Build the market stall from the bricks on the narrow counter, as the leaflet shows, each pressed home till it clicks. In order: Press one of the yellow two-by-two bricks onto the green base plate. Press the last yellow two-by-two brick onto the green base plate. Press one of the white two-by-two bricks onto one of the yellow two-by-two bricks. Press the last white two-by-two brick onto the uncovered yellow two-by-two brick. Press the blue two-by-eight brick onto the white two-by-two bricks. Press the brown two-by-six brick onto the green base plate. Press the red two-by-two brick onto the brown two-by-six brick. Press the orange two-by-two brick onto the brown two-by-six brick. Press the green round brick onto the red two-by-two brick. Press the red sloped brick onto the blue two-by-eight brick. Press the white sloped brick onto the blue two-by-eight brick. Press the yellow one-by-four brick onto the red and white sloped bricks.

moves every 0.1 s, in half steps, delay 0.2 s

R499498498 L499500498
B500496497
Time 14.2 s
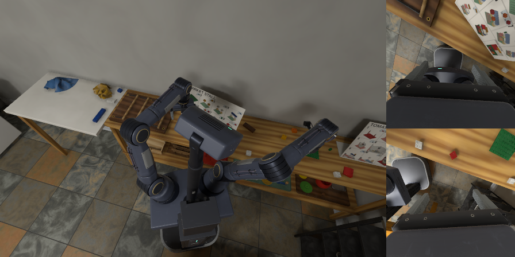C555 R649714364500600500599500516110e584660320 L494707416500600500599500516110e448653353

B501487488
B501475477
B501462466
L504498499 B502452457
B502443449
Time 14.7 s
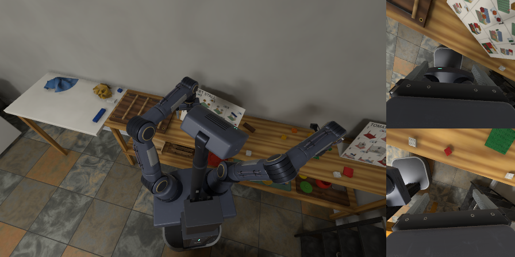C555 R658713359500600500599500512110e589660319 L505707418500600500599500512110e455653356

B501439445
B501435442
B501436443
B501439445
B501446452
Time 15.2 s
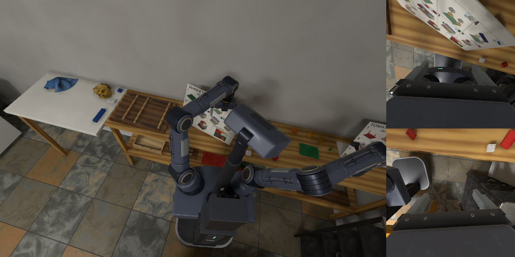C555 R694714333500600500600500492110e617660308 L556707421500600500600500492110e492653369

B501455460
B501464468
B501477478
B501490490
hold
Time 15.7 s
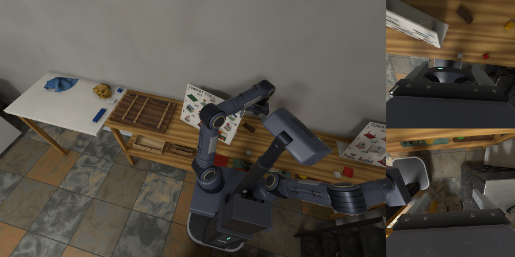C555 R718714307500600500597500477110e639660293 L595707416499600500597501477110e526653375

hold
hold
hold
R492506519500500500460 L498500499
R482514543500500500460
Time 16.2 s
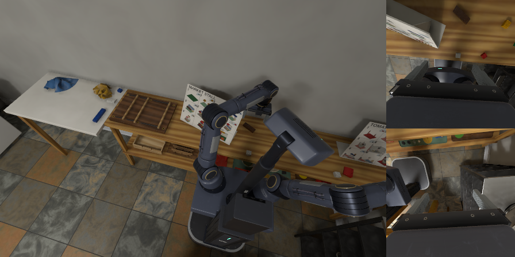C555 R718714306500600500597500476110e641660292 L597707416500600500597500476110e530653375

R474524566500502500460
R473530581500506500500
R469534592500506500500
R468536596500508500460
R468536594503508499463
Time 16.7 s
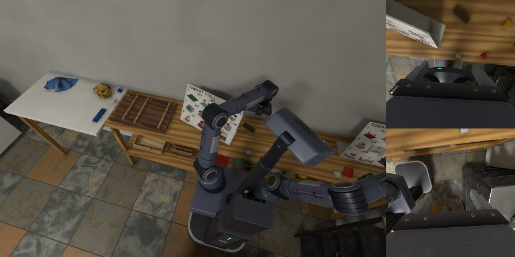C555 R713720321500600499596500473090e640659293 L597707416500600500597500476110e530653375

R469534592503508499500
R470534595502508501500
R469536597500508500500
R468534596500508500500
R467532593502508501500
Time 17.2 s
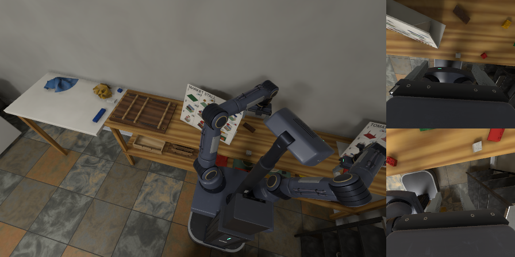C555 R706730347500600500594500466046e644657299 L597707416500600500597500476110e530653375

R468534594503508499500
R468534594501508498500
R466534595500508500500
R466534595502508501500
R468534596503508499500
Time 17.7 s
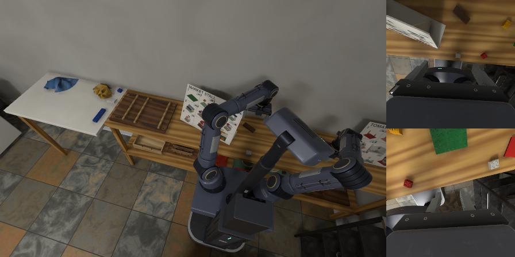C555 R697740373500600499591500459046e650655313 L597707416500600500597500476110e530653375

R468534594501508498500
R468534594500508500500
R469532592502508501500
R468534594503508499500
R467534593503508499500
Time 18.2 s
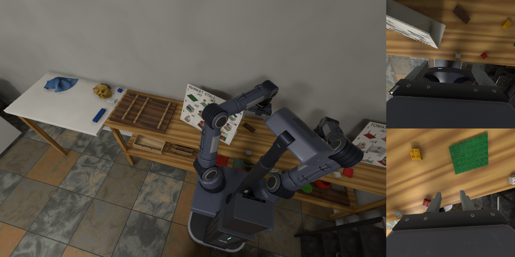C555 R689749399500600499588500452046e655656335 L597707416500600500597500476110e530653375

R470536591502508501500
R471538589500506500500
R475538577501506498500 L498498499
R477540565e489530569
R485538542
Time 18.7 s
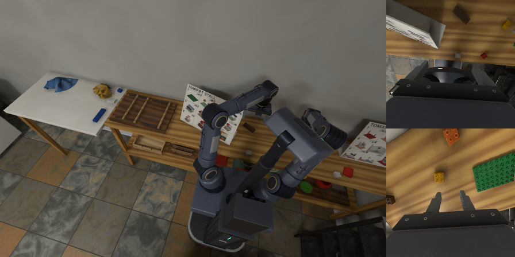C555 R681760424500600499584500446046e656662358 L597707416500600500597500476110e530653375

R490540527
R497532510
R497524501
R498512499
hold
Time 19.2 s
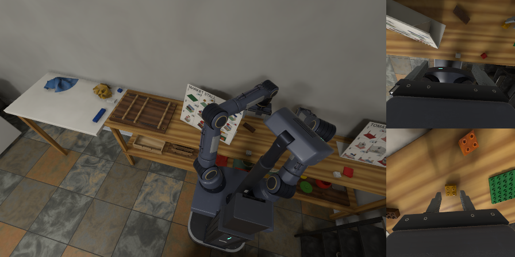C555 R678770432500600500583500445046e655669370 L597707416500600500597500476110e530653375

R499498497
hold
R499500497
R499516497500502500500
R497534496
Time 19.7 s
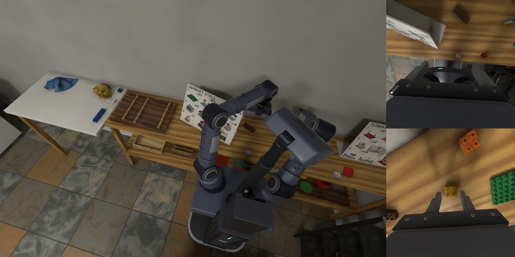C555 R678771432500600500583500445046e655669371 L597707416500600500597500476110e530653375

R497534496
R499522497
hold
R498502499
hold
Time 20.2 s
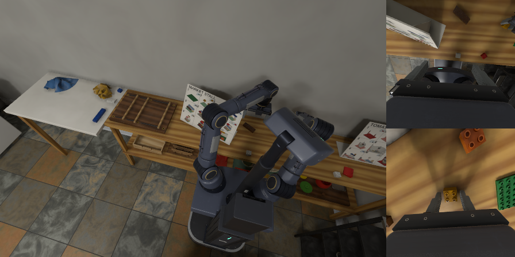C555 R678778432500600500583500444046e656671374 L597707416500600500597500476110e530653375

hold
R499498497500500500460
R499498497500500500460
R498498499500500500460
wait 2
R498498499500500500468
R499494497
R499478497
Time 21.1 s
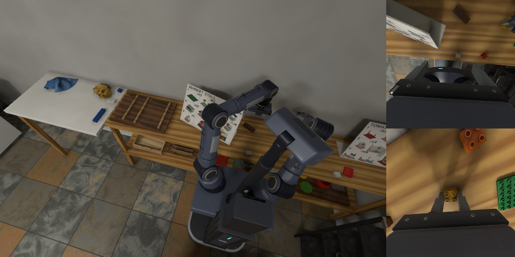C555 R678778432500600500583500444030e656672374 L597707416500600500597500476110e530653375

R504458493
R519450472500492500500
R539452448500484500500
R553464429500480500500
R561474419500478500500
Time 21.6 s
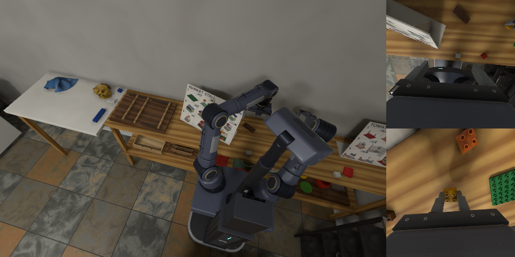C555 R680771430500600500584500446030e656668369 L597707416500600500597500476110e530653375

R564482414500476500500
R560488416500476500500
R551500430498482499500
R541514445498486499500
R525530466
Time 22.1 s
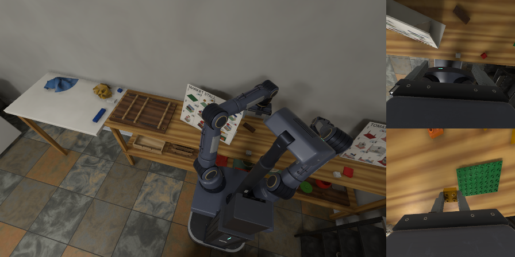C555 R696765409499600501594501465030e662663353 L597707416500600500597500476110e530653375

R507540486
R499536497501500498500
R498524499
R498510499
hold
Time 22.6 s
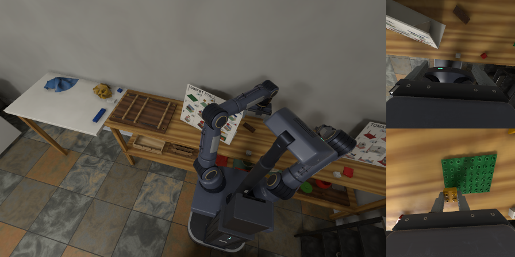C555 R702773401500600500596500471030e665665353 L597707416500600500597500476110e530653375

hold
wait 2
R498502499
R498510499
R496516498
R496516498
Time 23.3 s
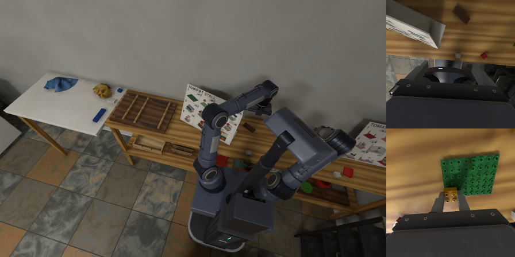C555 R702775401500600500596500471030e665666353 L597707416500600500597500476110e530653375

R498514499
R498504499
R498498499
hold
hold
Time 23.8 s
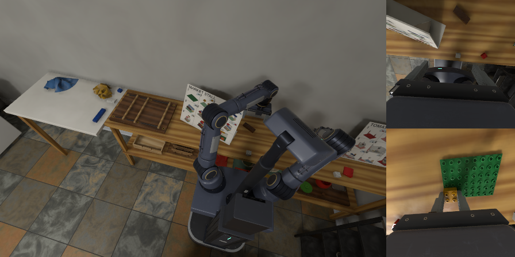C555 R702777401500600500596500471030e666666355 L597707416500600500597500476110e530653375

R496498498500500500514
R496498498500500500513
hold
hold
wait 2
R498494499
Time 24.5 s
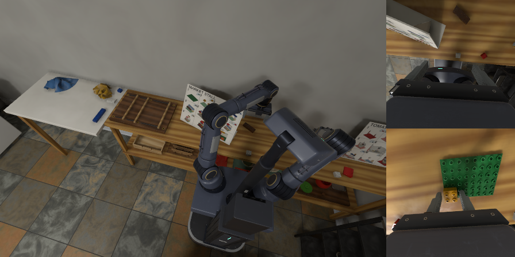C555 R702777401500600500596500471043e666666354 L597707416500600500597500476110e530653375

R500476500
R503454504500498500500
R514440521503486499500
R527440539505474498500
R540456553507468499500
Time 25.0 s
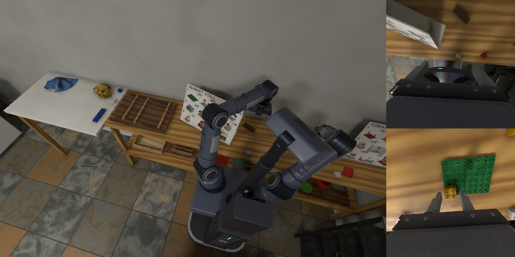C555 R703770402500600500596500473043e665665352 L597707416500600500597500476110e530653375

R549474562507466499500
R554486569507462499500
R553494571509462500500
R553500571509464500500
R552502568509464500500
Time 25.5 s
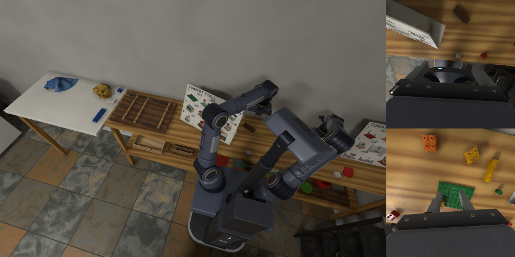C555 R715762418499600506600501504043e670670357 L597707416500600500597500476110e530653375

R550506565509466500500
R548512559507468499500
R534524543504478500500
R516532525
R505530512503498499500
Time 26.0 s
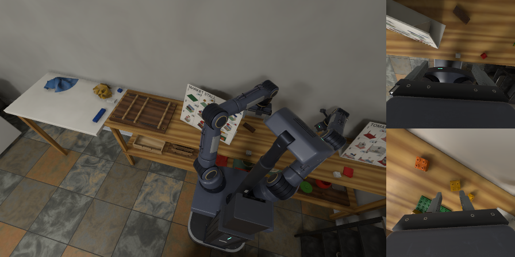C555 R729764436495599512594501535043e680688370 L597707416500600500597500476110e530653375

R500524504
R498512499
hold
hold
hold
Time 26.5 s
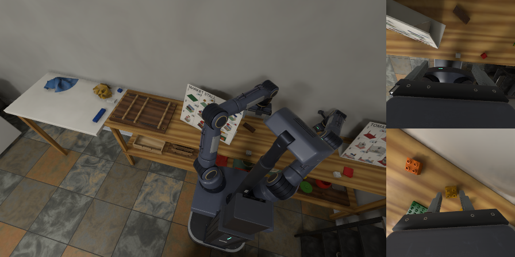C555 R730771438495599513593500537043e683695374 L597707416500600500597500476110e530653375

hold
R497496496
R497494496
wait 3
R498508499
R499526497
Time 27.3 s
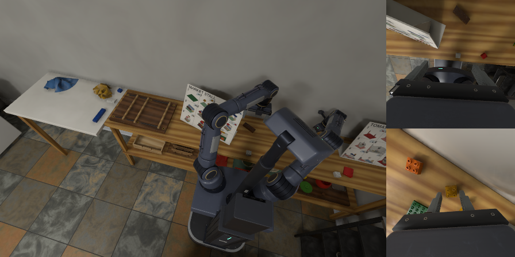C555 R730771438495599513593500537043e683694373 L597707416500600500597500476110e530653375

R500534496
R501526498
R498514499
hold
hold
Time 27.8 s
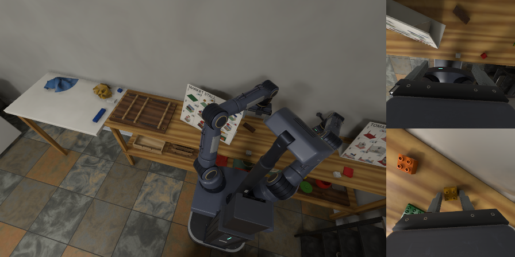C555 R731777438495599513593500537043e684697374 L597707416500600500597500476110e530653375

hold
R498498499500500500460
R498498499500500500460
R496498498500500500460
hold
hold
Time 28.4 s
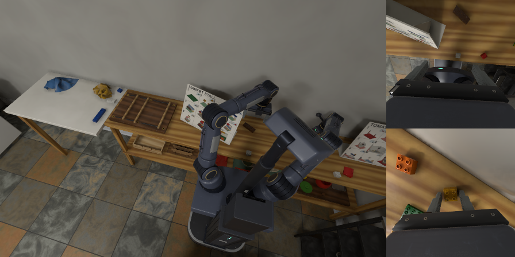C555 R731777438495599513593500537043e684697374 L597707416500600500597500476110e530653375

R498498499500500500469
hold
hold
R498484499
R499462497
R497444485501508498500
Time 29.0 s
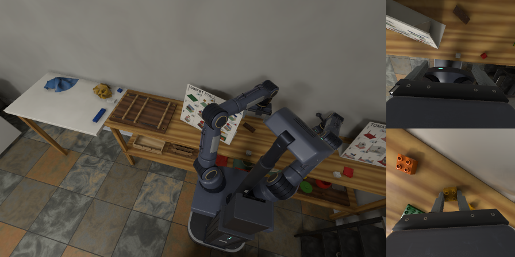C555 R731777438494599513593501537030e684697374 L597707416500600500597500476110e530653375

R494436460500522500500
R490442438500532500500
R486460423500536500500
R486478416500538500500
R486490411499538502500
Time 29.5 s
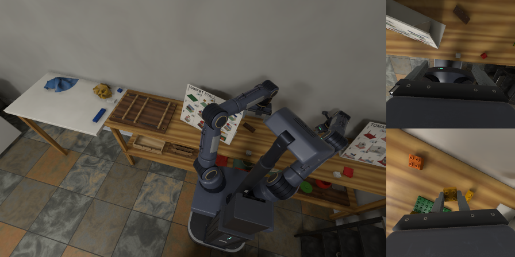C555 R730765430497599514597500523030e680685367 L597707416500600500597500476110e530653375

R485496408499538502500
R486500411500538500500
R486508411498536499500
R487518418498532499500
R490530438500524500500
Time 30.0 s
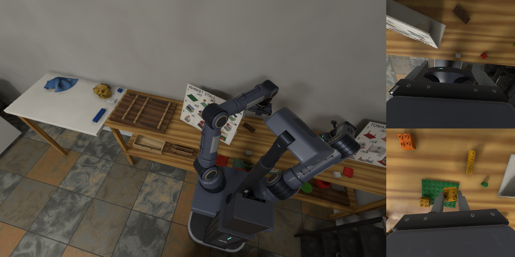C555 R727762407502599515599500488030e673670351 L597707416500600500597500476110e530653375

R494540465
R497540489
R498530499
R498518499
R496506498500500500500
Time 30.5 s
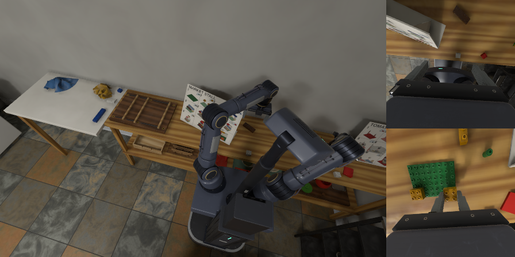C555 R725771394504599514596500471030e672668346 L597707416500600500597500476110e530654375

hold
hold
hold
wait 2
R498498499500502500500
R498502499
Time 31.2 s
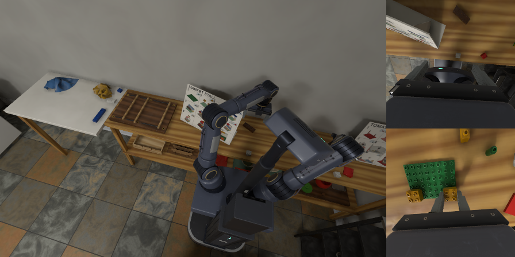C555 R725774394504599513596500471030e673669347 L597707416500600500597500476110e530653375

R497506501
R496512498
R496516498
hold
R496508498
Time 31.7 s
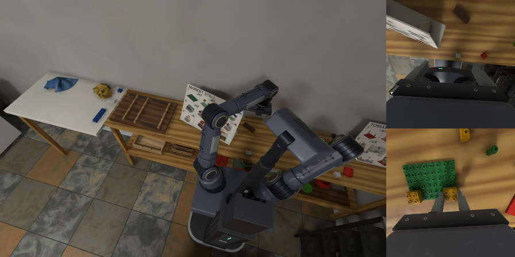C555 R725775394504599514595500470030e674669348 L597707416500600500597500476110e530653375

R496506498
R496504498
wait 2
R496500498
R496494498
R497490496
hold
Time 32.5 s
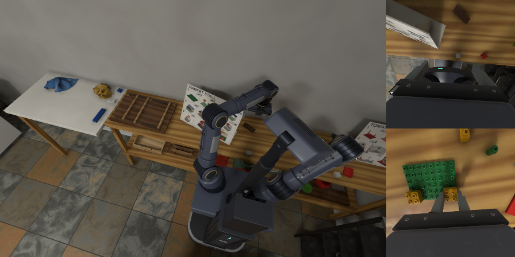C555 R725775394504599513595500470030e673669348 L597707416500600500597500476110e530654375

hold
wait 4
R499498497500502500500
R499502497
R498506499
R498512499
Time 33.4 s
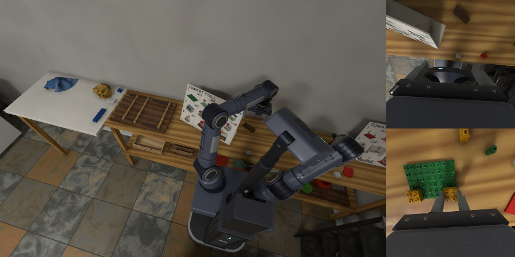C555 R725774394504599513595500470030e673669347 L597707416500600500597500476110e530653375

R498516499
hold
R498504499
R498498499
hold
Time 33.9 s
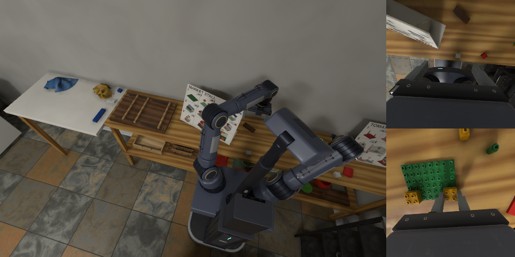C555 R725776394504599514595500469030e674669348 L597707416500600500597500476110e530653375

hold
R496498498500500500515
hold
hold
hold
hold
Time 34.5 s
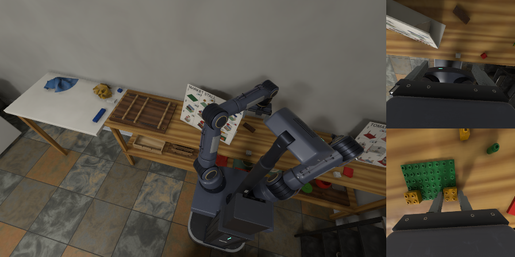C555 R725776394504599513595501469044e674669348 L597707416500600500597500476110e530653375

hold
R499486497
R499468497
R507456486498498499500
R521454464496494500500
R534460439492490503500
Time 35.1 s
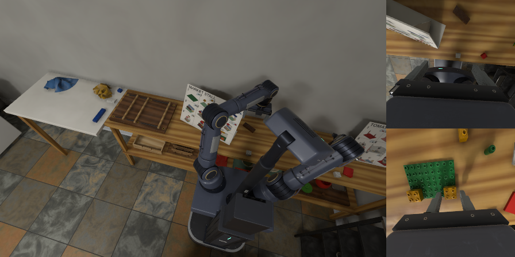C555 R725772394504599513595500469045e673668347 L597707416500600500597500476110e530653375

R546472422492488503500
R549482415490486502500
R549488415489486503500
R546496420490488502500
R542504429491490500500
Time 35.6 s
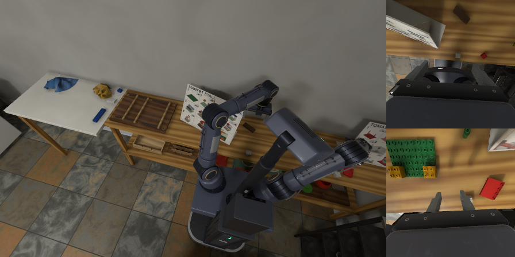C555 R737764375501600506598500480045e674667341 L597707416500600500597500476110e530653375

R531514446493492501500
R518526466
R507532483498498499500
R501526494
R498516499
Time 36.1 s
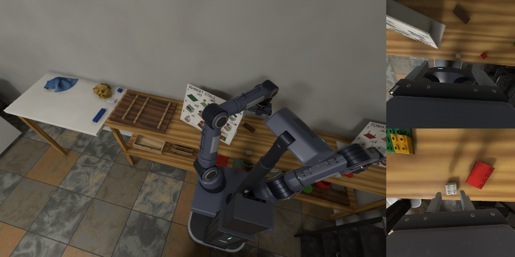C555 R746768361499600500599501487045e679672340 L597707416500600500597500476110e530653375

hold
hold
hold
R498506499
R497522501
R497530501
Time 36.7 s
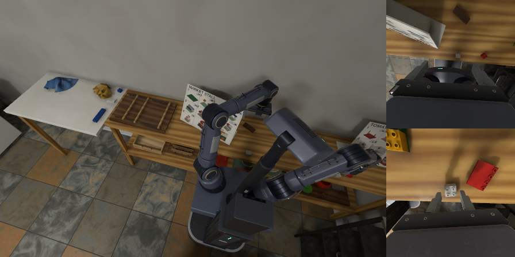C555 R746771361500600500599500487045e681673341 L597707416500600500597500476110e530653375

R497526501
R498514499
hold
hold
hold
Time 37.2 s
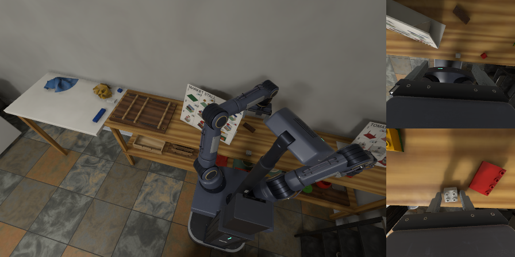C555 R746777362500600500599500487045e683676342 L597707416500600500597500476110e530653375

R498498499500500500460
R498498499500500500460
R498498499500500500460
R496498498500500500463
hold
hold
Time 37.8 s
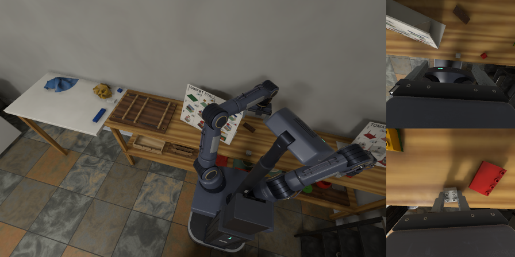C555 R746778362500600500599500487030e683676342 L597707416500600500597500476110e530653375

R498488499
R497468501
R489450517500502500500
R471444541500506500500
R457448565500510500500
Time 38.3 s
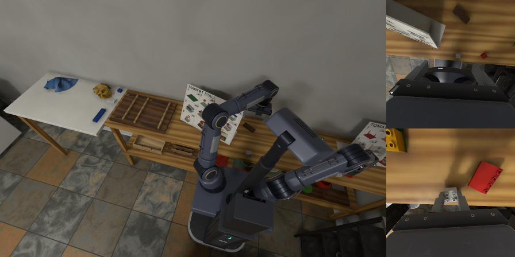C555 R745773362500600500599500487030e682674342 L597707416500600500597500476110e530653375

R449456579500514500500
R446464585500514500500
R444472586502514501500
R448484577502512501500
R456498567500508500500
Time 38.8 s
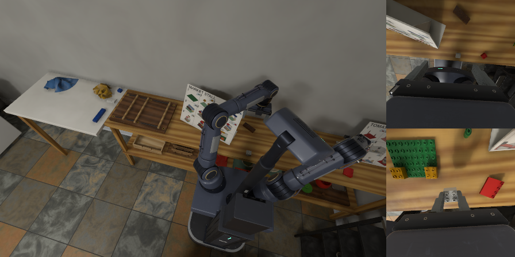C555 R733762381500600500597500476030e674668344 L597707416500600500597500476110e530653375

R468516549500506500500
R483532523
R493538505
R498530499
R498516499
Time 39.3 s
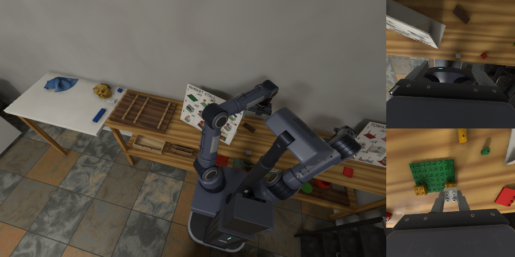C555 R725766394500600500595500470030e672669350 L597707416500600500597500476110e530653375

R498506499
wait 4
R496498498
hold
R497502496
R499506497
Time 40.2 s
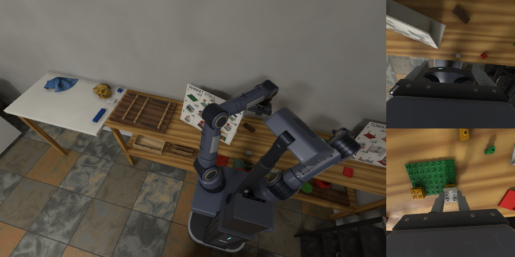C555 R725769394500600500595500470030e673670352 L597707416500600500597500476110e530653375

R498512499
R498516499
hold
R498510499
R498506499
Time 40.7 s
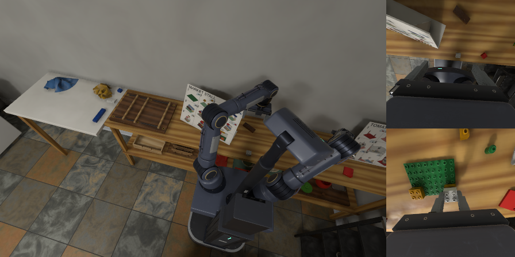C555 R725770394500600500595500470030e673670352 L596707416500600500597500476110e530653375

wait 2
R498502499
R498496499
R498492499
R497492501
hold
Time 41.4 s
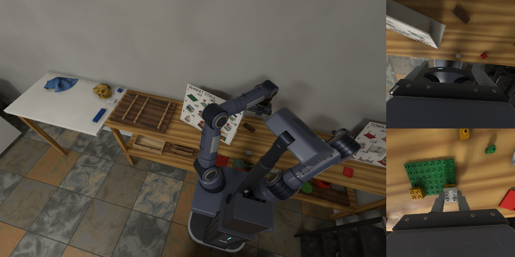C555 R725770394500600500595500470030e673670352 L597707416500600500597500476110e530654375

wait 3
R498500499
R498506499
R498512499
R498516499
hold
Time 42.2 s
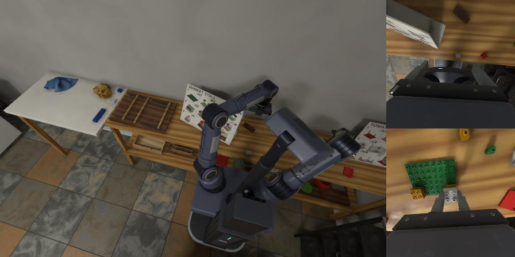C555 R725770394500600500595500470030e673670352 L597707416500600500597500476110e530653375

R498502499
R498498499
hold
hold
R498496499500500500515
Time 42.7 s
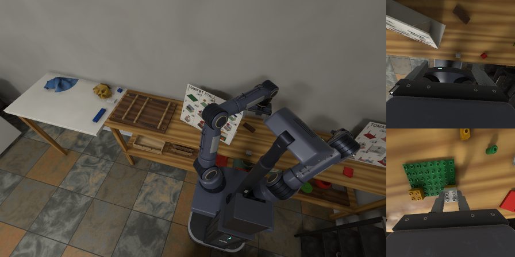C555 R725771394500600500595500470030e674671352 L597707416500600500597500476110e530654375

hold
hold
R496498498
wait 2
R498486499 L487504495
R494466499 L466512491
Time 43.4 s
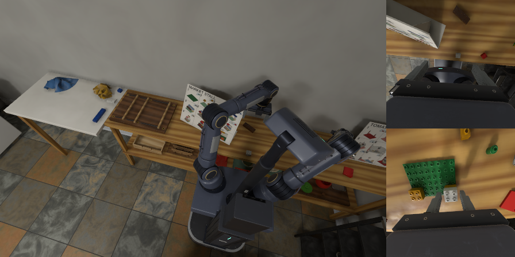C555 R725771394500600500595500470045e674671352 L597707416500600500597500476110e530653375

R473456499 L440520484
R438462501 L418530479
R410474503 L404536476
R397484502 L398538475
R391492501500498500500 L398538475
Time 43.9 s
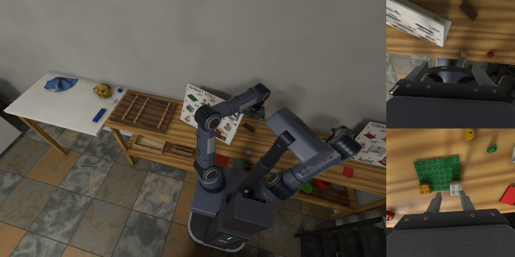C555 R719764395500600500595500470045e669666348 L586712413500600500597500476110e519653371

R386496501 L398540475
R389496500 L400538475
R388498502499498502500 L396540475
R388498502 L398540475
R388498502500498500500 L399540476
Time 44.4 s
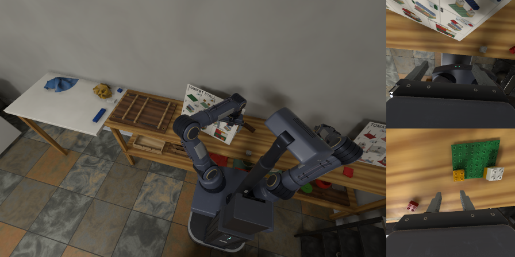C555 R690762395500600500596500471045e659658339 L559723407500600500597500476110e498655358

R385498500 L399540476
R385500500502498501500 L399540476
R388502502501498503500 L404538476e453538439
R385500503499498502500 L402538476
R388500502499498502500 L416532479
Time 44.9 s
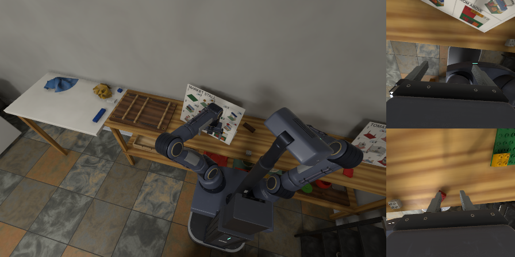C555 R660762396501600500596499473045e654656334 L532734401500600500597500476110e482664341

R391500501 L440522484
R391500501500498500500 L466512491
R390502503500496500500 L484504496
R399506503
R409512502
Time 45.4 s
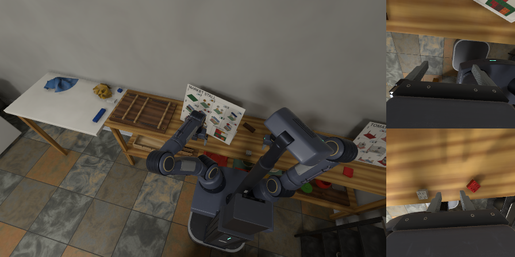C555 R629762396501600500597499474045e650655339 L513742396500600500597500476110e475672328

R428520500
R448530500
R472532501
R491530500
R501520498
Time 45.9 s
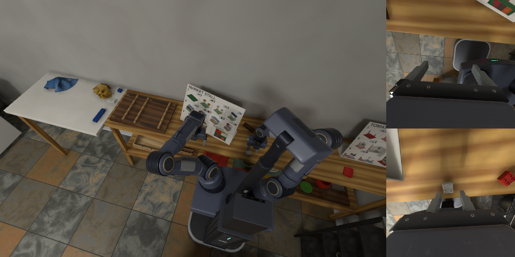C555 R607767397501600500597499476045e642655351 L512742396500600500597500476110e475672328

R501508498
hold
hold
hold
R503500499
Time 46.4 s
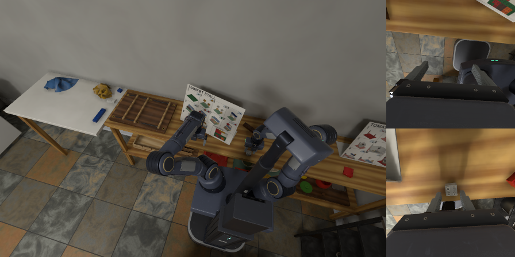C555 R606771397500600500597500476045e640656355 L512742396500600500597500476110e475672328

R504502500
hold
L501498498
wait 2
R501502498
R502516501
R504532502500498500500
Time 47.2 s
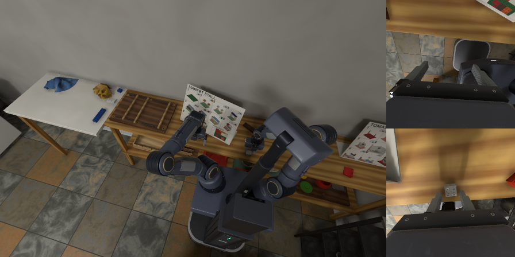C555 R606771397500600500597500476045e640656355 L512742396500600500597500476110e475672328

R503530499
R501520498
R501510498
hold
hold
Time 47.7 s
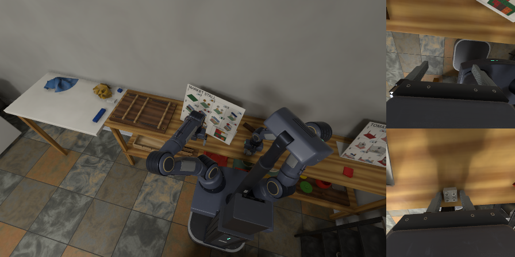C555 R607778397500600500597500476045e638658360 L512742396500600500597500476110e475672328

R501498498502500501460
R501498498500500500460
R501500498500500500460
R500500500
hold
R501498498500500500464
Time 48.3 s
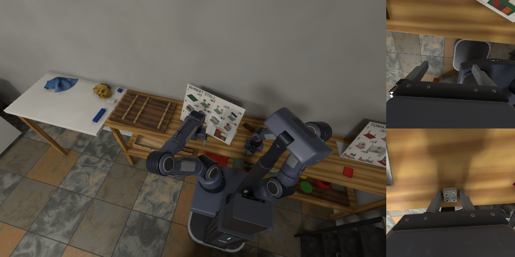C555 R607778397500600500597500476045e638658360 L512742396500600500597500476110e475672328

hold
hold
R501496498
R503480499
R509462500
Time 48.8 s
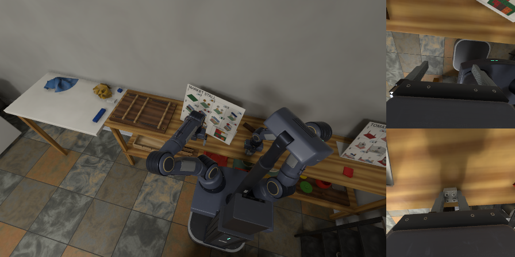C555 R607778397500600500597500476030e638658360 L512742396500600500597500476110e475672328

R536456501
R565460501
R588470501500502500500
R598476502
R605482503500502500500
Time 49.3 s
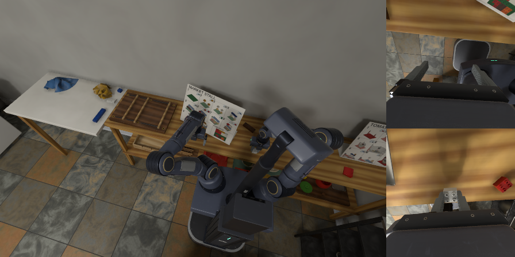C555 R617769398500600500597500476030e644656351 L512742396500600500597500476110e475672328

R606484504500504500500
R606486501
R607488502
R605488503499502497500
R605488503
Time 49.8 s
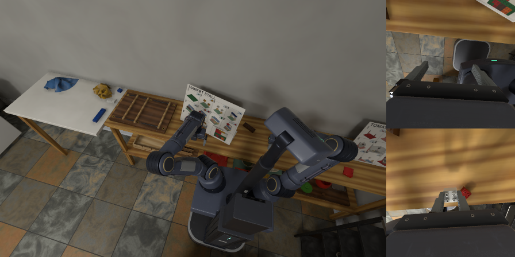C555 R645764399499600500597501474030e652656340 L512742396500600500597500476110e475672328

R605488503500502500500
R605488503500504500500
R603488502
R605490503501502498500 L501500498
R605494503501502498500
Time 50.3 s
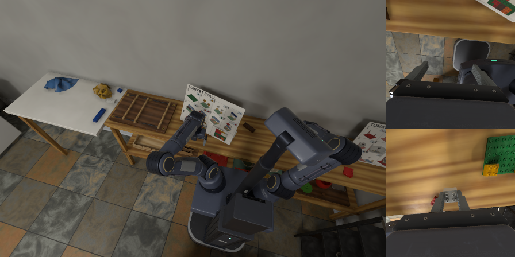C555 R673761400499600500596501472030e656657338 L512742396500600500597500476110e475672328

R597498504
R588506501500502500500
R572516502
R540530501
R513538500
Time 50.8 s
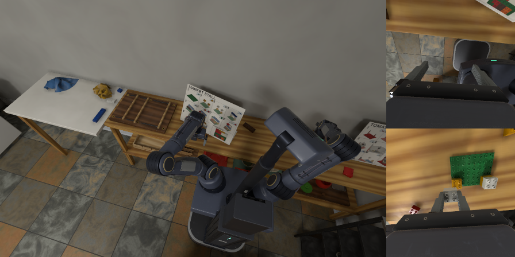C555 R699761401499600500595501470030e662661345 L512742396500600500597500476110e475672328

R501534498501500498500
R499524497
R499512497
hold
hold
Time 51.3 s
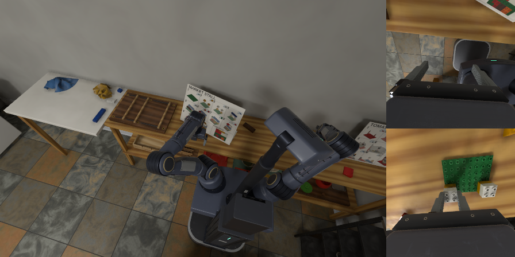C555 R702769401500600500595500470030e666664350 L512742396500600500597500476110e475672328

R498498499
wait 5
R499502497
R498508499
R498514499
R500518500
R501514498500498500500
R501504498
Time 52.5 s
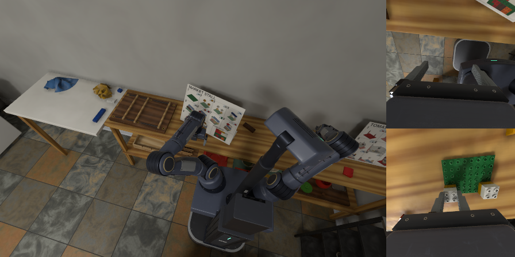C555 R702771402500600500595500470030e666665350 L512742396500600500597500476110e475672328

R499498497
hold
hold
hold
R500498500500500500515 L498498499500500500460
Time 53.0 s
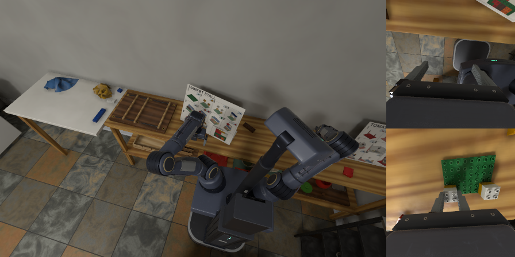C555 R702771401500600500596500471030e667665350 L512742396500600500597500476110e475672328

R500498500500500500513 L498498499500500500460
L499500497500500500460
hold
L501500498500500500467
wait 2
L498498499
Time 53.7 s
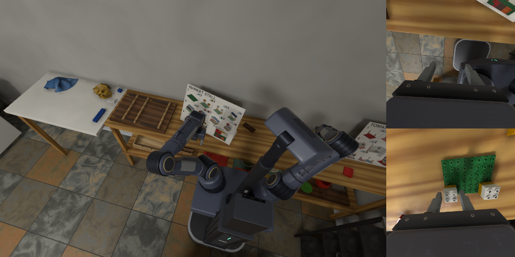C555 R702771402500600500596500471043e667665351 L512742396500600500597500476066e475672328

R499490497 L504502509503496499500
R499472497 L515508524503488499500
R488456489 L523512537503480499500
R470448471 L528514546505470498500
R451448452 L529514547507464499500
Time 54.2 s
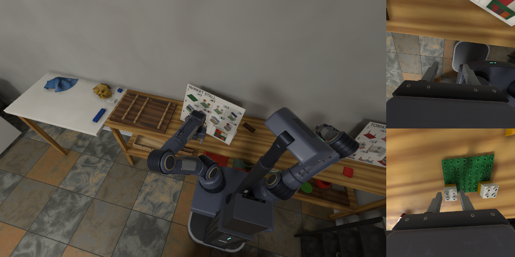C555 R702769401500600500596500471043e666664349 L514742398500600501598500479061e476670330

R440452439 L529514547507462499500
R434460436 L528514546507464499500
R431464434 L528514546509464500500
R430466431 L528514546508462502500
R428466430 L528514546508462502500
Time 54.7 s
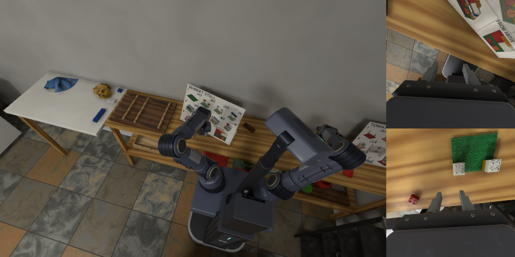C555 R690756389500600500596500471043e657657331 L521747411499600505599500511061e487660344

R429470433 L526512545506464501500
R428470430 L525514547506464501500
R432470432 L526512545506470501500
R434472436 L525510538506478501500
R445476446 L518508525504488502500
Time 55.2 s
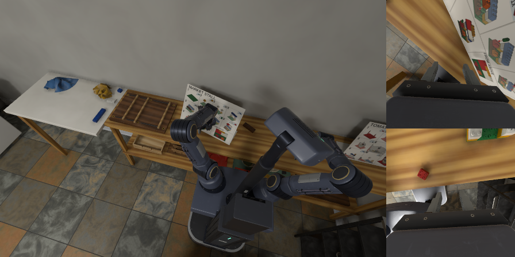C555 R671748371500600501596500471043e646656304 L529751424494599510590501544061e498655358

R460480461 L507504513
R476488476 L501500503
L498498499501500498500
hold
hold
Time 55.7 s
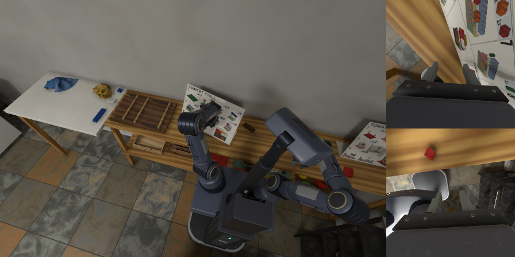C555 R658742359500600500596500471043e638662286 L532753430492599512584501554061e504654365

R498498499 L501500498
B500501500
B499505500
B499510500
B498516500
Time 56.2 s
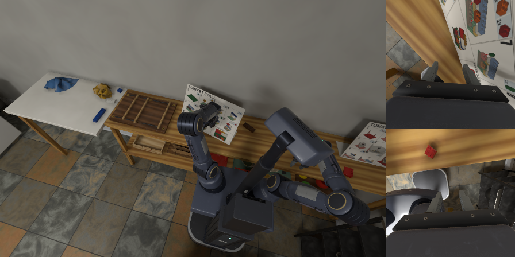C555 R658742358500600500596500471043e638662286 L533752430492599512584500554061e503654365

B498521500
B497526500
B497532499
B496537499
B496542500
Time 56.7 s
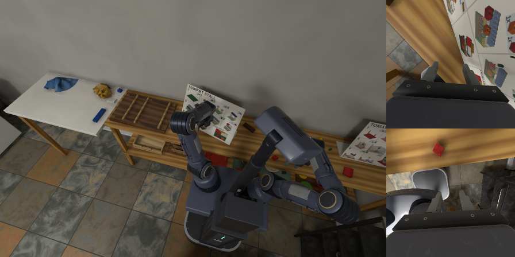C555 R649742360500600500596500471043e629662287 L523752431492599512584500554061e494654366

R498500499 B495547500
B494551500
B494555500
B494558500
B494561499
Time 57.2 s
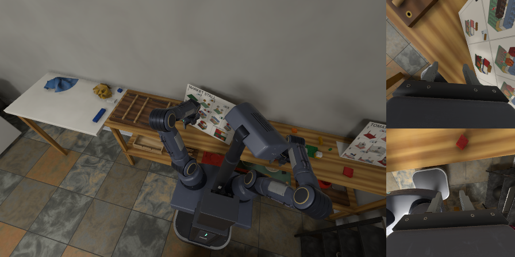C555 R626742363500600500596500471043e606662290 L500752435492599512584500554061e471654369

B493564499
B493567500
B493569500
B492573499
B492574499
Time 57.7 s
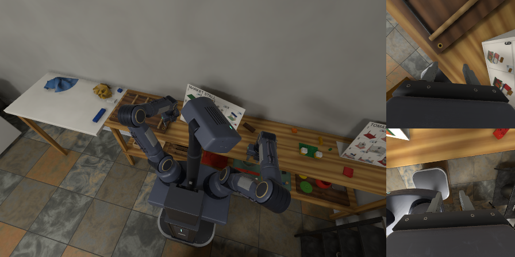C555 R592742367500600500596500471043e573662295 L467752439493599512584500554061e438654374

B492573500
B492572500
B492575500
B492574499
B492574499
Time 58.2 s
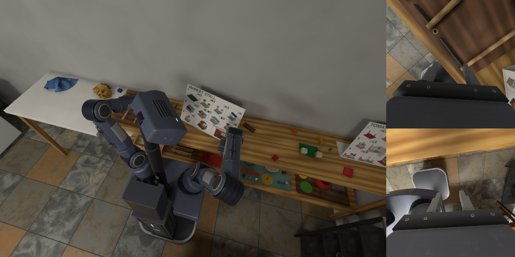C555 R553742373500600500596500471043e533662301 L428752445492599512585500553061e398654380

B492574500
B493571500
B493569499
B493569499
B493566500
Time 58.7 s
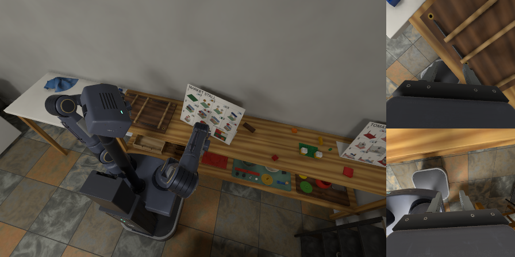C555 R514742379500600500596500470043e494662306 L389753451493599512585500553061e359654386

B493563500
B493558500
B494555500
B495551500
B495546499
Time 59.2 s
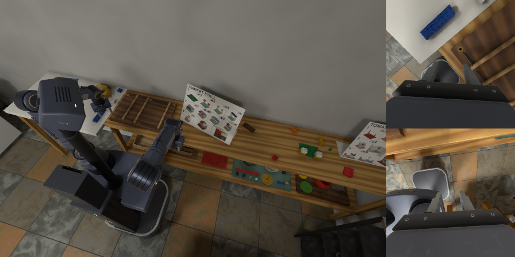C555 R479742383500600500595500470043e459662311 L355753456493599512585500553061e325654391

B495543499
B496538500
B497533500
B497528500
B497522500
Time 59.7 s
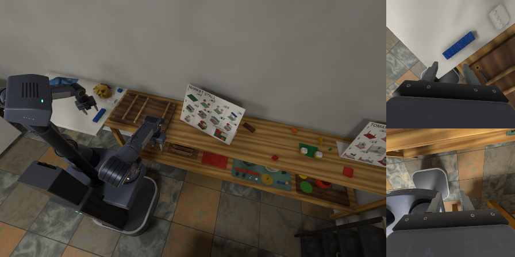C555 R455742387500600500595500470043e435662315 L330752460493599512585500553061e300654395

B498518500
B499512500
B500506500
hold
hold
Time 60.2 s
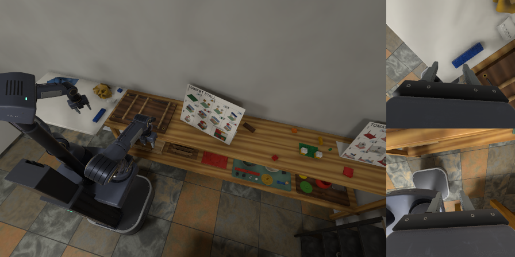C555 R443742389500600500595500470043e424662316 L319753461493599512585500553061e289654396

hold
hold
L512492515500498500500
L529482535500494500500
L546472560502486501500
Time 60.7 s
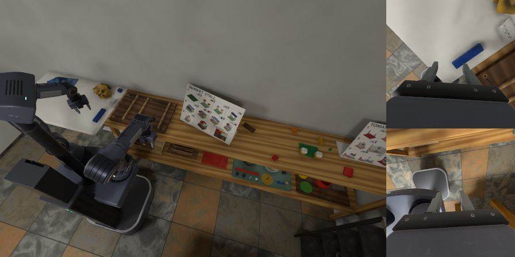C555 R443742389500600500595500470043e423662317 L319752462493599512585500553061e289654397

L556466574504476502500
L562462581504470505500
L565460583504466505500
L563460582505466503500
L561464583505468503500
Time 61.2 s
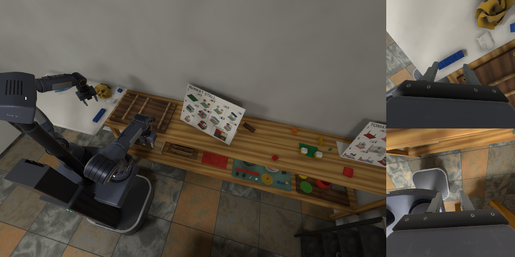C555 R443742389500600500595500470043e423662316 L331745478489599512575500566061e301655409

L559470587504468505500
L556482587504468505500
L543510578504470505500
L525542565504472505500
L501574546504470505500
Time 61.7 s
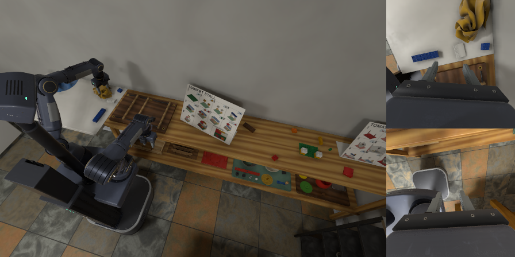C555 R444742389500600500595500470043e423662316 L348737501481598510551501586061e323663427

L482592522504470505500
L471592508503472504500
L473584504503478504500
L479574502502486501500
L487558500
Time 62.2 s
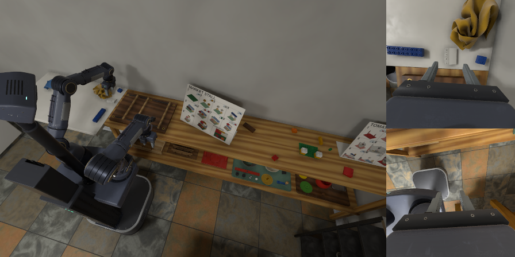C555 R444742389500600500595500470043e423662316 L348756512474596507526500597061e334675439

L493538501
L496528498500500500500
L498514499
hold
hold
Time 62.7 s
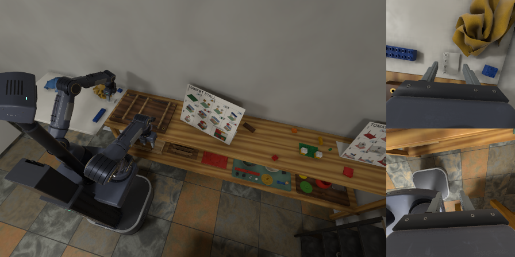C555 R444742389500600500595500470043e423662316 L345770512473596505519500598061e335680443

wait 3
L498498499
L496498498
hold
L498498499
hold
L498502499
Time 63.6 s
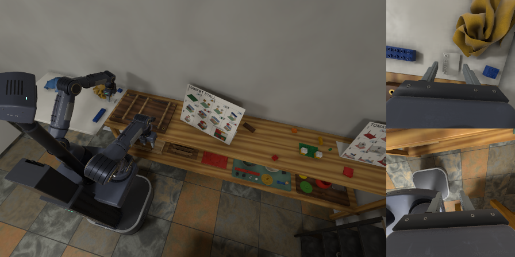C555 R444742389500600500595500470043e423662316 L345771512473596505519500598061e335680443

L498518499
L499536502
L499536502
L500524500
L499510497
hold
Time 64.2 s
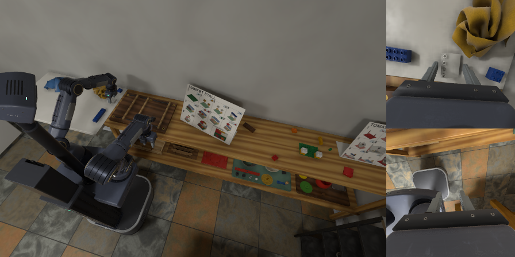C555 R444742389500600500595500470043e423662316 L345777513473596505519500598061e336683445

hold
hold
L498502499
L498504499
hold
hold
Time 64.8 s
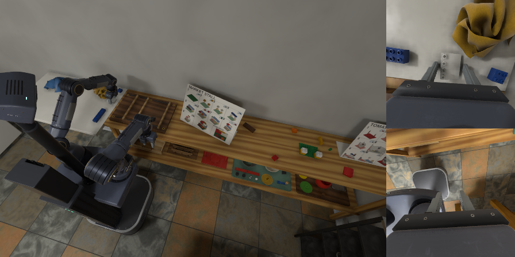C555 R444742389500600500595500470043e423662316 L345779513473596505519500598061e337683446

L499500497500500500460
L499500497500500500460
L499500497500500500460
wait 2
L498500499500500500460
R496500500 L500498500500500500490
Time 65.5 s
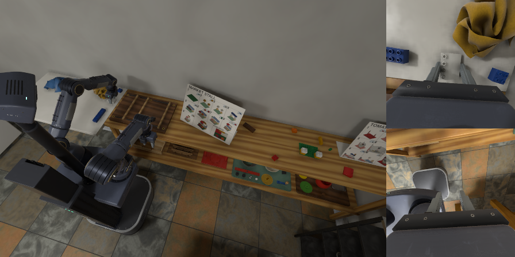C555 R444742389500600500595500470043e423662316 L345779513473596505519500598047e337683446

R480502512 L508480497500500500490
R459506528 L515458492500500500490
R436510546 L519436472
R421514558 L513430448
R411514564 L501436424
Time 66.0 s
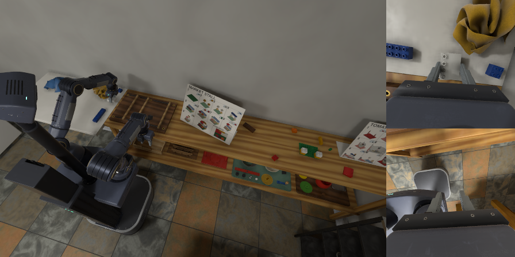C555 R438743393500600500595500470043e425661319 L347773512473596505519500598047e337682444

R407514567 L487454408
R404516568502498501500 L474466399
R404516568 L464474400
R406516569 L447478410
R405516570 L431480420498498499500
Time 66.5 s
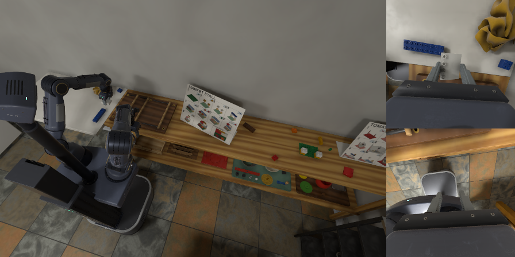C555 R414748411501600499596499471043e435656341 L345760489473596506520499598047e331665428

R406516569502498501500 L417480435498498495500
R410516566 L409480449497500492500
R407514567 L399482459497500489500
R410514566 L398484470497500489500
R409514568 L397484478497500489500
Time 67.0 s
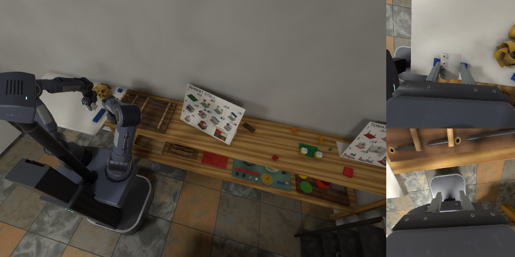C555 R389752429500600499596499472043e437656376 L325755472478597505519500598047e312655411

R412514567502498501500 L396486484497500489500
R412514565 L396486487497500487500
R412516565 L399484486497500487500
R412516567 L397484485498500490500
R413516568502498501500 L398484484498500490500
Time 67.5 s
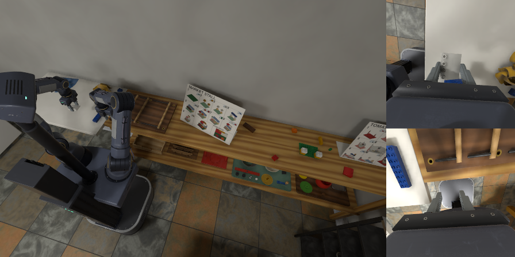C555 R365756447500600499596500473043e423663402 L297751467490599502519500598047e292654399

R415518569 L403484484497498489500
R416520567 L408486486498500490500
R421522561 L429490490498500495500
R431524550 L452492493
R452530536 L476494494
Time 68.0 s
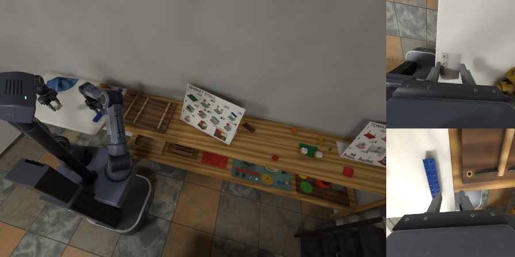C555 R341762465500600499596500473043e402676419 L270748463500600501519500598047e285655393

R472536524
R487532511e486528518
R496524503
R503512499
hold
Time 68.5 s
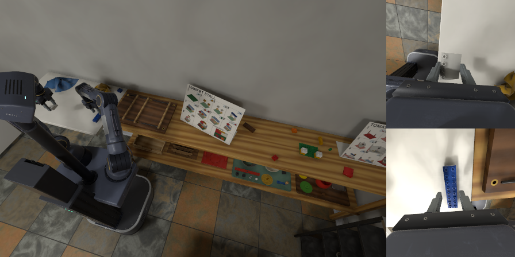C555 R331770472500600500596500473043e390688426 L266747462500600500519500598047e285655394

hold
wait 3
L504498497
hold
hold
R501500498
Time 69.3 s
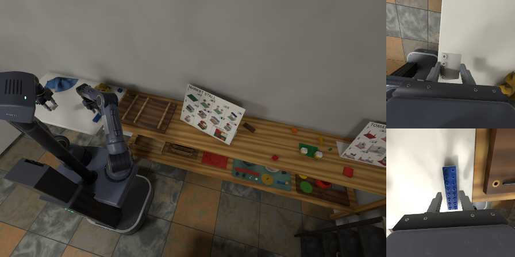C555 R331771472500600500596500473043e390688426 L266747462500600500519500598047e285655394

hold
R501502498
R504516497
R505532498
R505534498
R503524499
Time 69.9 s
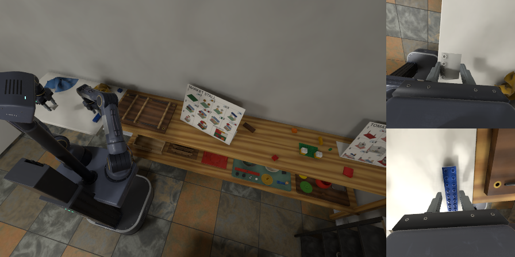C555 R331774472500600500596500473043e390689426 L266747462500600500519500598047e285655394

R501510498
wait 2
R501498498500500500460
R501498498500500500460
R501498498500500500460
R501498498500500500460
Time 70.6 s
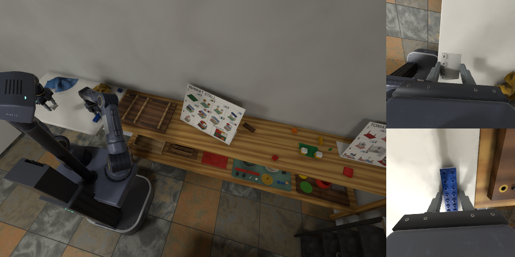C555 R331779472500600500596500473043e389691428 L266747462500600500519500598047e285655394

hold
hold
R502494496
R502478496
R505456494500498500500
R522436480500490500500
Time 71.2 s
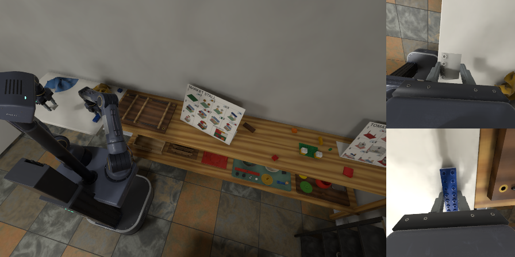C555 R331778472500600500596500473031e389691428 L266747462500600500519500598047e285655394

R540428462500480500500
R552426451500470500500
R555432445500466500500
R558436444498464499500
R561436443498464499500e570460460
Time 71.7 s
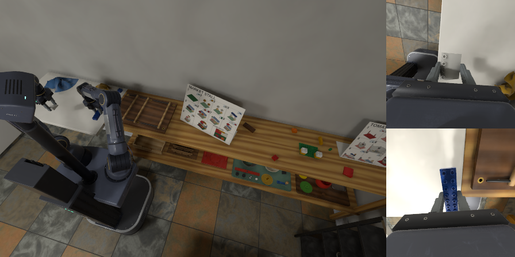C555 R339763466500600501599500487031e399679421 L266747462500600500519500598047e285655394

R563436443498462499500
R563436443498462499500
R561436444498464499500
R562438444500464500500
R559442447500466500500
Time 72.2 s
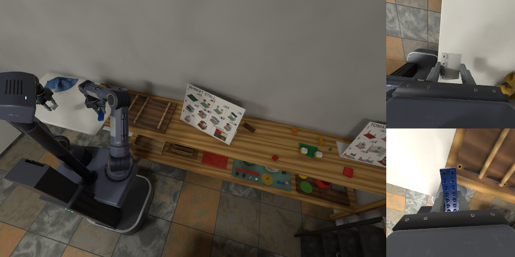C555 R354746451500600500598500521031e417667408 L266747462500600500519500598047e285655394

R556444448498470499500
R544456458498480499500
R531470471498490499500
R515484483
hold
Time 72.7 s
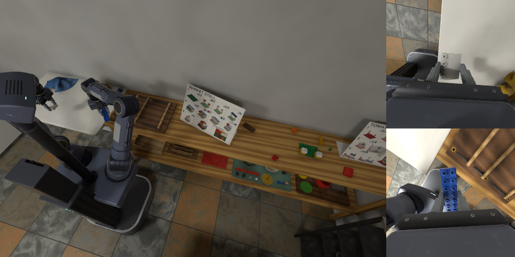C555 R369731438500600501588500547031e431660391 L266747462500600500519500598047e286655394

R501498498
hold
hold
B500498500
B500494500
B501490500
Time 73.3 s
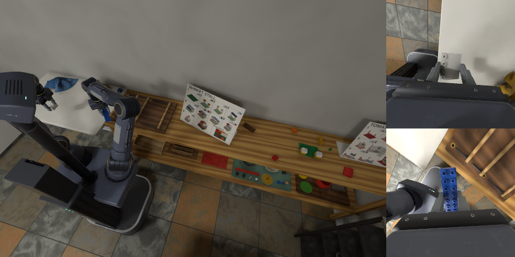C555 R371729437500600500588500548031e432659389 L266747462500600500519500598047e285655394

B502486500
B502481500
B501477500
B502473500
B503470500
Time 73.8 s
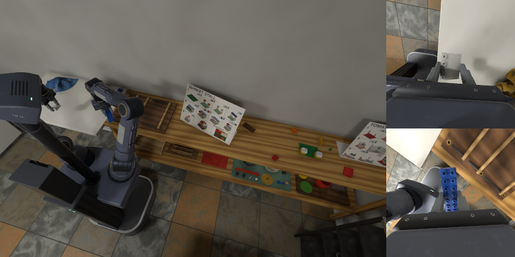C555 R377729436500600500588500548031e438659388 L272747462500600500519500598047e292655393

B503466500
B503461500
B503458499
B503454499
B504452500
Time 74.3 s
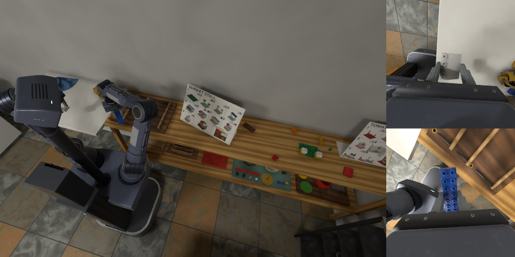C555 R394729433500600500588500548031e455659385 L289747458500600500519500598047e309655390

B504448500
B504446500
B505441500
B505439500
B505437499
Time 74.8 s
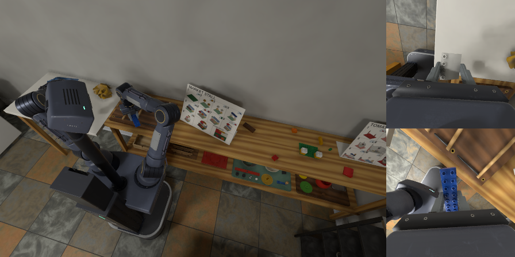C555 R420729428500600500588500548031e482659380 L316747454500600500519500598047e335655385

B505435499
B506431500
B506429500
B505429499
B505429499
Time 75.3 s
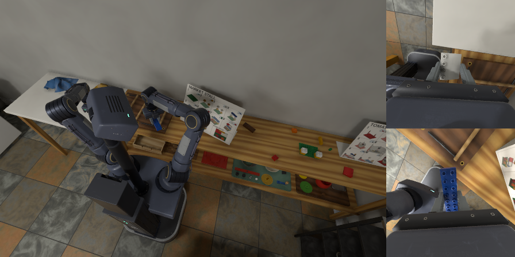C555 R455729422500600500588500548031e516659374 L350747448500600500519500598047e370655379

B506427500
B506425500
B506424500
B506425500
B506423500
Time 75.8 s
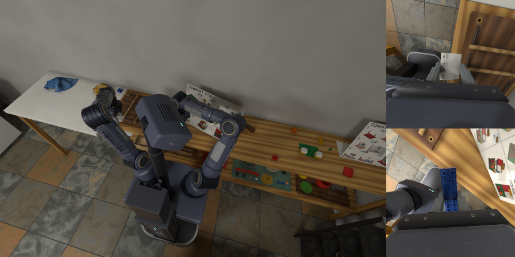C555 R494729415500600500588500548031e555659367 L389747441500600500519500598047e409655372

B506424499
B506426499
B506424500
B506427500
B506425499
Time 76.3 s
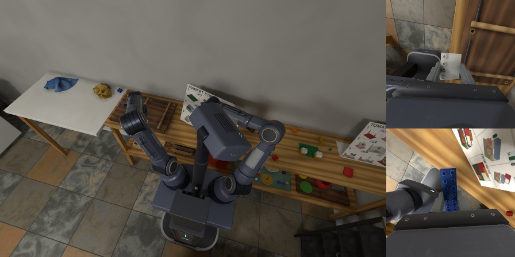C555 R535729407500600500588500548031e596659359 L430747433500600500519500598047e450655365

B506428499
B506428500
B505431500
B505433499
B505435499
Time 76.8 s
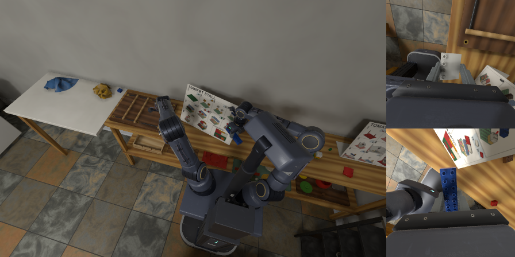C555 R574729400500600500588500547031e635659352 L470747427500600500520500598047e489655358

B505437500
B505439500
B505441500
B504445500
B504448500
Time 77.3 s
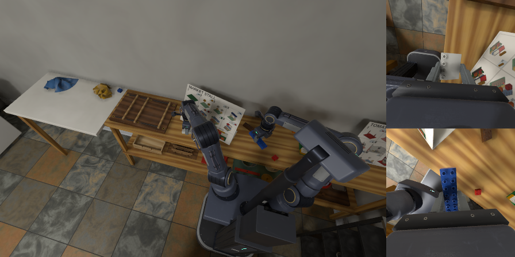C555 R609729393500600500588500547031e669659345 L504747420500600500520500598047e523655352

B504450500
B504454499
B503458499
B503460500
B503464500
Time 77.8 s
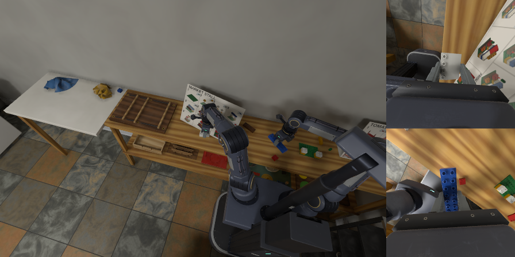C555 R636729388500600500588500547031e697659340 L532747415500600500520500598047e550655347

B503469500
B502474500
B501477500
B501482500
B501486500
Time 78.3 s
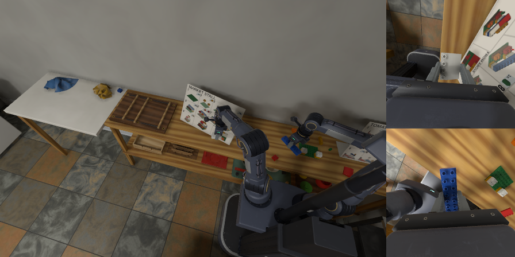C555 R655729385500600500588500547031e715659337 L550747412500600500520500598047e568655343

B501490500
B501494500
hold
hold
hold
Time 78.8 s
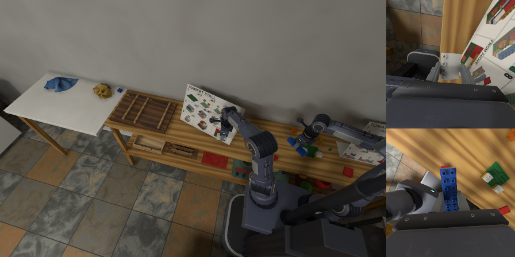C555 R661729384500600500588500547031e722659335 L557747410500600500520500598047e575655342

hold
hold
R515504501500498500500
R533512505500494500500
R554522514500484500500
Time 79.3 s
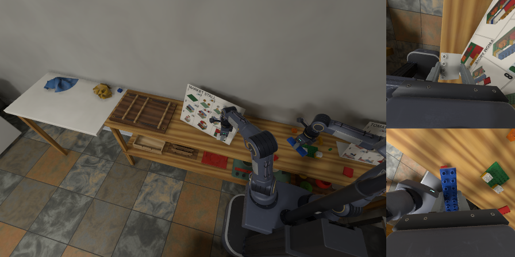C555 R662729384500600500588500547031e722659335 L557747411500600500520500598047e575655342

R570530517500474500500
R576532518500468500500
R580532518502464501500
R580532520502464501500
R580534518501464498500
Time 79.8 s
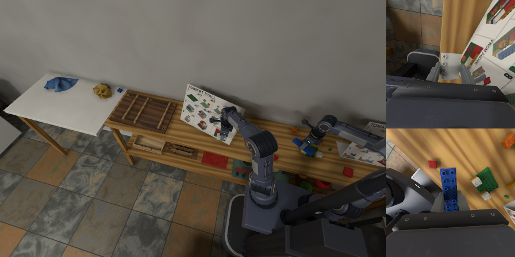C555 R678736388500600499576501565031e728660332 L557747411500600500520500598047e575655342

R578534519501464498500
R574534517500464500500
R576538518500462500500
R573540519501464498500
R570544517501468498500
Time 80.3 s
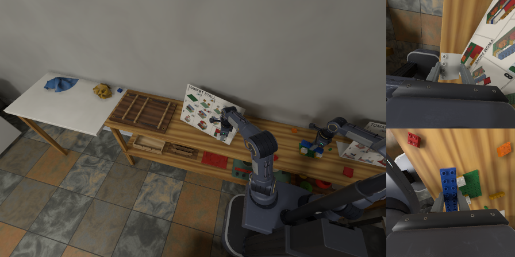C555 R699746394499600499550501586031e736663330 L557747411500600500520500598047e575655342

R558544514502476501500
R540548509500484500500
R517546502
R503538499
R499526497
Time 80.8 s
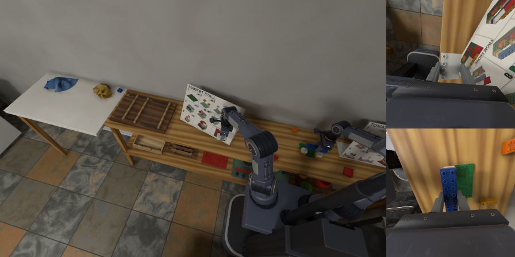C555 R713759398500600499529501596031e743668333 L557747411500600500520500598047e575655342

R499514497
hold
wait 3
R501500498
R503506499
R503512499
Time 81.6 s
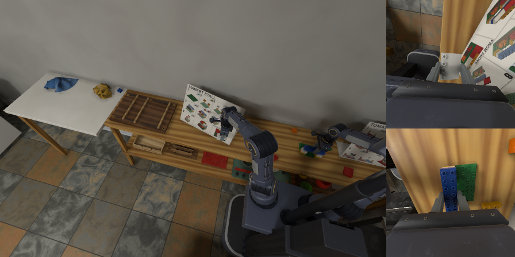C555 R713764398500600499529501596031e744670335 L557747411500600500520500598047e575655342

R501514498
R499514497
R500516500
R500520500
R500524500500498500500
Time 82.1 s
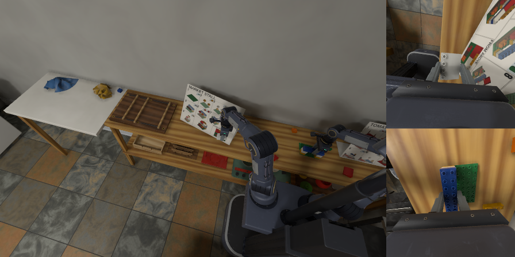C555 R714767398500600499529500596031e744671337 L557747411500600500520500598047e575655342

hold
R501510498
R501502498
hold
hold
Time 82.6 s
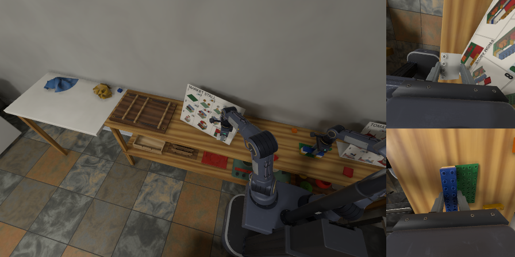C555 R714767398500600500529500596031e744671337 L557747410500600500520500598047e576655342

hold
R501498498
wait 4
R499498497500500500515
hold
hold
hold
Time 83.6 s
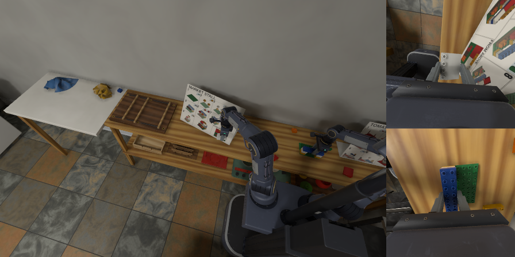C555 R714767398500600499529501596031e744671337 L557747411500600500520500598047e575655342

R501500498
hold
R501490498
R500470500
R486452506502502501500
R462444517501504503500
R439452532502508505500
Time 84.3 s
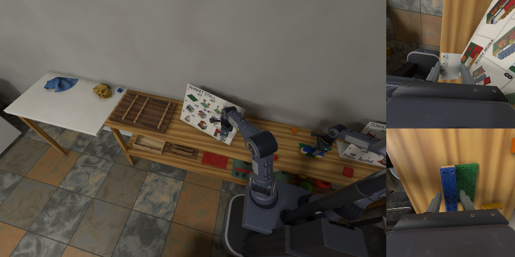C555 R714765398500600499529500596046e744670336 L557747411500600500520500598047e575655342

R419470542502512505500
R409486548504514506500
R405496551503516508500
R406502553504516509500
R406506554504516509500
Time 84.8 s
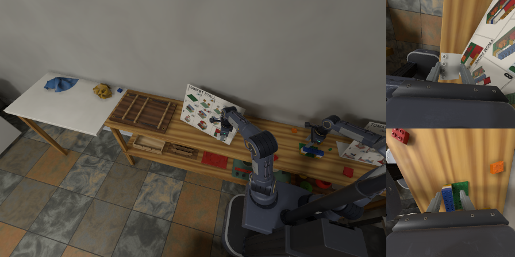C555 R697755408496600501536500593046e737670343 L557747411500600500520500598047e575655342

R407508552504516509500e456528561
R405508551505514507500e452530559
R406508549505514507500
R408508550507516508500
R407510552507516508500
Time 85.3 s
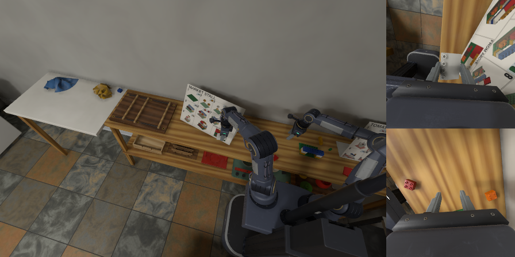C555 R671756422489599505550501587046e725677360 L557747411500600500520500598047e575655342

R407508552507516508500
R408506550505514507500
R408504550507514508500
R410508549508516506500
R410512551508516506500
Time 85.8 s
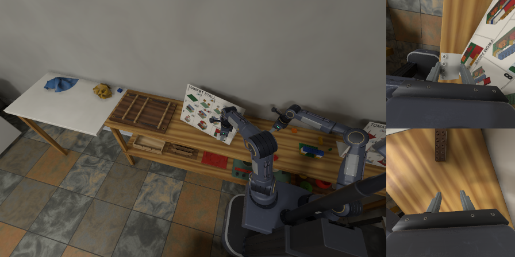C555 R645759436484598512562501579046e706685372 L557747411500600500520500598047e575655342

R418514548506512505500
R429518543504510504500
R446522531504506504500
R465530521
R484532510
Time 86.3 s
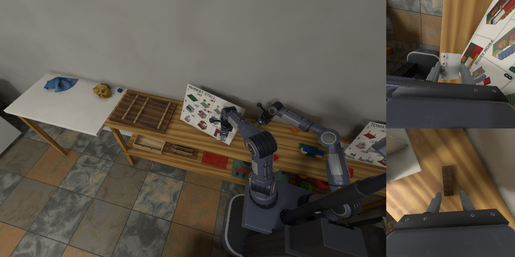C555 R622763449482597518571500570046e684697379 L557747411500600500520500598047e575655342

R496528503
R501516498
hold
hold
hold
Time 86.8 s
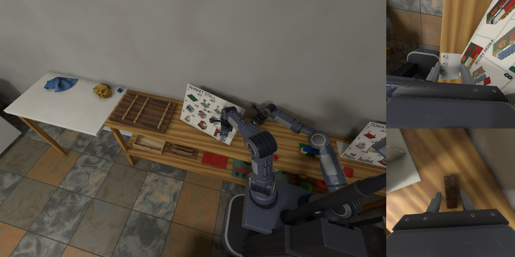C555 R617770452480596520572500570046e679704381 L557747411500600500520500598047e575655342

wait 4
R502508496
R502524496
R501534498
R501528498
R501516498
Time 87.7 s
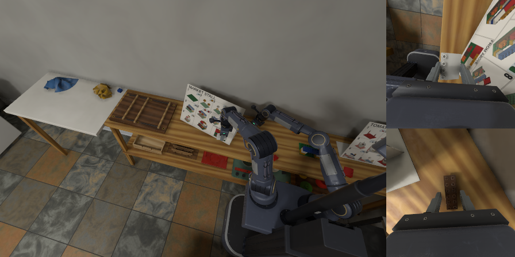C555 R617773452480596520572500570046e679705381 L557747411500600500520500598047e575655342

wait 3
R502498496500500500460
R502498496500500500460
R501498498500500500460
hold
hold
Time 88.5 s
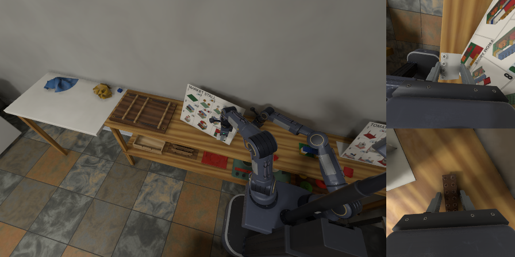C555 R617777452481596520572500570046e679706382 L557747411500600500520500598047e575655342

R502498496500500500466
hold
hold
R503486499
R504466497
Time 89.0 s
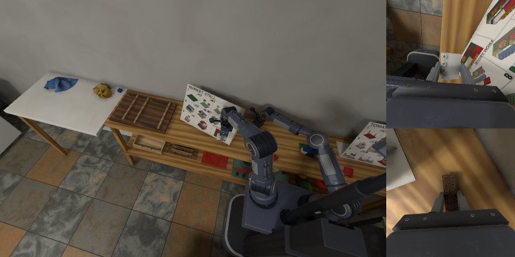C555 R617777452481596519572500570030e679706382 L557747411500600500520500598047e575655342

R521456490
R549458478500496500500
R576468469500492500500
R592476463500488500500
R598484460500486500500
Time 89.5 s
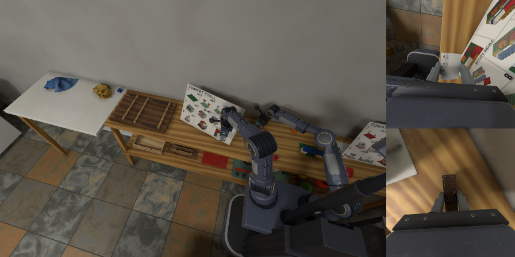C555 R624769449480596520570500571030e685700380 L557747411500600500520500598047e575655342

R598488460498484499500
R600492461498484499500
R598492460500484500500
R601492459500484500500
R598492460498484499500
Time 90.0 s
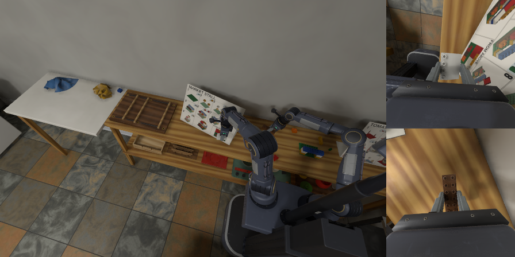C555 R650766439478596517560500580030e709687373 L557747411500600500520500598047e575655342

R600494461498484499500
R600494461500484500500
R598494460500486500500
R599492458500486500500
R601494459498484499500
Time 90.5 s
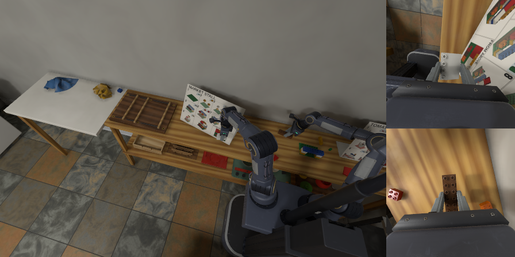C555 R677764429476596514548499588030e731681362 L557747411500600500520500598047e575655342

R600494461498484499500
R598496460500484500500
R596500461500484500500
R590506463500488500500
R576514469500492500500
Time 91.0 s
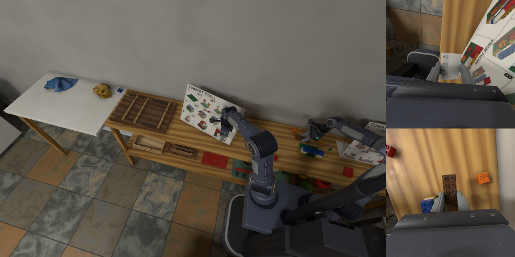C555 R704763419474596510534500594030e746678347 L557747411500600500520500598047e575655342

R555526476
R528538489
R508540497
R501532498
R499518497500500500500
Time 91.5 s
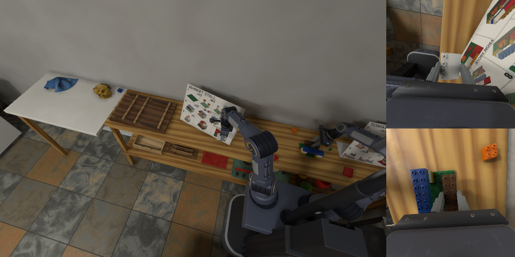C555 R719770414473596508529500596030e753680339 L557747410500600500520500598047e575655342

hold
hold
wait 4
R498500499
R498504499
R498510499
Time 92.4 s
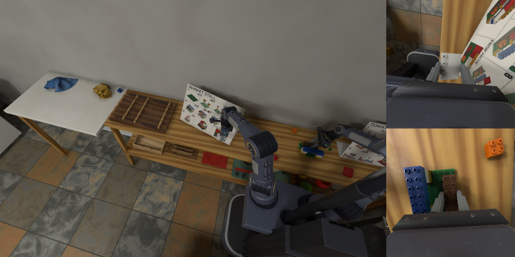C555 R719774413473596508529500596030e754682341 L557747411500600500520500598047e575655342

R501514498
R501516498
R501522498
R501528498
R501532498
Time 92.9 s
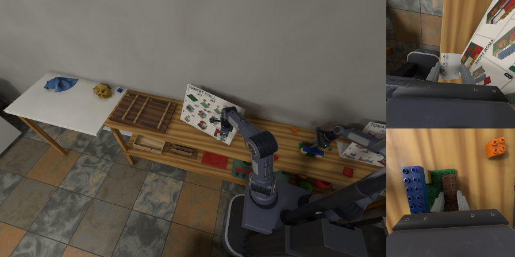C555 R718775414473596508529500596030e754683342 L557747410500600500520500598047e575655342

R501532498
R501524498
R501508498
R501502498
R501500498
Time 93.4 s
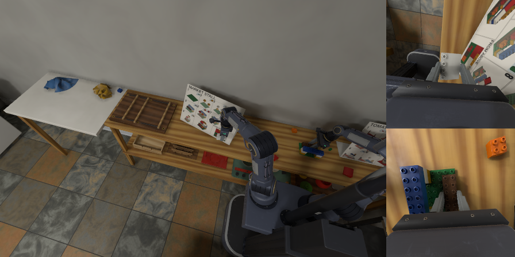C555 R718776414473596508529500596030e754683342 L557747410500600500520500598047e576655342

hold
hold
R501500498500500500514
R501500498498500499513
hold
hold
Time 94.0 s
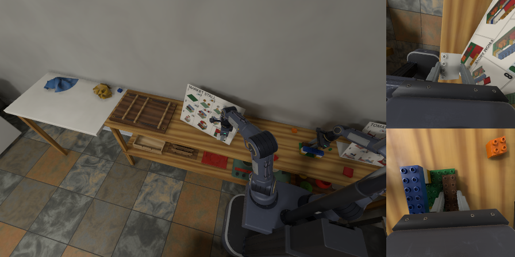C555 R718776414473596508529500596030e754683342 L557747411500600500520500598047e575655342

hold
hold
R499496497
R499476497
R496452498
R483430494500508496500
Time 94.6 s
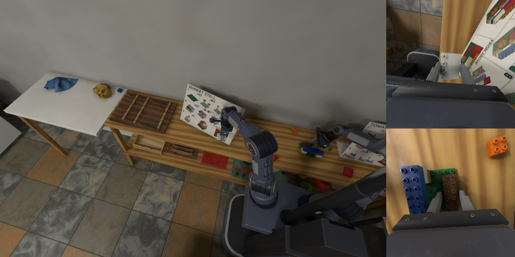C555 R719775413473596507529501596043e754683342 L557747411500600500520500598047e575655342

R464422487499516493500
R435430478497524492500
R416454471496528491500
R405480466494530490500
R402496464494530490500
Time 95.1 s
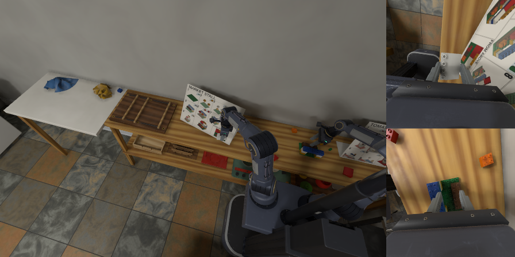C555 R708758410480597510542500591043e747673337 L557747410500600500520500598047e575655342

R400506463494530490500
R402510464493528492500
R398514462491530491500
R398514462491530491500
R403514462492530494500e440504544
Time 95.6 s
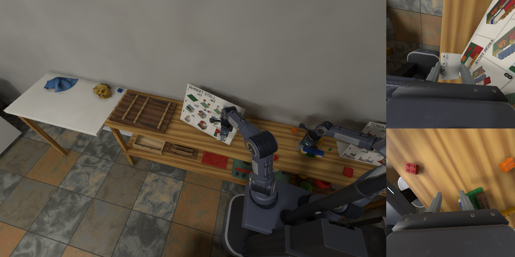C555 R682758401491599508565500576043e732665340 L557747411500600500520500598047e575655342

R404516463492530494500
R414522466492524494500
R425526471493518496500
R450532479496512498500
R472534488
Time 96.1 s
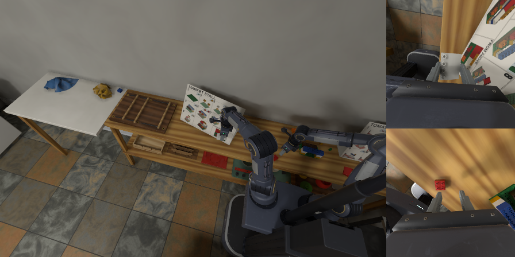C555 R657764392500600501582500558043e714666351 L557747411500600500520500598047e575655342

R488532492
R497524496
R501512498
R501504498
hold
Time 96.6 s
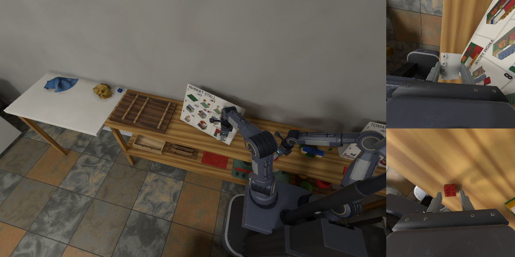C555 R651772390500600500584500555043e707669357 L557747411500600500520500598047e575655342

hold
R501500498
R499514497
R499528497500502500500
R499528497
R501520498
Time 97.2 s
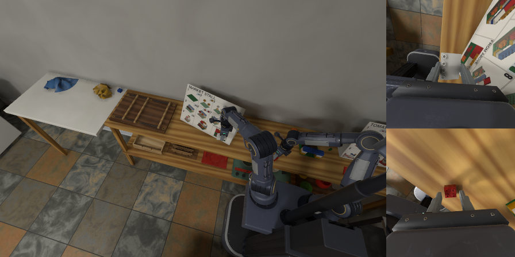C555 R651773390500600500584500555043e706669358 L557747411500600500520500598047e575655342

hold
hold
hold
R501500498500500500460
R501500498500500500460
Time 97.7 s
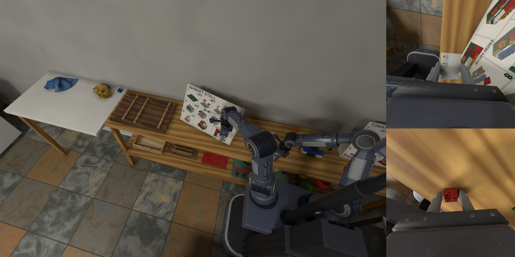C555 R651778390500600500584500554043e705671360 L557747411500600500520500598047e575655342

R501498498502500501460
hold
hold
R501500498500500500469
hold
hold
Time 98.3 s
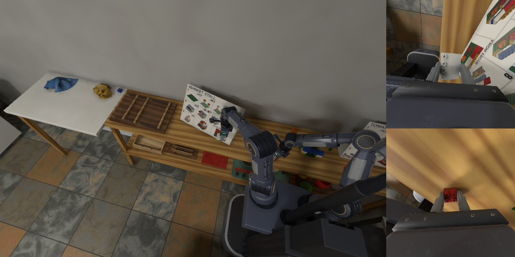C555 R650778390500600500584500554030e705671360 L557747411500600500520500598047e575655342

R504488497
R504468497
R514448503500504500500
R538434510500512500500
R564438514500520500500
R584448520500528500500
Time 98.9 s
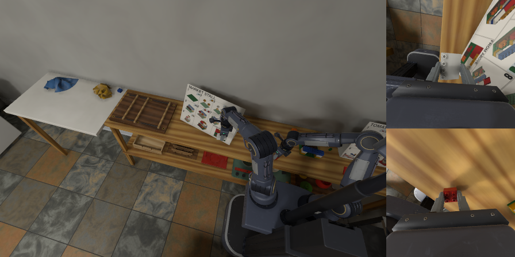C555 R652772390500600500585500553030e707668356 L557747411500600500520500598047e575655342

R593464524498532499500
R600474528500534500500
R599480525500534500500
R602482524500534500500
R601484526500534500500
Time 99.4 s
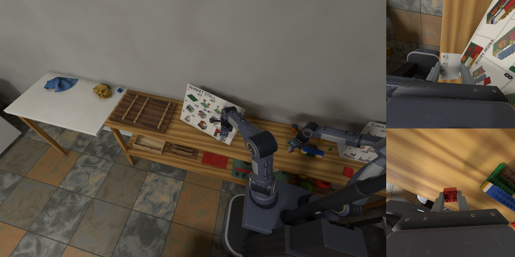C555 R673759396500600500595500530030e720663345 L557747411500600500520500598047e575655342

R601484526500534500500
R601486526501532498500
R603488527501534498500
R599496525500532500500
R597506526500532500500
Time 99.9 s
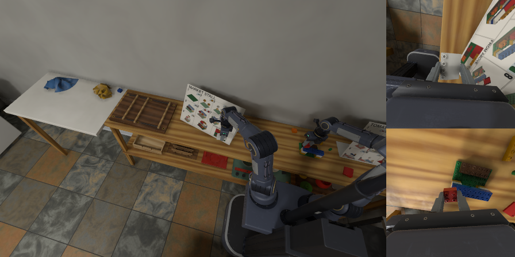C555 R701755404500600500600500499030e728663338 L557747411500600500520500598047e575655342

R585522523500528500500
R563538516501520498500
R538548508501510498500
R519550503
R504540500
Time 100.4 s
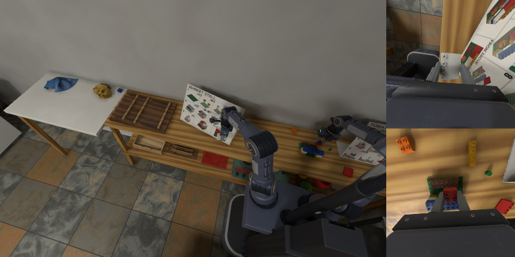C555 R724759411500600500596500473030e733666341 L557747411500600500520500598047e575655342

R499528497
R499518497
hold
hold
hold
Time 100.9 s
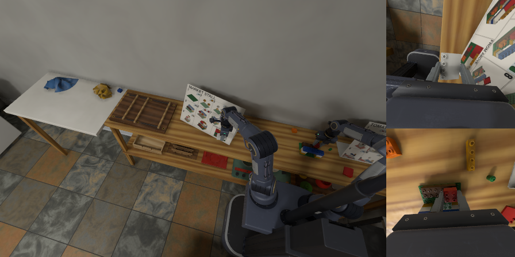C555 R726769411500600500596500471030e734669345 L557747411500600500520500598047e575655342

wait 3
R498498499500502500500
R498502499
R500508500
R501514498
R501516498
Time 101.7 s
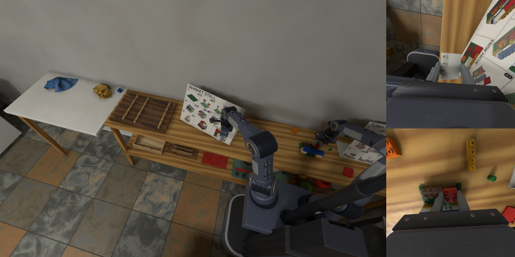C555 R726769411500600500596500470030e734669345 L557747411500600500520500598047e575655342

R501516498
R501510498
R502506496
hold
hold
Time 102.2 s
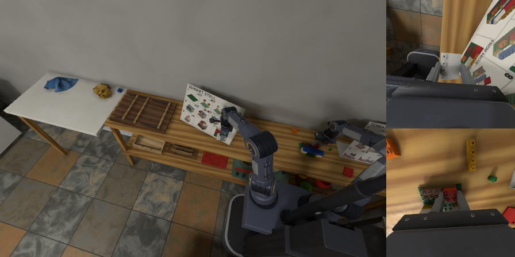C555 R726770411501600500595499470030e734670346 L557747410500600500520500598047e575655342

hold
R501500498
R501494498
R502492496
R500494496500498500500
R500498496
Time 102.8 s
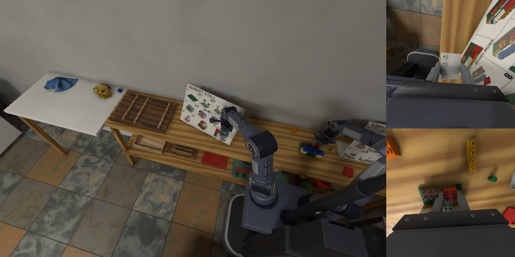C555 R726770411500600500596500470030e734670346 L557747411500600500520500598047e575655342

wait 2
R501498498
hold
R501500498
R501506498
R499512497
R499518497
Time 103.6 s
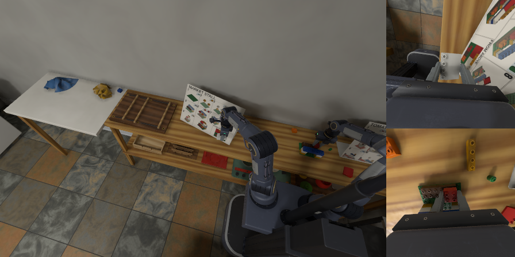C555 R726769411500600500596500471030e734669345 L557747411500600500520500598047e575655342

hold
R499508497
R499506497
hold
R499506497500498500500
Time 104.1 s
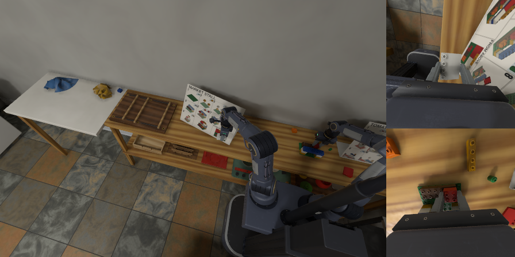C555 R726770411500600500596500471030e734670345 L557747410500600500520500598047e576655342

hold
hold
R499502497
R499494497
R499492497
R498492499
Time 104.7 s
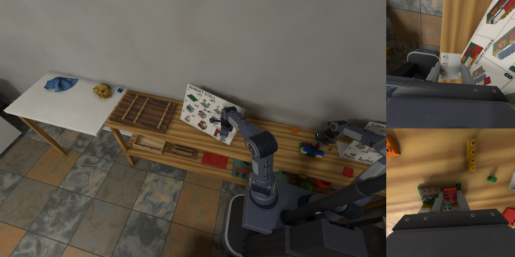C555 R726770411500600500596500472030e734669345 L557747411500600500520500598047e575655342

hold
hold
hold
R501500498
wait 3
R501500498500502500500
hold
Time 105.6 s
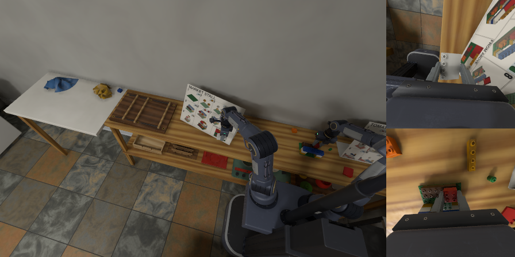C555 R726769411500600500596500472030e734669345 L557747411500600500520500598047e575655342

R502504501500502500500
R502508501
R501512498
R499518497
hold
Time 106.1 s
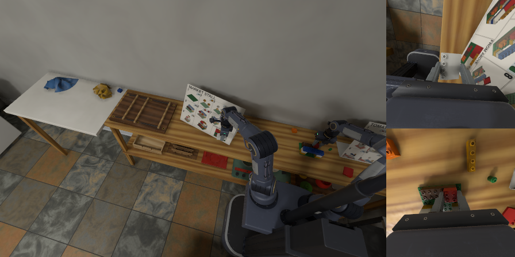C555 R726770412500600500596500471030e734670346 L557747410500600500520500598047e575655342

R500512496
R500508496
hold
hold
R499504497
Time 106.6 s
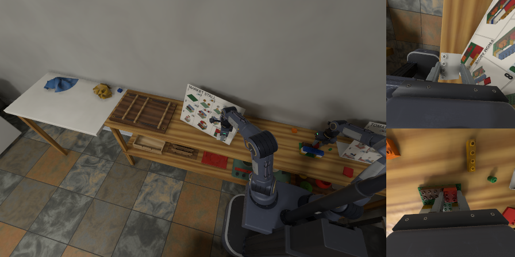C555 R726770412500600500596500471030e734670346 L557747411500600500520500598047e576655342

R499498497
R500494496
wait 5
R498498499
hold
R500500500
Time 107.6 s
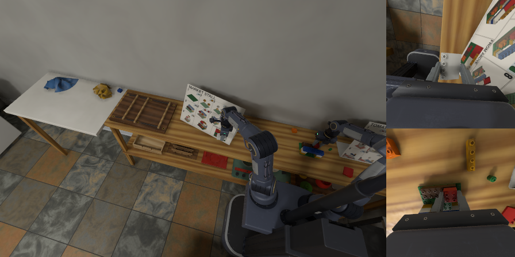C555 R726770411500600500596500471030e734669345 L557747411500600500520500598047e575655342

R500506500
R501512498
R501518498
hold
R501510498
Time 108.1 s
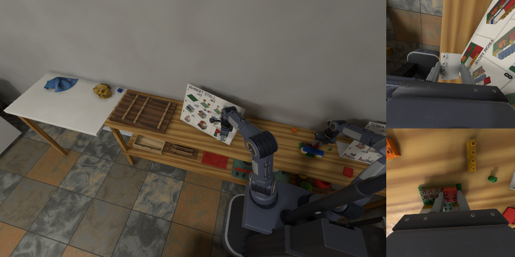C555 R726770412500600500596500471030e734670346 L557747410500600500520500598047e575655342

R502506496
hold
hold
hold
R501500498
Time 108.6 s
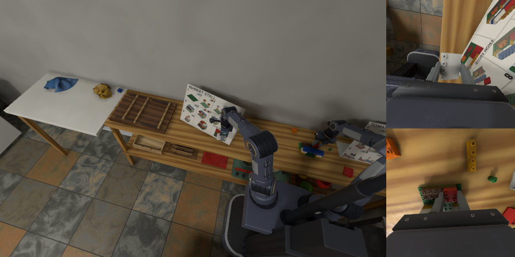C555 R726770412500600500596500471030e734670346 L557747411500600500520500598047e575655342

R501494498
R502492496
hold
hold
hold
hold
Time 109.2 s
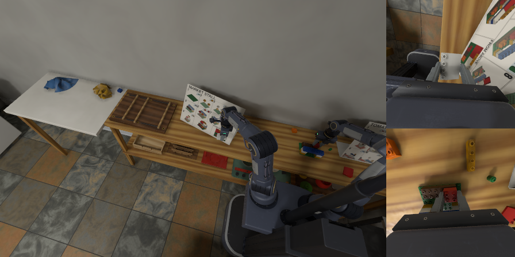C555 R726769411500600500596500471030e734669345 L557747411500600500520500598047e575655342

R499500497500498500500
R500500496
R500502496
R501506498
R501512498
R501516498
hold
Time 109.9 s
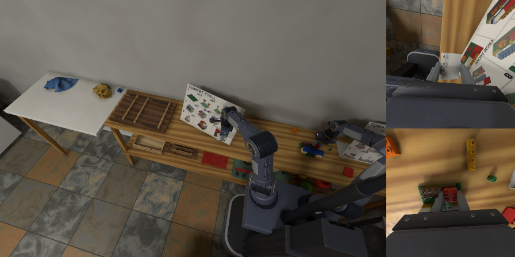C555 R726770411500600500596500472030e734669345 L557747411500600500520500598047e575655342

R499510497
R499506497
hold
hold
hold
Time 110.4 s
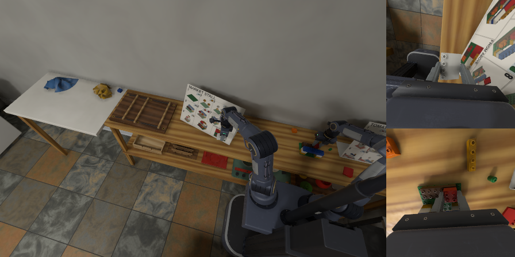C555 R726770411500600500596500471030e734669345 L557747410500600500520500598047e575655342

R499500497
R499494497
R499492497
R501494498
hold
hold
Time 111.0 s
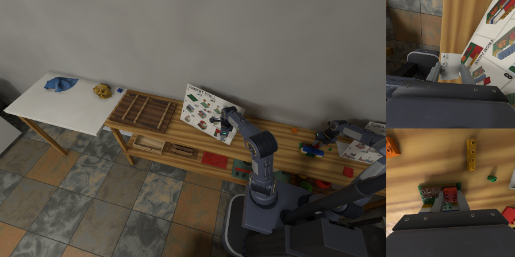C555 R726770411500600500596500471030e734669345 L557747411500600500520500598047e575655342

hold
R500498500502502501500
R502498501
R503500499
R501506498
R501514498
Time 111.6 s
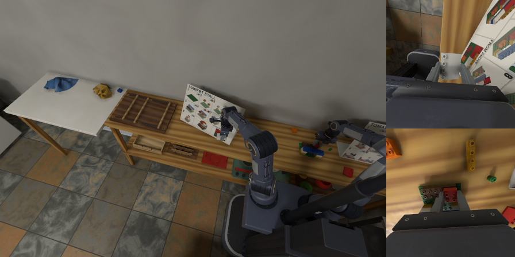C555 R726769411500600500596500471030e734669345 L557747411500600500520500598047e575655342

R501518498
hold
R501502498
R501498498
hold
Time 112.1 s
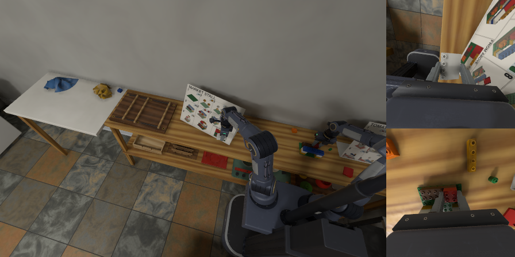C555 R726771411500600501596500471030e734670346 L557747410500600500520500598047e575655342

hold
R501498498500500500515
hold
hold
R499498497
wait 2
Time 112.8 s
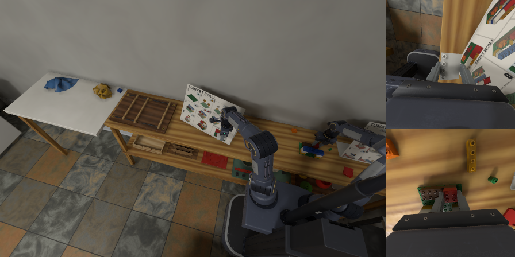C555 R726771411500600500596500471037e734670346 L557747411500600500520500598047e575655342

R500488500
R498468499
R488456514501498498500
R473462540503494499500
R457474568507492499500
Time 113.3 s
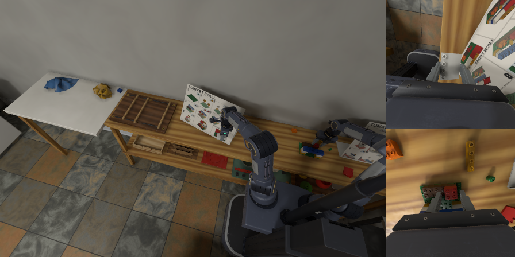C555 R726767412500600500596500471045e734669345 L557747411500600500520500598047e575655342

R449486584510488498500
R443494590511486496500
R443500588511488496500
R444504584512488499500
R453510575510488498500
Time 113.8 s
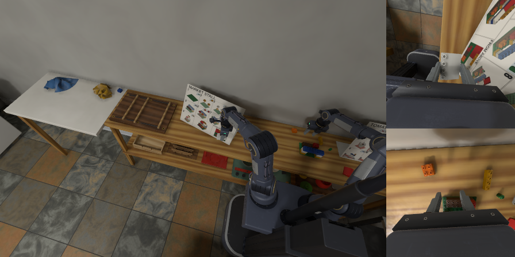C555 R713762432502600507598500480045e728673355 L557747411500600500520500598047e575655342

R465520556507492499500
R479530532504496500500
R491532513504498500500
R498526504
R500516500
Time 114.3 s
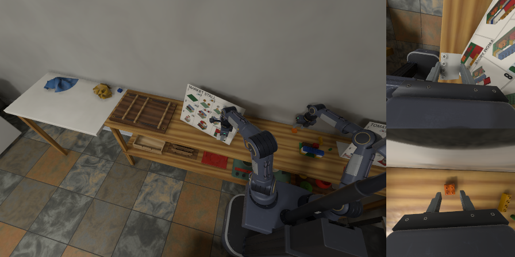C555 R703768447502599513599500487045e720682367 L557747411500600500520500598047e575655342

R501506498
hold
hold
hold
R501510498
R500528496
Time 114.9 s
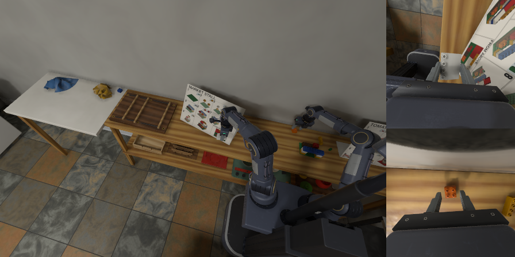C555 R703771448502599514599500488045e720684369 L557747411500600500520500598047e575655342

R498534495
R500526496500498500500
R502516496
hold
R501500498
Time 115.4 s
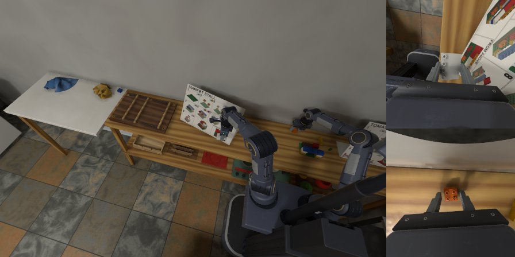C555 R703777447502599514599500488045e720686370 L557747411500600500520500598047e575655342

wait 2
R501498498500500500460
R501498498500500500460
R501498498500500500460
hold
R501500498500500500464
hold
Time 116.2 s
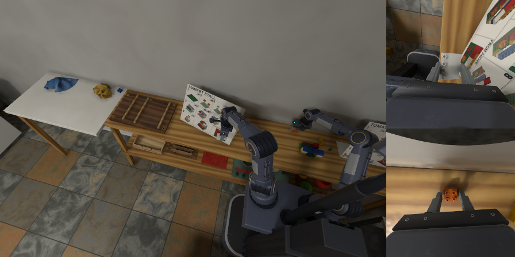C555 R703778447502599514599500488035e720686370 L557747411500600500520500598047e575655342

R501488498
R502470496
R505452482502504501500
R510446458502508501500
R515446434500512500500
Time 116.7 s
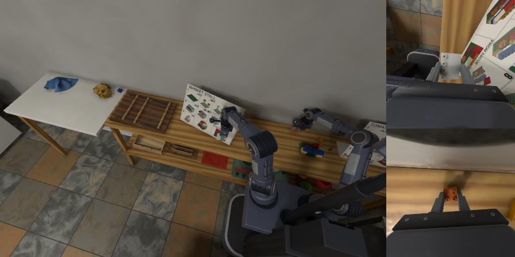C555 R703775447502599514599500488030e720685370 L557747411500600500520500598047e575655342

R519454418498514499500
R521462410497514501500
R521472410499514502500
R520486420500512500500
R516504432498510499500
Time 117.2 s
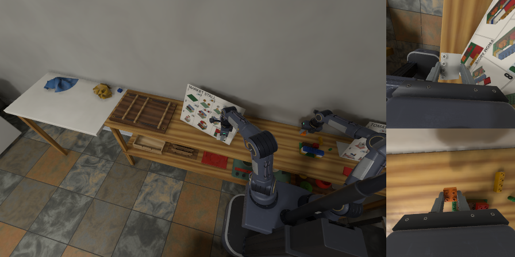C555 R707762430503599514598500478030e723670353 L557747410500600500520500598047e575655342

R511522456498506499500
R505534480
R501536494
R501528498
R501516498
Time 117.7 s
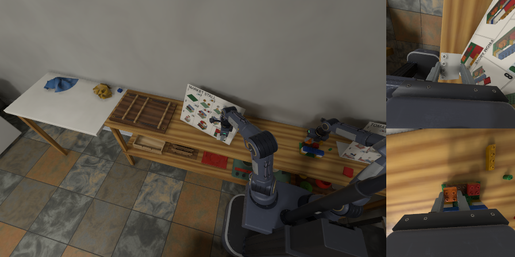C555 R711765416504599513596500471030e725665344 L557747411500600500520500598047e575655342

hold
hold
hold
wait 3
R503500499
R504502497
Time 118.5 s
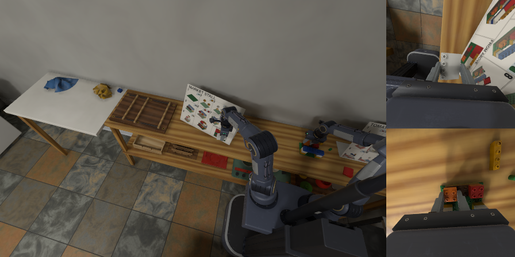C555 R711769416504599513596500471030e725666346 L557747411500600500520500598047e575655342

R504508497
R501512498
R501518498
hold
R501504498
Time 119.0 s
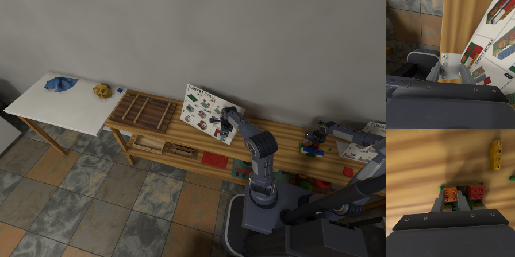C555 R711771416505599513596500471030e725666347 L557747410500600500520500598047e575655342

R501498498
hold
hold
R499498497500500500514
R499498497500500500513
hold
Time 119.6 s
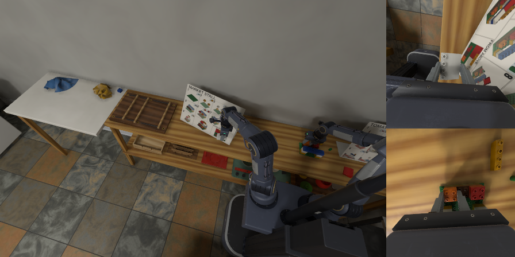C555 R711771416504599513596500471030e725667347 L557747411500600500520500598047e575655342

hold
hold
hold
R501496498
R501478498
R503458499500502500500
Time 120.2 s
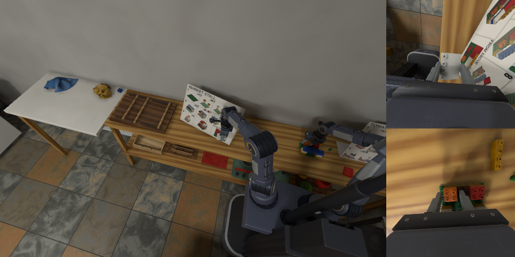C555 R711771416504599513596500471043e725666347 L557747411500600500520500598047e575655342

R515448496500514500500
R530450493500528500500
R541464489500534500500
R547478490502536501500
R552490490500536500500
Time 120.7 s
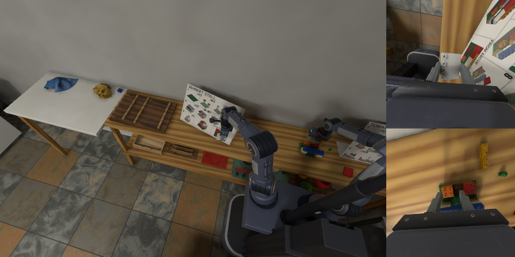C555 R714761415506599513592500461043e725663342 L557747411500600500520500598047e575655342

R552496490500536500500
R552500490500536500500
R553502488500536500500
R553504488500536500500
R551506488500536500500
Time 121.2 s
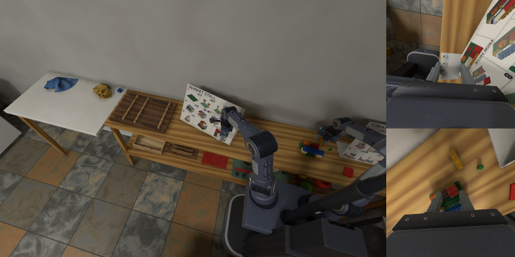C555 R727759413509599510574500433043e726662339 L557747411500600500520500598047e575655342

R550506489500536500500
R552508490500536500500
R551510488500536500500
R551512488500538500500
R548514488501536498500
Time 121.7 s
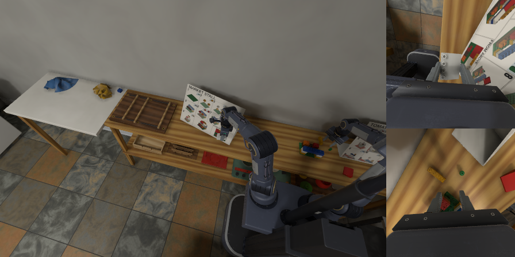C555 R741760411512599507547500412043e728663339 L557747411500600500520500598047e575655342

R547520490501532498500
R538528492500524500500
R523534494500512500500
R512532495
R504522497
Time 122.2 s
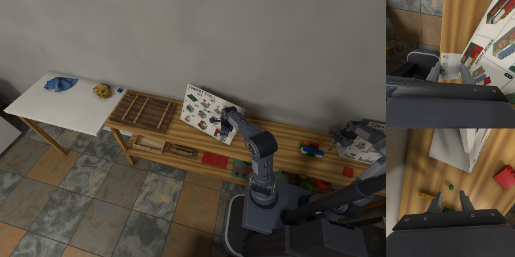C555 R754766409514599503518500402043e730666343 L557747411500600500520500598047e575655342

R500510500
R498502499
hold
hold
hold
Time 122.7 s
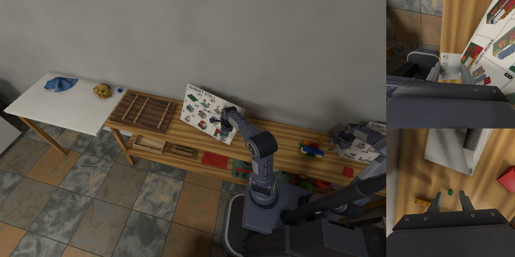C555 R755771408514599502517500401043e731668345 L557747411500600500520500598047e575655342

hold
hold
R498500499
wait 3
R499508497500500500486
R498526499
R498532499
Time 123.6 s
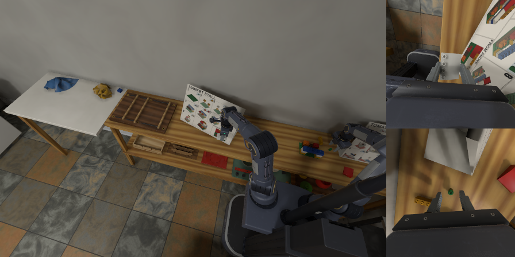C555 R755771408514599502517500401043e731668345 L557747411500600500520500598047e575655342

R499526497
R499514497
R499506497
hold
hold
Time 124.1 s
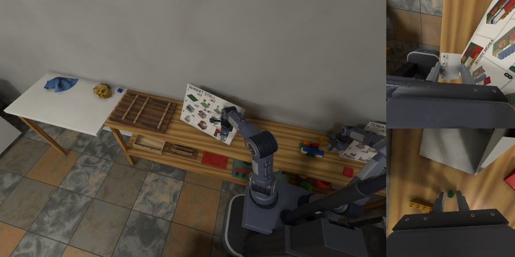C555 R755777408514599502517500401029e731670348 L557747411500600500520500598047e575655342

hold
hold
R501498498500500500471
hold
hold
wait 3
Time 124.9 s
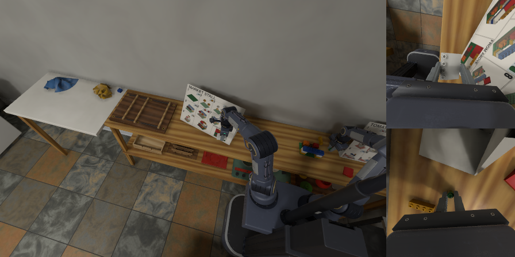C555 R755778408514599502517500401014e731670348 L557747411500600500520500598047e575655342

R498486499
R498464499
R481444502502492501500
R452430507502480501500
R428430511500472500500
R415434513498468499500
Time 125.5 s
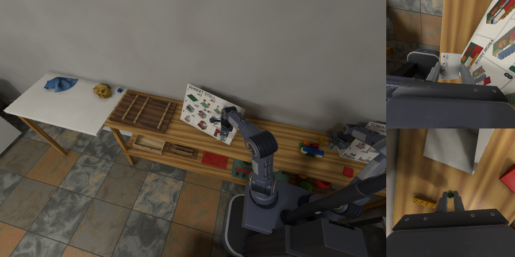C555 R753771409514599503519501402014e730667345 L557747411500600500520500598047e575655342

R416452511498470499500
R426474510500476500500
R445502506499484502500
R474528503499492502500
R493538501
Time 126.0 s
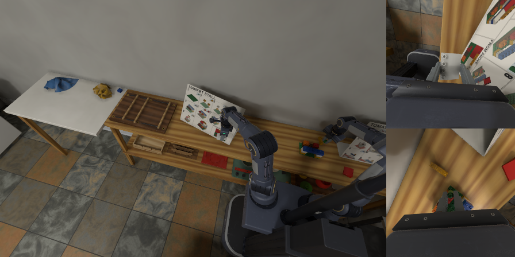C555 R732757412513599506544500410014e724662339 L557747411500600500520500598047e575655342

R501532498
R501520498
hold
hold
hold
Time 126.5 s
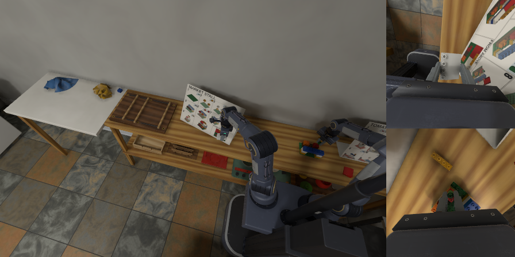C555 R729764413512599506547500412014e723663343 L557747411500600500520500598047e575655342

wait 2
R499500497
R499502497
R499504497
R501508498
R501512498
R501512498
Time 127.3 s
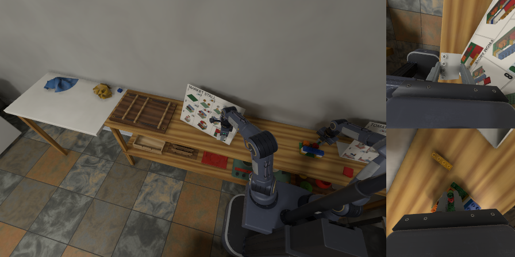C555 R728765413512599506547500412014e723663344 L557747411500600500520500598047e575655342

hold
R501502498
R501500498
hold
hold
R502500496500500500540
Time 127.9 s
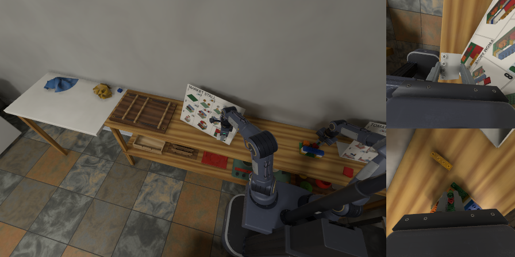C555 R728766413512599506547500412014e723664344 L557747411500600500520500598047e575655342

R502500496500500500540
R501500498500500500540
R501500498500500500540
R501500498500500500540
R501498498502500501533
R499498497
R499498497500500500500
hold
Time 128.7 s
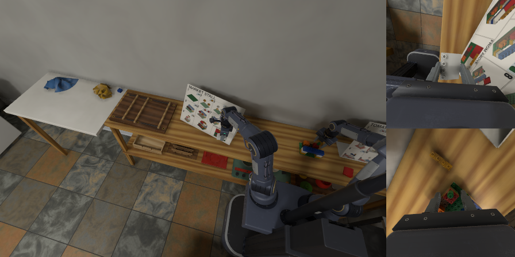C555 R729767413512599507547500412054e723664344 L557747411500600500520500598047e575655342

hold
R501490498
R502472496
R512462486500496500500
R528466467499492502500
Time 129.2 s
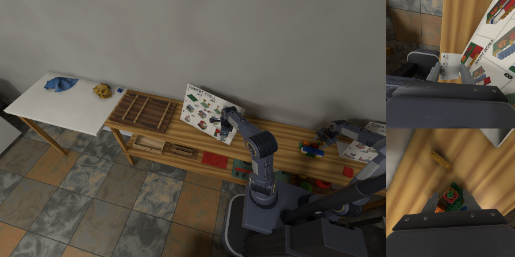C555 R729766413512599506547500412061e723664344 L557747411500600500520500598047e575655342

R545478446498486504500
R559488427497480505500
R565498419496476507500
R565504419495474506500
R565506421496474504500
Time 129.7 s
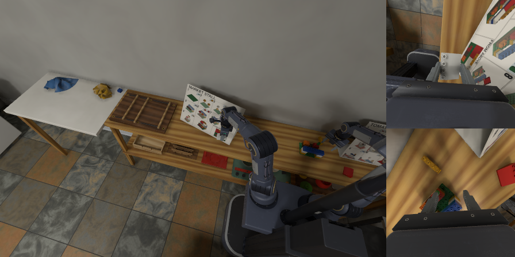C555 R738759402509599506556500417061e728660331 L557747411500600500520500598047e575655342

R563510420496474504500
R562512421494476504500
R563514424494476504500
R555516431496478504500
R551520438496480504500
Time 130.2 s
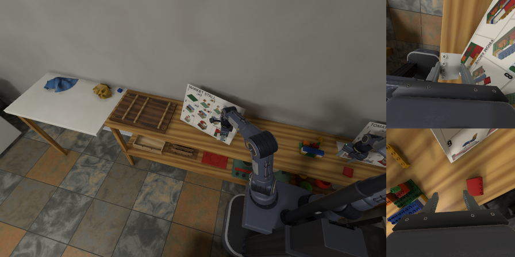C555 R755761381503600504574500433061e733658317 L557747410500600500520500598047e575655342

R539526453496486503500
R523532471
R510530485498498499500
R501524494
R499514497
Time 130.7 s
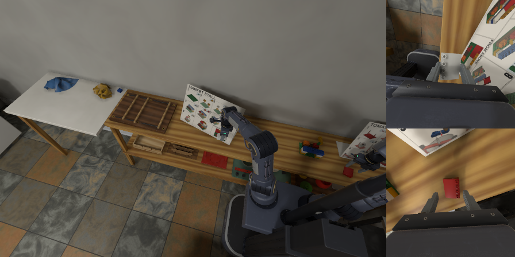C555 R767768367499600501583501444061e736659315 L557747411500600500520500598047e575655342

R499506497
hold
hold
R500502500
R498520499
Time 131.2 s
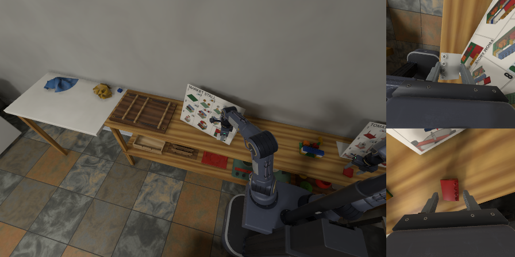C555 R767772366500600500583500444061e737660317 L557747410500600500520500598047e575655342

R496536498
R496536498
R498524499
R499510497
R499502497
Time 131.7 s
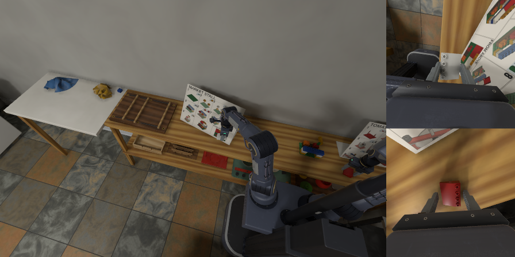C555 R767778367500600500583500444061e739662321 L557747411500600500520500598047e575655342

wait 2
R500500500500500500460
R501500498500500500460
R499498497500500500460
R499498497500500500460
R498498499500500500490
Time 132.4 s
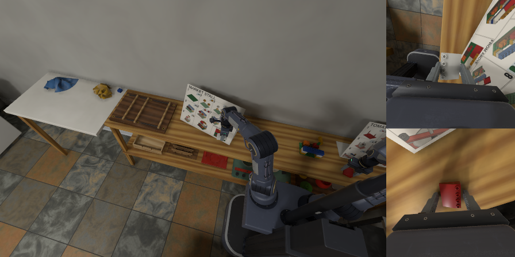C555 R767779367500600500583500444054e740663322 L557747411500600500520500598047e575655342

R500498500500500500490
R500486500500500500490
R498464499
R491446504500510500500
R478436513500524500500
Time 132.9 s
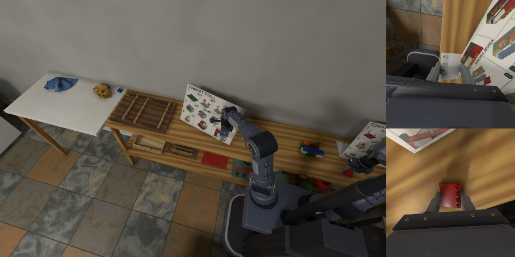C555 R767778367500600500583500444047e739662321 L557747411500600500520500598047e575655342

R468442520500532500500
R462450526500536500500
R459460529500538500500
R456466529502538501500
R456468529502540501500
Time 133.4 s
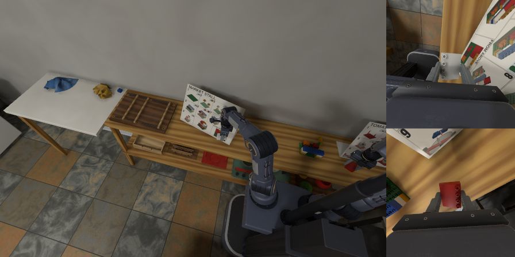C555 R760764371500600500569500428047e733658314 L557747410500600500520500598047e575655342

R453470530500540500500
R453474532500538500500
R453476532500538500500
R453476532502540501500
R453476532502540501500
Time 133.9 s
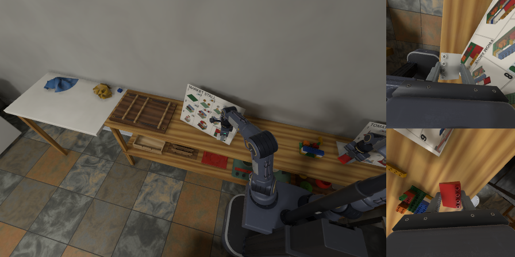C555 R748755380500600500539500408047e730657315 L557747411500600500520500598047e575655342

R450478533499538502500
R450482533500538500500
R452486534500538500500
R452490534502538501500
R450502533502538501500
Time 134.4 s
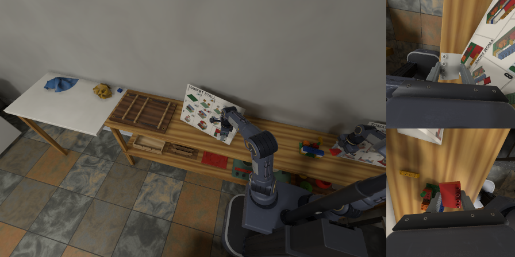C555 R735750389500600500503500400047e727656319 L557747411500600500520500598047e575655342

R453520532500534500500
R463536524500524500500
R483548512502512501500
R497546501
R501536498
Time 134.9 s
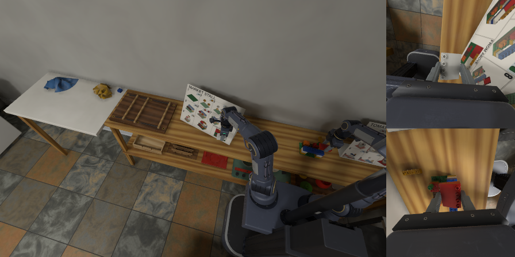C555 R723753398500600500472500404047e723657329 L557747411500600500520500598047e575655342

R501518498
hold
R499500497
hold
R501500498
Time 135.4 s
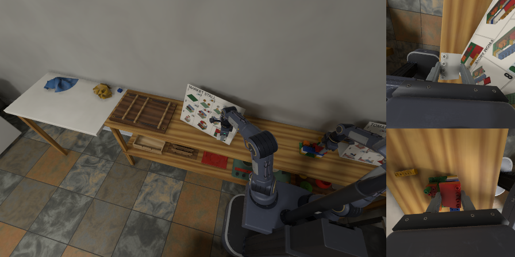C555 R722761398500600501471500404047e723659333 L557747411500600500520500598047e575655342

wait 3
R499502497
R499510497
R501516498
R501518498
R503524499
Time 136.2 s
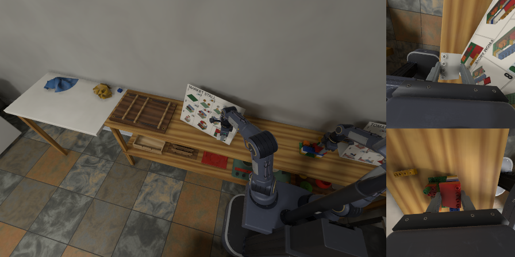C555 R722762398500600500471500404047e723659333 L557747411500600500520500598047e575655342

R503528499
R503524499
R503514499
R501510498
hold
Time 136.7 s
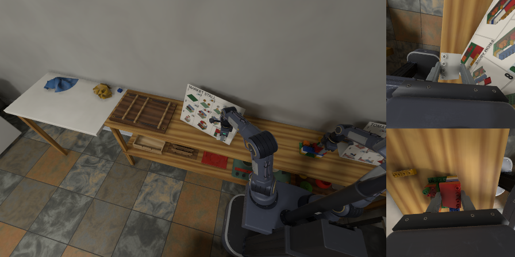C555 R722762398500600500471500404047e723659334 L557747410500600500520500598047e576655342

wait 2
R501508498
R501502498
R503494499
R502494501
hold
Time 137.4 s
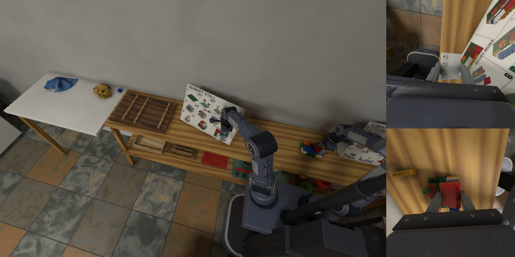C555 R722762398500600500471500404047e723659334 L557747411500600500520500598047e575655342

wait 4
R499498497
R499500497
R499506497
R499512497
R501518498
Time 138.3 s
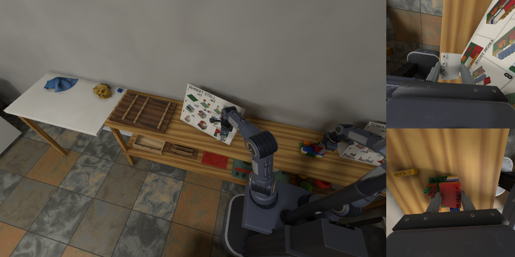C555 R722762398500600501471500404047e723659333 L557747411500600500520500598047e575655342

R501520498
R501524498
R501516498
R501506498
R501502498
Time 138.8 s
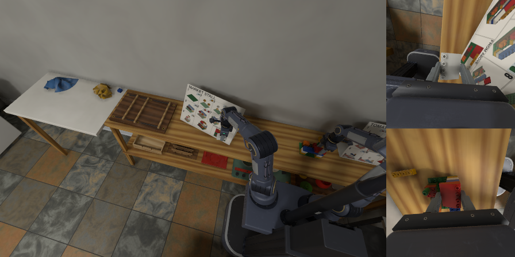C555 R722763398500600500471500404047e723659335 L557747410500600500520500598047e575655342

R501500498
hold
hold
R501500498500500500514
R501500498500500500513
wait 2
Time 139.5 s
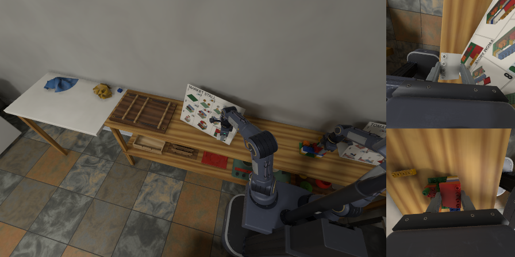C555 R722763398500600500471500404047e723659334 L557747411500600500520500598047e575655342

hold
hold
R499488497 L513498497
R499466497 L536500496
R502446483500492500500 L565500495
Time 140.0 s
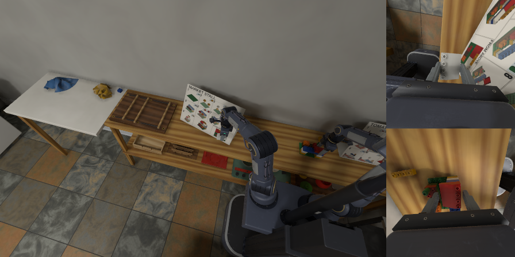C555 R722763398500600500471500404060e723659334 L557747411500600500520500598047e575655342

R506436461500480500500 L593500493501502503500
R510444440500470500500 L607500491502502505500
R513460430500464500500 L610500490502502505500
R514474424500462500500 L609500492502502505500
R514480420498462499500 L614500492502502505500
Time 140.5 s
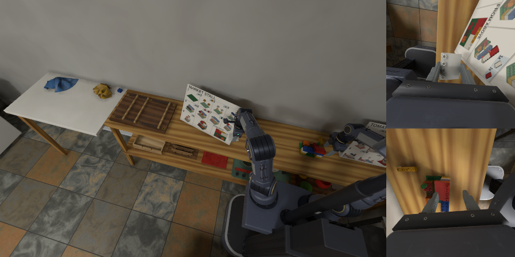C555 R723750389500600501487501401060e725656321 L579747409497600501521500598047e574655338

R514484420498462499500 L614502492502502505500
R514488420500462500500 L614502492502502505500
R513490421499462502500 L612500491500504504500
R512492419497462501500 L612500491500504504500
R512492419498462499500 L611502493502502505500
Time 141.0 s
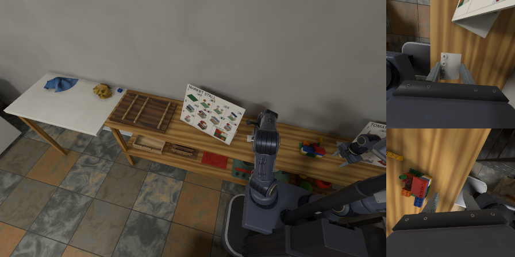C555 R727745368500600501523501403060e727655298 L609748408490600502523500597047e580654345

R513490421500462500500 L609500492502502505500
R512490419500462500500 L612500491502502505500
R513492417498464499500 L611500493502502505500
R513492426498472499500 L608502494502504505500
R508494439500482500500 L613502494502504505500
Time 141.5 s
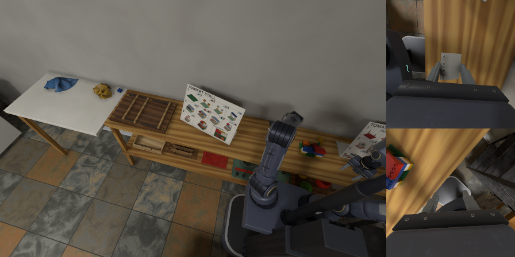C555 R731743347500600501556501417060e725660274 L639748406484599503525501597047e598653355

R504496462 L611500493502502505500
R501498485498498499500 L609500492502502505500
R500498496 L610502495502504505500
L611502493502504505500
L606502493504502504500
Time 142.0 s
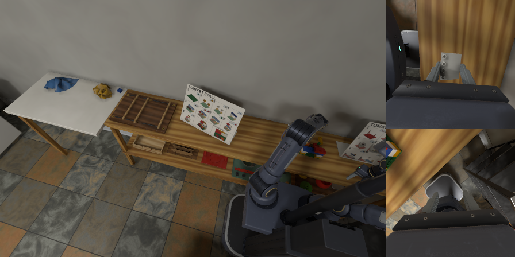C555 R733742336500600500565500424060e723667260 L670749405479598505527501596047e621658360

L606506493504502504500
L600512492501502503500
L593518493501502503500
L569528497
L532540498
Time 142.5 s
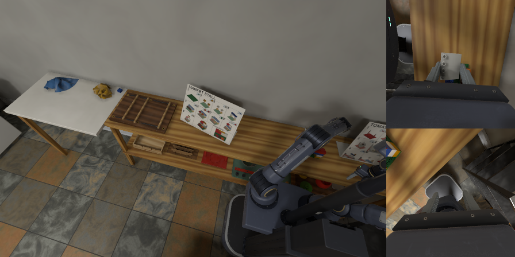C555 R733742336500600500565500424060e723667260 L699751403474596507529501596047e646670363

L510544498
L500534500
L498520499
L498508499
hold
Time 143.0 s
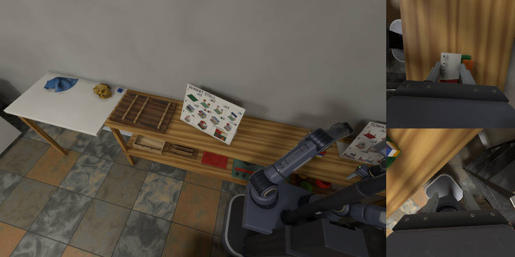C555 R733742336500600500565500424060e723667260 L706760403473596508530501596047e656679364

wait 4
L499498497
L502502496
L502508496
L498514499
L496516498
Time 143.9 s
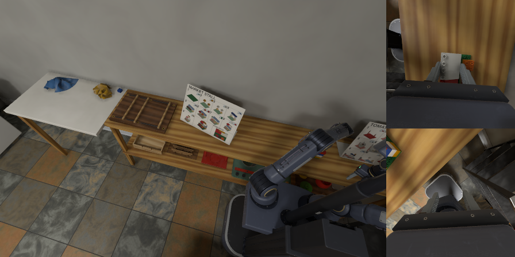C555 R733742336500600500565500424060e723667260 L707761403474596508530501596047e657679364

L496522500
L496524500
L496518500
L496506498
R497498501 L496502498
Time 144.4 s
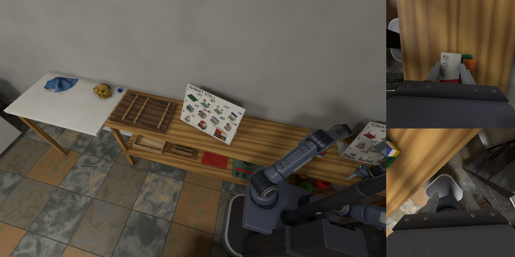C555 R733742336500600500565500424060e723667260 L707763403474596508530500596047e657680364

hold
hold
hold
L498498499
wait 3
R498498499500500500470 L498498499500500500514
L498498499500500500513
hold
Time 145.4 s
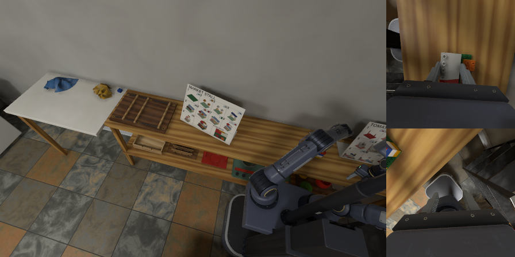C555 R733742336500600500565500424060e723667260 L707763403473596508530500596047e657680364

R496500498
hold
hold
R499496506 L496492498
R504486524 L494472499
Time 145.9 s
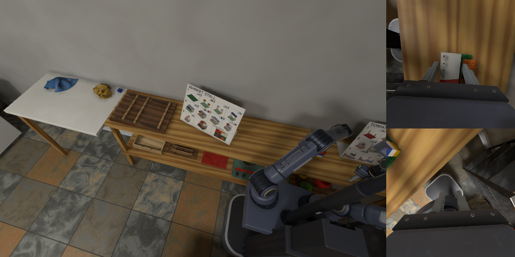C555 R733742336500600500565500424030e723667260 L707763403473596508530501596060e657680364

R508476547500496500500 L481450497498502499500
R511468572500490500500 L455438491499506497500
R511464589500486500500 L428442484500512496500
R512462596500484500500 L408454478498520495500
R514464601501482498500 L396470475496526494500
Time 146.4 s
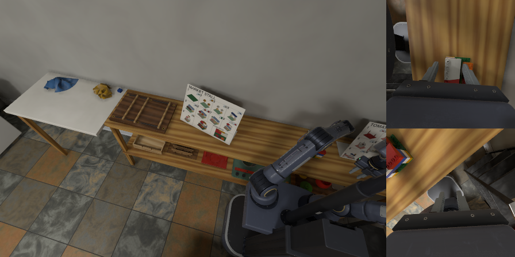C555 R735737348500600500568500427030e725662270 L701752402475596508533500595060e651674362

R513470603503480499500 L391482472496528494500
R512474605503480499500 L388488473496528494500
R515478604502480501500 L390492474495526493500
R515484604500480500500 L392492475494526495500
R512492605501480498500 L390492474496526496500
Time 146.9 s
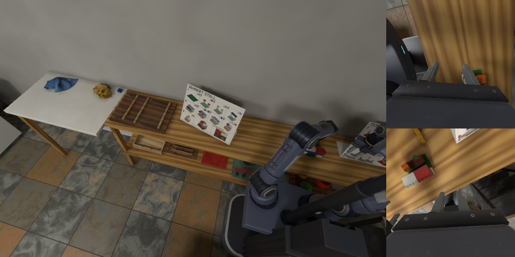C555 R739729376500600500580500440030e727655297 L673746395484598511554500584060e623657356

R511498604503482499500 L391492472496526496500
R511502602503482499500 L391494472494526495500
R511512599501480498500 L392494475493526496500
R512530596501480498500 L392494475493526496500
R511548589502480501500 L391492472493526496500
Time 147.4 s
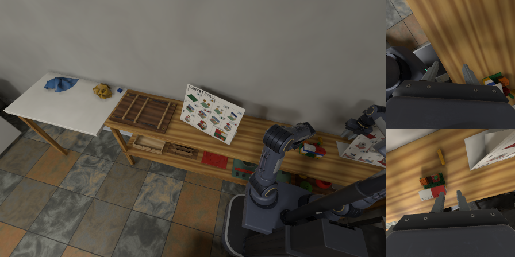C555 R743728405500600500590500455030e726657326 L644745388492599509574500568060e591652347

R511568572502482501500 L391492472493526496500
R507586553503482499500 L390490474493526496500
R504596533503484499500 L390492474494526499500
R500596518503488499500 L390492474494524499500
R499592506 L390492474494522499500
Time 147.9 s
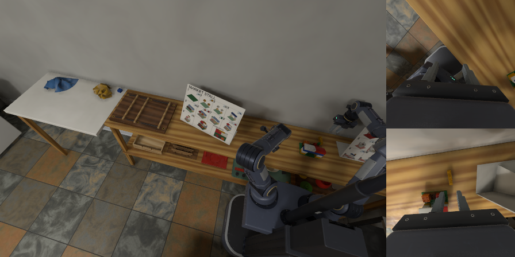C555 R745746425500600499596500472030e727669349 L615743381499600504588499547060e562660330

R500578500500498500500 L403492476494516499500e448552438
R501564498 L427494481495508502500
R503550499 L450496488498504504500
R503536499 L476496495
R502522496
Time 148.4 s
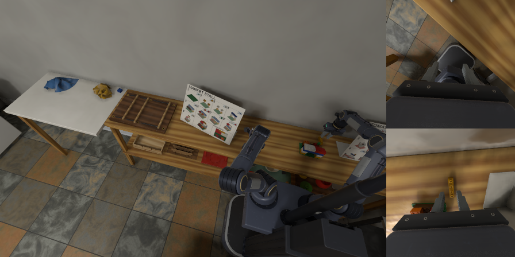C555 R745767427500600499597500476030e729676357 L590742375501600500594499533060e547673312

hold
hold
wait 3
L498498499
hold
hold
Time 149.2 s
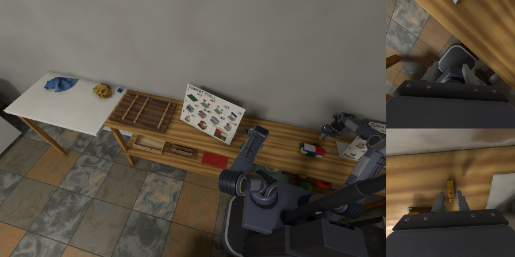C555 R745771427500600500597500476030e730677359 L589742375499600500594501533060e546674310

hold
R501506498
R501522498
R500532496500498500500
R500528496
R501516498
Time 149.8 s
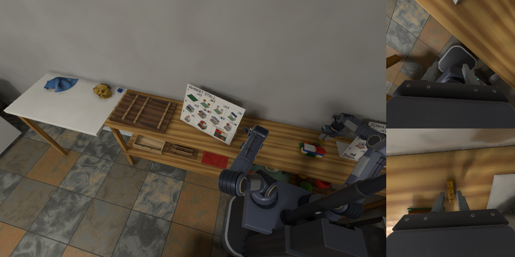C555 R745773427500600500597500476030e730678359 L588742375499600500594501533060e546674310

R501508498
hold
hold
R498498499502500501470
hold
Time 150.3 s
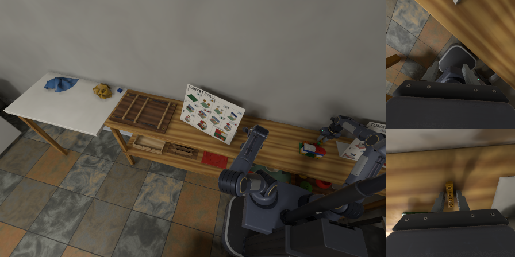C555 R745778426500600500597500477030e731680361 L588742375499600500594501533060e546674310

hold
hold
hold
hold
R501498498
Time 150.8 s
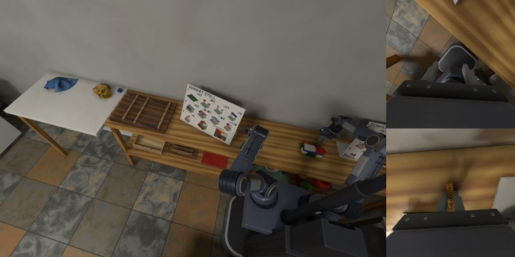C555 R745778426499600500597501477015e731679360 L588742375499600500594501533060e546674310

R499482497
R499460497501498498500
R495444493501488498500
R488442485500474500500
R482450482500466500500
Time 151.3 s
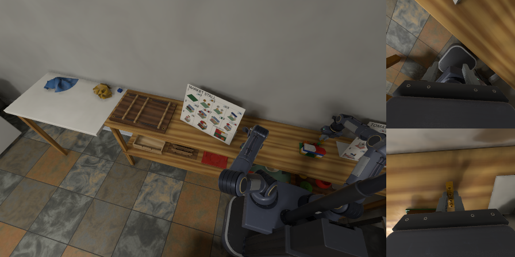C555 R745772426500600501598500479014e730678359 L588742375499600500594501533060e546674310

R479458480500464500500
R478464478498464499500
R476464477497462501500
R476468477499462502500
R477470475500464500500
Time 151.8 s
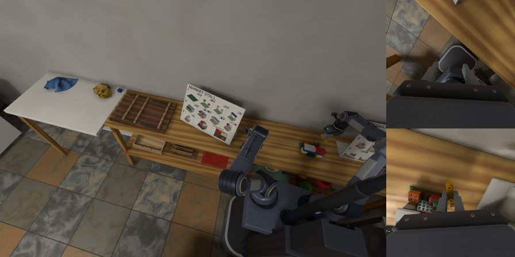C555 R740760421500600500599500511014e730671351 L588742375499600500594501533060e546674310

R473472473500462500500
R471472472500464500500
R471474472500464500500
R471474472500462500500
R471474472500462500500
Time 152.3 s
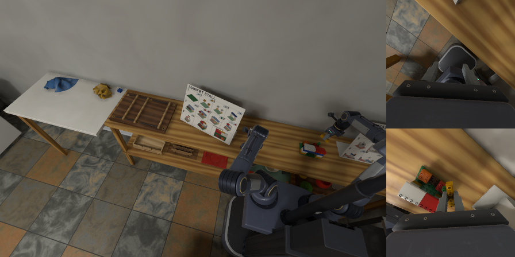C555 R733753415500600500590500544014e729666343 L588742375499600500594501533060e546674310

R471476472500464500500
R471478470500464500500
R471478470500464500500
R471480470500464500500
R469482469499462502500
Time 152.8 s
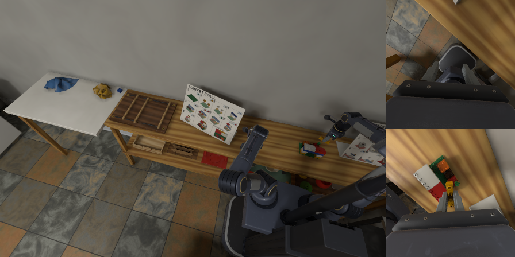C555 R725747408500600500570500572014e729661335 L588742375499600500594501533060e546674310

R467486468499462502500
R467490468500462500500
R468506470500466500500
R471524472500470500500
R482540482500480500500
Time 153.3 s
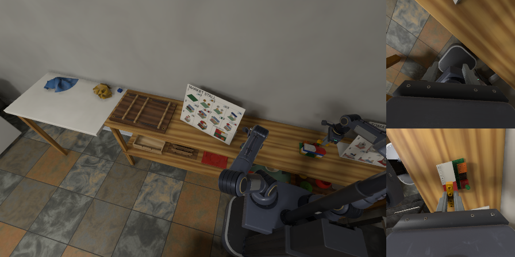C555 R716743400500600500540500591014e729659327 L588742375499600500594501533060e546674310

R491546491
R499540497
R501528498
R501514498
R501504498
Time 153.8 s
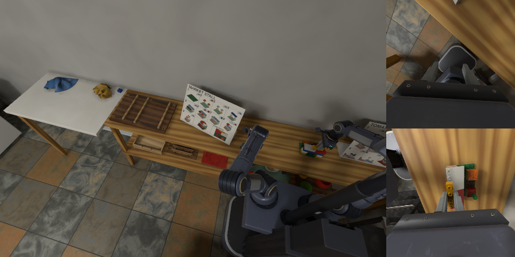C555 R713754397500600500529500596014e729659328 L588742375499600500594501533060e546674310

hold
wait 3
R503500499
R505500498
R505502498
R503504499
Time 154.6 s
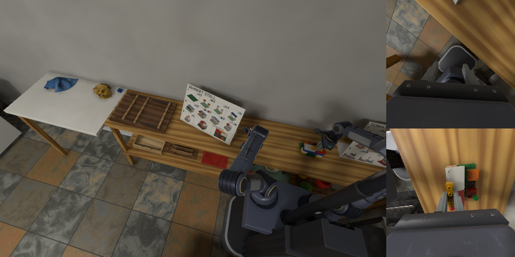C555 R713755397500600500530500596014e729659329 L588742375499600500594501533060e546674310

R501506498
R501510498
R501514498
R501516498
R501508498
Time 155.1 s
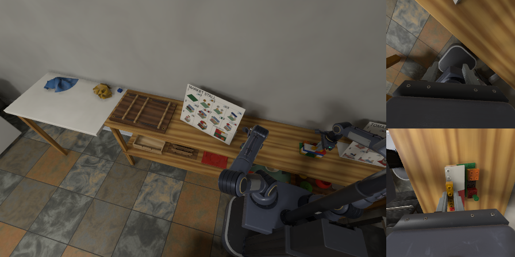C555 R714756397500600500530500596014e729660330 L588742375499600500594501533060e546674310

R501500498
hold
hold
R501500498500500500514
R501500498500500500513
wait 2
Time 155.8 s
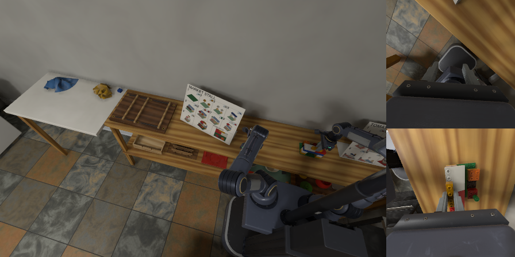C555 R714757397500600500530500596014e729660330 L588742375499600500594501533060e546674310

hold
R499498497
R499496497
R499480497
R498458495
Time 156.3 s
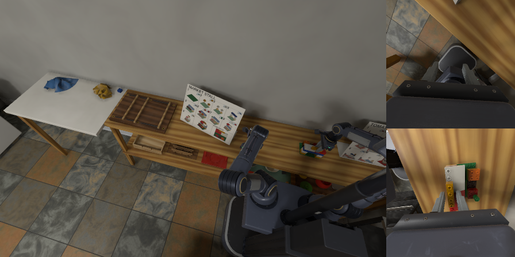C555 R714757397500600500530500596027e729660330 L588742375499600500594501533060e546674310

R493436474
R486424448
R480420428
R479422418
R480428416
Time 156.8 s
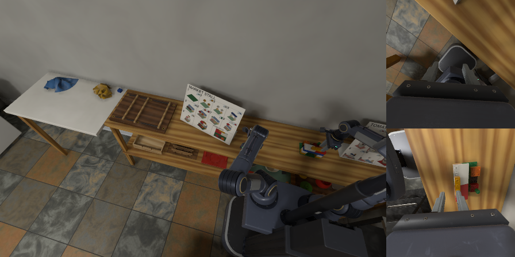C555 R712743390500600501530499596027e728657320 L588742375499600500594501533060e546674310

R479436418
R482450433
R488464452
R495482475 L500500500
R498494490
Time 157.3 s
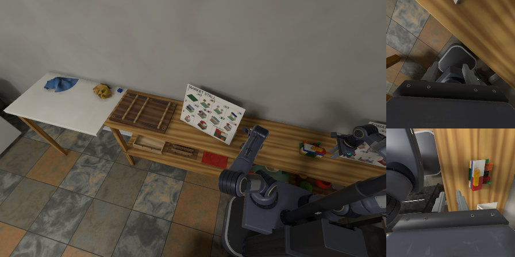C555 R707726370500600501530499596027e727655296 L588742375499600500594501533060e546674310

hold
hold
hold
hold
hold
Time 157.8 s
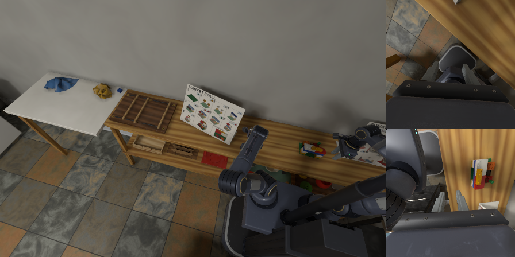C555 R706725367500600500530500596027e727655292 L588742375499600500594501533060e546674310

R500500500
hold
hold
hold
hold
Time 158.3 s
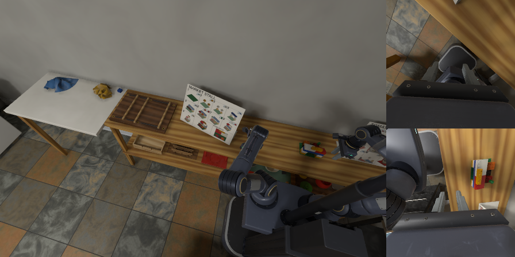C555 R706725368500600500530500596027e727655293 L588742375499600500594501533060e546674310

done
